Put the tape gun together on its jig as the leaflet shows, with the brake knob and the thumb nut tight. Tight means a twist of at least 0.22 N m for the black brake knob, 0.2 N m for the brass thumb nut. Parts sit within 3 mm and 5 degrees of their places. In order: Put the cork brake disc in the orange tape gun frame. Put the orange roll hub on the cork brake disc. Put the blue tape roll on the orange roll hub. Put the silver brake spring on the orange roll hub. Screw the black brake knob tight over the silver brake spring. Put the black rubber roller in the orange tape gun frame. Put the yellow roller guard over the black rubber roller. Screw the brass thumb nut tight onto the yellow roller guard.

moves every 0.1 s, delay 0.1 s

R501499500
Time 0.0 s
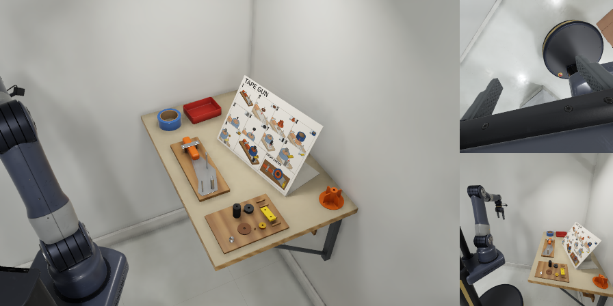C543 R330712489500600501600500491110e378638421

R501497500
R501490499e500491500
R501481499e500482499
R501476500e500478500
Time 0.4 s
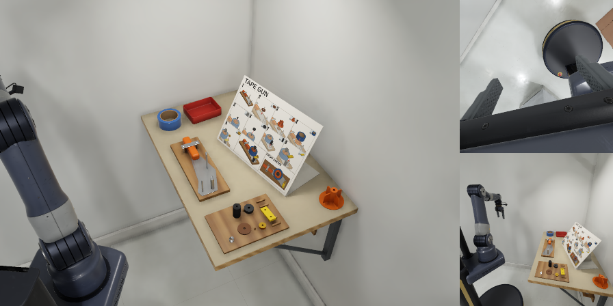C543 R330709489500600501600500491110e378637421

R501476500e500479500
R501477499e500479500
R501482499e500479500
R501490499e500485501
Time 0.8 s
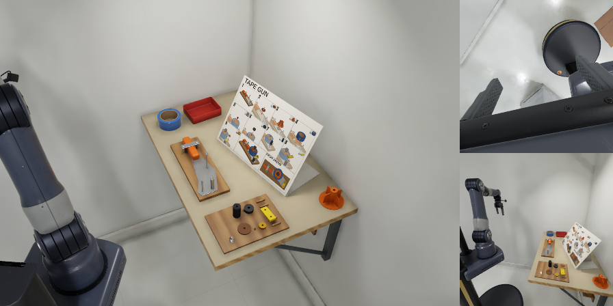C543 R330698489500600501600500491110e378628421

R501498500
R501500500
hold
hold
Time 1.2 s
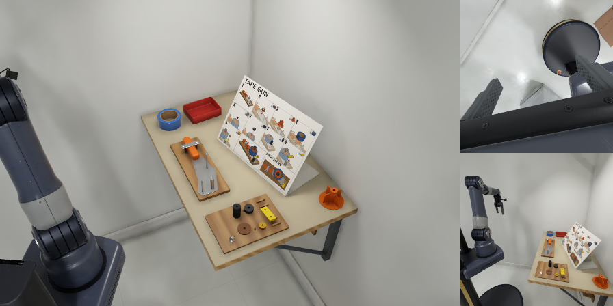C543 R330697489500600501600500491110e378624421

hold
B503499496
B508497486
B516493472
B523490460
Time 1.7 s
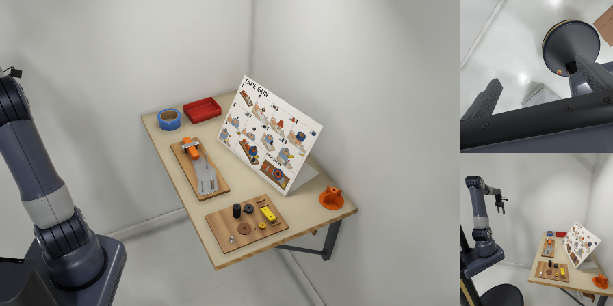C543 R334697493500600501599500489110e379624422

B529487449
B534484440
B538482433
B540481428
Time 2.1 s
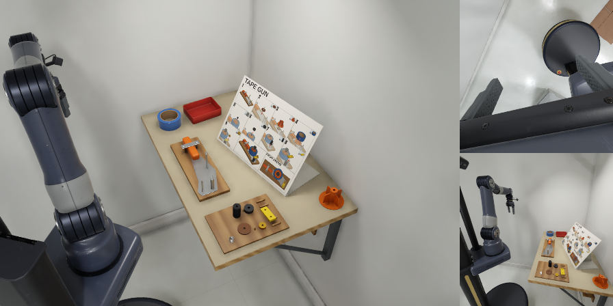C543 R359697513501600501596500472110e391624435

B541481426
B541480426
B540481428
B537483434
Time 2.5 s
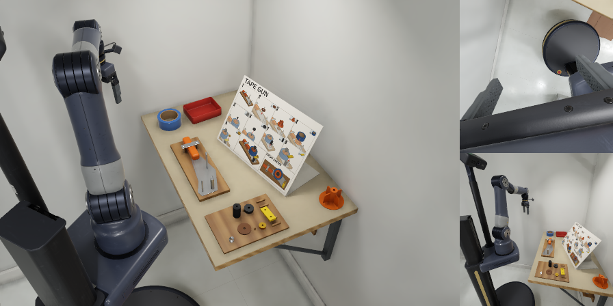C543 R398697533501600501588500452110e411624450

B534485440
B528487450
B522490461
B515493474
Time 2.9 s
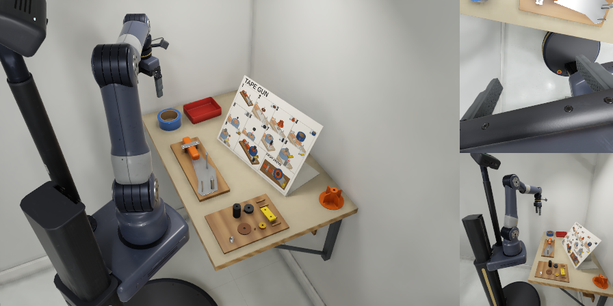C543 R431697543500600500578500437110e430624458

B508497487
hold
hold
hold
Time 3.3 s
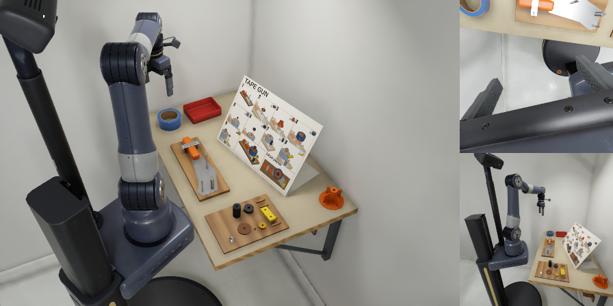C543 R437697544501600501576500435110e436624460

hold
hold
R508506492500500501460
R516513483499500501460
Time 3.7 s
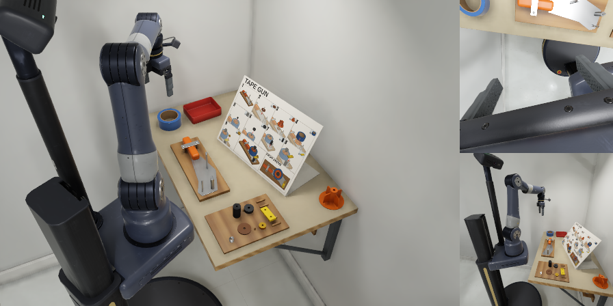C543 R437697543501600501576500435110e436624460

R525520473499500501460
R531526466500500500461
R535529462
R535530462
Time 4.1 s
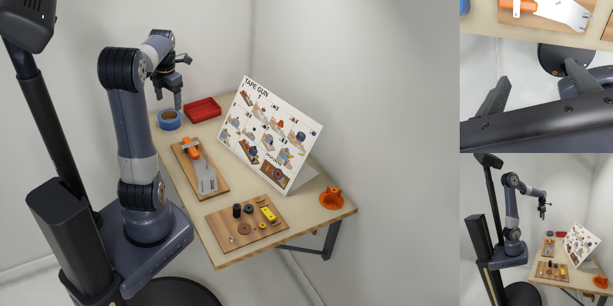C543 R448707530500600500576500435077e437623452

R535530463
R536530462
R536530462
R535529462
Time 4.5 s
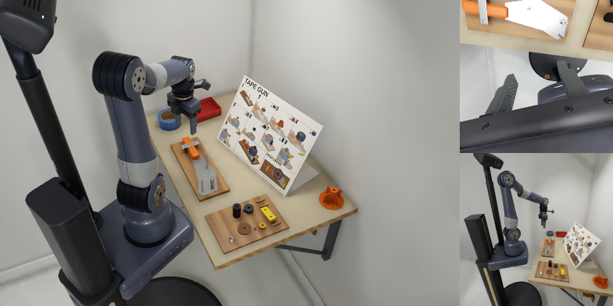C543 R463721514500600500576500435060e437622445

R535530462
R536530463
R536530463
R536530463
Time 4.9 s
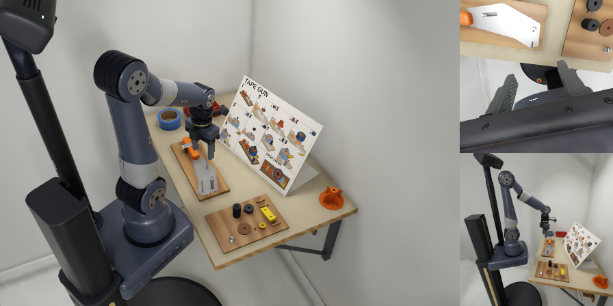C543 R476732499499600500576500435060e438622445

R535531463
R535532463
R535533464
R534535465
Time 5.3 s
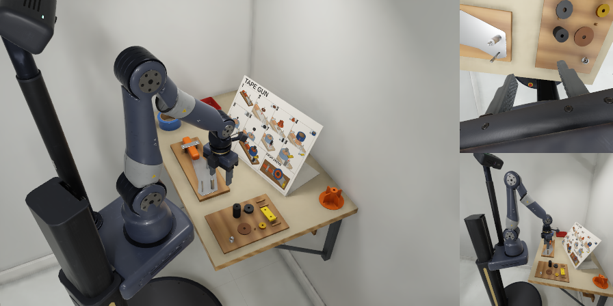C543 R492748480500600500576500435060e448623450

R533538466
R531540468
R528544472500500500500
R523544478
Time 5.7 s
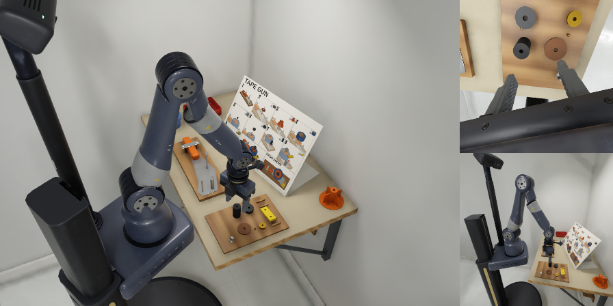C543 R504762467500600500576500435060e469629454

R515537486
R507528494
R503515499
hold
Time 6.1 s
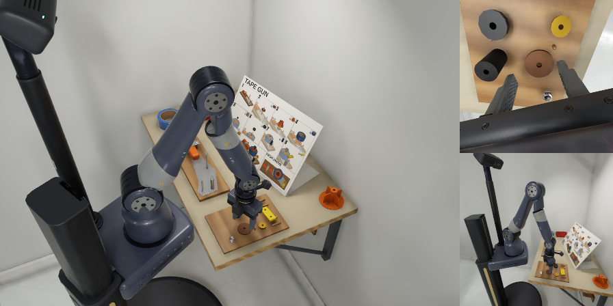C543 R510779460499600500576501435060e487639455

hold
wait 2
R503501501
hold
hold
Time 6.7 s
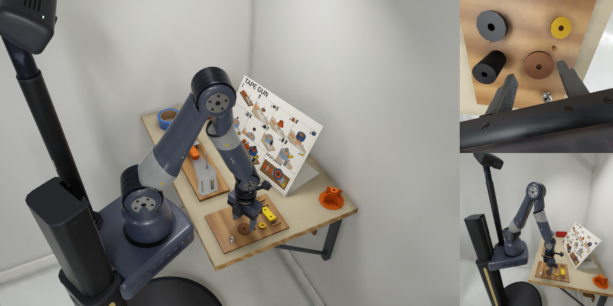C543 R510779460500600500576500435060e488640455

hold
R502507498500501500500
R502513497
R502515498
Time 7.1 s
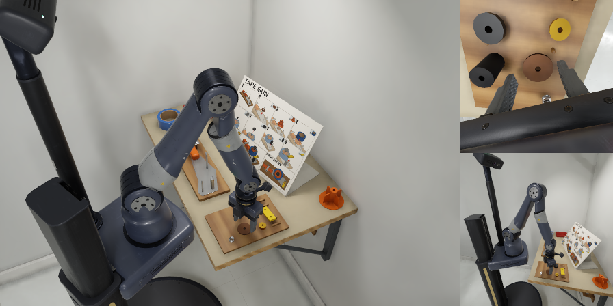C543 R511781460500600500575500434060e490641455

R501513499
R501508500
R501503500
hold
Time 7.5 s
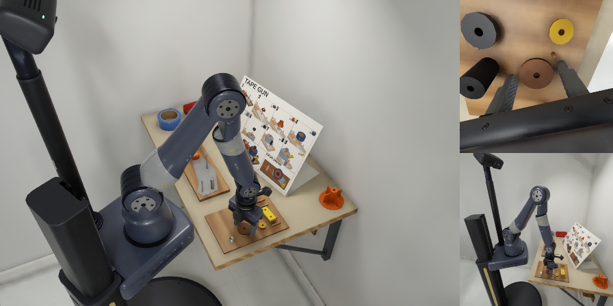C543 R511786460500600500575500434060e494645456

R501500500500500500493
hold
hold
hold
R501501499500500500460
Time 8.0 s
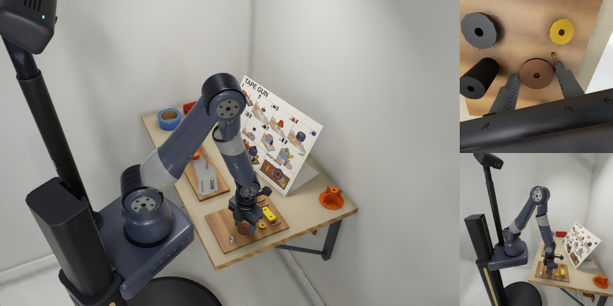C543 R511786460500600500575500434053e494645456

R501501499500500500460
R501501500500500500490
R501501500500500500490
R501499500500500500490
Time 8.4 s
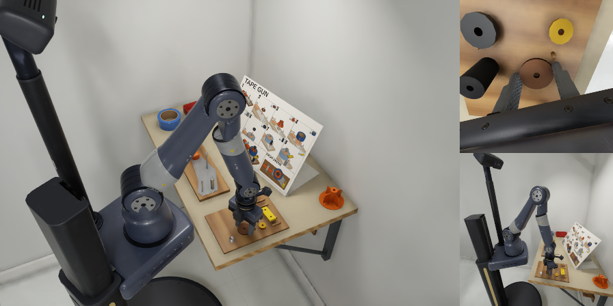C543 R511786460500600500575500434046e494645456

R501493500
R501486500
R501484500
R501486500
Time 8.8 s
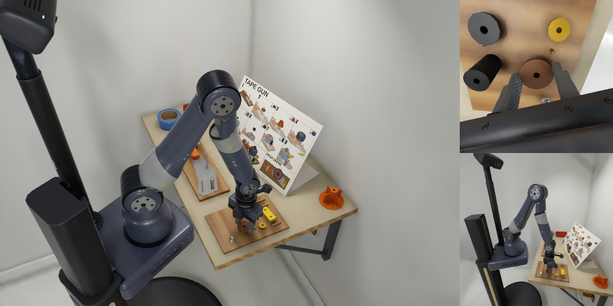C543 R511781460500600500575500434046e491642455

R502491500
hold
hold
R501501500
R501499500
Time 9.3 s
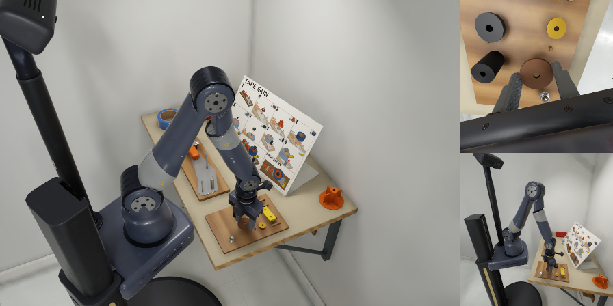C543 R511778460500600500575500434046e487639454

R500490501
R500478502
R498464506500501500500
R495454512500502501500
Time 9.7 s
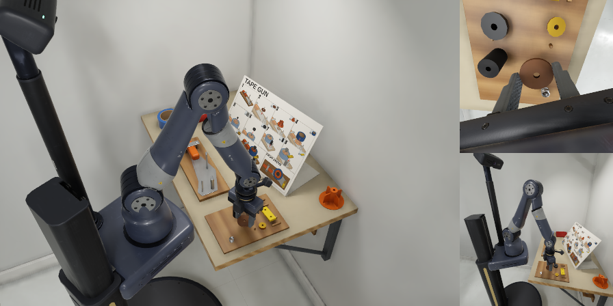C543 R511773460500600500575500434046e482636453

R491453521500503501500
R488456529500505501500
R484463535500506501500
R481469541500506500500
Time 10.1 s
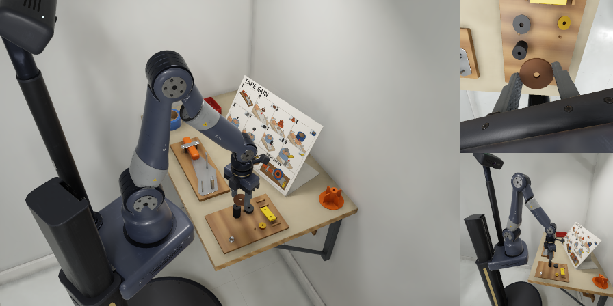C543 R507753469500600499572499430046e461626451

R479476546500507500500
R478482548501508501500
R477487549501509501500
R476491550500509501500
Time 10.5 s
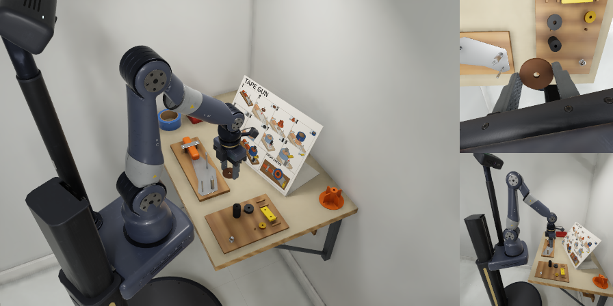C543 R497741488501600499564499423046e450624452

R476495551500508501500
R477497551501508501500
R476501551501509501500
R476506551501509501500
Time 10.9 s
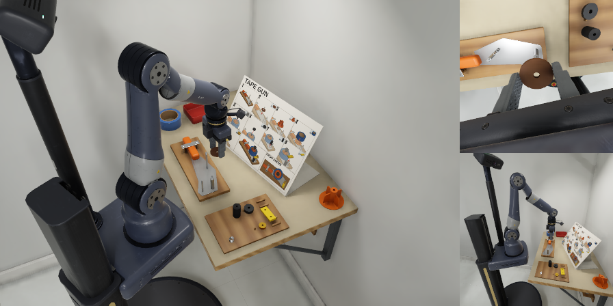C543 R486738510501600499554499416046e449624459

R480516544501507500500
R484525534501505500500
R491526521501504501500
R497522508
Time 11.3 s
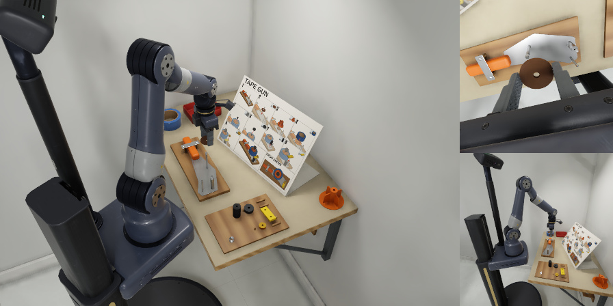C543 R477744529501600500544499410046e450629472

R500513502
hold
R501501500
hold
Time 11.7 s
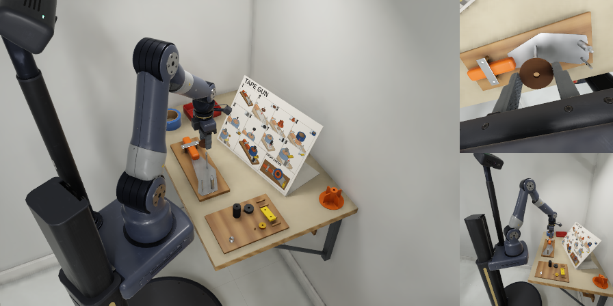C543 R476750531500600500543501409046e452631477

R501502500
R502509501
R503517501499500500500
R503522501
R502521501
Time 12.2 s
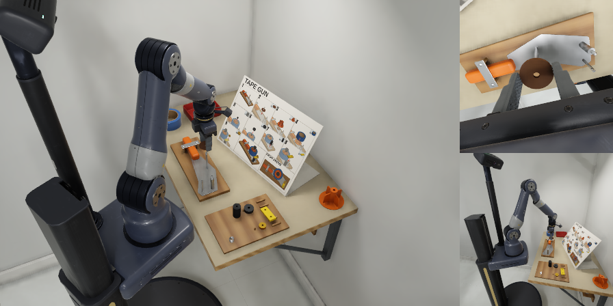C543 R476754531500600500543500410046e453632480

R501516499
R501510499
R501508500
R501506500
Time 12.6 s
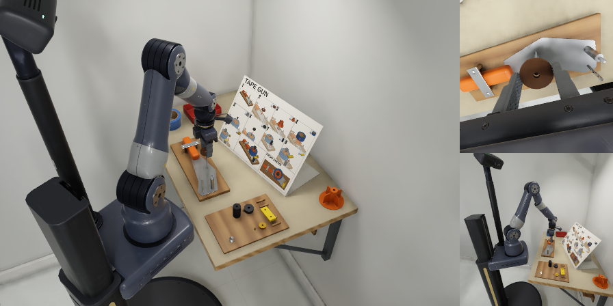C543 R476761531500600500543500410046e456635485

R501504499
hold
R501500500
hold
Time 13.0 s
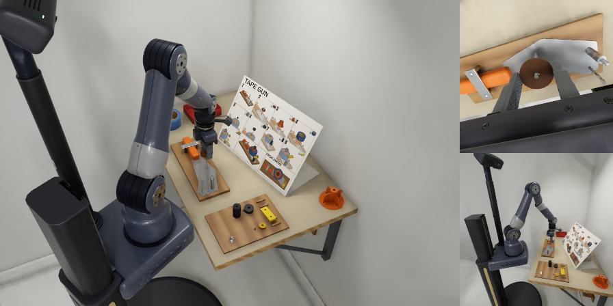C543 R476763531500600500543500410046e456636486

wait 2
R501508500
R501518500
R501527499500500500490
R501531499500500500490
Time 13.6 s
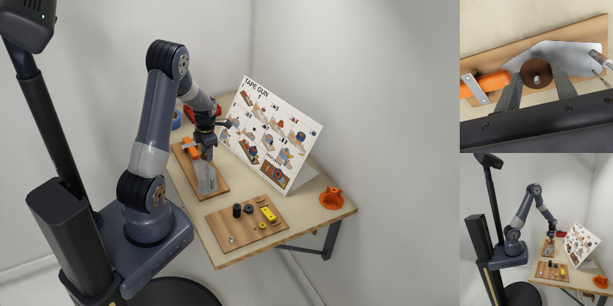C543 R476768532500600500543500410043e457638489

R501530499500500500490
R501526500
R501519500
R501512500
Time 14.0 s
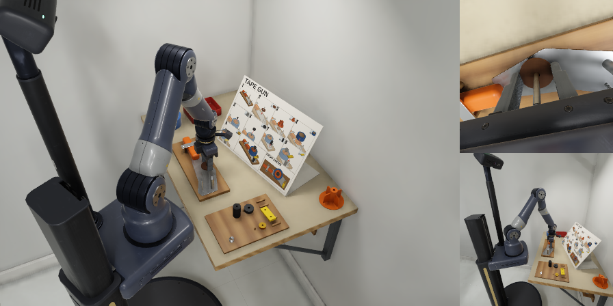C543 R476780531500600499543499410043e461645497

hold
R501501499501500500515
R501500499500500500514
hold
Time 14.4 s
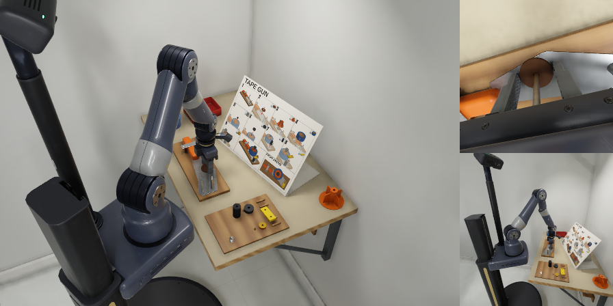C543 R476782531500600500543500410054e462647499

R501500500500500500500
hold
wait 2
R501487500
R501473500
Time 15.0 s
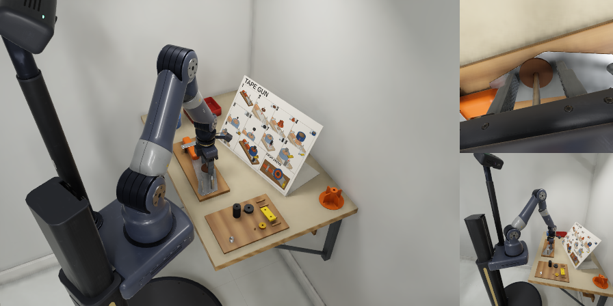C543 R477782531500600500543500410057e462647499

R501461500
R501453500
R502448499
R505449498
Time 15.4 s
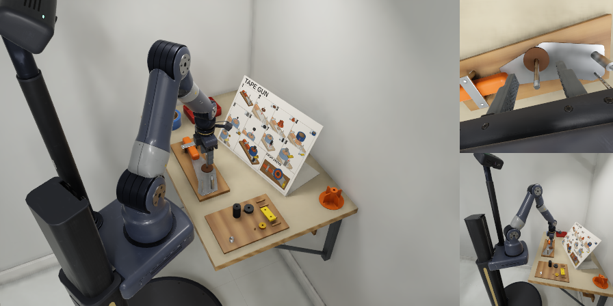C543 R477766531500600500543500410057e457638488

R513451497
R522455494500500501483
R531462491
R539469488
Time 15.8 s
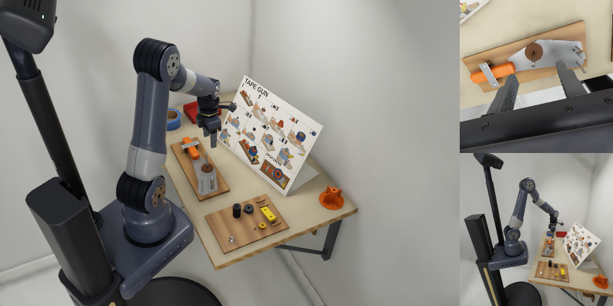C543 R482744530500600500543500409055e453630474

R545477486
R548484486
R549491485
R551495484
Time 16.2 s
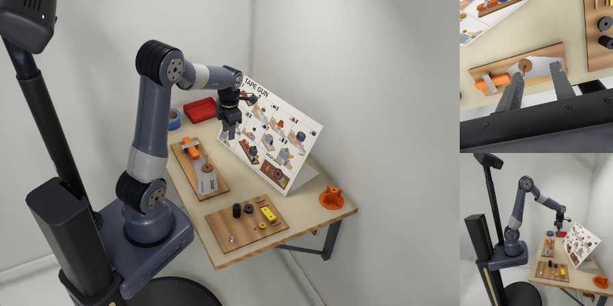C543 R500733524499600500542500409040e457629468

R551498485
R551501485
R551503484
R550504484
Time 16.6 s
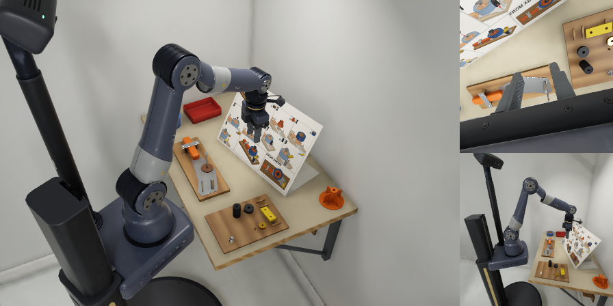C543 R522731517499600500542500409040e467632469

R551505484
R551505484
R550505485
R550505485
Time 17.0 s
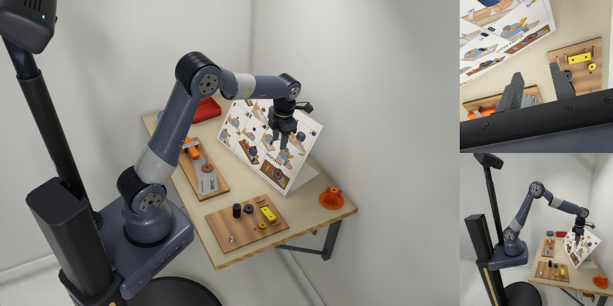C543 R544733510499600500542500409040e480639470

R550507484
R551508484
R550511485
R550514485501500499500
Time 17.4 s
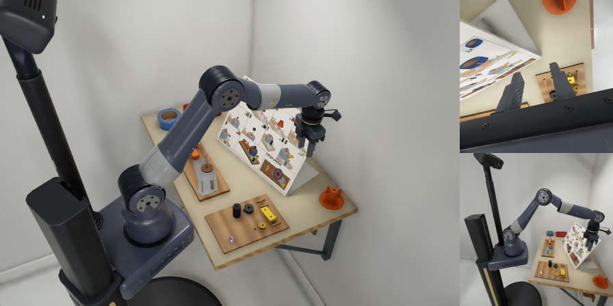C543 R566736503499600499542500409040e495649470

R548518485
R545523486
R535533489
R524542492
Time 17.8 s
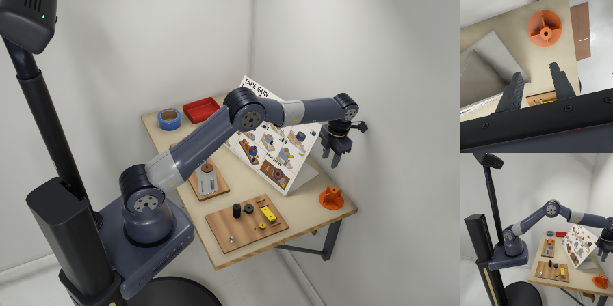C543 R586743496500600500542500409040e509666469

R513548496
R505549499
R501540500
R500529500
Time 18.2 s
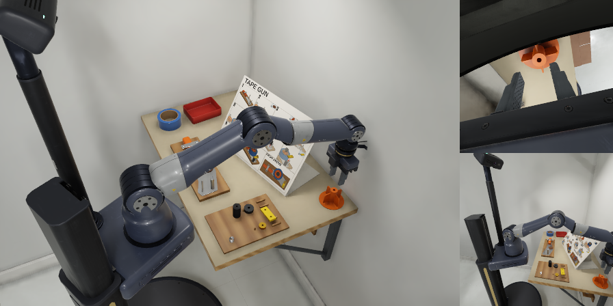C543 R593763494500600500542500409040e516680469

R500515500
hold
R501500500
hold
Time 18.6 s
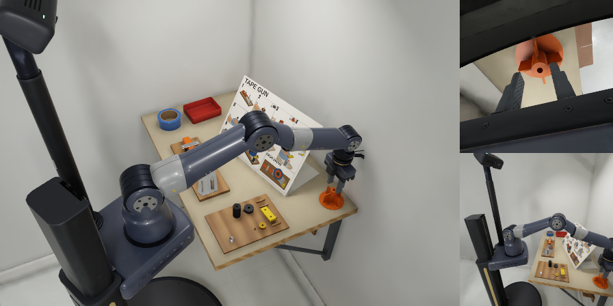C543 R593771494500600500542500409040e518684469

R501501499
R502505497
R502510496
R502513497
R501512499
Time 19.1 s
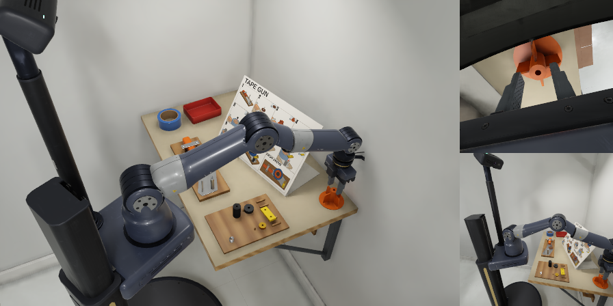C543 R593773493500600500542500409040e518685469

R501507499
hold
hold
R501501500500499500491
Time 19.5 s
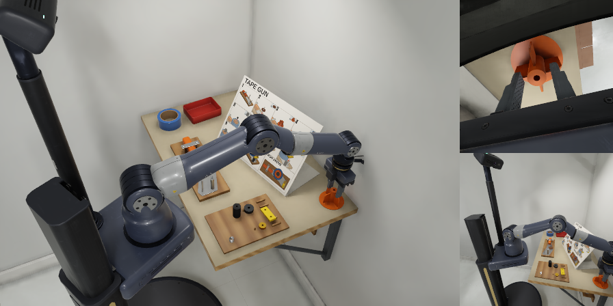C543 R593776493500600500542500409040e519686469

hold
hold
hold
R500500499500500500469
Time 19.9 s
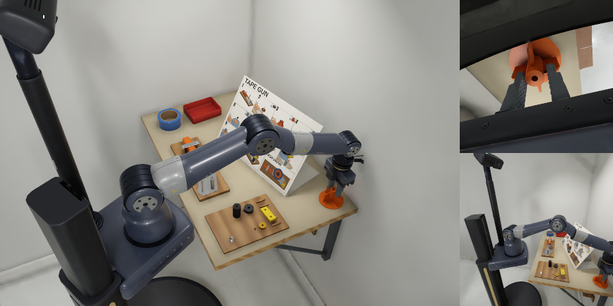C543 R593776493500600500543500410031e519687469

hold
hold
hold
R501499500
R501493500
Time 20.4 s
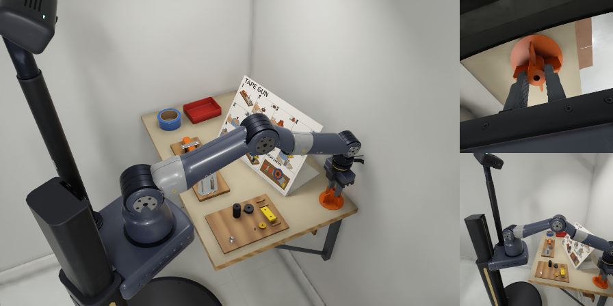C543 R593776493500600500543500410025e518686469

R501485500
R501483500
R501485500
R501491499
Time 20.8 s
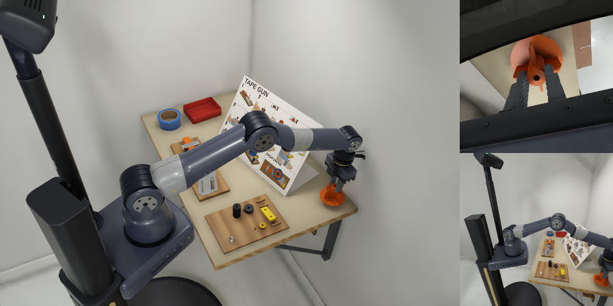C543 R593770493500600500543500410025e518683469

hold
hold
R501501500
R501499500
R501489500
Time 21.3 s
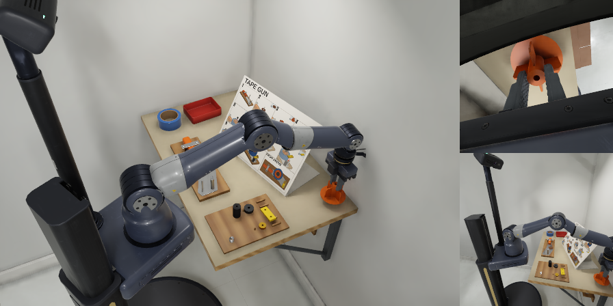C543 R593768493500600500543500410025e517682469

R501477500
R501464500
R501455499
R499451500
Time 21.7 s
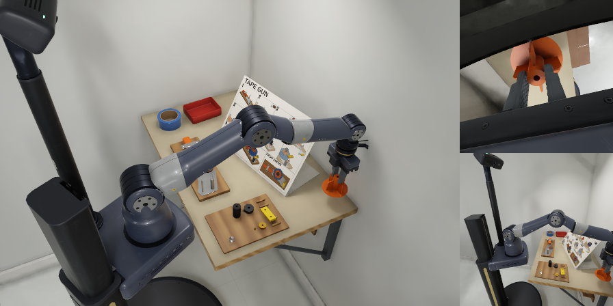C543 R593756493501600500543500410025e516678468

R497452501
R488455504
R478459506
R469467509
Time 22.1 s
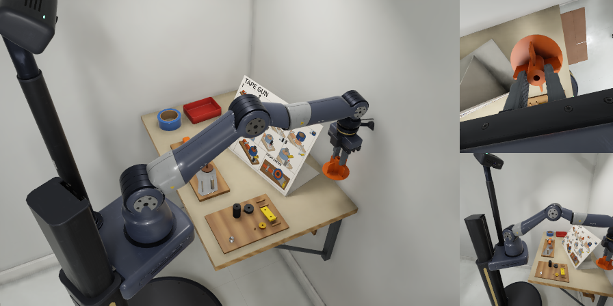C543 R590737494501600500543500410025e511668468

R463473511
R459479514
R457483514500501501500
R457487514
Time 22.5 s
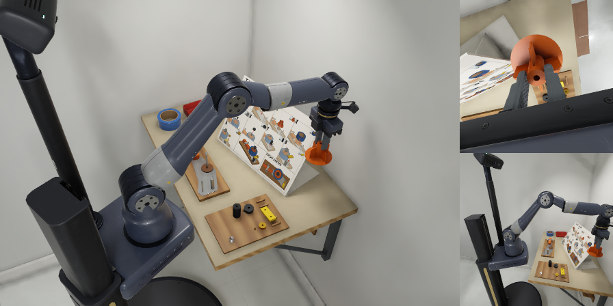C543 R572724500501600500543500410025e497651468

R455489514
R455492514
R454494514
R454495515
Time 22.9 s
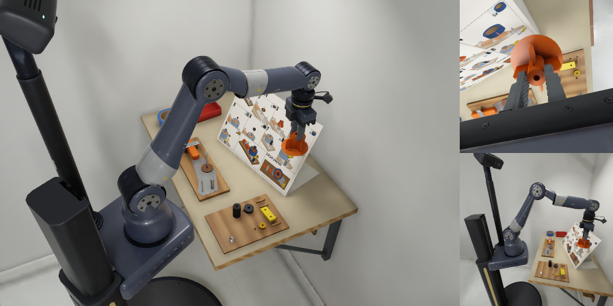C543 R552720507501600500542500409025e483639467

R454495515
R455495514
R455496514
R455496515
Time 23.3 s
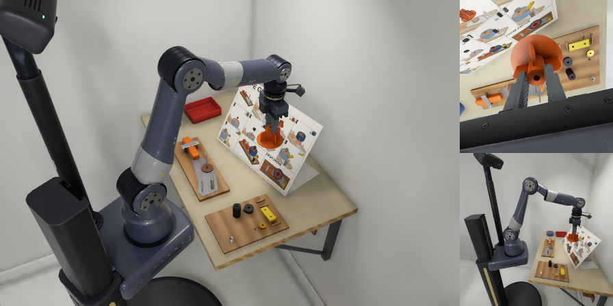C543 R531717514501600500542500409025e469632466

R454497515
R454498515
R454501514
R455504514499500501500
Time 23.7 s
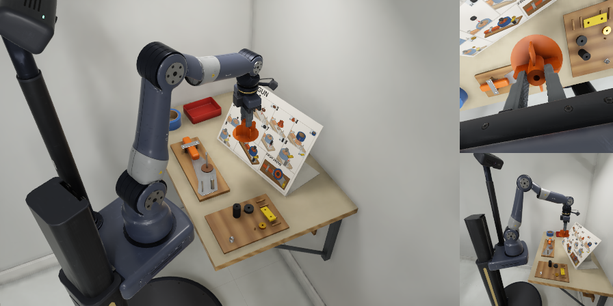C543 R510717521501600500542500409025e458627464

R456508514
R456514514
R459519513
R464526512
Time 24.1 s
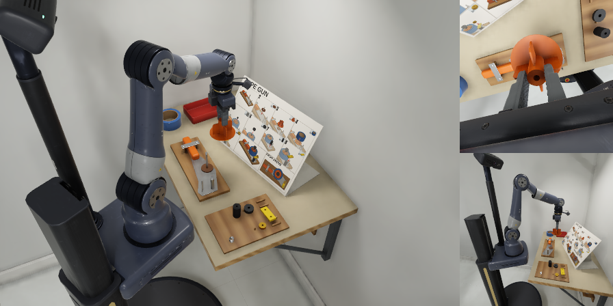C543 R492720526500600499542499409025e450626463

R470533510
R478541507
R487543504
R494535502
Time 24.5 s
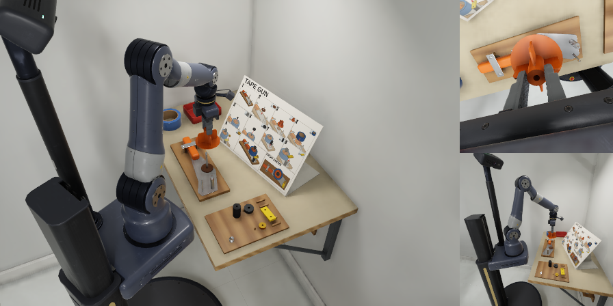C543 R478737531500600499542499409025e449627469

R498524500
R500513500
hold
hold
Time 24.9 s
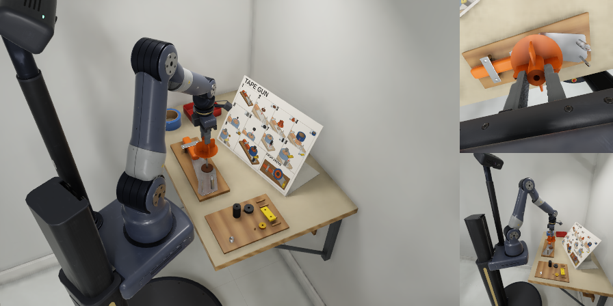C543 R476746532500600500542500409025e451630476

hold
R502500499
hold
R502504500
R501508500
R501509499
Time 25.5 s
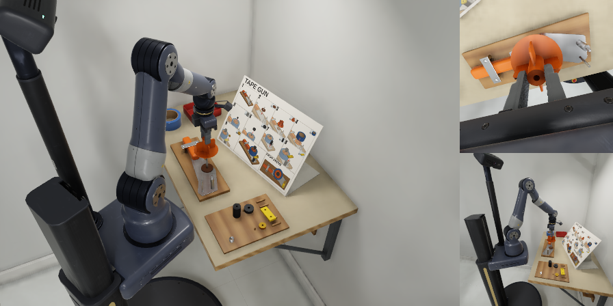C543 R476747532500600500542500409025e452630476

R501507499
R502505500
R501505500
R501503500
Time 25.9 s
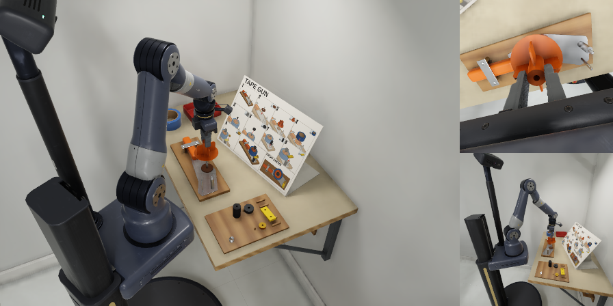C543 R476750531500600500542500409025e452631478

hold
hold
R501513500
R501527500
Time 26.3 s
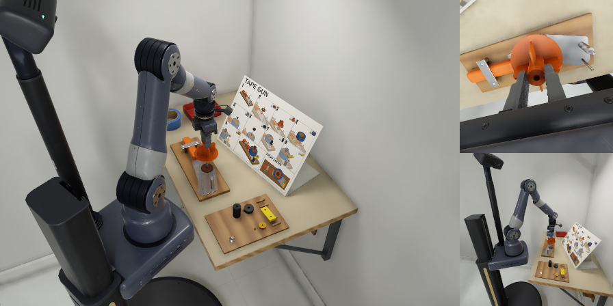C543 R476751531500600500543500409025e453632479

R501536500
R501538499
R501530499
R501518500
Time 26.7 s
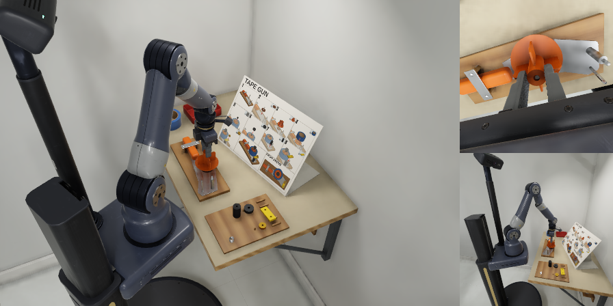C543 R476765532499600499543500410025e457638488

R501508499
R501503499500500499515
R501501500500500500510
hold
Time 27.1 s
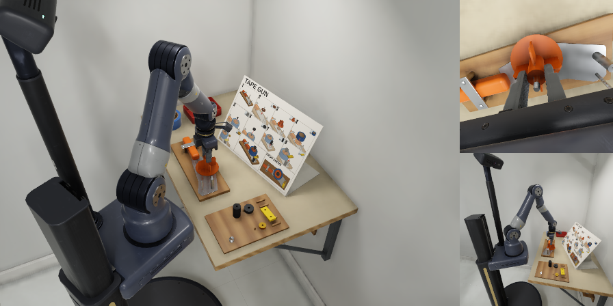C543 R476770531500600500543500410028e458640491

R501501500500500500500
hold
hold
R501488500
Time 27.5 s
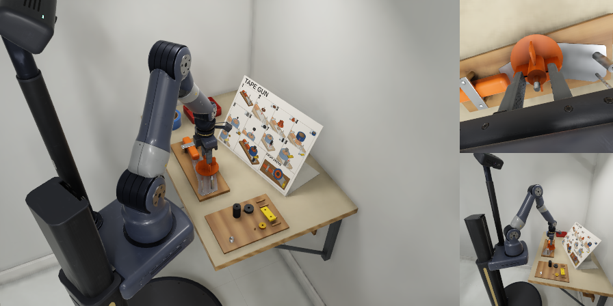C543 R476770532500600500543500410035e458640491

R501475500
R499464504500499500500
R495461512500498500503
R485467527500496500500
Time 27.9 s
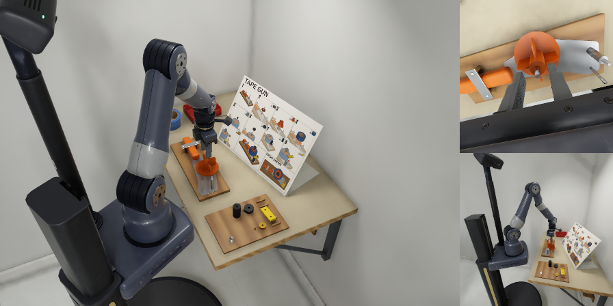C543 R476761532500600500543500410035e455635485

R477479541500494500497
R473491548500493501500
R472498551500492501500
R471504552500492500500
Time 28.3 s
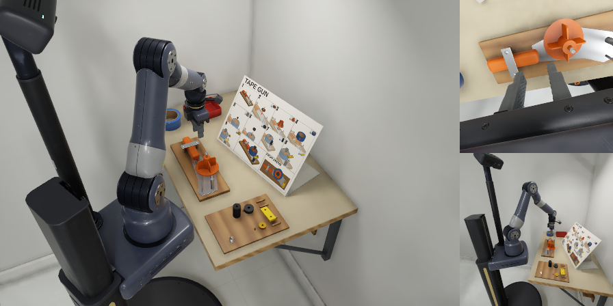C543 R467750548500600500550500414034e449636488

R471507551500492500500
R471510552500492501500
R472512551501492501500
R472517550501492501500
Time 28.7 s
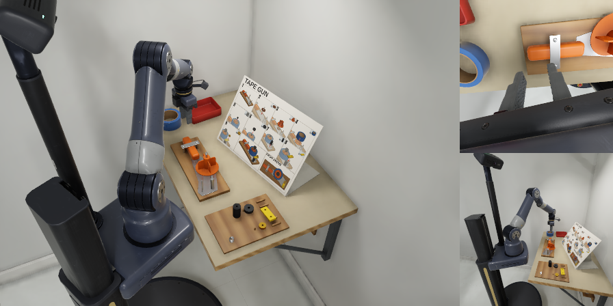C543 R454753572500600499561499420034e444646503

R472522548501493500500
R476530542501494500500
R481535534501495500500
R490533520501497501500
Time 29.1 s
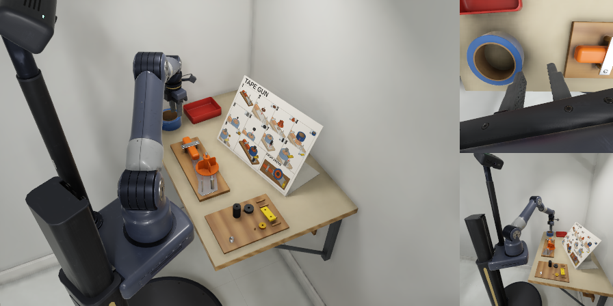C543 R441762592500600499569499428034e438664518

R497525508
R501514501
R501504500
R501500499500500500500
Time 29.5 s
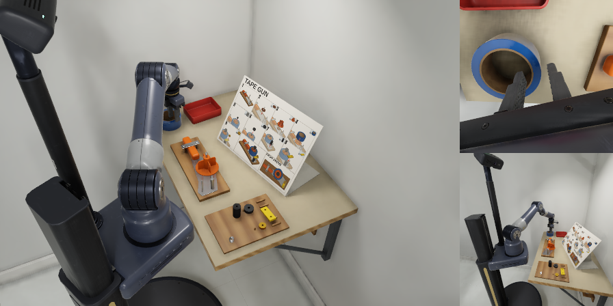C543 R438773598500600500571500429034e437674524

hold
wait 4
R501499499
hold
hold
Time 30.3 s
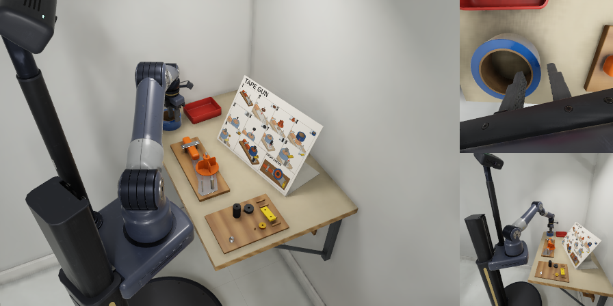C543 R438773598500600500571500429034e437674524

hold
R502507502
R504514504500499500500
R504517502
R502515500
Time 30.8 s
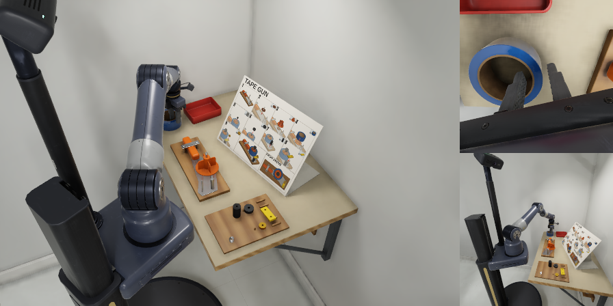C543 R439776599500600500571500430034e437677525

R501509499
hold
hold
R500500500500500500489
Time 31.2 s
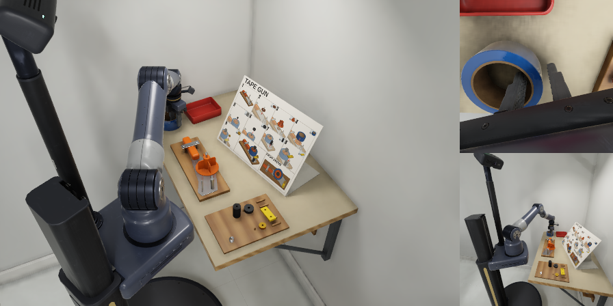C543 R439781599500600500571500430034e438679526

hold
hold
R501499499
R501499499500500500477
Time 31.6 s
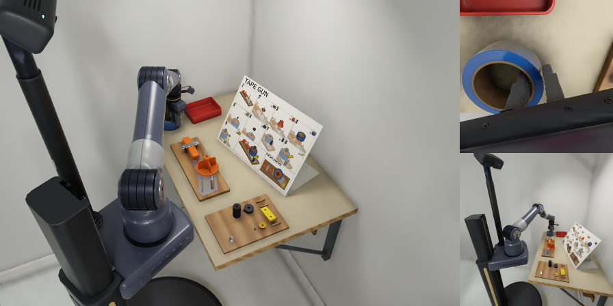C543 R439781599500600500571500430023e437680526

hold
hold
hold
R501499499
R501492499
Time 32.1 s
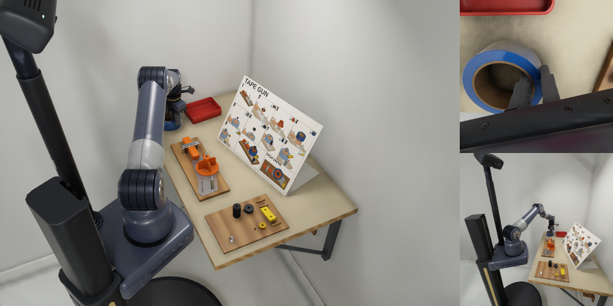C543 R439781599500600500571500430015e437679526

R501484500
R500481500
R500483500
R500490499
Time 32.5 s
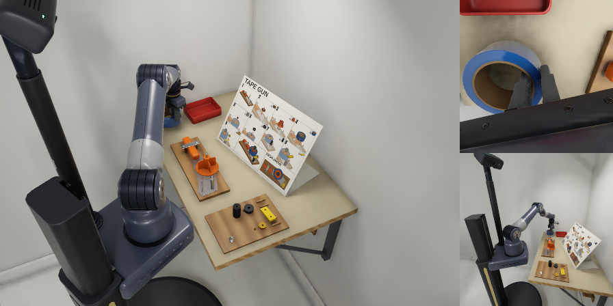C543 R439775599500600499571499430015e437677525

hold
hold
R501499500
R501497499
R503487497
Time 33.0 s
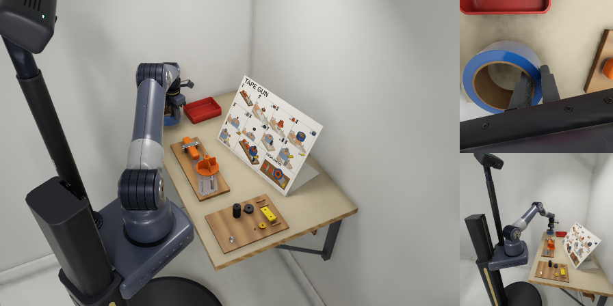C543 R439773599500600499571499430015e437675525

R506476492501499500500
R514467480501497500500
R522464468500495501500
R528466459500494501500
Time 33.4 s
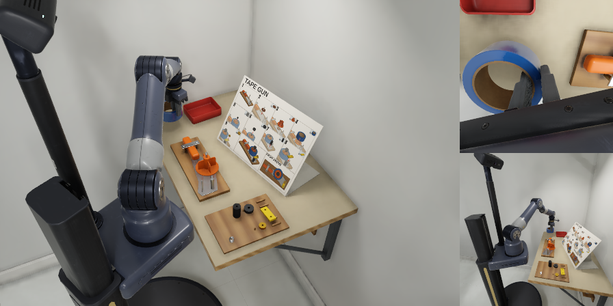C543 R443762593500600500574500432015e439666520

R530472455500493500500
R532476453500493500500
R533480452499493500500
R533482451499492500500
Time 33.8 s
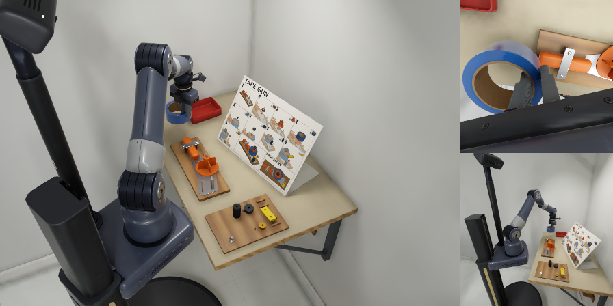C543 R456750574500600501580500440015e445648505

R533484451500492500500
R534486450500492500500
R534489451500492500500
R534492450499492500500
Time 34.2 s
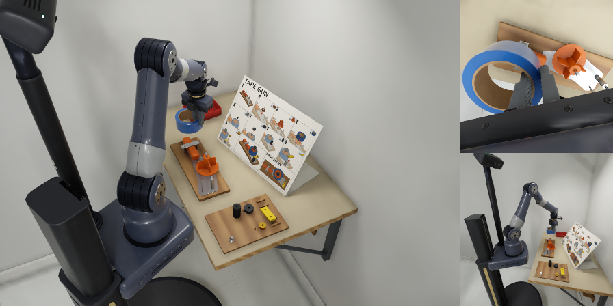C543 R470744552500600501587500451015e449636489

R534497451499493500500
R531507455500493500500
R526517463500494500500
R517522477
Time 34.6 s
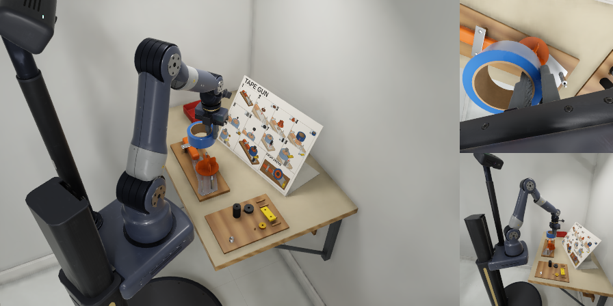C543 R484745531500600501592500461015e453631476

R508522490499498500500
R503513498
R501504499
hold
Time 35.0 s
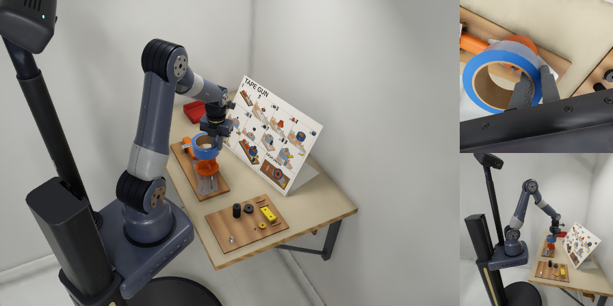C543 R487752527501600499593499463015e457632478

hold
R501509501
R501518501
R501521500
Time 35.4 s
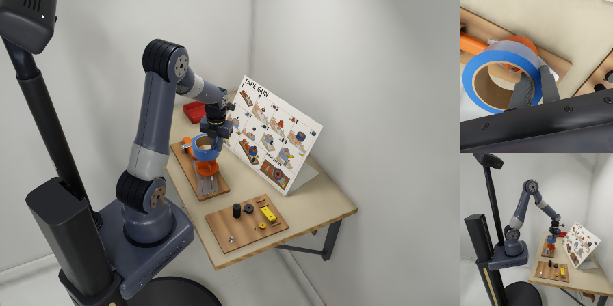C543 R487755527501600499593499463015e458633479

R501520500
R501516500
R501512500
R501512499
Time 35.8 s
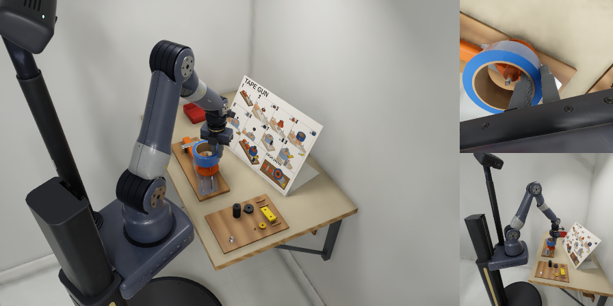C543 R487763528500600499593499463015e461636484

R501514499
R501518499
R501521500
R501517500
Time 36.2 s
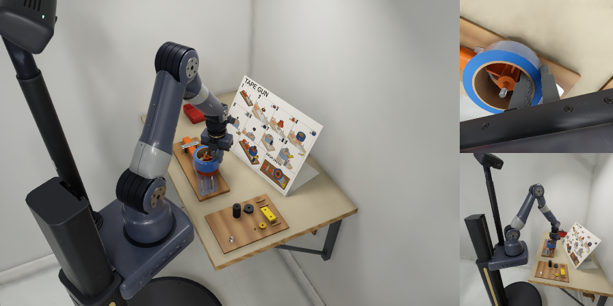C543 R487770527500600499593499463015e463640488

R501511499
R501505499
hold
hold
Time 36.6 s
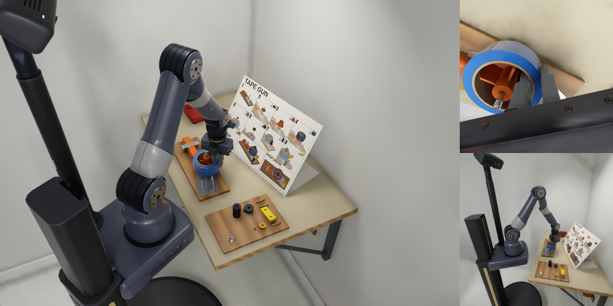C543 R487774527500600500593500463015e465643491

R501501500500501500514
R501498500500501500509
R501487500
R501476498
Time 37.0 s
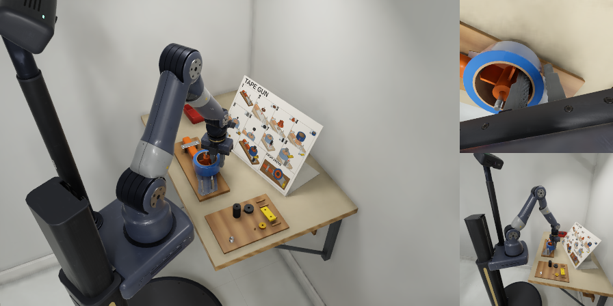C543 R487774527500600500593500463025e465643491

R502468489500501500500
R505466476500503500504
R508473460500506501500
R510484447500508501500
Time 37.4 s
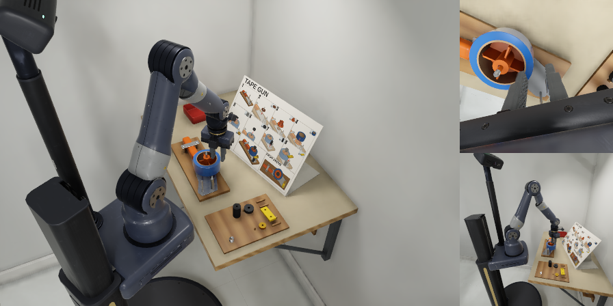C543 R488761522501600500592499461028e461635481

R511494443500508500500
R511500441500508500500
R511504441499508500500
R511506441499509500500
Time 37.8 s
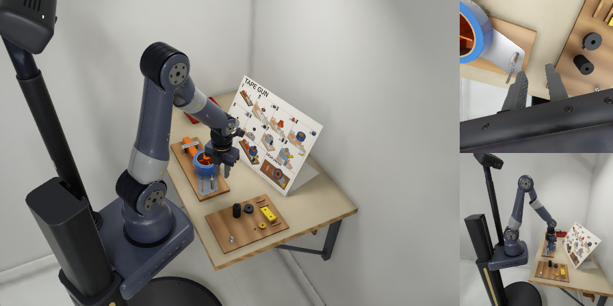C543 R492757495500600501586501448028e459628465

R511509441499509500500
R511512441499508499500
R511516443499508499500
R511520444499508500500
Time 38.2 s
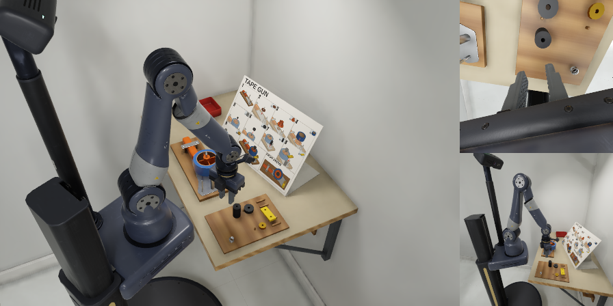C543 R496761469500600501578500438028e462627455

R510528450499507500500
R508535459499506500500
R506533476
R504526489499501500500
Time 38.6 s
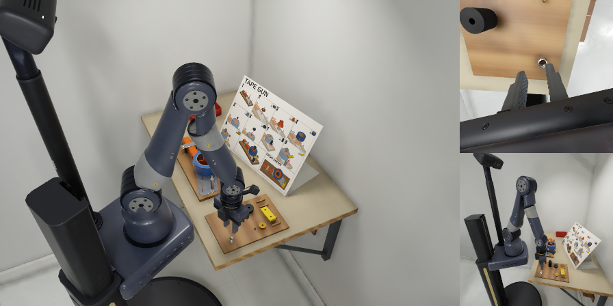C543 R499774449499600501572501430028e478632447

R502515497
hold
hold
R502501500
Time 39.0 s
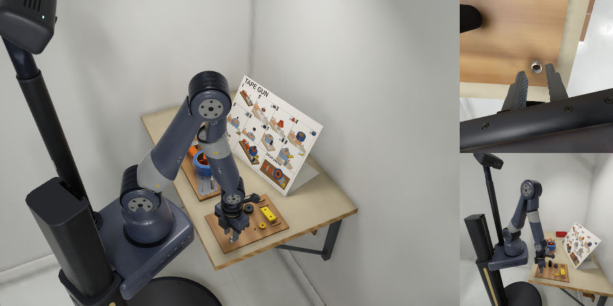C543 R500779448500600500572500430028e486637447

R502502500
R501507500
R501512500500501499500
R501514500
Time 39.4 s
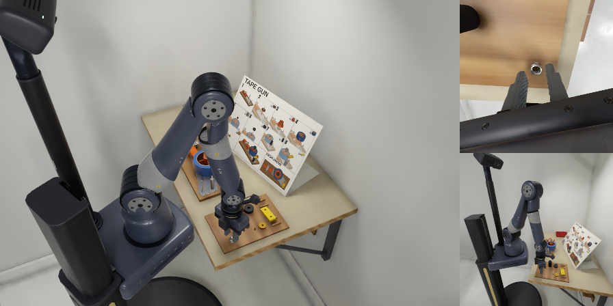C543 R500781448500600500571500430028e488638447

R501513500500500500500
hold
R501502500
hold
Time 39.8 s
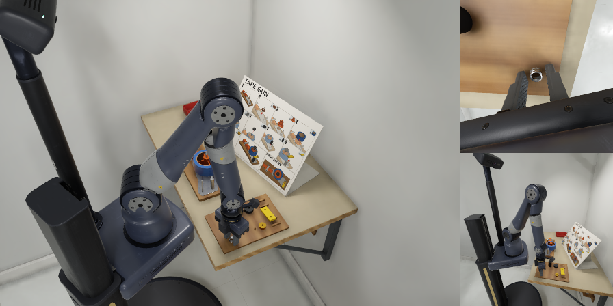C543 R500785448501600500571499430028e493643447

R501501500500500500496
hold
R501500500500500501497
hold
R501500500500500500496
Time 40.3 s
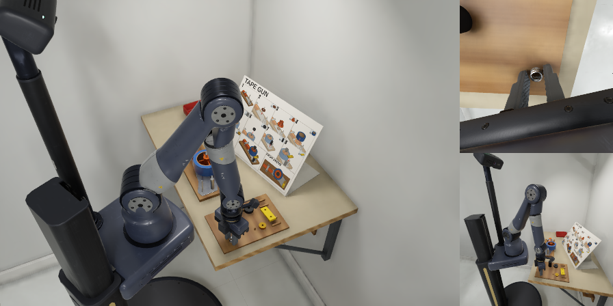C543 R500785448500600500571500430023e493643447

R501501500
R501501500500500500496
hold
R501500500500500500496
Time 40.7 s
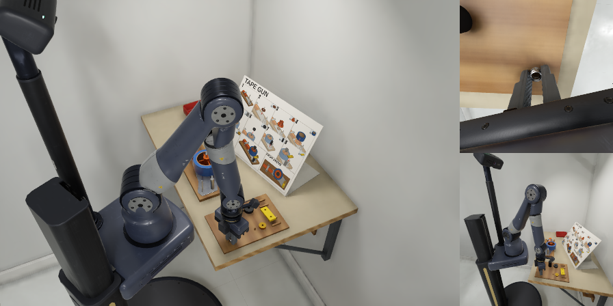C543 R500785448500600500571500430017e493643447

hold
R502496500500500500496
R502489500
R501484500500500500505
R501484500
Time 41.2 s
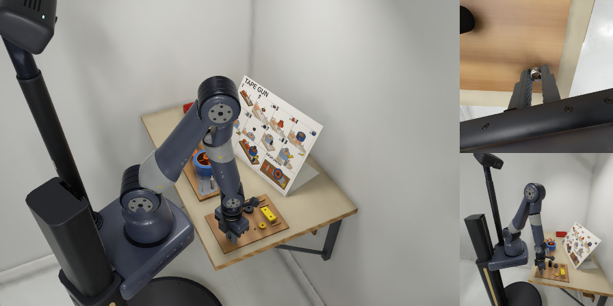C543 R500783448501600500571499430016e491640447

R501489500
R501495500
hold
hold
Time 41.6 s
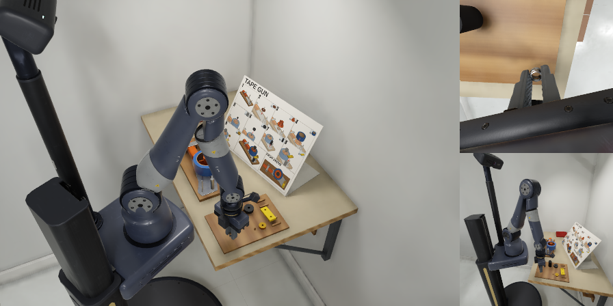C543 R500778448501600500571499430016e485636446

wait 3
R502501501
hold
hold
R501501500
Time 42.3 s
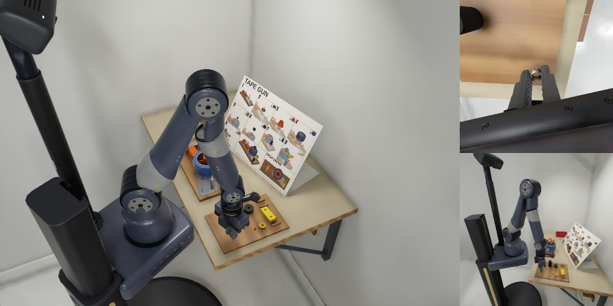C543 R500778448501600500571499430016e485636447

hold
R501500502
R499495510500501501500
R495488522500503501500
R491481536500504500500
R488476546500505500500
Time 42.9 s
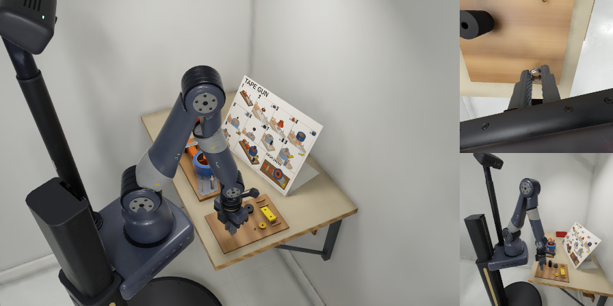C543 R499775453500600500569500428016e481634450

R486474550500506501500
R486473552501506501500
R486473553501506501500
R486473553501507501500
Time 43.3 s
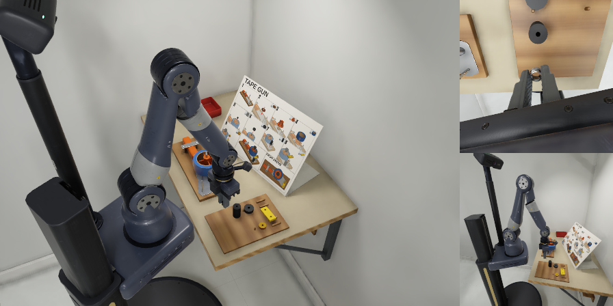C543 R493765471501600499564499423016e464628458

R486473553501507501500
R486474554501506501500
R486477554501506501500
R486480556500507501500
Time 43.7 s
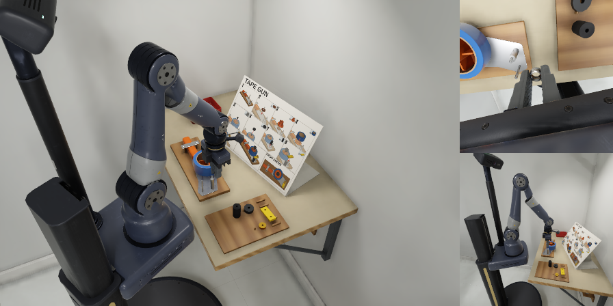C543 R486752497501600499555499417016e453625460

R486487556500507501500
R485494556501507500500
R488510547501506500500
R492524534501504501500
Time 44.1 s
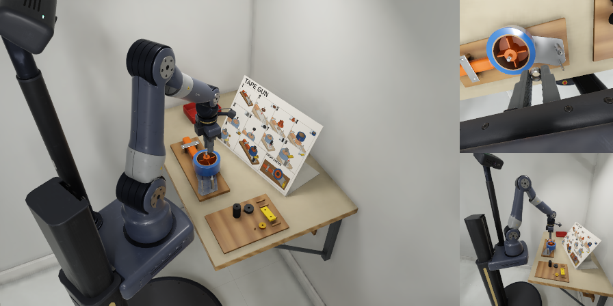C543 R479746521501600499546499411016e451627469

R496529519501502501500
R500525507
R501514501
hold
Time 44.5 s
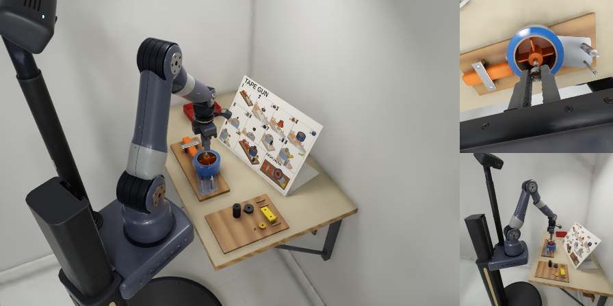C543 R476756531500600500543500410016e454633482

R501501499
hold
R502501500
R501505500
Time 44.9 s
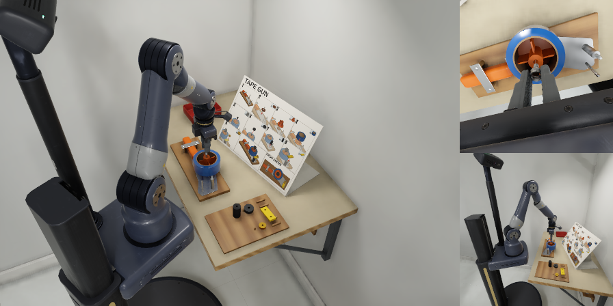C543 R476757531500600500543500410016e454634482

R501510500
R501511500
R501510500
R501511499
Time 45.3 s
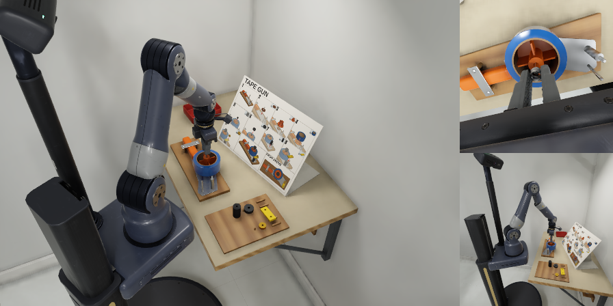C543 R476761531500600500543500410016e455635485

R501513500
R501513500
R501510500
R501506499
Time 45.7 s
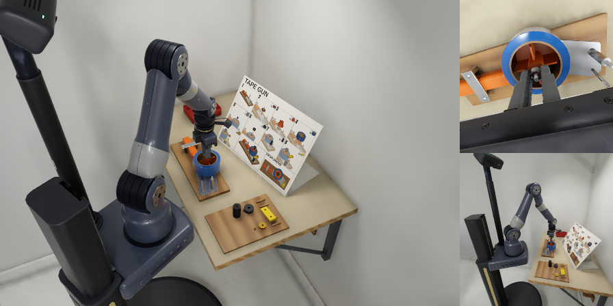C543 R476766531500600500543500410016e457638488

hold
hold
R501502499499501500514
R501500499499501500511
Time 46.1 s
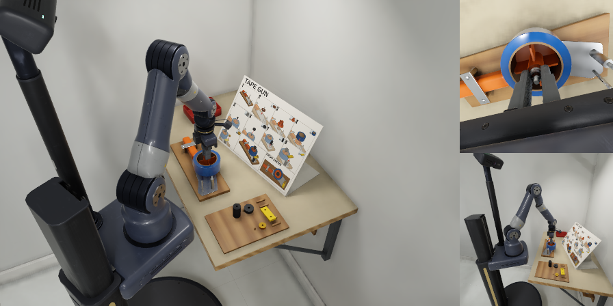C543 R476767531500600500543500410016e457638489

R502489500500500500500
R502477499500499500500
R505470495500494500500
R509468490500486500521
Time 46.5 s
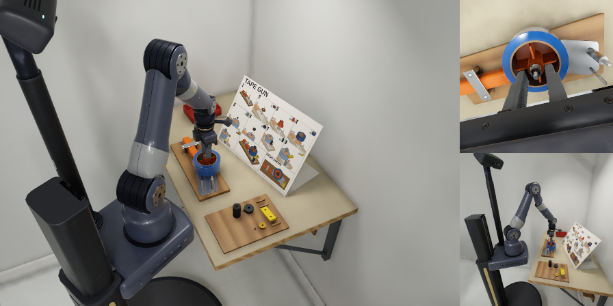C543 R476762531500600500543500410027e456636486

R515475481500476501500
R520486475500468501500
R522495473500465500500
R523500472500464500500
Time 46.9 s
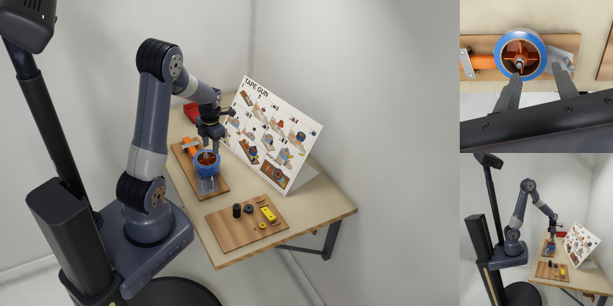C543 R482752523500600500571500429048e455630475

R523503471500464500500
R523506472500464500500
R523508472500464500500
R523509472500464500500
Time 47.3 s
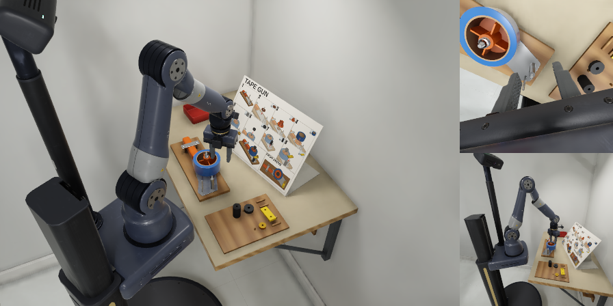C543 R492753511500600500597500477048e458629469

R522510472500463500500
R522511472500464500500
R523513472500464500500
R523515472500464499500
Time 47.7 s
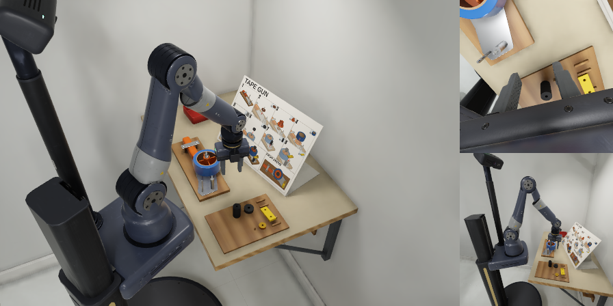C543 R501757499500600500595500531048e464630466

R523518472500463499500
R522522473500464500500
R520530475500468500500
R517535478500472500500
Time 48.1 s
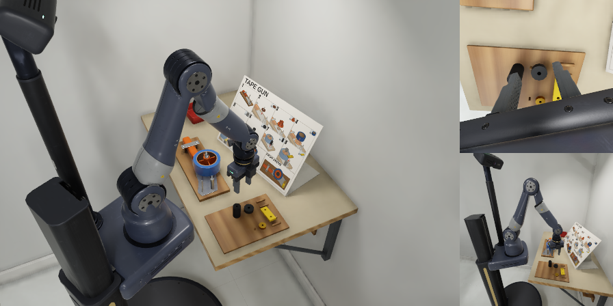C543 R511765486500600500565500576048e474634465

R511532487500482500500
R505524495500493499500
R502513499
hold
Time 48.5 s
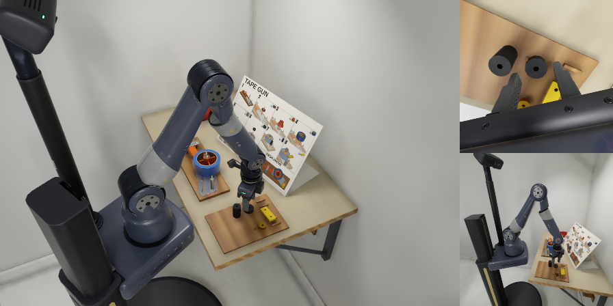C543 R515778480500600500542500591048e487642466

hold
hold
hold
R501507499
R502513498
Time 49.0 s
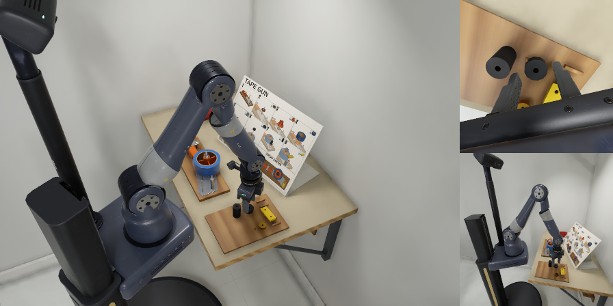C543 R515779480501600500542500591048e487642467

R502515499
R501513500
R501508500
hold
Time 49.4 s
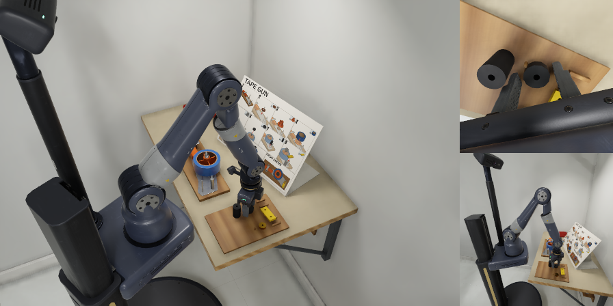C543 R515785480500600500542500591048e491646468

hold
R501500500500500500493
hold
hold
hold
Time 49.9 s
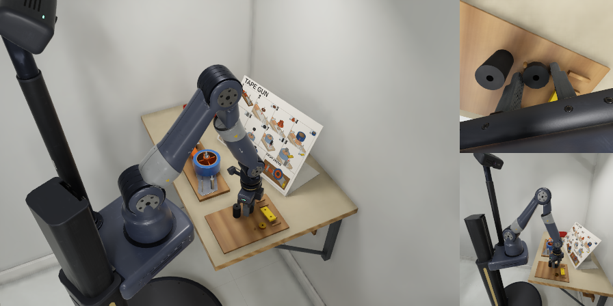C543 R516785480501600500542500591041e492646469

R501500499500500501460
hold
R501501500500500500500
hold
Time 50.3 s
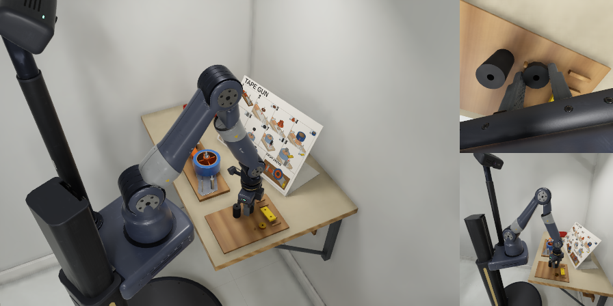C543 R516785480500600500542500591035e492646468

R501499500
R501493500
R501486500
R501483500
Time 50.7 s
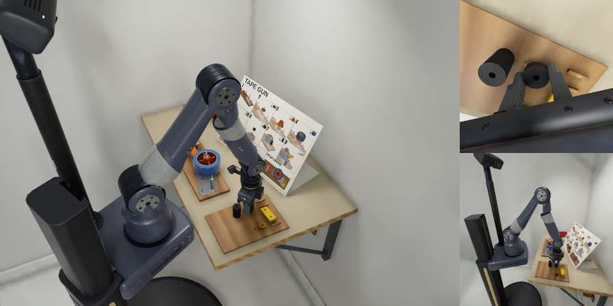C543 R516783480500600500542500591034e491645468

R501485500
R501492500
hold
hold
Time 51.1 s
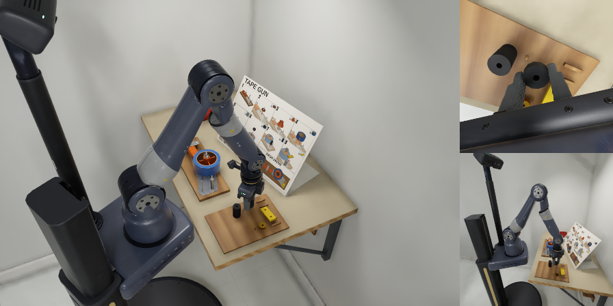C543 R516777480500600500542500591034e486641466

R500489501500498500500
R497476505500496500500
R489466515500489501500
R482461524500481501500
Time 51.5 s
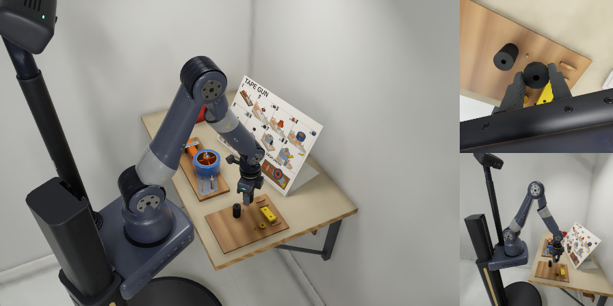C543 R515772481501600500539500592034e482638465

R476462532500475500500
R473467537500472500500
R470471541501470501500
R469475542501468501500
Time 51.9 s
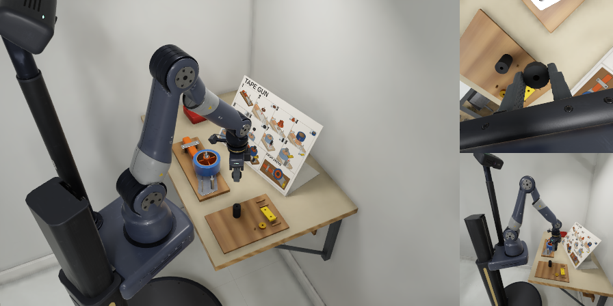C543 R503754497501600499499501600034e465630464

R469478542501467501500
R469480544500467501500
R468484545500466501500
R467491545501466501500
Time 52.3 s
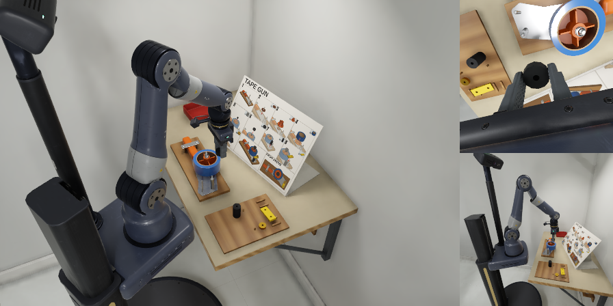C543 R489744515501600499451501587034e454627466

R472503538501471501500
R479514530500478501500
R488521518500486501500
R496522507501494501500
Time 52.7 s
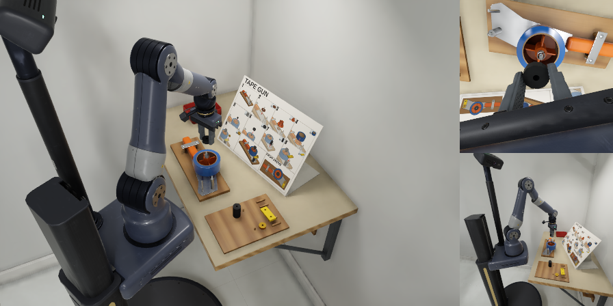C543 R477747531501600499421501561034e451629474

R500514501
hold
hold
R502508499
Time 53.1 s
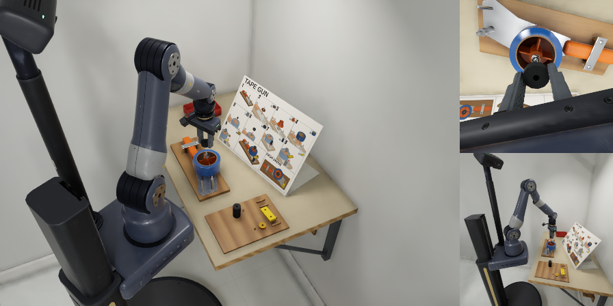C543 R476751532500600500419500559034e453632479

R502517499
R502520500
R501518500
R501513499
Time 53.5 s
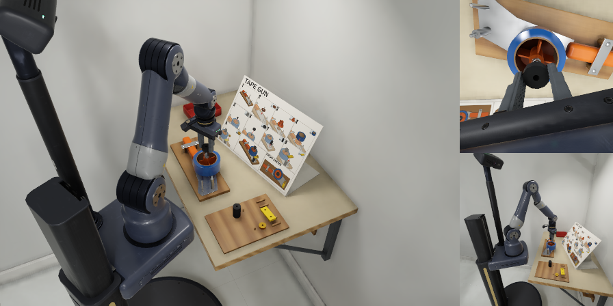C543 R477758532500600500419500559034e454634482

R501508499
R501506500
R501506500
hold
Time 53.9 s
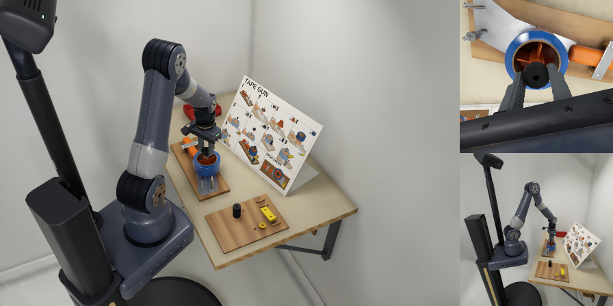C543 R476762531500600500419500559034e456636485

hold
R502503500500523500500
R502503500500547500500
R502503499500555499500
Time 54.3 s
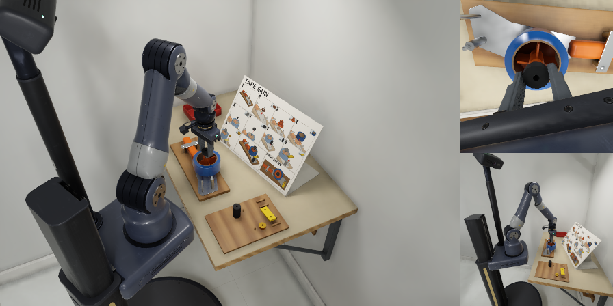C543 R476762531500600500435500576034e456636486

R502503499499556499500
R502503499499556500500
R502503499499556500500
R502503499499556500500
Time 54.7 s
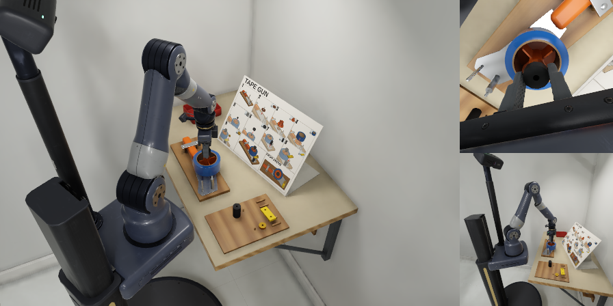C543 R476762531500600501513499599034e456636485

R502503499499556500500
R502503499499556500500
R502503499499556500500
R501503499499556500500
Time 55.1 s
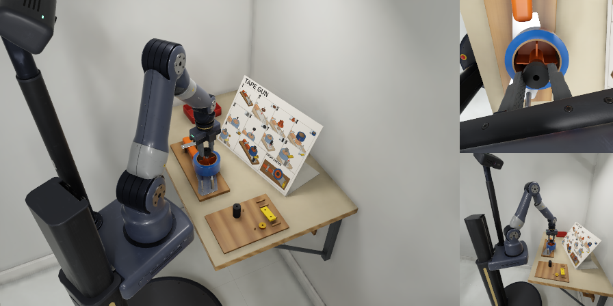C543 R476762531500600501582499557034e456636485

R501503499499556500500
R501503499499556501500
R501503499499556501500
R501503499499556501500
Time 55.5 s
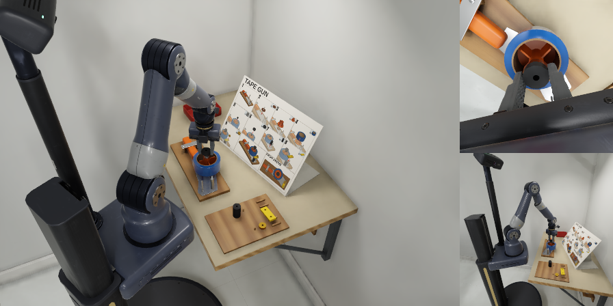C543 R476762531501600501597499476034e455635485

R501503500499555501500
R501503500499556501500
R501503500499556500500
R501503500499557500500
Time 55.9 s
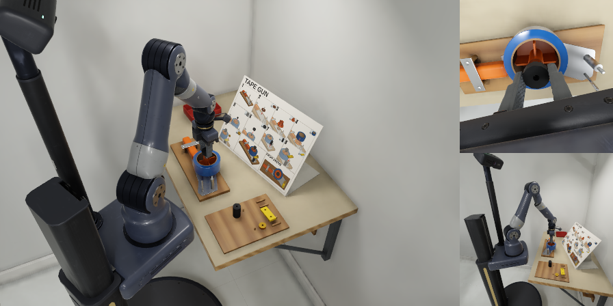C543 R476762531500600500548500412034e455636486

R502502500500556500500
R502502500500556500500
R502502500499556500500
R502502500499556500500
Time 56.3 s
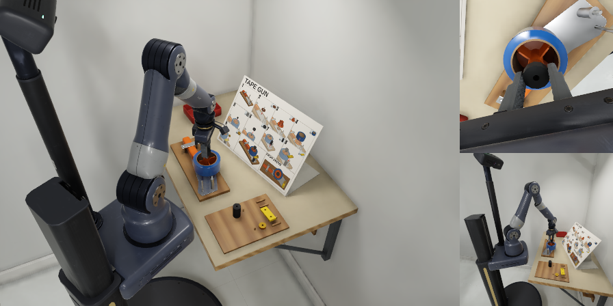C543 R476762531500600500466500406034e456636486

R502502500499555500500
R502502500499555500500
R502502500499556500500
R502503500499557500500
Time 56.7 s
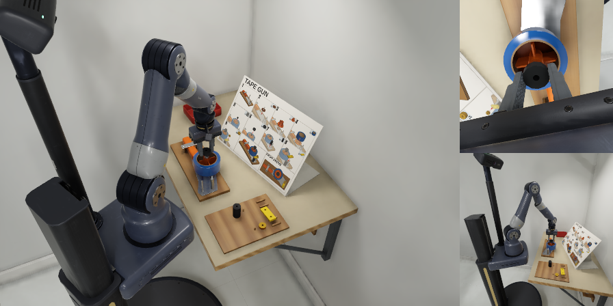C543 R476762531500600501408500462034e456636486

R502503500499552500500
R502502500499532500500
hold
hold
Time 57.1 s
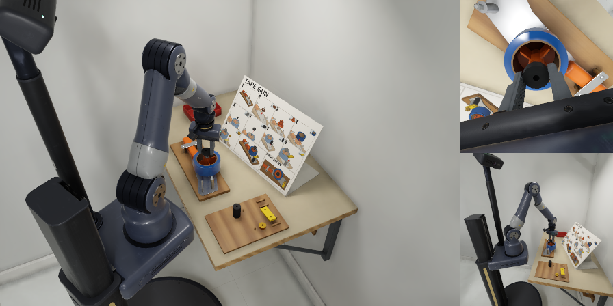C543 R476762531500600500402500521034e456636486

hold
R502502500500501501514
R502502500500501501509
hold
hold
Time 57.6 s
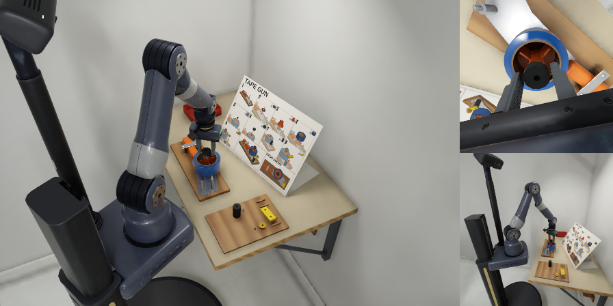C543 R476763532500600500402500522043e456636486

R501500499500487500500
R500499499500464500500
R500499499500448500500
R501499499501443500500
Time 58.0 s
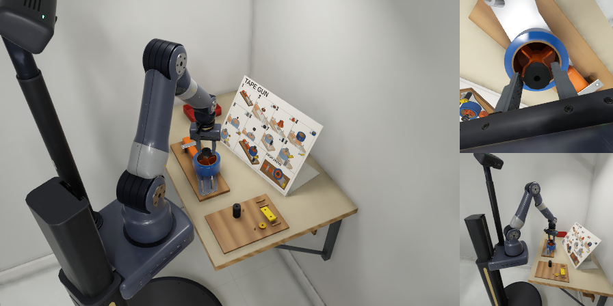C543 R476762531500600500400500497043e456636486

R501500500501443501500
R501500500500443501500
R501500500500443500500
R501500500500443500500
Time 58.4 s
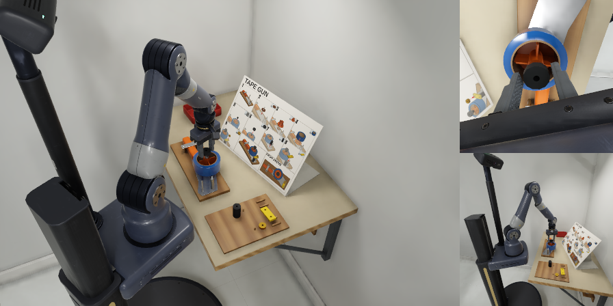C543 R476762531500600500430500428043e456636486

R501500499500442501500
R502501500501443501500
R502501500501443501500
R501500499500443500500
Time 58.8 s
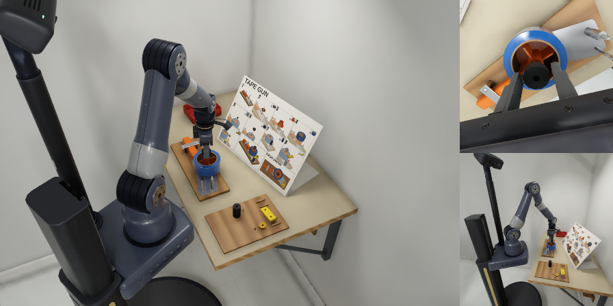C543 R476762531500600500520500402043e456636486

R501500500500443500500
R501500500500443500500
R501500500500443501500
R501500499501443501500
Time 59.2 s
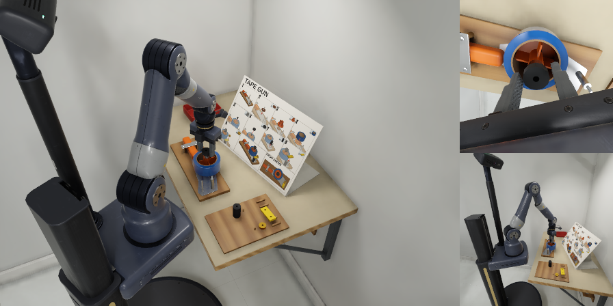C543 R476762531500600500588499452043e456636486

R501501499501443500500
R501500500500443500500
R501500500500444500500
R501500500500443501500
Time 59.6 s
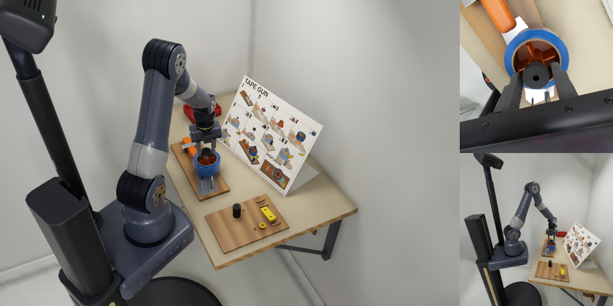C543 R476762531500600500596500527043e456636486

R501500500500442501500
R501500500501443500500
R501500499501443500500
R501500499500443500500
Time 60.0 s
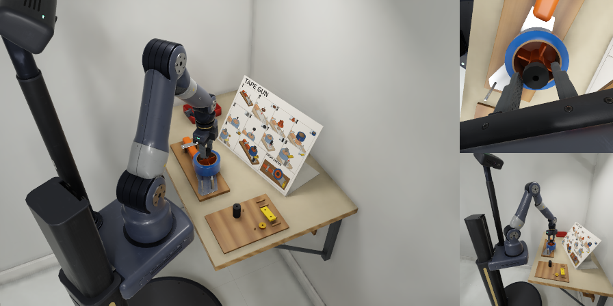C543 R476762531500600500532500595043e456636486

R501501500500456500500
R501501500500478501500
R501500500500495501460
R501500500500500500460
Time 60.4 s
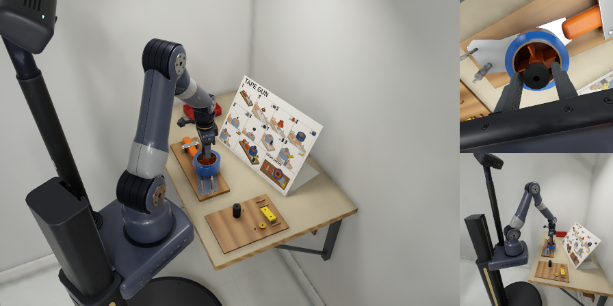C543 R476762531500600500470500596043e456636486

R501500500500500500461
hold
R501500500500513500500
R501500500500537500500
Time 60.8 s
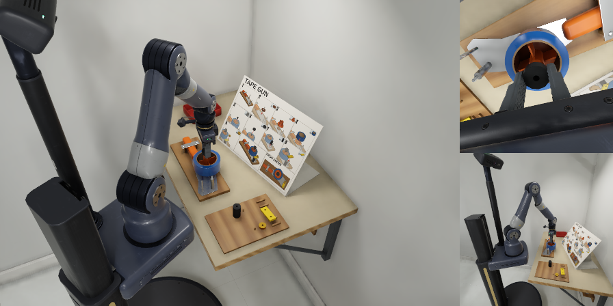C543 R476762531500600500470500595033e456636486

R501500500500553500500
R501500500500556499500
R501500500500556499500
R501500500499558500500
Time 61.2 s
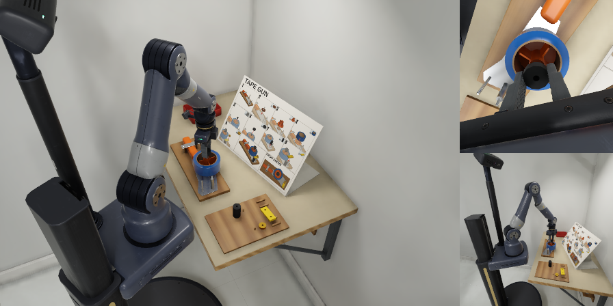C543 R476762531500600500537500593033e456636486

R501500500499558500500
R501500500499557499500
R501500500499558499500
R501500500499557500500
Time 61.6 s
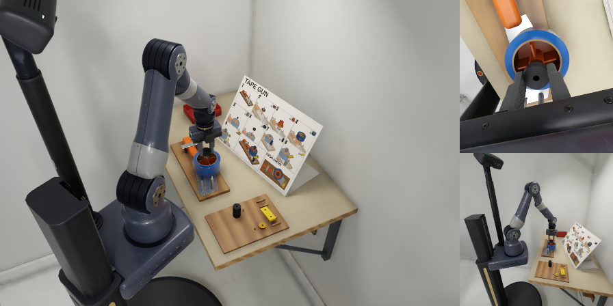C543 R476762531500600500595500531033e456636486

R502500500499557500500
R502500500499557500500
R502500500499557500500
R502500500499557500500
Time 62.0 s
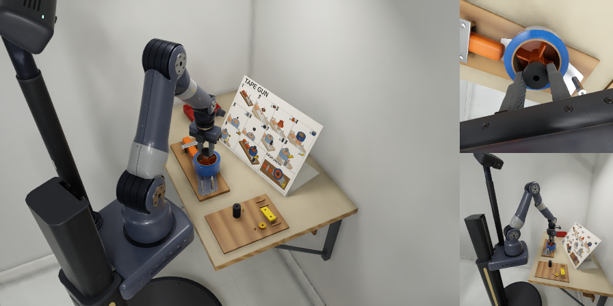C543 R476762531500600501590500457032e456636486

R502500500499558500500
R502500500498557500500
R502500500498558500500
R502500500498557500500
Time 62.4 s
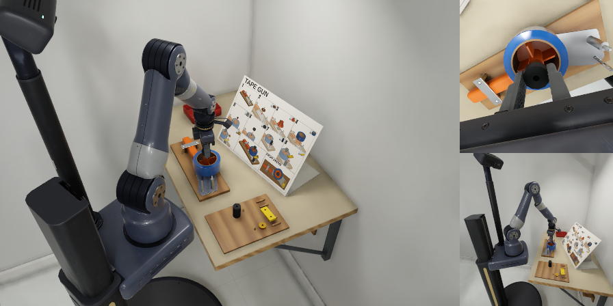C543 R476762531500600501514501401033e456636486

R502500499499557500500
R502500499499557500500
R502500499499557501500
R502500499499558501500
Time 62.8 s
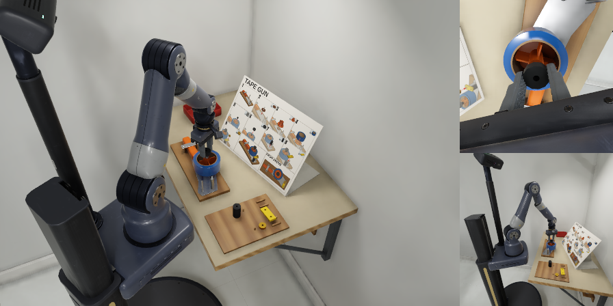C543 R476762531501600501434501425032e456636486

R502500499499557501500
R502500499499557501500
R501500499499544501500
R501500499499521501500
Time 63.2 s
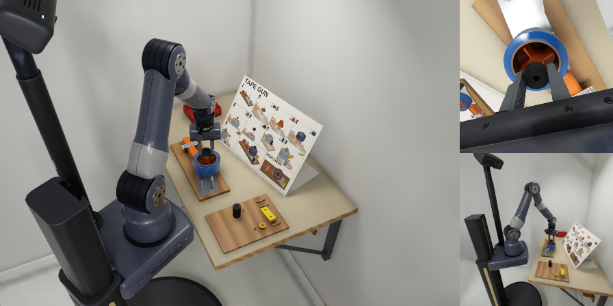C543 R476762531501600501400501503032e456636486

hold
hold
R501500499499500501515
R501500499499500501511
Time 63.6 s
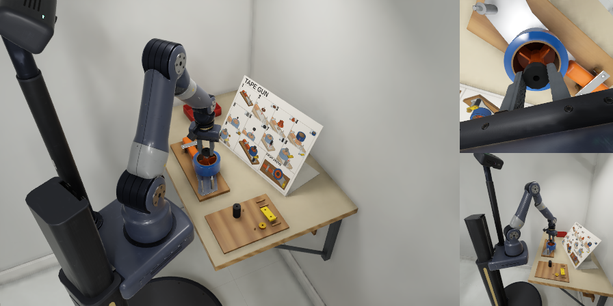C543 R476762531501600501402500521032e456636486

hold
hold
R501500500500496500500
R501500500501477500500
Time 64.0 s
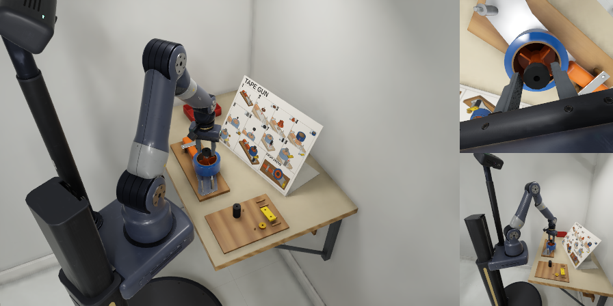C543 R476762531500600500402500522043e456636486

R501500500501456500500
R502500500500447501500
R501500500500444501500
R501501500500444500500
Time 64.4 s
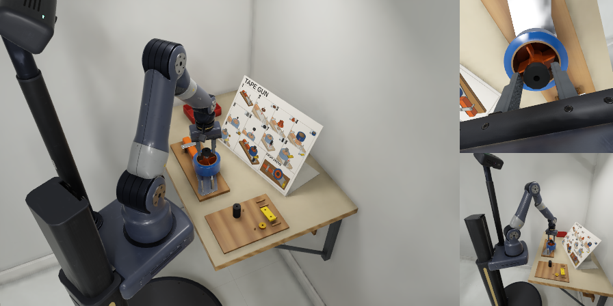C543 R476762531500600500406500467043e456636486

R501500499501445500500
R501500500500444501500
R501500500500445501500
R501501500501444500500
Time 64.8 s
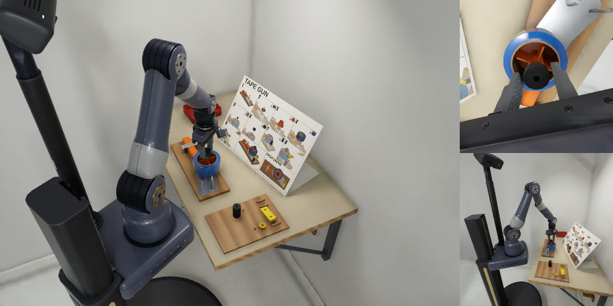C543 R476762531500600500462500407043e456636486

R501500499501444500500
R501500499500445500500
R501500500500445501500
R501500500500444501500
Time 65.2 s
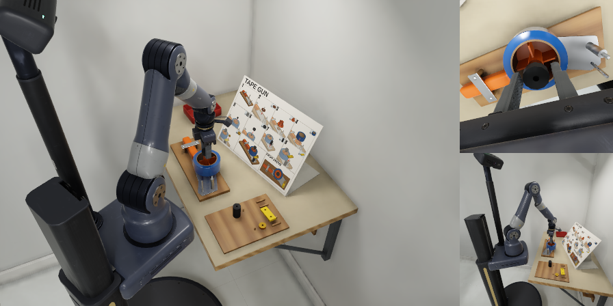C543 R476762531500600500535500406043e456636486

R501500500500445500500
R501500500500445500500
R501500500500445501500
R502500499501445501500
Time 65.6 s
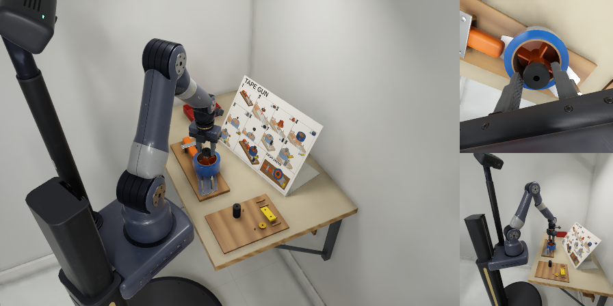C543 R476762531500600500597500474043e456636486

R502500499501445500500
R501500500500444500500
R500501500500444500500
R501501500501445500500
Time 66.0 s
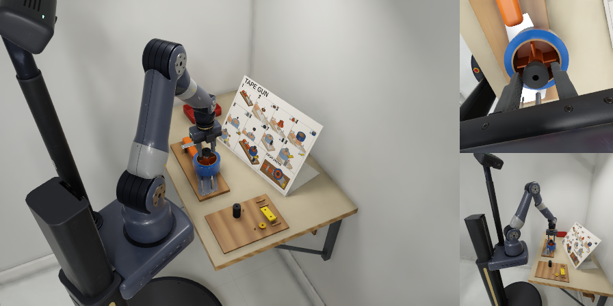C543 R476762531500600500583500555043e456636486

R501500500501445501500
R501500499500445501500
R501500499500445500500
R501500500500444500500
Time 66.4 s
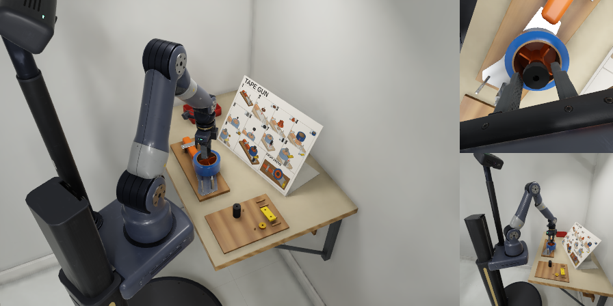C543 R476763531500600500515500599043e456636486

R501500500501448500500
R501500500501468500500
R501500500500489500460
R501500500500498500460
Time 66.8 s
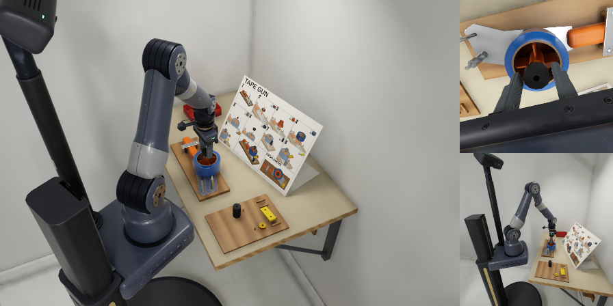C543 R476762531500600500447500585043e456636486

R501500499500500500461
hold
R501500500500504500500
R501500500500524500500
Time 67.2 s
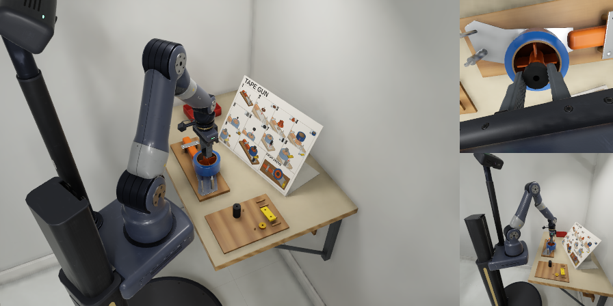C543 R476762531500600500446500584032e456636486

R501500500500545500500
R501500500500554500500
R501500500500555500500
R501500500499556500500
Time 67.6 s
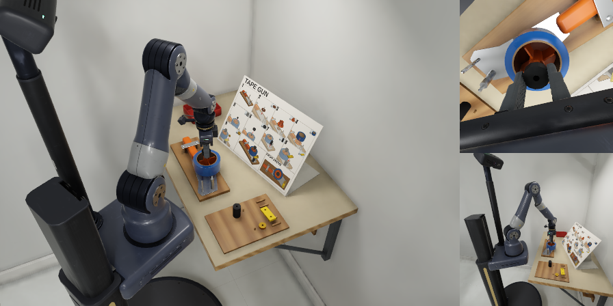C543 R476763531500600500499500600032e456636486

R501500500499555500500
R501500500499555500500
R501500500499556500500
R501500500499556500500
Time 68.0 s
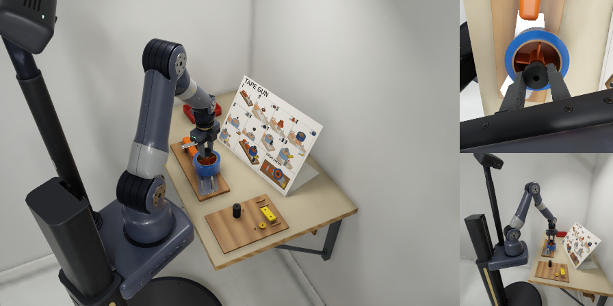C543 R476763531500600501574499567032e456636486

R501500500499556500500
R501500500499555500500
R502500500499555500500
R502500500499556500500
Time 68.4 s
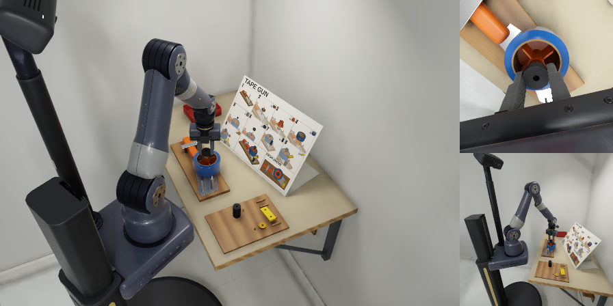C543 R476763531500600501599500489032e456636486

R502500500499556500500
R502500500499556500500
R502500500499555501500
R502500500499556501500
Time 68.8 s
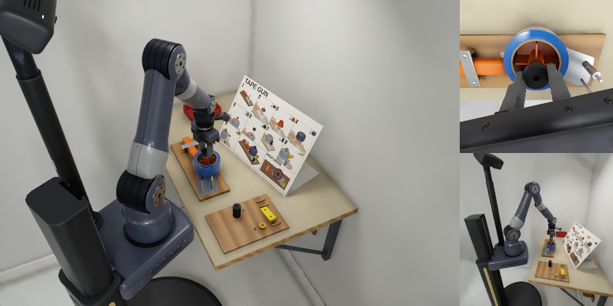C543 R476763531501600501558500418032e456636486

R502500500499556500500
R502500500499556500500
R502500500499556500500
R502500499499555501500
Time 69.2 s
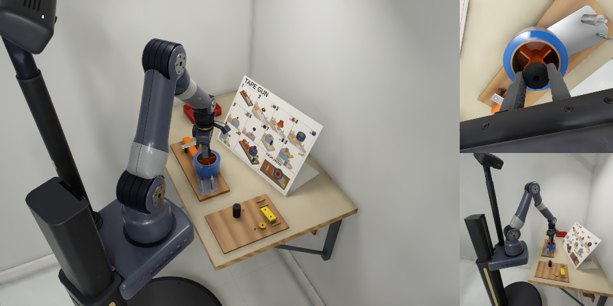C543 R476763531500600501476501403032e456636486

R502500499499556501500
R502500499499556501500
R502500499499555501500
R502500499499556501500
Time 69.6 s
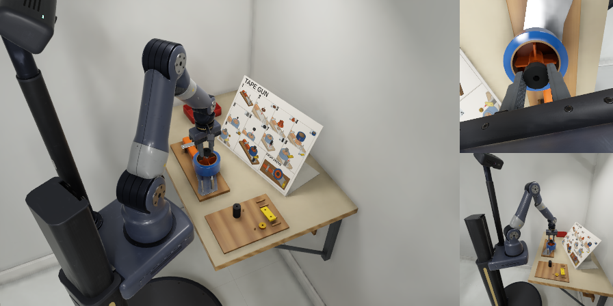C543 R476763531501600501412501453032e456636486

R501500499499552501500
R501500499499532501500
hold
R501500499499502501500
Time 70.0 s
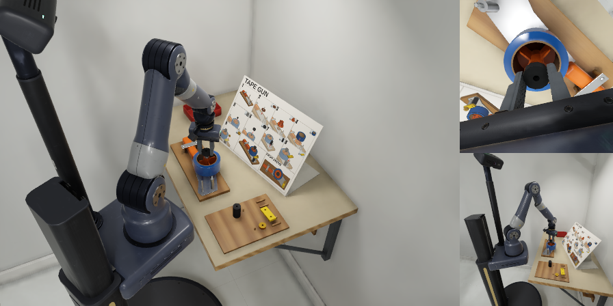C543 R476763531501600501402501518032e456636486

hold
hold
R501500499499500501514
R501500499499500501511
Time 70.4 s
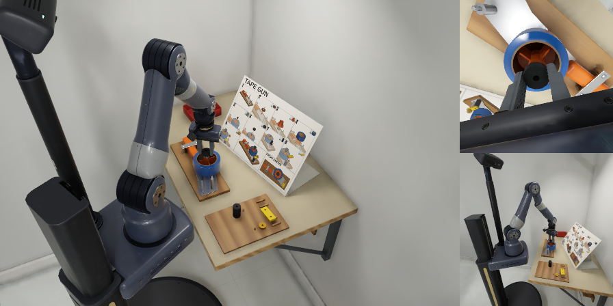C543 R476763531501600501402500522032e456636486

hold
hold
R501500500500496500500
R501500500500476500500
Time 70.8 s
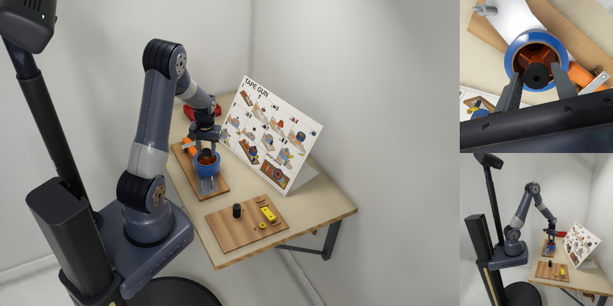C543 R476763531500600500402500521043e456636486

R501500500500455501500
R501500500501447501500
R502500500501445500500
R501500500500444500500
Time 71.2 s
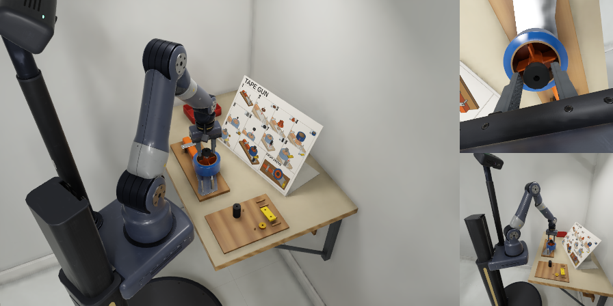C543 R476763531500600500410500457043e456636486

R501501500500445501500
R501501500500445501500
R501500499501444500500
R501500499501444500500
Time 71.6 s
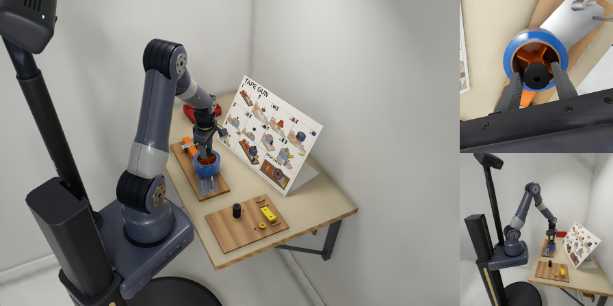C543 R476763531500600500462500407043e456636486

R501500500500445501500
R501500500500444501500
R501500500500445500500
R501500499500444500500
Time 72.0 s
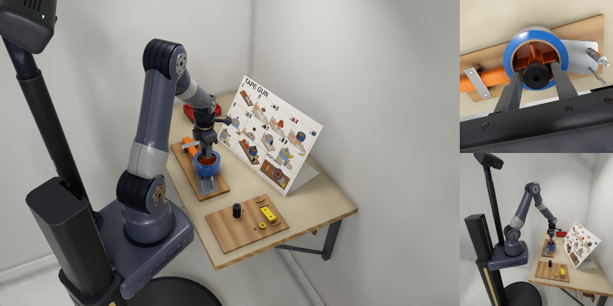C543 R476763531500600500554500416043e456636486

R501500500500445501500
R502500500501445501500
R501500500501445500500
R501500499500444500500
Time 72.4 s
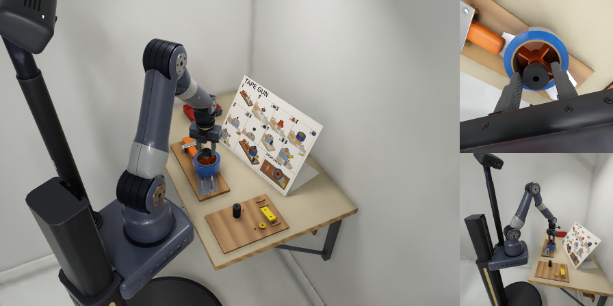C543 R476763531500600500599500485043e456636486

R501500499500445500500
R501500500500445501500
R501500500500445501500
R501501500501444500500
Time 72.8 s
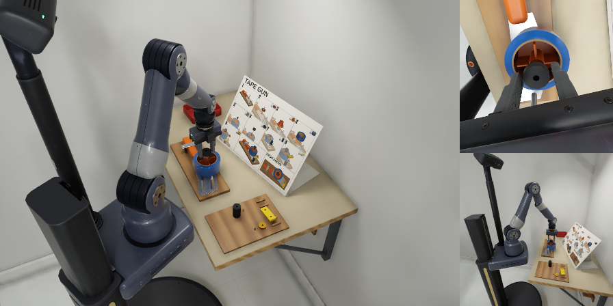C543 R476763531500600500584500555043e456636486

R501501500501444500500
R501500500500444500500
R501500500500445500500
R501500499500445501500
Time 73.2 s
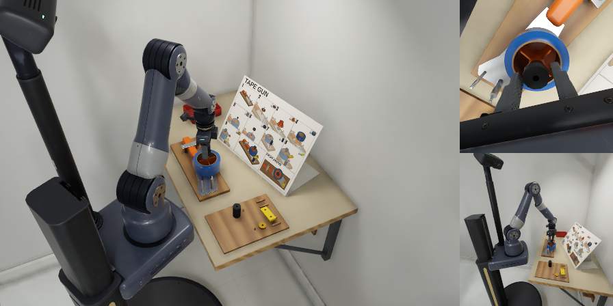C543 R476763531500600500514500599043e456636486

R501500499500448501500
R501500500501467500500
R501500500501488500460
R501500499500498500460
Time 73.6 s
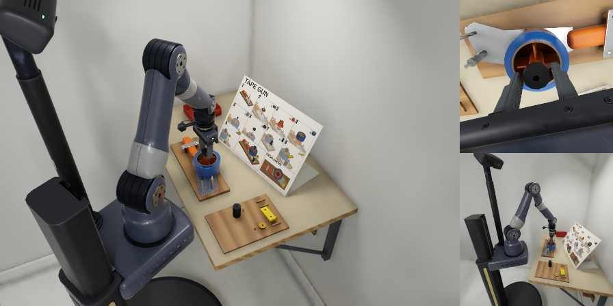C543 R476763531500600500446500584043e456636486

R501500500500501500460
hold
R501500500500504500500
R501500500500523500500
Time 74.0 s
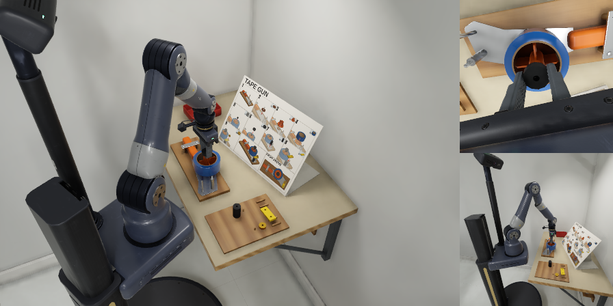C543 R476763531500600500446500584032e456636486

R501500500500545500500
R501500500500554500500
R501500500499555500500
R501500500499555500500
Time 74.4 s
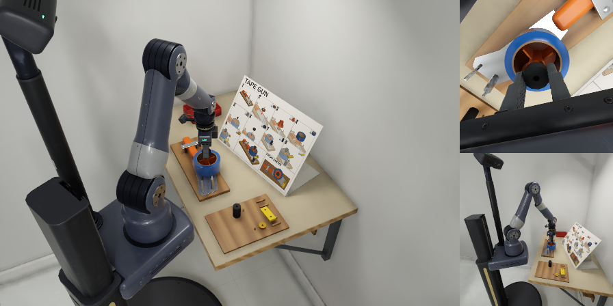C543 R476763531500600500510500600032e456636486

R501500500499556500500
R501500500499556500500
R501500500499556500500
R501500500499556500500
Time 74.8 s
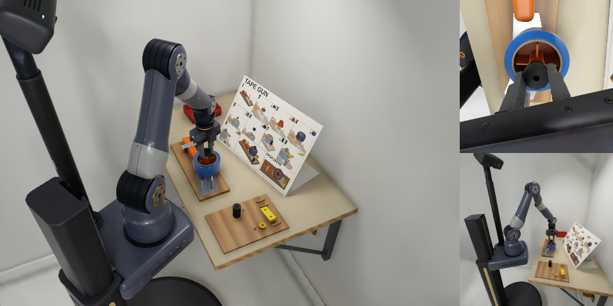C543 R476763531500600501581499559032e456636486

R501500500499555500500
R501500500499556500500
R502500500499556501500
R502500500499555501500
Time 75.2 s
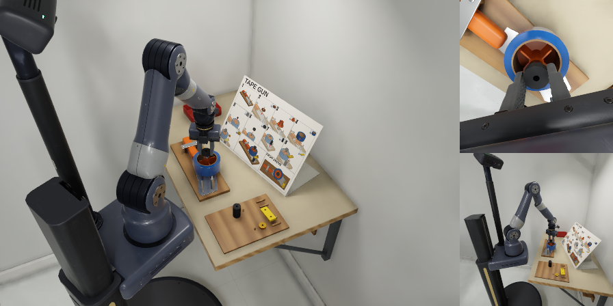C543 R476763531501600501598500478032e456636486

R502500500499556501500
R501500500499556501500
R501500500499555501500
R501500500499556501500
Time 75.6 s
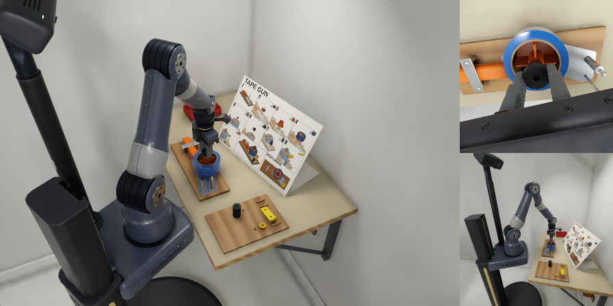C543 R476763531501600501549500413032e456636486

R502500500499556501500
R502500500499555501500
R502500500499555500500
R502500500499556500500
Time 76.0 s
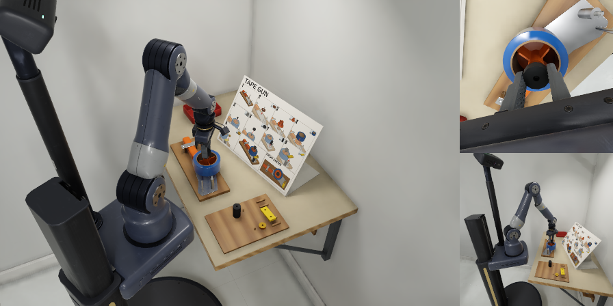C543 R476763531500600500467501406032e456636486

R502500500499556500500
R502500500499555500500
R502500499499556500500
R502500499499556500500
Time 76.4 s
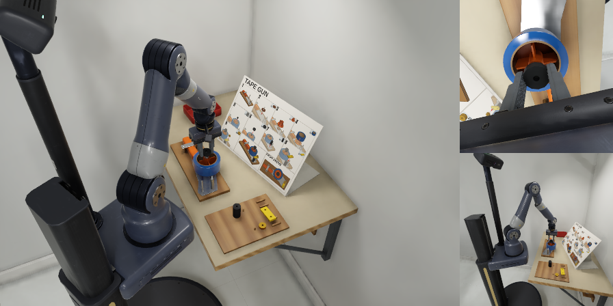C543 R476763531500600501408501462032e456636486

R501500499499552501500
R501500500499532501500
hold
hold
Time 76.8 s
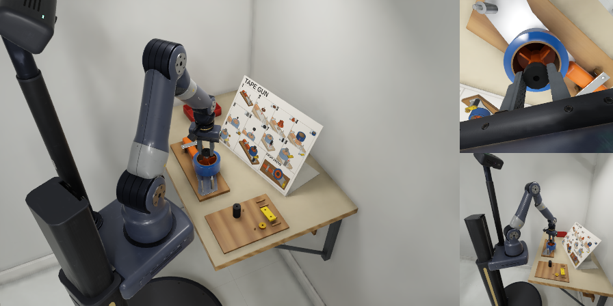C543 R476763531501600501402500521032e456636486

hold
R502500499499500501514
R502500499499500501511
hold
R500500500500500500500
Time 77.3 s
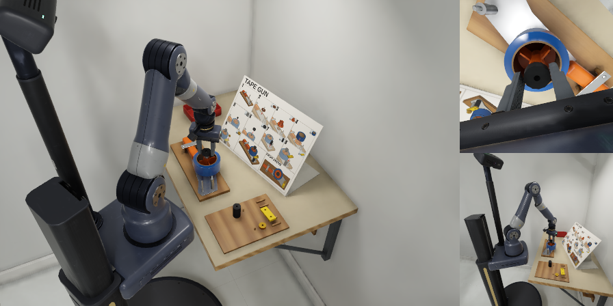C543 R476763531500600500402500522043e456636486

R500500500500487500500
R501500499500465500500
R501501499500449501500
R501500500500444501500
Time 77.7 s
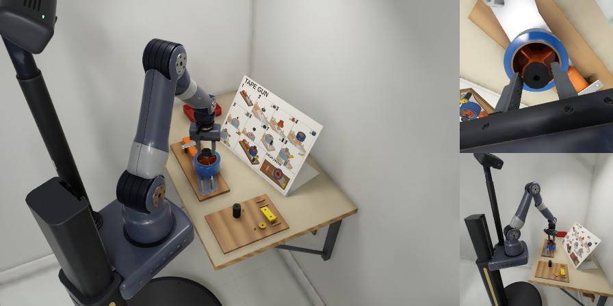C543 R476763531500600500400500497043e456636486

R501500500500444500500
R501500500501443500500
R501500500501444501500
R501500499500445501500
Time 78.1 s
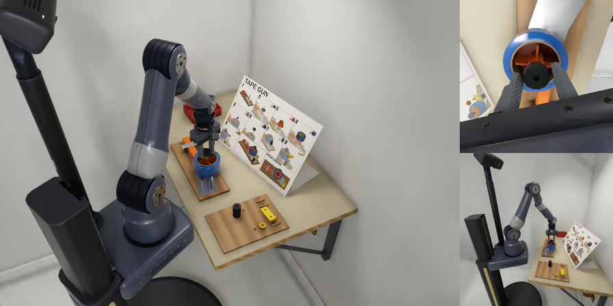C543 R476763531500600500437500422043e456636486

R501500499500444500500
R501501500500443500500
R501500500500443501500
R501500500500443501500
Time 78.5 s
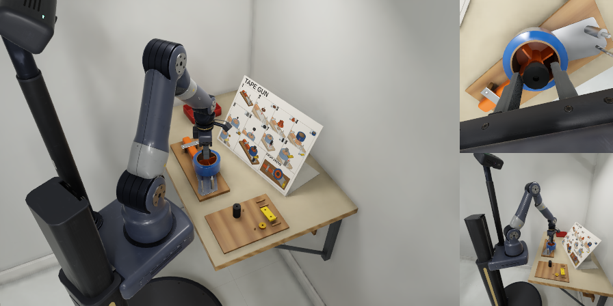C543 R476763531500600500516500401043e456636486

R502500500501444500500
R501500500501444500500
R501500499500443501500
R501500499500444501500
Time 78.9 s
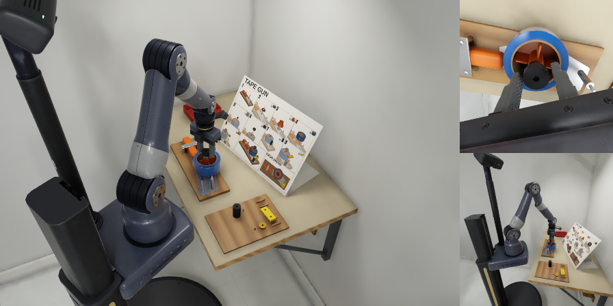C543 R476763531500600500586500448043e456636486

R501501500500444500500
R501500500500444500500
R501500500500444500500
R501500500501444500500
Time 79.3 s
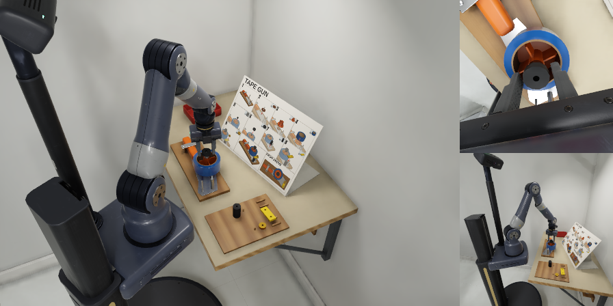C543 R476763531500600500595500531043e456636486

R501500500501444501500
R501500499500444501500
R501500499500457500500
R501500500500480500500
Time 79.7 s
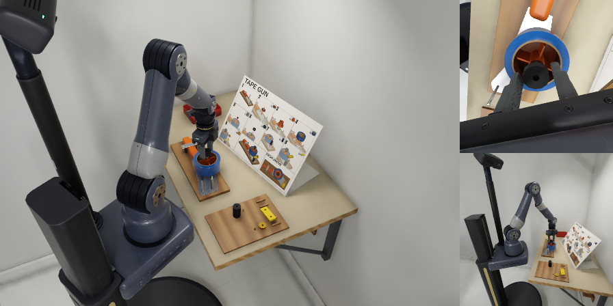C543 R476763531500600500539500592043e456636486

R501500500500495500460
R501501500500500500460
R501500500500500500460
hold
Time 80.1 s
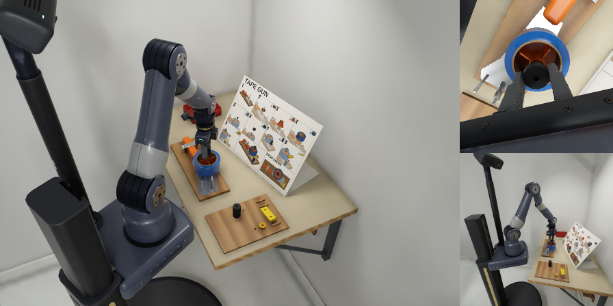C543 R476763531500600500522500598033e456636486

hold
hold
R501500500500514500500
R501500500500537500500
R501500500500553500500
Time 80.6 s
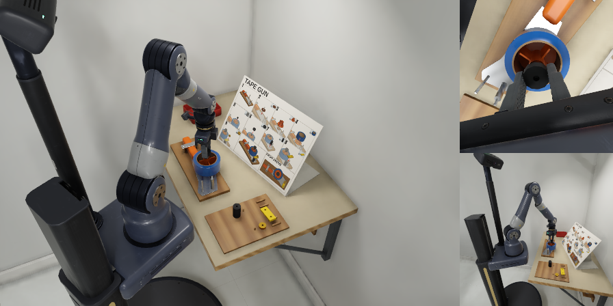C543 R476763531500600500529500596032e456636486

R502500500500558500500
R502500500500557500500
R502500500499558500500
R501500500499558500500
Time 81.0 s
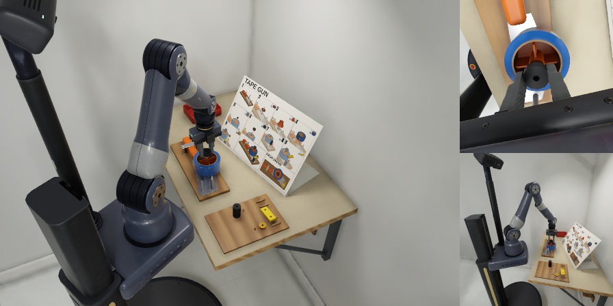C543 R476763531500600500591500543032e456636486

R501500500499558500500
R502500500499558500500
R502500500499559500500
R502500500499558500500
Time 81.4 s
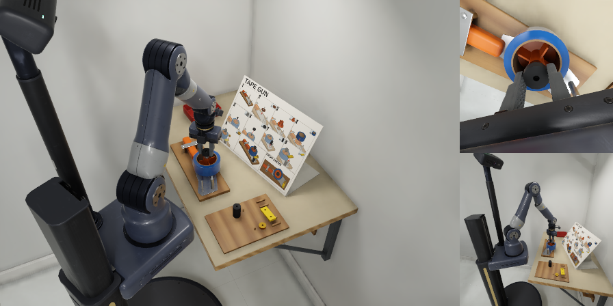C543 R476763531500600501590500457032e456636486

R502500500498558500500
R502500500499558500500
R502500500499558500500
R502500500499558500500
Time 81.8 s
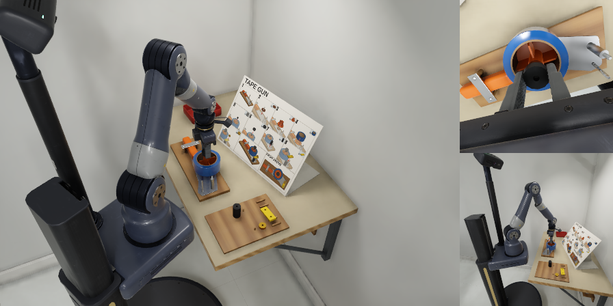C543 R476763531500600501525501403032e456636486

R502500500499559500500
R502500500499545500500
R502500500499522501500
hold
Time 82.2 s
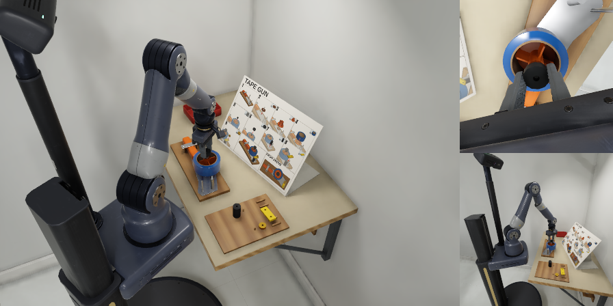C543 R476763531500600501448501414032e456636486

hold
R502500500499502500514
R502500500499502500513
R501500499
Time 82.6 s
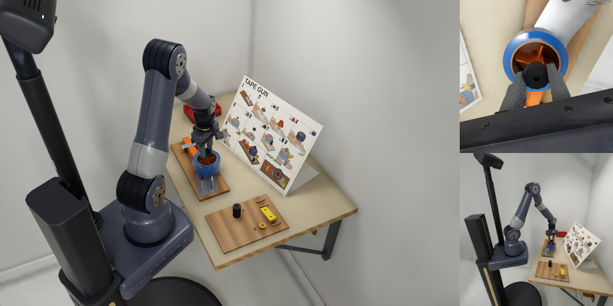C543 R476763531500600501444501417036e456636486

hold
R501499499
R501489499
R502478498500499501500
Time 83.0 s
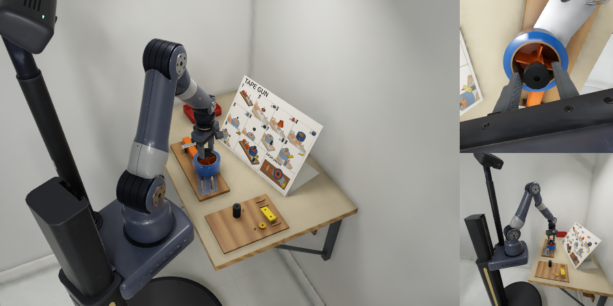C543 R476763531500600500443500418045e456636486

R506471489500497501500
R512469478500494500496
R519477465500490500500
R524488454500488500500
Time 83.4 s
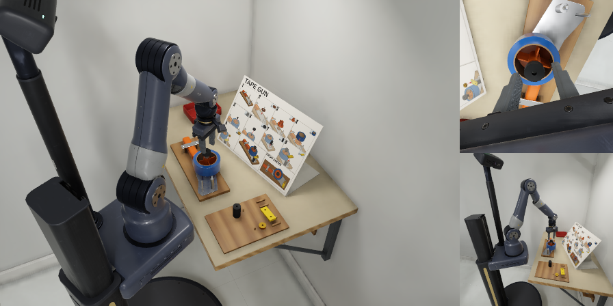C543 R479751526500600500447500415042e453630476

R526498450500487500500
R527504448500486500500
R527509449500486500500
R527512450499486500500
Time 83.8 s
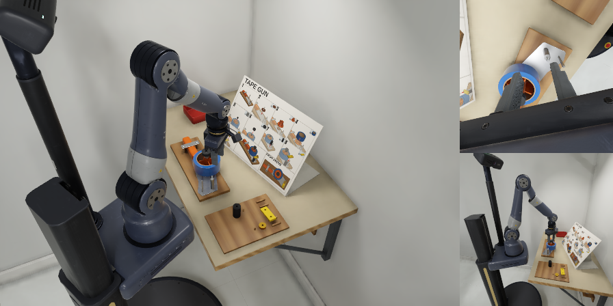C543 R489749505500600501464501407041e454626463

R526517451499487500500
R525523453500488500500
R521531460500489499500
R517537469499492499500
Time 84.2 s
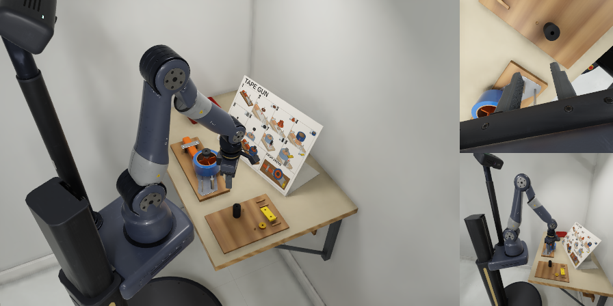C543 R500756484499600501483501401041e462627458

R510534482499495500500
R505525493
R502514498
hold
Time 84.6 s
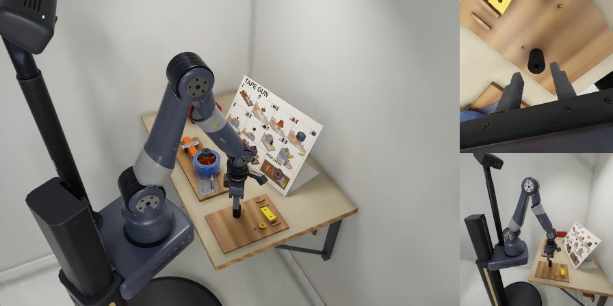C543 R504768475499600500492500400041e475633461

R501501500
hold
R501502500
R502509500
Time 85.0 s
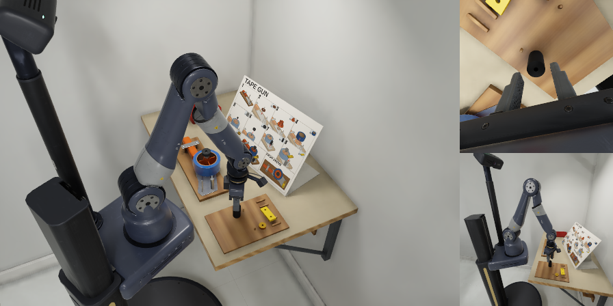C543 R504770475500600500492500400041e476634461

R502517500
R501520500
R501517500500500499500
R501511500
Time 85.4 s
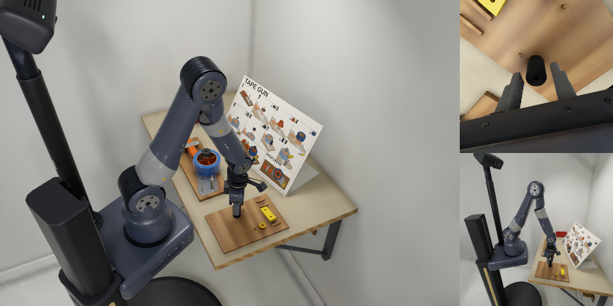C543 R504777475500600500492500400041e482638464

R501504500500500500500
hold
R502500500500500500492
hold
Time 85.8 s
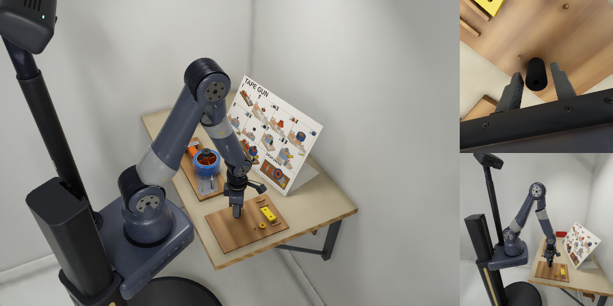C543 R504779475500600500492500400041e484639465

R501500500
hold
R501500500500500500492
hold
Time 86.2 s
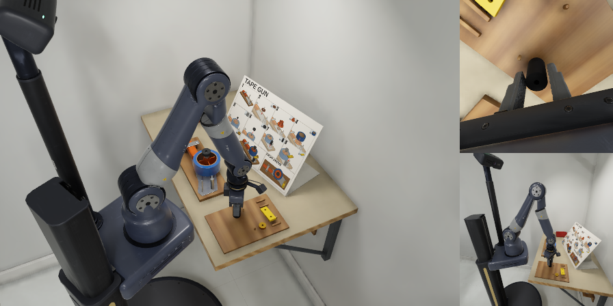C543 R505779475500600500492500400029e484639465

R501501500500500500492
hold
R501499500
R501492500
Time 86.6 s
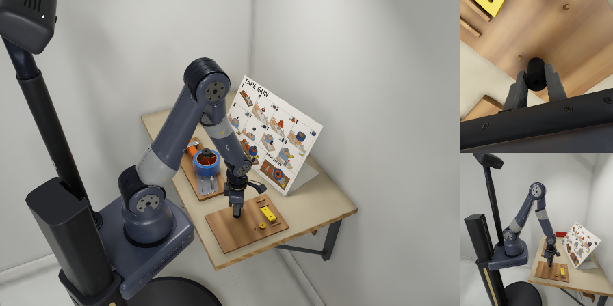C543 R505779475501600500492500400026e484639465

R501485500
R501484500
R501486500500500501500
R501492500
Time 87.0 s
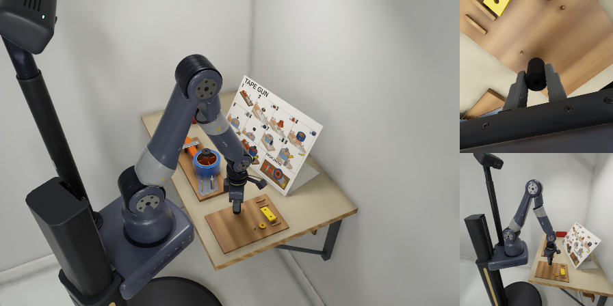C543 R505773475501600500492500400026e479636463

hold
hold
R500489501500499500500
R497476503500498500500
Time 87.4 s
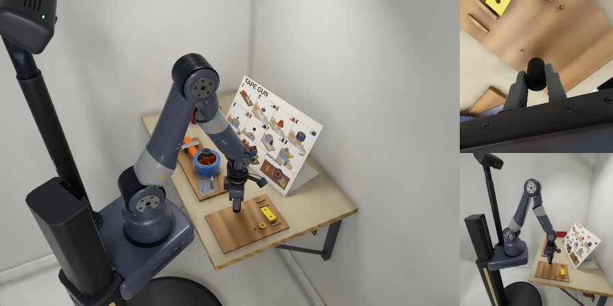C543 R504771475500600500492500400026e477634462

R489465510500494500500
R480460517500490500500
R471463525500486501500
R465470530500482501500
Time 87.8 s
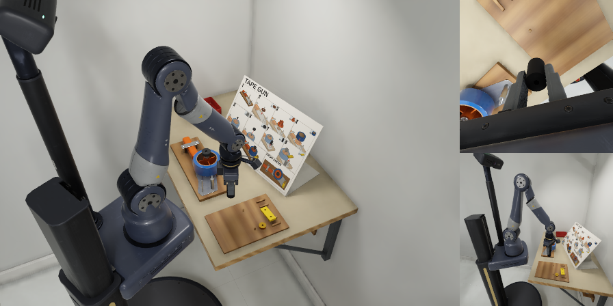C543 R498755481501600500503500400026e461627457

R461476534500480501500
R459483534500480501500
R464495530501482501500
R472506525501486501500
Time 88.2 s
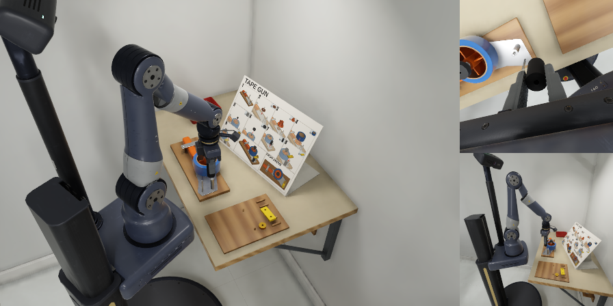C543 R480746495501600499532499405026e446623453

R483515516501491501500
R494518507500496501500
R500513502
hold
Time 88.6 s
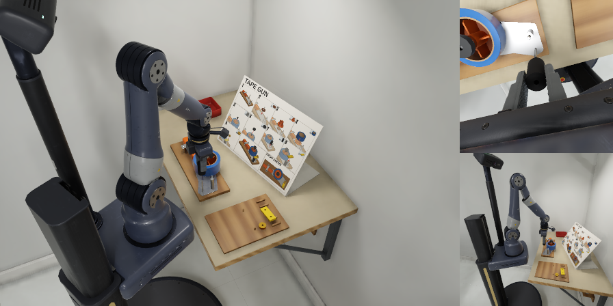C543 R474752501500600499543499410026e447624459

hold
R501500500
R501501500
R500508500
R500516500
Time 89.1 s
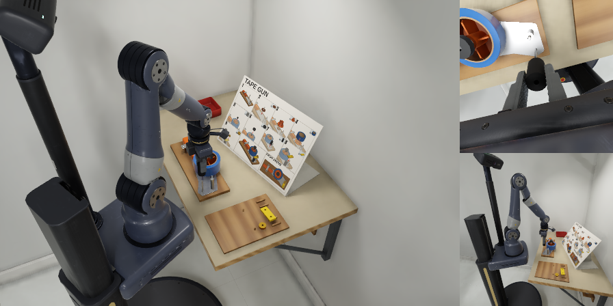C543 R473752501500600500543500409026e448625460

R501519501
R501518500
R501514500
R502509500
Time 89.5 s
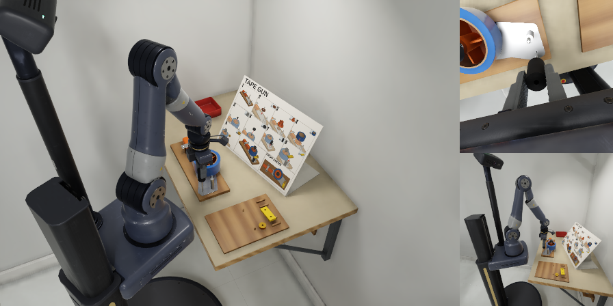C543 R473760501500600500543500410026e452627467

R502506500
R501505500
hold
hold
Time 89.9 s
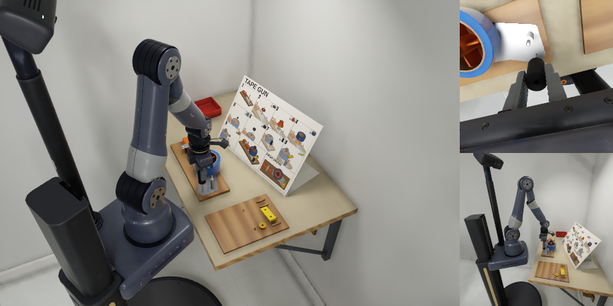C543 R473763501500600500543500410026e454628470

hold
R501510499
R501520499
R502526500
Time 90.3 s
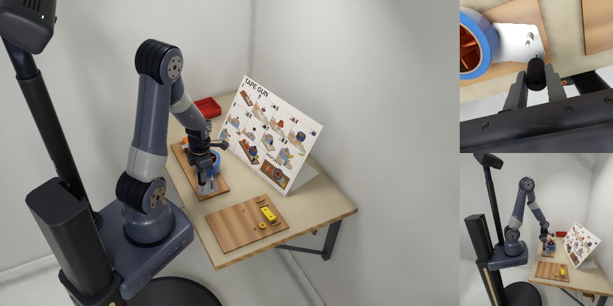C543 R473766501500600500543500410026e455629472

R502527500
R501521500
R501513500
R501506500
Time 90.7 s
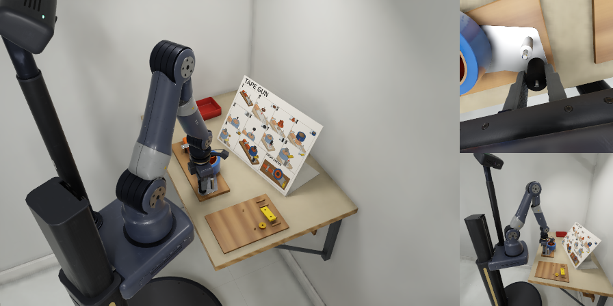C543 R473775501500600500543500410026e461636482

R501502500500500500514
R501502500500500500511
hold
hold
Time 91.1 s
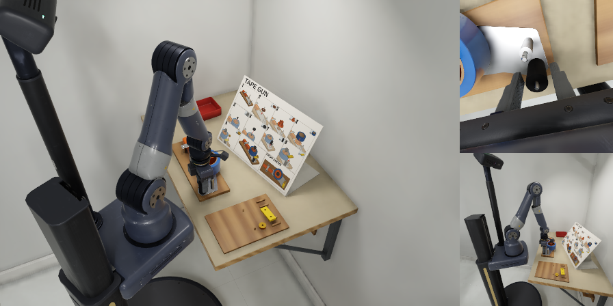C543 R473777501500600500543500410037e462637484

hold
hold
R501489500
R502476500
R504462498500502500500
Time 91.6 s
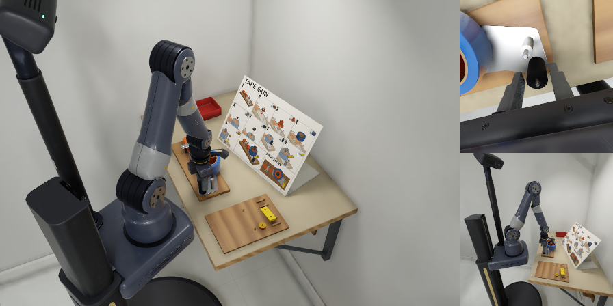C543 R473773501500600500543500410037e461635482

R508455496500505501504
R519459492500514501500
R531470487500523500500
R541484483500530500500
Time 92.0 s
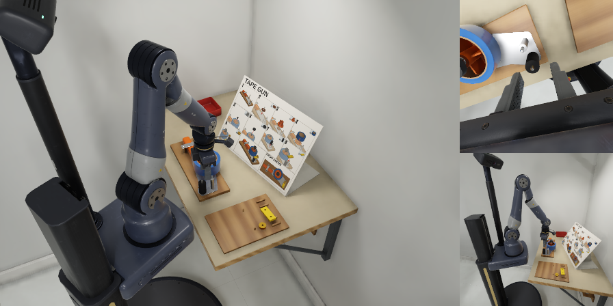C543 R477758499500600500533500406041e452626465

R547496481499534500500
R550507480499536500500
R550513479499536500503
R550517478499536500500
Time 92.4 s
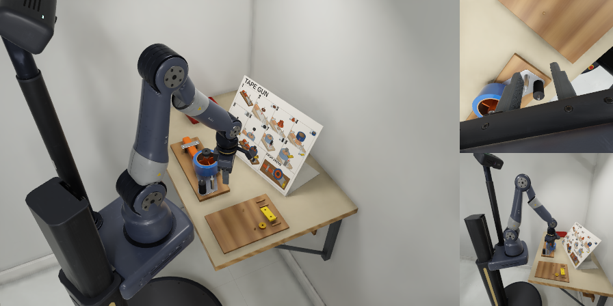C543 R499755490499600500478500403042e459627460

R550520478499537499494
R550524479499536499500
R548526480500534499500
R543531481500531499500
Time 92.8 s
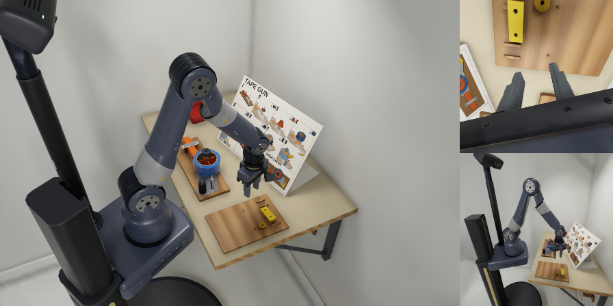C543 R520763480499600500430500428038e476634461

R536534484499526500500
R523531490499517500500
R510524496500507499500
R503514499500502499500
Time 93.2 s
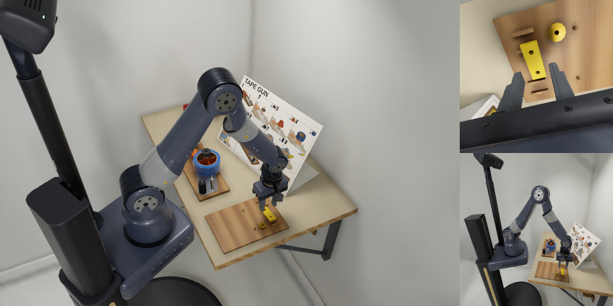C543 R532776475499600500411499454038e492644461

hold
hold
hold
R502504500496500498500
R502507499492500496500
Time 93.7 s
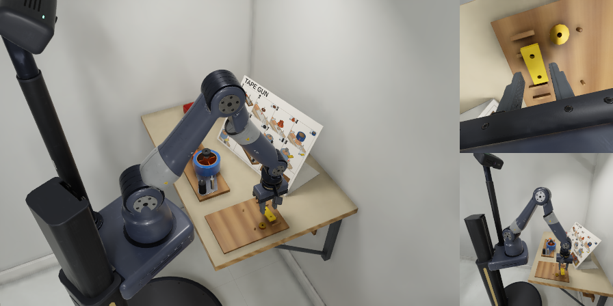C543 R532778475500600500411500455038e494646462

R501508500491500496500
R501508499492500496500
R502510499495500497500
R501511498
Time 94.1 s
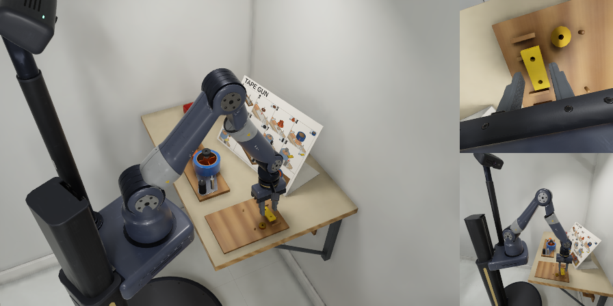C543 R532781475506599488411500455038e494648467

R501507499
R501503499
hold
R501501500500500500493
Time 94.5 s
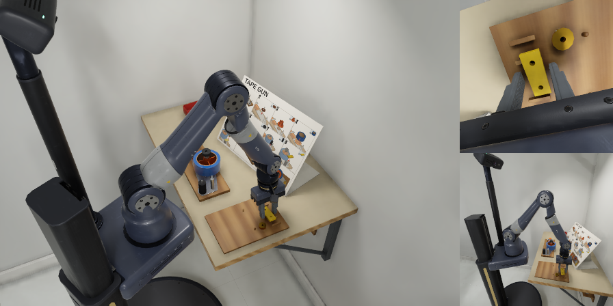C543 R533784474507599487411500455038e496650468

R501500500
hold
hold
R501501500500500501469
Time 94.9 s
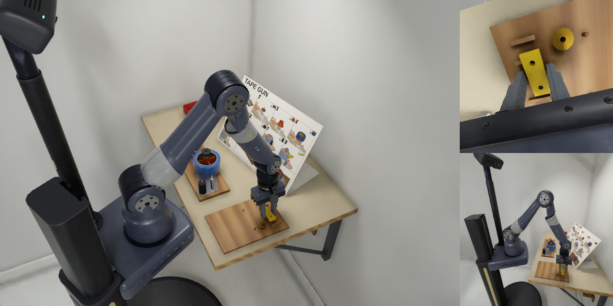C543 R533784474507599487411500455031e496650468

hold
R501501500500500500500
hold
R501500500
R501496500
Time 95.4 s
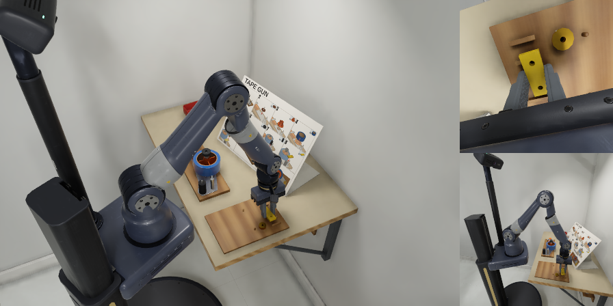C543 R533784474507599487411500455025e496650468

R501492500
R501489500504500502500
R501487500507500505500
R501487499508500506500
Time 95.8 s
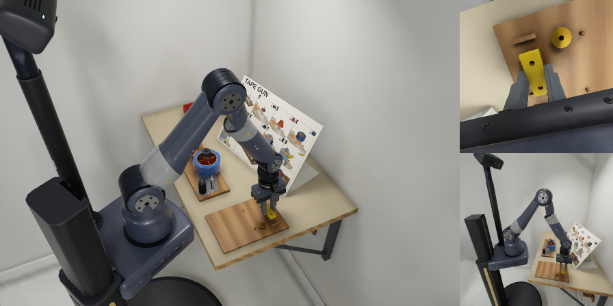C543 R532780474505599490411500455025e494648467

R502488500508500505500
R502493500506500503500
R501497500
hold
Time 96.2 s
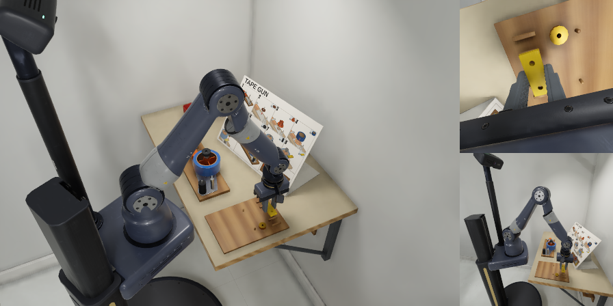C543 R533776474499600500411499455025e493645461

hold
R492496504499493500500
R481490510499484500500
R469484517500475500500
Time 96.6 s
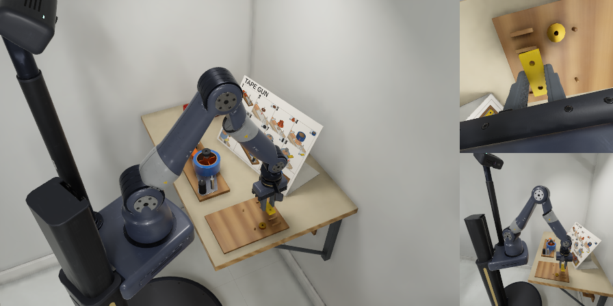C543 R530774476499600499415499448025e492644462

R460479521500468501500
R455476523500463501500
R454476524500462501500
R454477524500462501500
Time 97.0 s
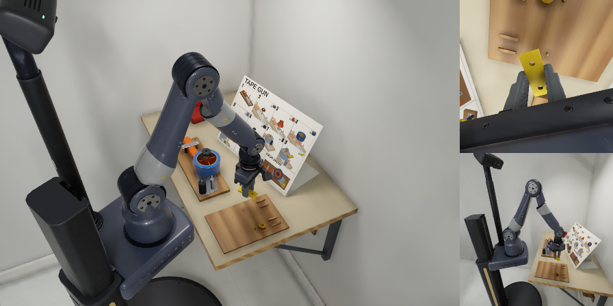C543 R512765485500600498450498413025e477635465

R453479525501461501500
R453483525501461501500
R454488524500462501500
R458498522500466501500
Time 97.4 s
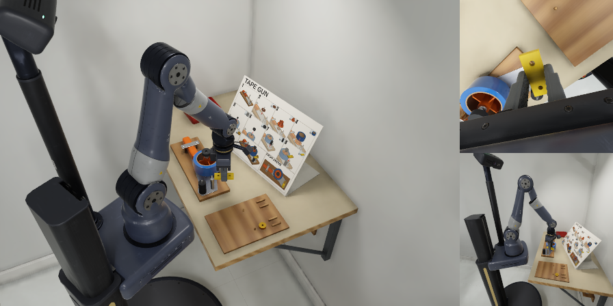C543 R491756496501600498507498400025e460628464

R466508518500472502500
R479517511500482502500
R492520505500492501500
R499514502
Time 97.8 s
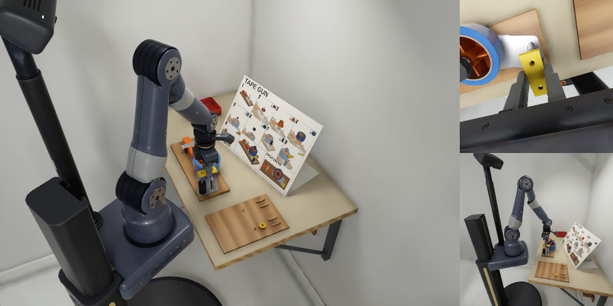C543 R478761503501600498541498409025e454628469

hold
hold
hold
R501505500
R501510500
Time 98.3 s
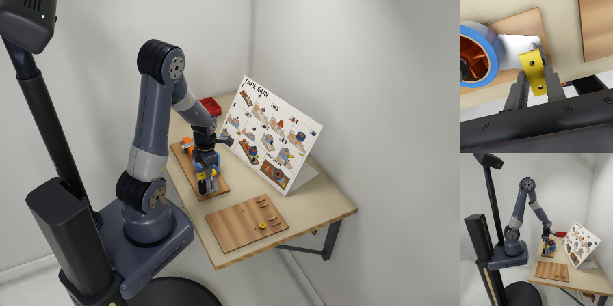C543 R478763503501600498542498409025e456630472

R501510500501500500500
R501507499
R502506500
R502506500
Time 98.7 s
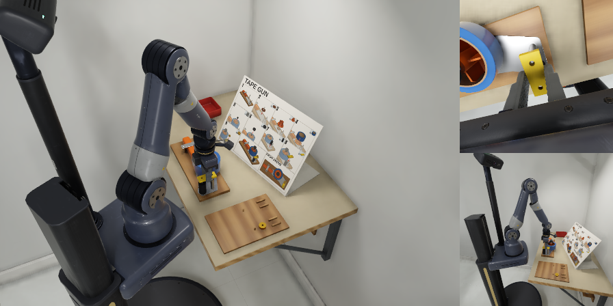C543 R478767503501600499542499409025e458631475

R501506500
R501506500
R501506500
R501506500
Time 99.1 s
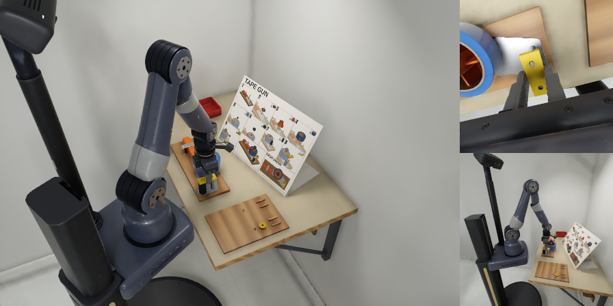C543 R478770503501600499542499409025e460633477

hold
hold
R501501500499500500515
R501499500499499500511
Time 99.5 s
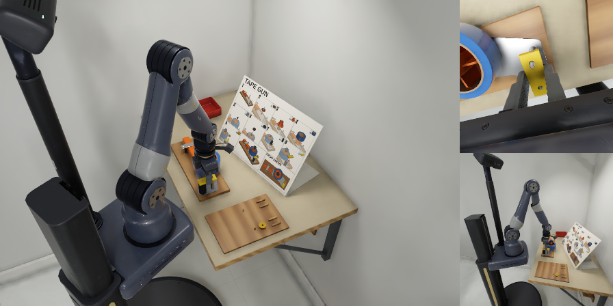C543 R478770503501600499542499409025e460633478

R502488500
R503476498501498501500
R510470492501488501500
R518471485500477500500
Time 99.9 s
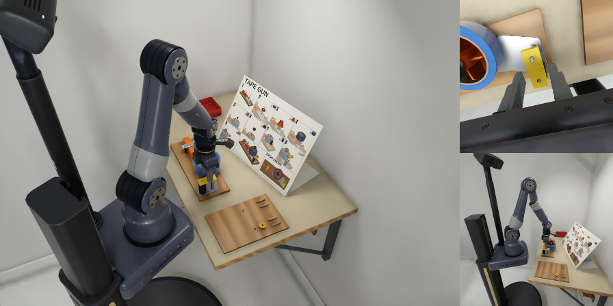C543 R479763503501600499546499411036e457630474

R525479480500469500500
R528490477500464500505
R530497476500461500500
R530501476500461500500
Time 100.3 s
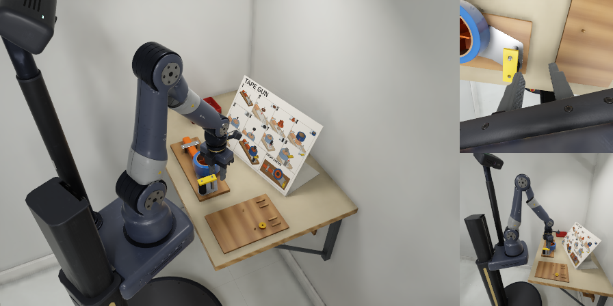C543 R489755493501600500582499443041e455626462

R530504476500461500497
R531506476500461500500
R531508476499461500500
R530509475499461500500
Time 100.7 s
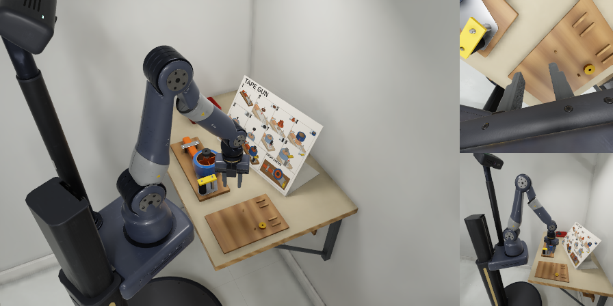C543 R502757483501600501600499499038e462627459

R531511475500460500500
R530513476500461500500
R531516476500461500500
R530520476500461500500
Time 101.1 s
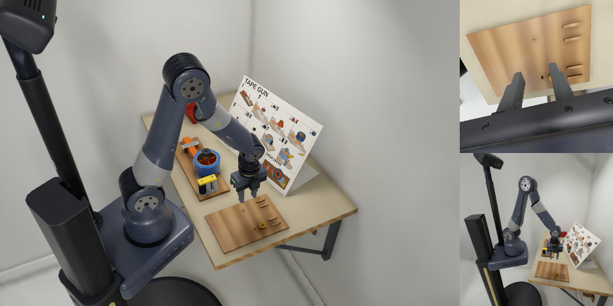C543 R515762472500600501583500555038e472631456

R528529476500463500500
R525535480500468499500
R516533488500480499500
R507526495499492499500
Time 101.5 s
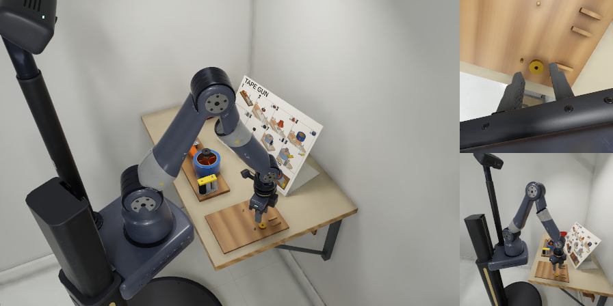C543 R526774462500600501546500589038e488639454

R502515499
R501505500500499500500
hold
hold
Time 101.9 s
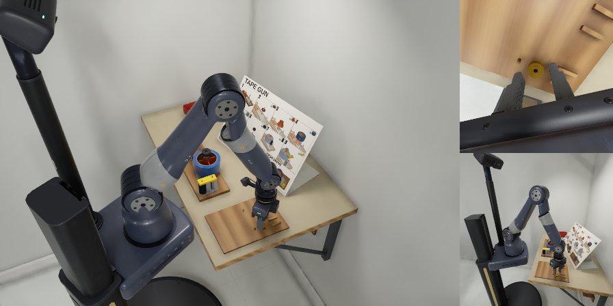C543 R526780462500600500541500591038e494644455

R501507499
R501512498
R501513498
R501511499
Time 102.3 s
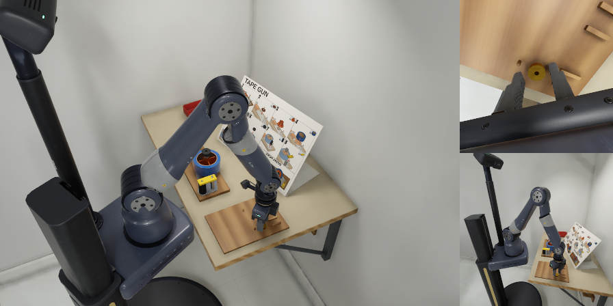C543 R526783461500600500542500591038e496646455

R501508500
hold
hold
R501500500500500500494
hold
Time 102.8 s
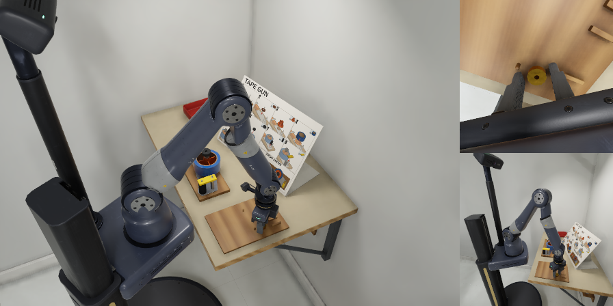C543 R526785461500600500542500591038e498648455

hold
hold
R501501500500500500468
hold
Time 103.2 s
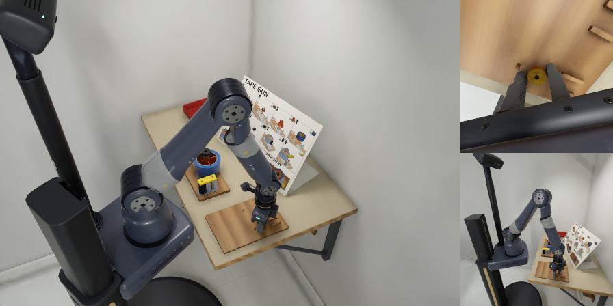C543 R526785461500600500542500591032e498648455

hold
hold
R501499500
R501493500
R501486500
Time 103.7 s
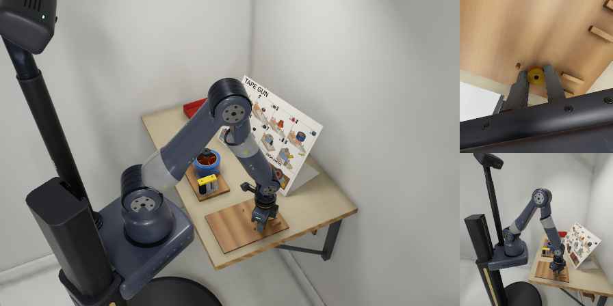C543 R526785461500600500542500591025e498648455

R501483500
R501485500
R501492500
hold
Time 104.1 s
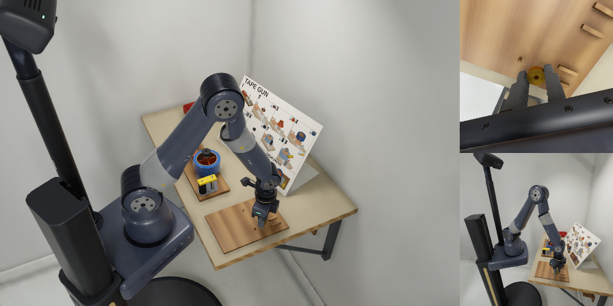C543 R526778461500600500542500591025e493643454

hold
R494495507500495500500
R485488515500488500500
R476480525500481500500
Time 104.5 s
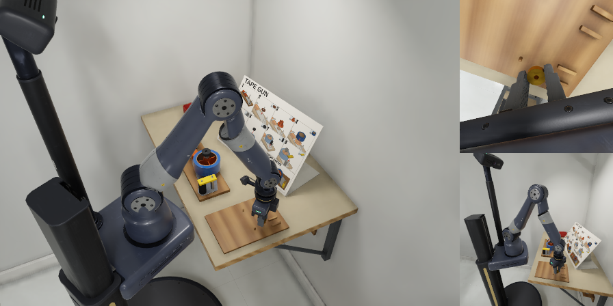C543 R525777462500600500539500592025e491642455

R469475532500476501500
R465473535500473501500
R464472537501472501500
R463473538501471501500
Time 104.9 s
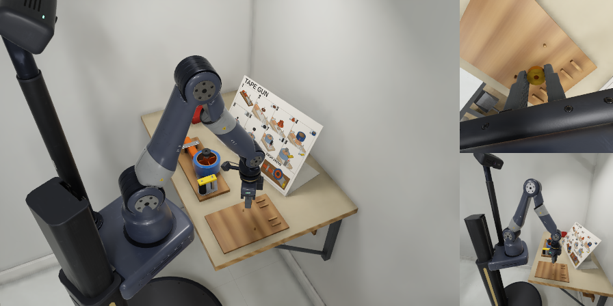C543 R512767476500600499505501600025e476634460

R462475538501471501500
R461478539501470501500
R461482539500470501500
R466494535500474501500
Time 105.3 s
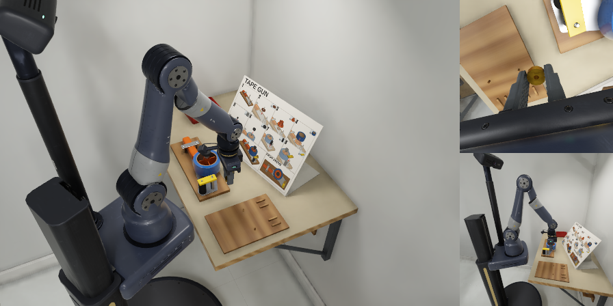C543 R495755493501600500461500592025e459627462

R472505529501478501500
R484515517501487501500
R494519508501494501500
R500513502
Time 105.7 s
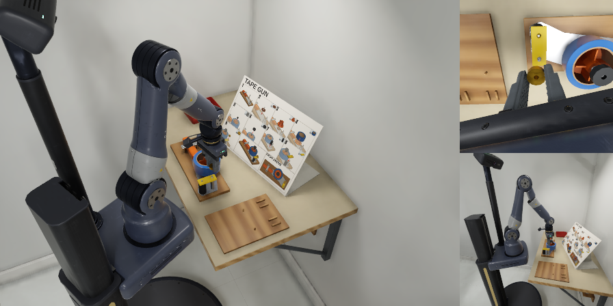C543 R483755504501600500435501576025e455628467

R501505500500500500500
hold
hold
R501505500
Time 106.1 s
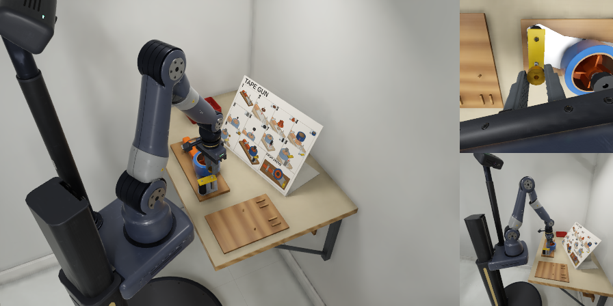C543 R482760505500600500433500575025e457629470

R501509499
R501511499
R501511500
R501510500
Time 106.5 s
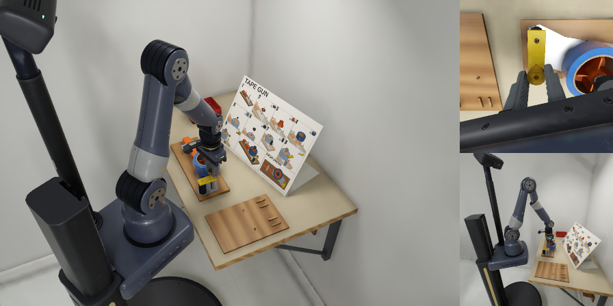C543 R482763505500600500433500575025e459630473

R501508500
R501506499
R501505499
R502503500
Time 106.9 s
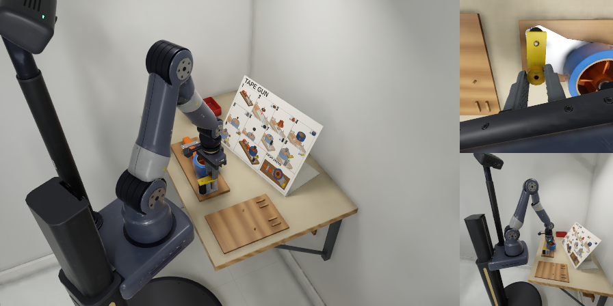C543 R482767505500600500433500575025e461632476

hold
hold
R502502500500523500500
R502502500500546500500
R502502499500555500500
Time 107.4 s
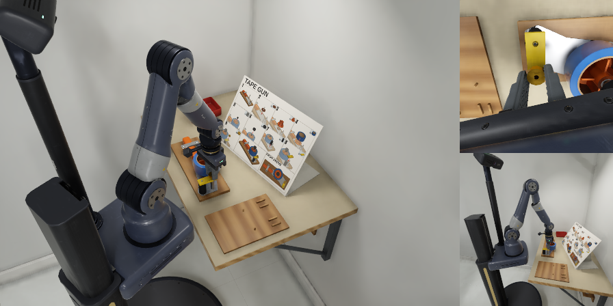C543 R482767505500600500444500583025e461632476

R502502499500556500500
R502502499499556500500
R502502499499556500500
R501502499499556500500
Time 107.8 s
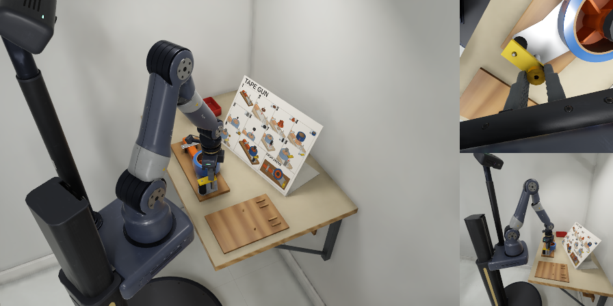C543 R482767505500600500523500597025e461632476

R501502499499555500500
R501502499499555500500
R501502499499556500500
R501502499499556500500
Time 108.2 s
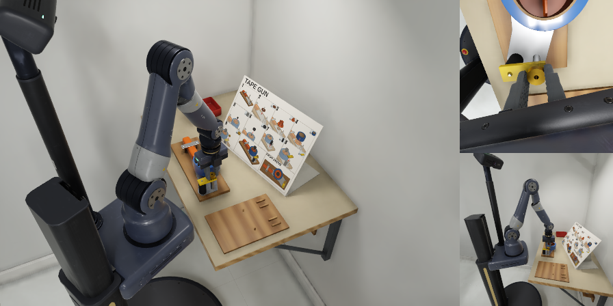C543 R482767505500600501588499548025e461632476

R501502499499556500500
R501502499499556500500
R501502499499556500500
R501502499499556500500
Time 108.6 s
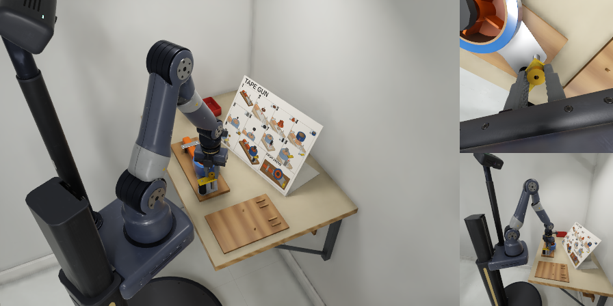C543 R482767505501600500594500466025e461632476

R500502499499555500500
R500502499499556500500
R500502499500556500500
R500502499500555500500
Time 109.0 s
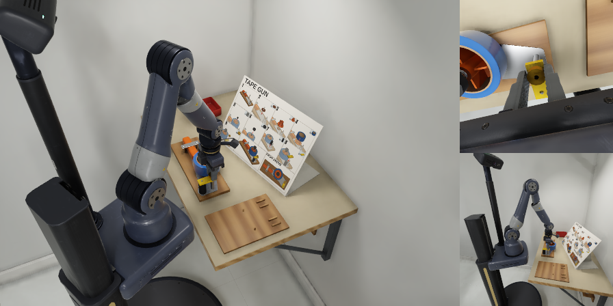C543 R482767505501600500538500407025e461632476

R500502499499555501500
R500502500499556501500
R500502500499556500500
R500502500500556500500
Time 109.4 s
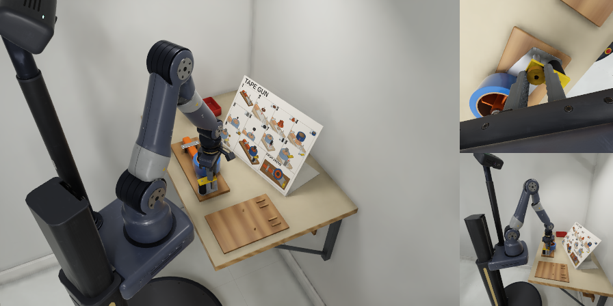C543 R482767505500600500467500406025e461632476

R501502500500556500500
R501502500500556500500
R501502500500556500500
R501502500500555500500
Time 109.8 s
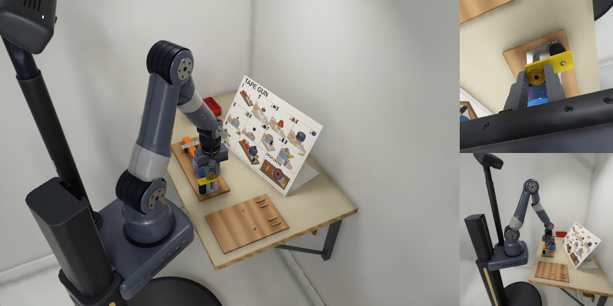C543 R482767505500600500404500472025e461632476

R501502500500552500500
R501502500500533500500
R501502500500512500500
hold
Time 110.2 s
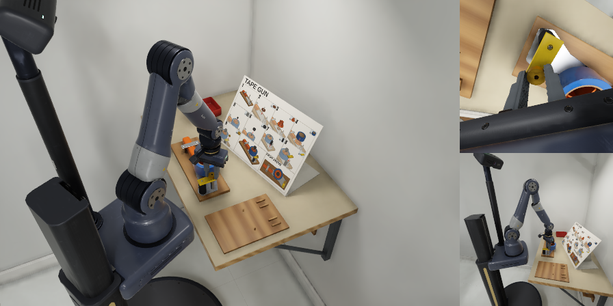C543 R482767505500600500408500540025e461632476

hold
R501502500499500500515
R501502500499500500509
hold
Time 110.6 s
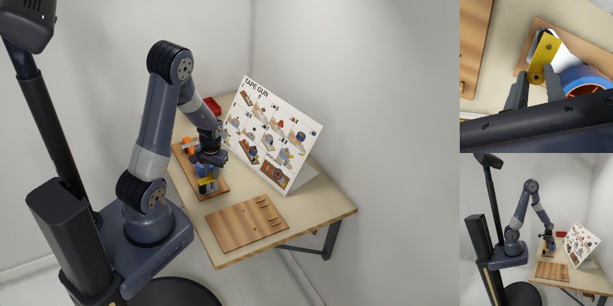C543 R482767505500600500409500541025e461633476

hold
R501500499501487501500
R501499499501464501500
R501499499500449500500
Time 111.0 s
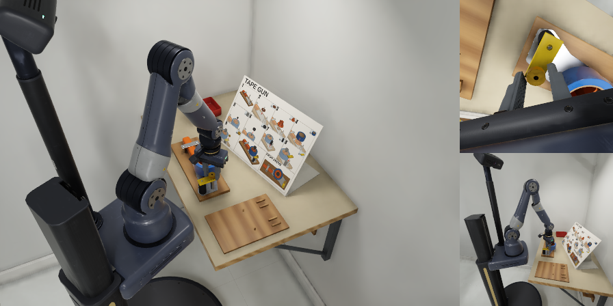C543 R482768505500600500406500534034e461633476

R501500500500443500500
R501500500500442500500
R501500500500443501500
R501500500501442501500
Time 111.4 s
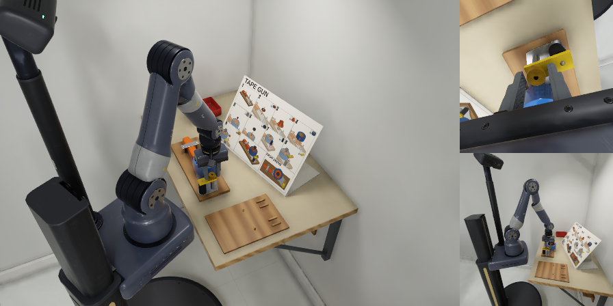C543 R482767505500600500407500464034e461633476

R502500500501443501500
R501500499500442500500
R501501499500443500500
R501501500501443501500
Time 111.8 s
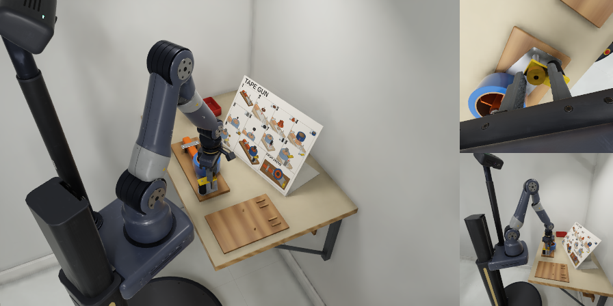C543 R482767505500600500479500402034e461632476

R501500500500442501500
R501500500500443500500
R501500500501443500500
R501500500501443500500
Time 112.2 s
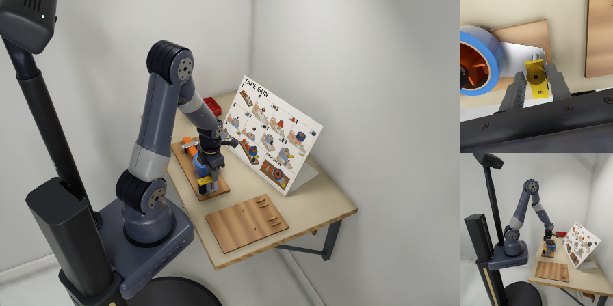C543 R482767505500600500561500421034e461632476

R502500500500443500500
R502501500500442500500
R501501499500443501500
R501500499500443501500
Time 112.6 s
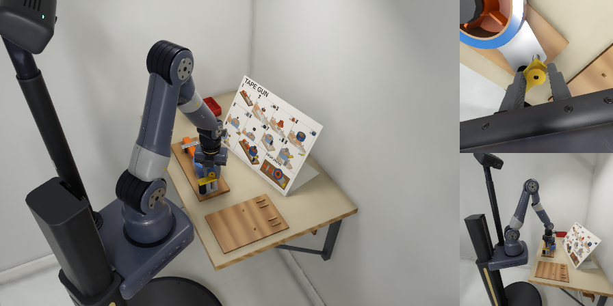C543 R482767505500600500600500496034e461632476

R501500500500443500500
R501500500501442500500
R501500500501442500500
R501500500500443500500
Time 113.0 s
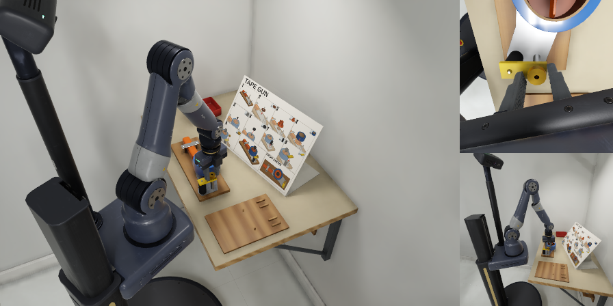C543 R482767505500600500567500574034e461632476

R501500500500443500500
R501501500500455500500
R501501499500479500500
R501500499500495501466
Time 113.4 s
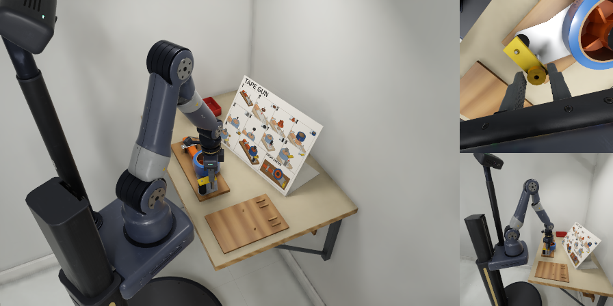C543 R482767505500600500494500600034e461632476

hold
hold
hold
R501501499500513500500
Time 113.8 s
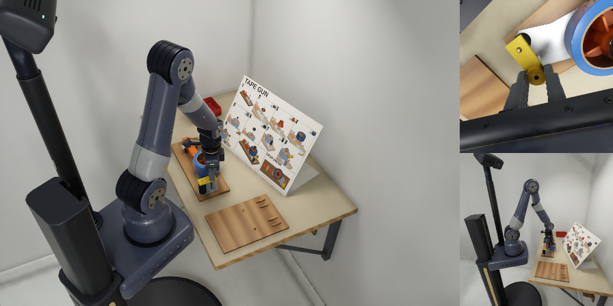C543 R482767505500600500490500599025e461632476

R501501499500536500500
R501501499499552500500
R501501499499557500500
R501501499499558500500
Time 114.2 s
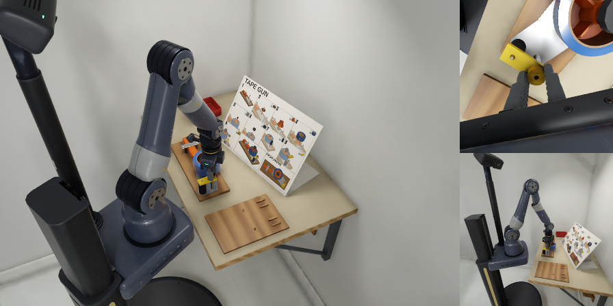C543 R482767505500600500525500597025e461632476

R501501499499558500500
R501501499499557500500
R501501499499557500500
R501501499499558500500
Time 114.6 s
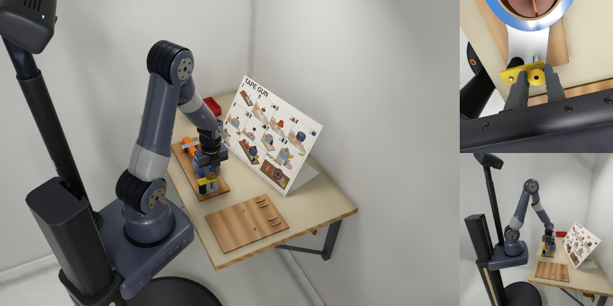C543 R482767505500600501594500533025e461632476

R501501499499558500500
R501501499499557500500
R501501499499557500500
R501501499500558500500
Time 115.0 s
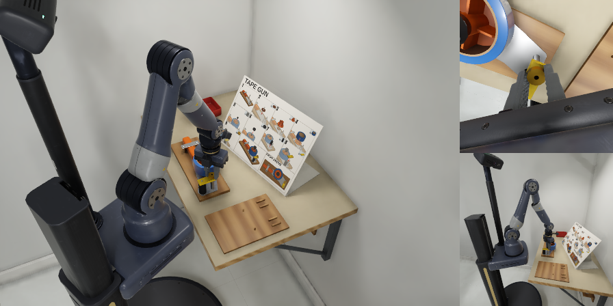C543 R482767505501600500591500458025e461632476

R501501499500558500500
R501501499499557500500
R501501499499557500500
R501501499499557500500
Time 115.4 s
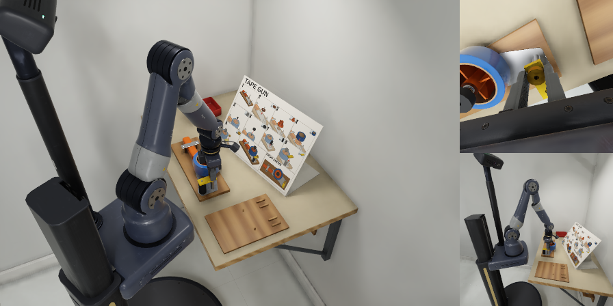C543 R482767505500600500515500401025e461633476

R501501499499558500500
R501501499499557500500
R501501499499557500500
R501501499499557500500
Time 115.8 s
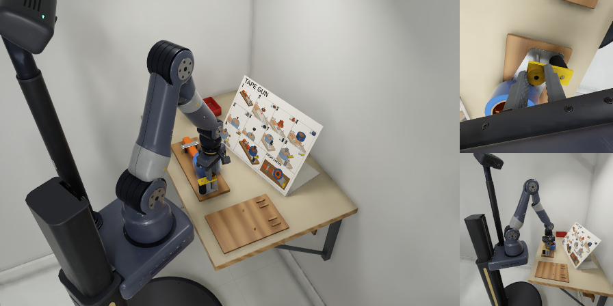C543 R482767505500600500434500425025e461633476

R501500499499557500500
R501500500499557500500
R501500500499558500500
R501500500500544500500
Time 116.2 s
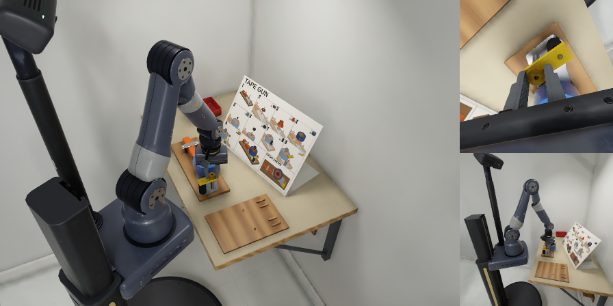C543 R482767505500600500400500491025e461633476

R501500500500522500500
hold
hold
R501500500500500500515
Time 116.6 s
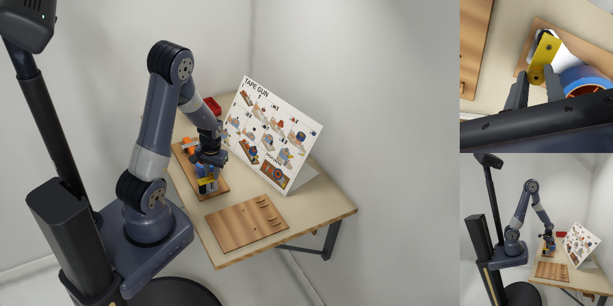C543 R482767505500600500409500542025e461633476

R501500500500500500509
hold
hold
R501501499500496500500
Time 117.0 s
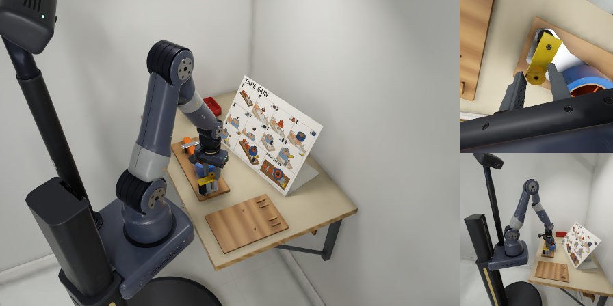C543 R482767505500600500409500542034e461633476

R501501499500475500500
R501500500500453501500
R501500500500444501500
R502500500501443500500
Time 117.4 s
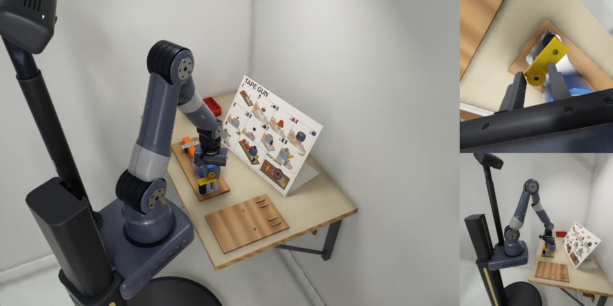C543 R482767505500600500400500506034e461633476

R501500500501442500500
R501500500500441501500
R501501500500441501500
R501501500500442501500
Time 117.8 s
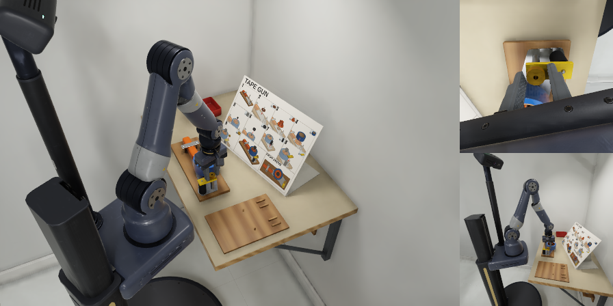C543 R482767505500600500432500427034e461633476

R501500499500442500500
R502500500501442500500
R501500500501442501500
R501500499500443501500
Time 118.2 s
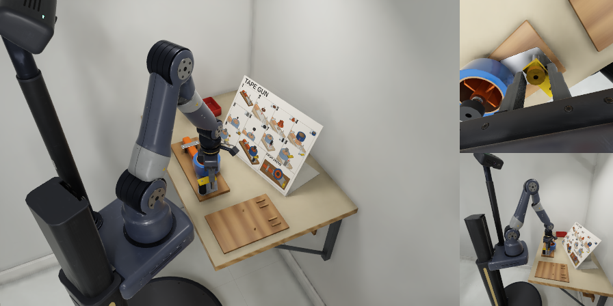C543 R482767505500600500514500401034e461633476

R501500500500442500500
R501500500500442500500
R501501500500442500500
R501501500501442501500
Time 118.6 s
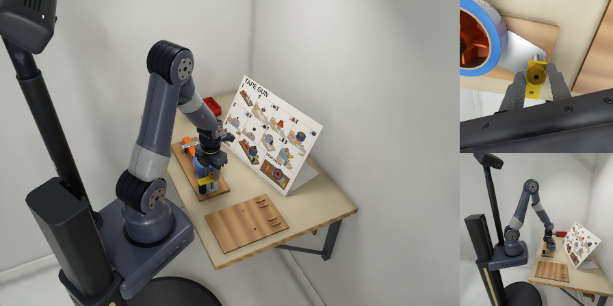C543 R482767505500600500586500448034e461633476

R501500500500441501500
R502500499500441500500
R501500500501442500500
R501500500501443501500
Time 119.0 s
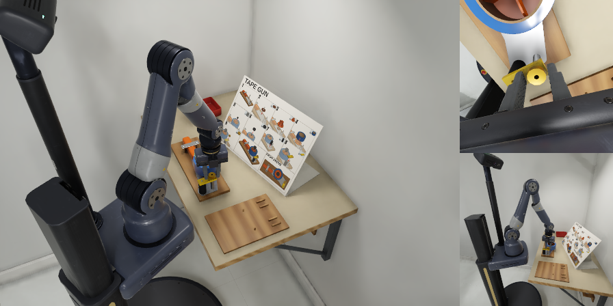C543 R482767505500600500594500534034e461633476

R501500499500442500500
R501501499500442500500
R501501500500442500500
R502500500500445500500
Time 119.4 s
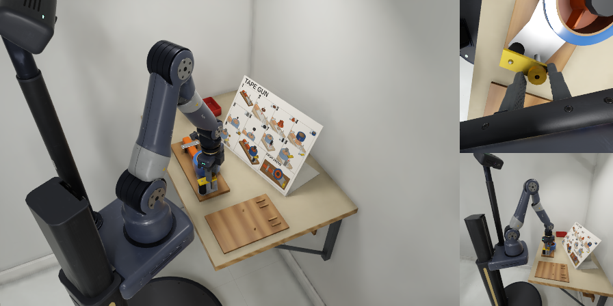C543 R482767505500600500534500594034e461633476

R501500500501466501500
R501500500501489501466
R501500500500499500500
hold
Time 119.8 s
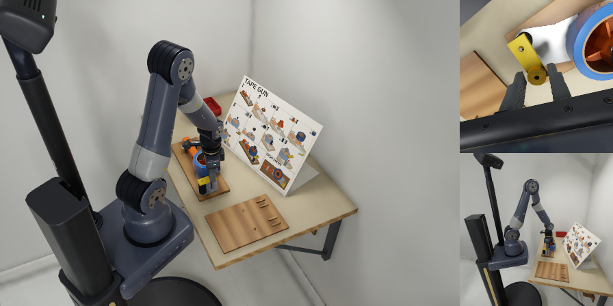C543 R482767505500600500482500598033e461633476

hold
R501500499500504500500
R501500499500524500500
R501501499499546500500
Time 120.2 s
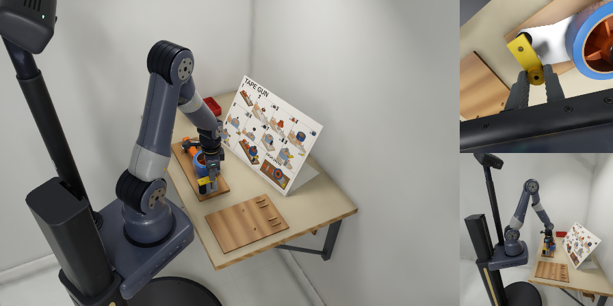C543 R482767505500600500485500599023e461633476

R501501499499556500500
R501501499499559500500
R501501499499558500500
R501500499499558500500
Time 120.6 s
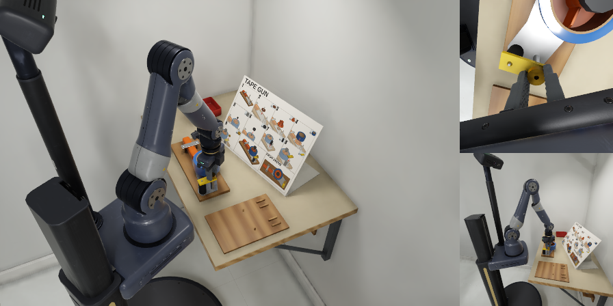C543 R482767505500600501559500581023e461633476

R501500499499558500500
R501501499499558500500
R501501499499558500500
R501501499499557500500
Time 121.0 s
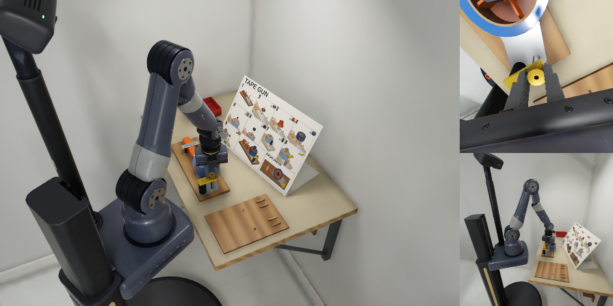C543 R482767505500600501600500505023e461633476

R501501499499558500500
R501500499499558501500
R501500499499558501500
R501500499499558500500
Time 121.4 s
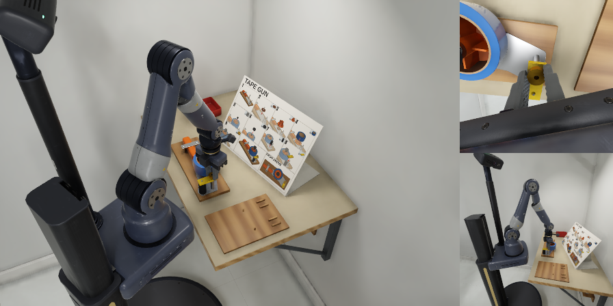C543 R482768505500600501568500426023e461633476

R501501499499559500500
R500501499499559500500
R500501499499558500500
R500501499499558500500
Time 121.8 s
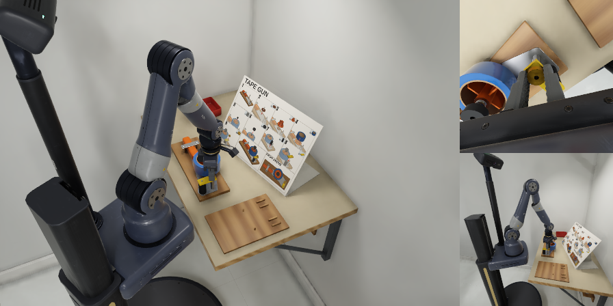C543 R482768505500600501486501401023e461633476

R501501499499559500500
R501500499499559501500
R501500499499558501500
R501501499499558500500
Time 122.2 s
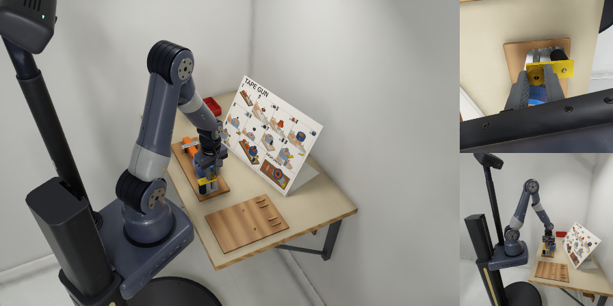C543 R482768505500600500414501449023e461633476

R501501500499559500500
R501501500499554500500
R501501500499533500500
R501500500500511500500
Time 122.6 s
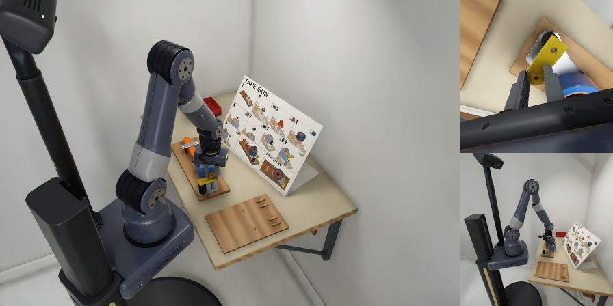C543 R482768505500600500405500532023e461633476

hold
hold
R501500500500500500515
R501500500500500500510
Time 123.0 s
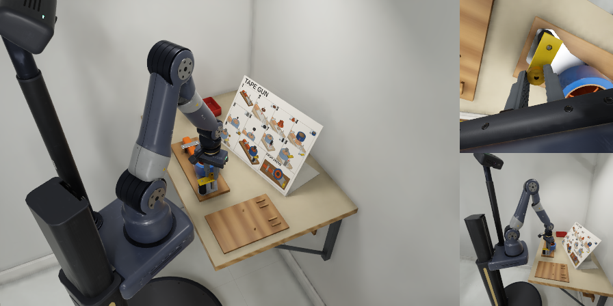C543 R482768505500600500409500541023e461633476

hold
hold
R501501499500487501500
R501501499500465501500
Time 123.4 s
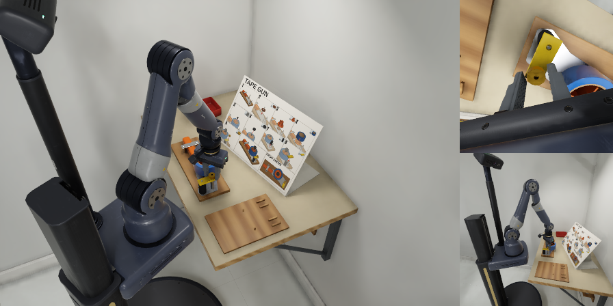C543 R482768505500600500409500541033e461633476

R502500500500450500500
R501500500500445500500
R501500500501444500500
R501500500501445501500
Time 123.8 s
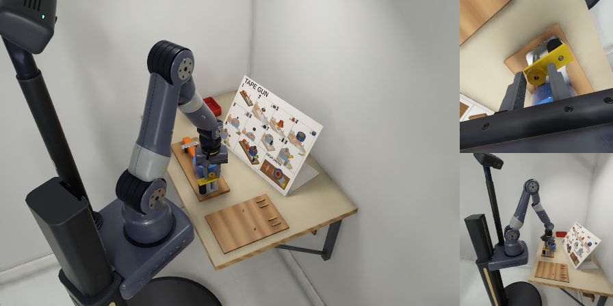C543 R482768505500600500403500476033e461633476

R501500500500445501500
R501501500500444500500
R501501500500444500500
R501500499500445501500
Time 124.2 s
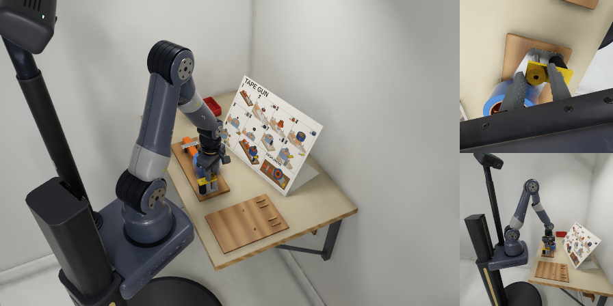C543 R482768505500600500453500412033e461633476

R501500499501445501500
R502500500501444500500
R502500500500444500500
R501500500500445500500
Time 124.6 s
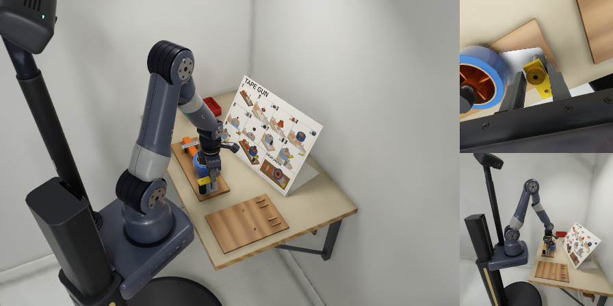C543 R482768505500600500535500406033e461633476

R501501500500445501500
R501501500500444501500
R501500500501444500500
R501500499501444500500
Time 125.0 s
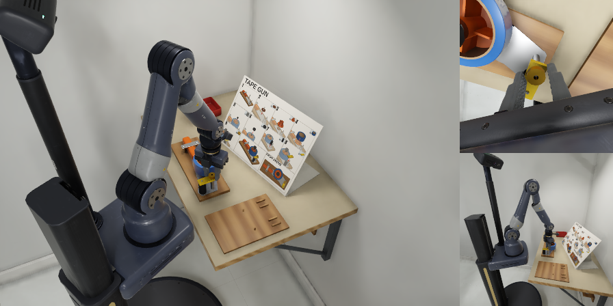C543 R482768505500600500593500464033e461633477

R501500499500445500500
R501500500500445500500
R501500500500444500500
R501500500500445501500
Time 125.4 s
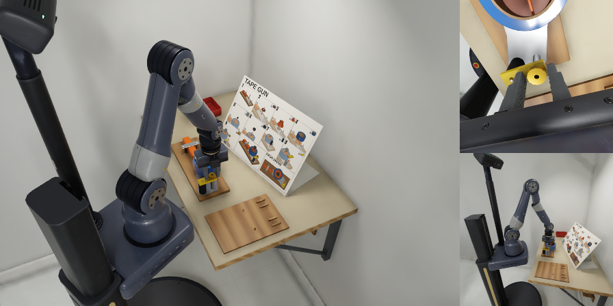C543 R482768505500600500589500546033e461633476

R501500500500445501500
R502501500501445500500
R501501500501444500500
R501500499500445500500
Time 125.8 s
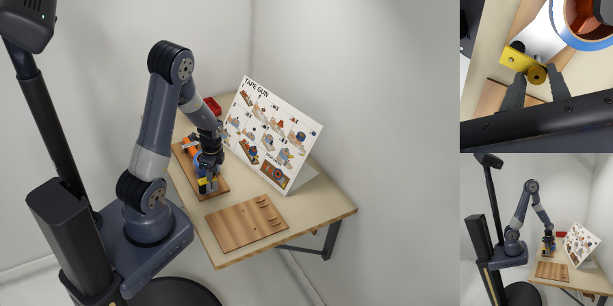C543 R482768505500600500524500597033e461633476

R501500499500457500500
R501500500500479500500
R501500500500495500467
hold
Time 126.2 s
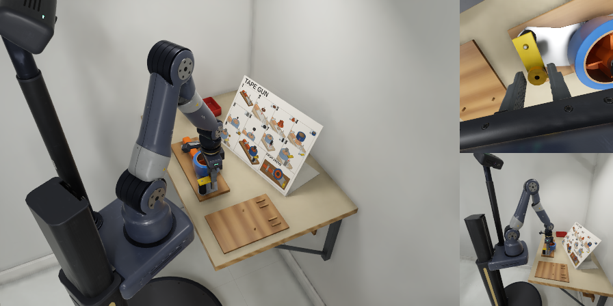C543 R482768505500600500465500594033e461633476

hold
hold
R501501499500513501500
R501501499500535500500
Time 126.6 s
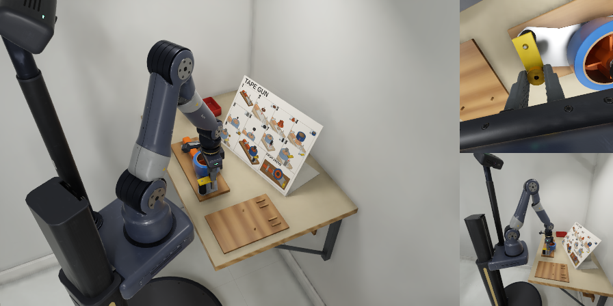C543 R482768505500600500465500594023e461633476

R501501499500550500500
R501501499500555500500
R501501499499556500500
R501501499499556500500
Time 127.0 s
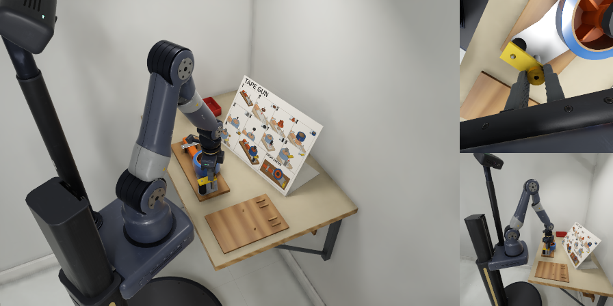C543 R482768505500600500529500596023e461633476

R501501499499555500500
R501501499499556500500
R501501499499556500500
R501501499499556500500
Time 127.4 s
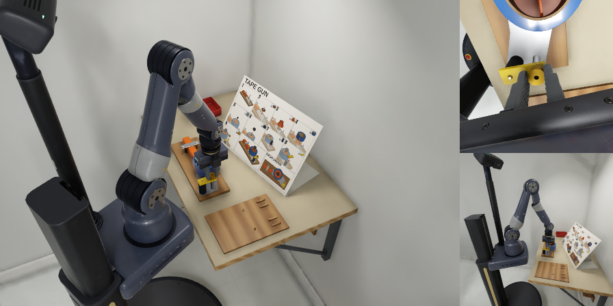C543 R482768505500600501591499541023e461633476

R501501499499556500500
R501501499499556501500
R501501499499556501500
R501501499499555500500
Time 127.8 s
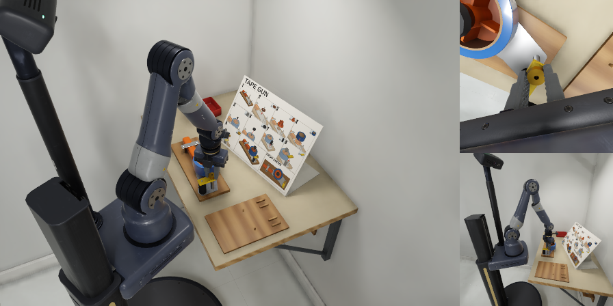C543 R482768505501600501591500459023e461633476

R501501499499556500500
R501501499499556500500
R500501499499555500500
R500501499499555500500
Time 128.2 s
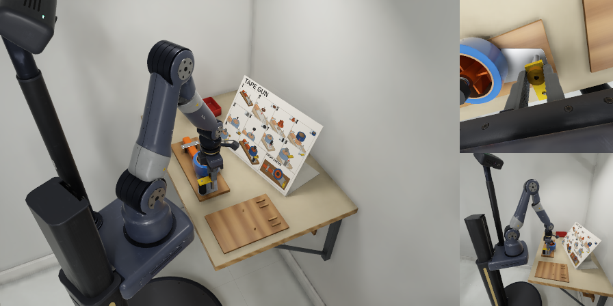C543 R482768505500600500529500404023e461633476

R500501499499555500500
R500501499499555500500
R500501499499556501500
R501501499499556501500
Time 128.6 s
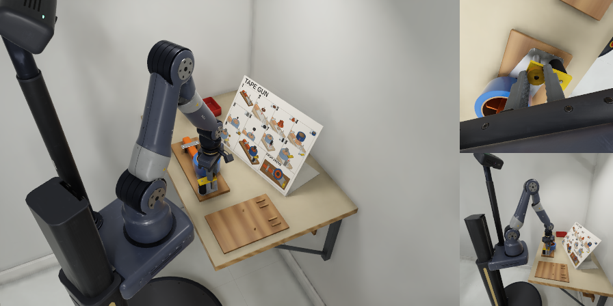C543 R482768505501600500448501414023e461633476

R501501499499555500500
R501501500499555500500
R501501500499556500500
R501501500499556500500
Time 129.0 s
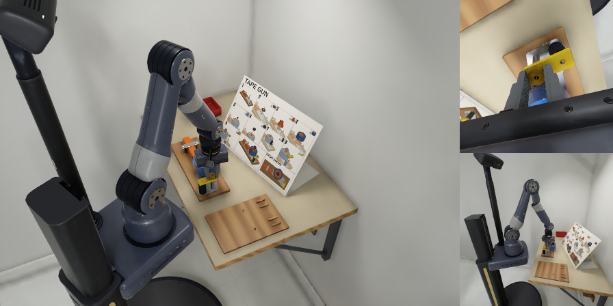C543 R482768505500600500404500472023e461633476

R501500500500543500500
R501500500500520500500
hold
hold
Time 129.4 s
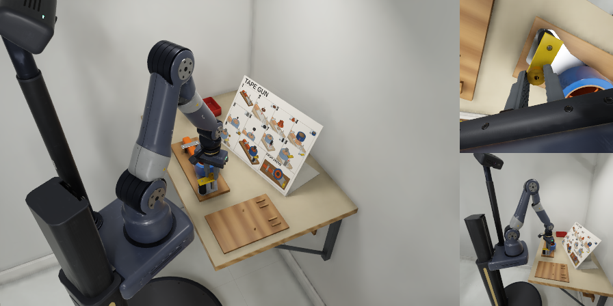C543 R482768505500600500409500541023e461633476

R501500500500500500514
R501500500500500500510
hold
hold
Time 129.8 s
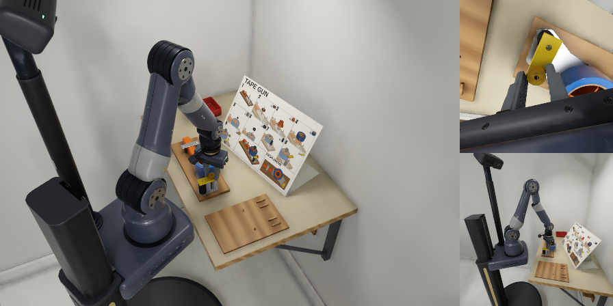C543 R482768505500600500409500542033e461633476

R501501499500496500500
R501501499500476501500
R501500500500455501500
R502500500500446500500
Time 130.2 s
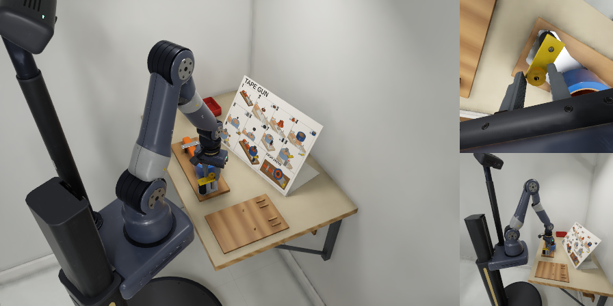C543 R482768505500600500404500527033e461633477

R501500500501444500500
R501500500501444501500
R501500500500443500500
R501501500500444500500
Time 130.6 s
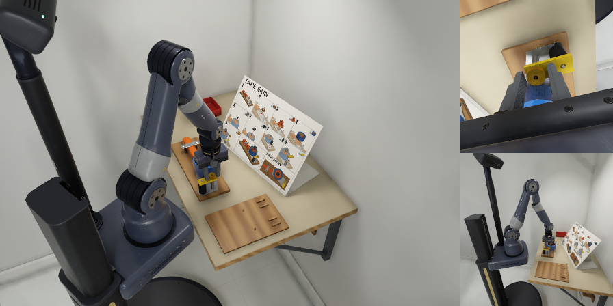C543 R482768505500600500416500446033e461633476

R501501500500444501500
R502500499500443501500
R501500499501444500500
R501500500501444500500
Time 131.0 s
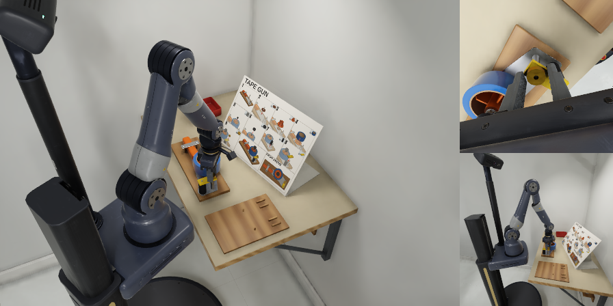C543 R482768505500600500486500401033e461633477

R501500500500444500500
R501500500500444501500
R501500500500444501500
R502501500500444500500
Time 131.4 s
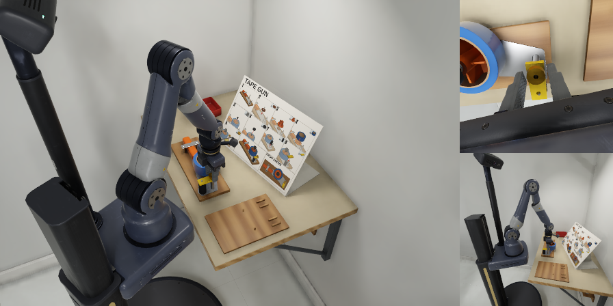C543 R482768505500600500565500424033e461633476

R501501500500443500500
R501500500500443501500
R501500500501444501500
R501500499501444500500
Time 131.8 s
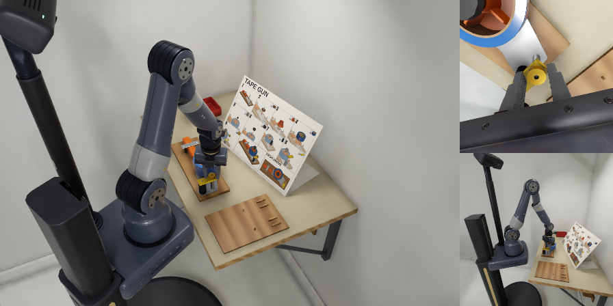C543 R482768505500600500600500500033e461633477

R501500499500444500500
R501500500500443500500
R501501500500447500500
R501501500500469500500
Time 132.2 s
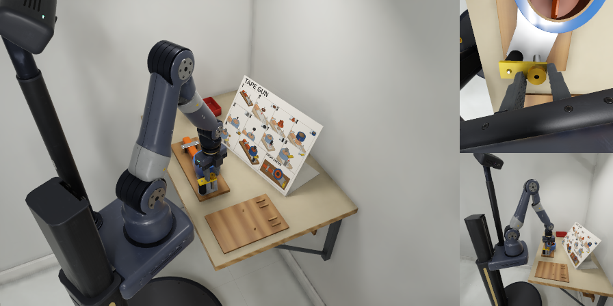C543 R482768505500600500573500568033e461633476

R501500500500490501467
hold
R502500499500500500500
hold
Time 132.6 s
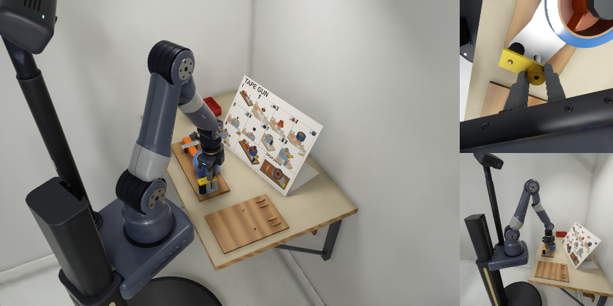C543 R482768505500600500541500591024e461633477

R501500499500504500500
R501501499500523500500
R501501499500543500500
R501501499500552499500
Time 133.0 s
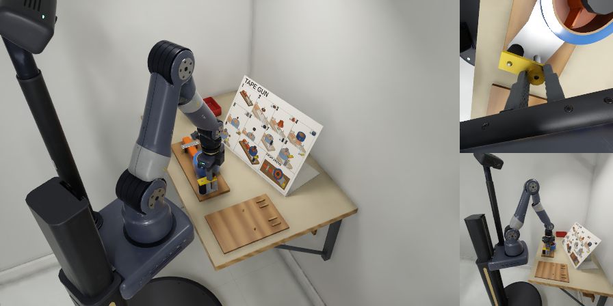C543 R482768505500600500554500584023e461633477

R501501499499554499500
R501501499499555500500
R501501499500554500500
R501501499500554500500
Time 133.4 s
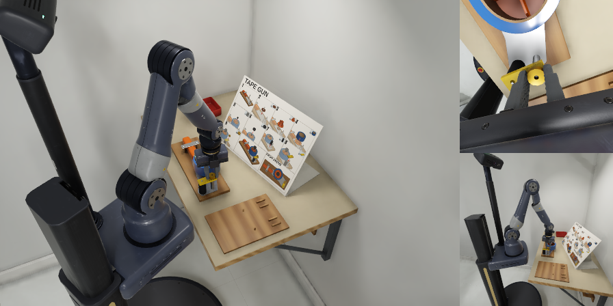C543 R482768505500600500598500519023e461633477

R501501499499554500500
R501501499499553500500
R501501499499553500500
R501501499499553500500
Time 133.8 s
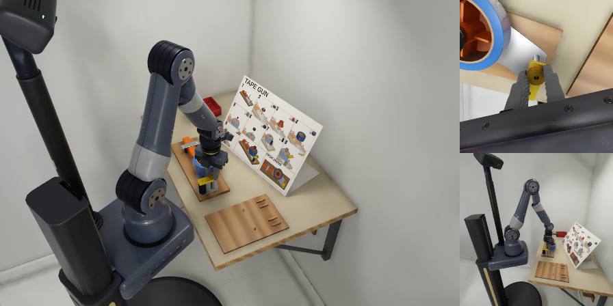C543 R482768505500600500581500441023e461633477

R501501499499554500500
R501501499499555500500
R501501499499554500500
R501501499499554500500
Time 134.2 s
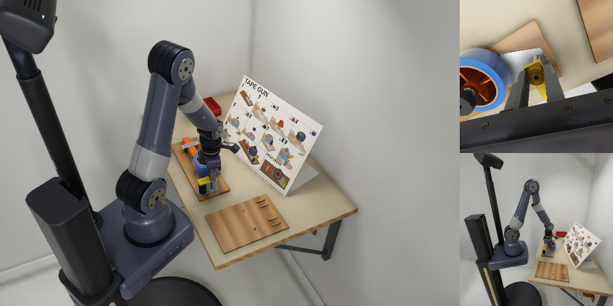C543 R482768505500600501512501401023e461633476

R501500499499554500500
R501500499499554500500
R501500499499550500500
R501500499499532500500
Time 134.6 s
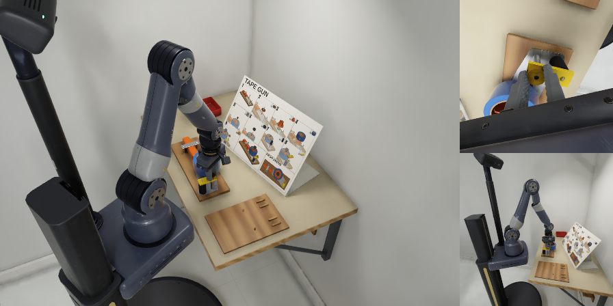C543 R482768505500600501436501423023e461633476

R501500499499512501500
hold
hold
R501500500500509500500
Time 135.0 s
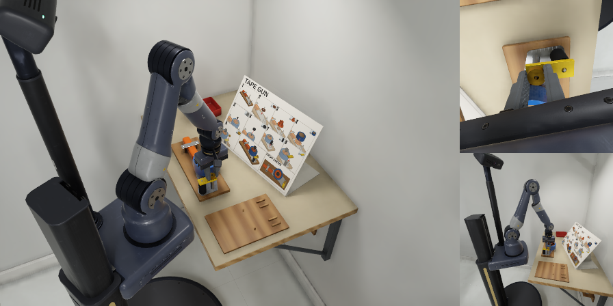C543 R482768505500600500417500444023e461633477

R501500500500515500500
R501500500500512500500
hold
hold
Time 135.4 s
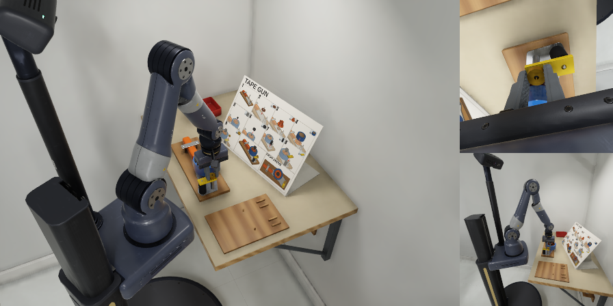C543 R482768505500600500411500455023e461633477

R501500499500501500514
R501500499500501500512
hold
hold
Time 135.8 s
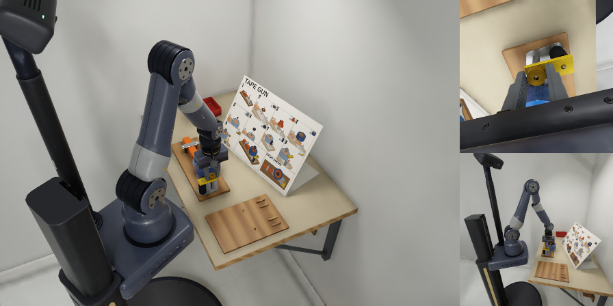C543 R482768505500600500410500456033e461633476

R501499500
R501490500
R501479500500500500535
R499467498
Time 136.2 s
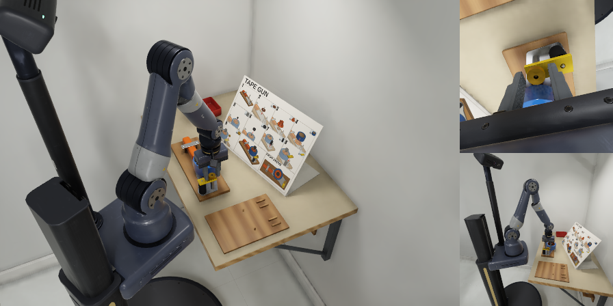C543 R482766505500600500410500456035e460632475

R497461495
R492460490500500501500
R489463486
R490471487
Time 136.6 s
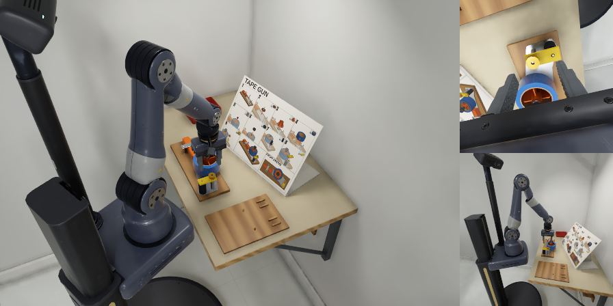C543 R480750503500600500410500456062e450625461

R494481491
R498490496
hold
R501501500
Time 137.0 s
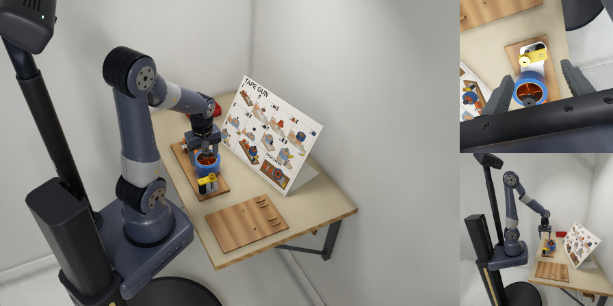C543 R476740498500600500410500457070e442622450

hold
hold
hold
hold
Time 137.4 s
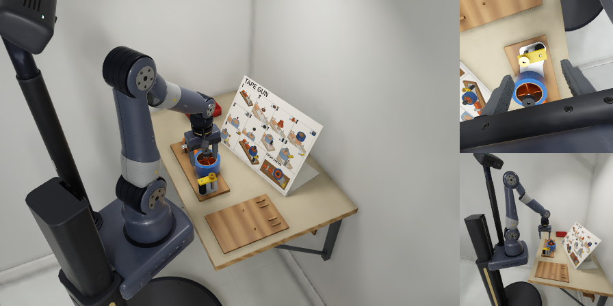C543 R476741498500600500410500457070e442622450

R502500500
hold
hold
hold
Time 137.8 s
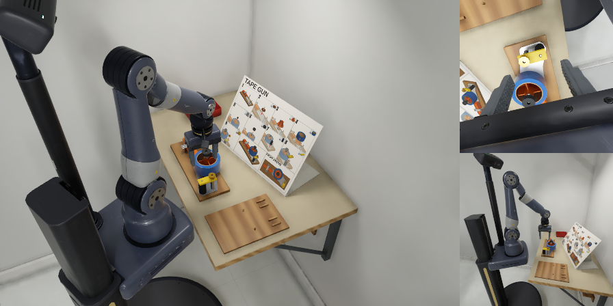C543 R476741498500600500410500456070e442622450

done
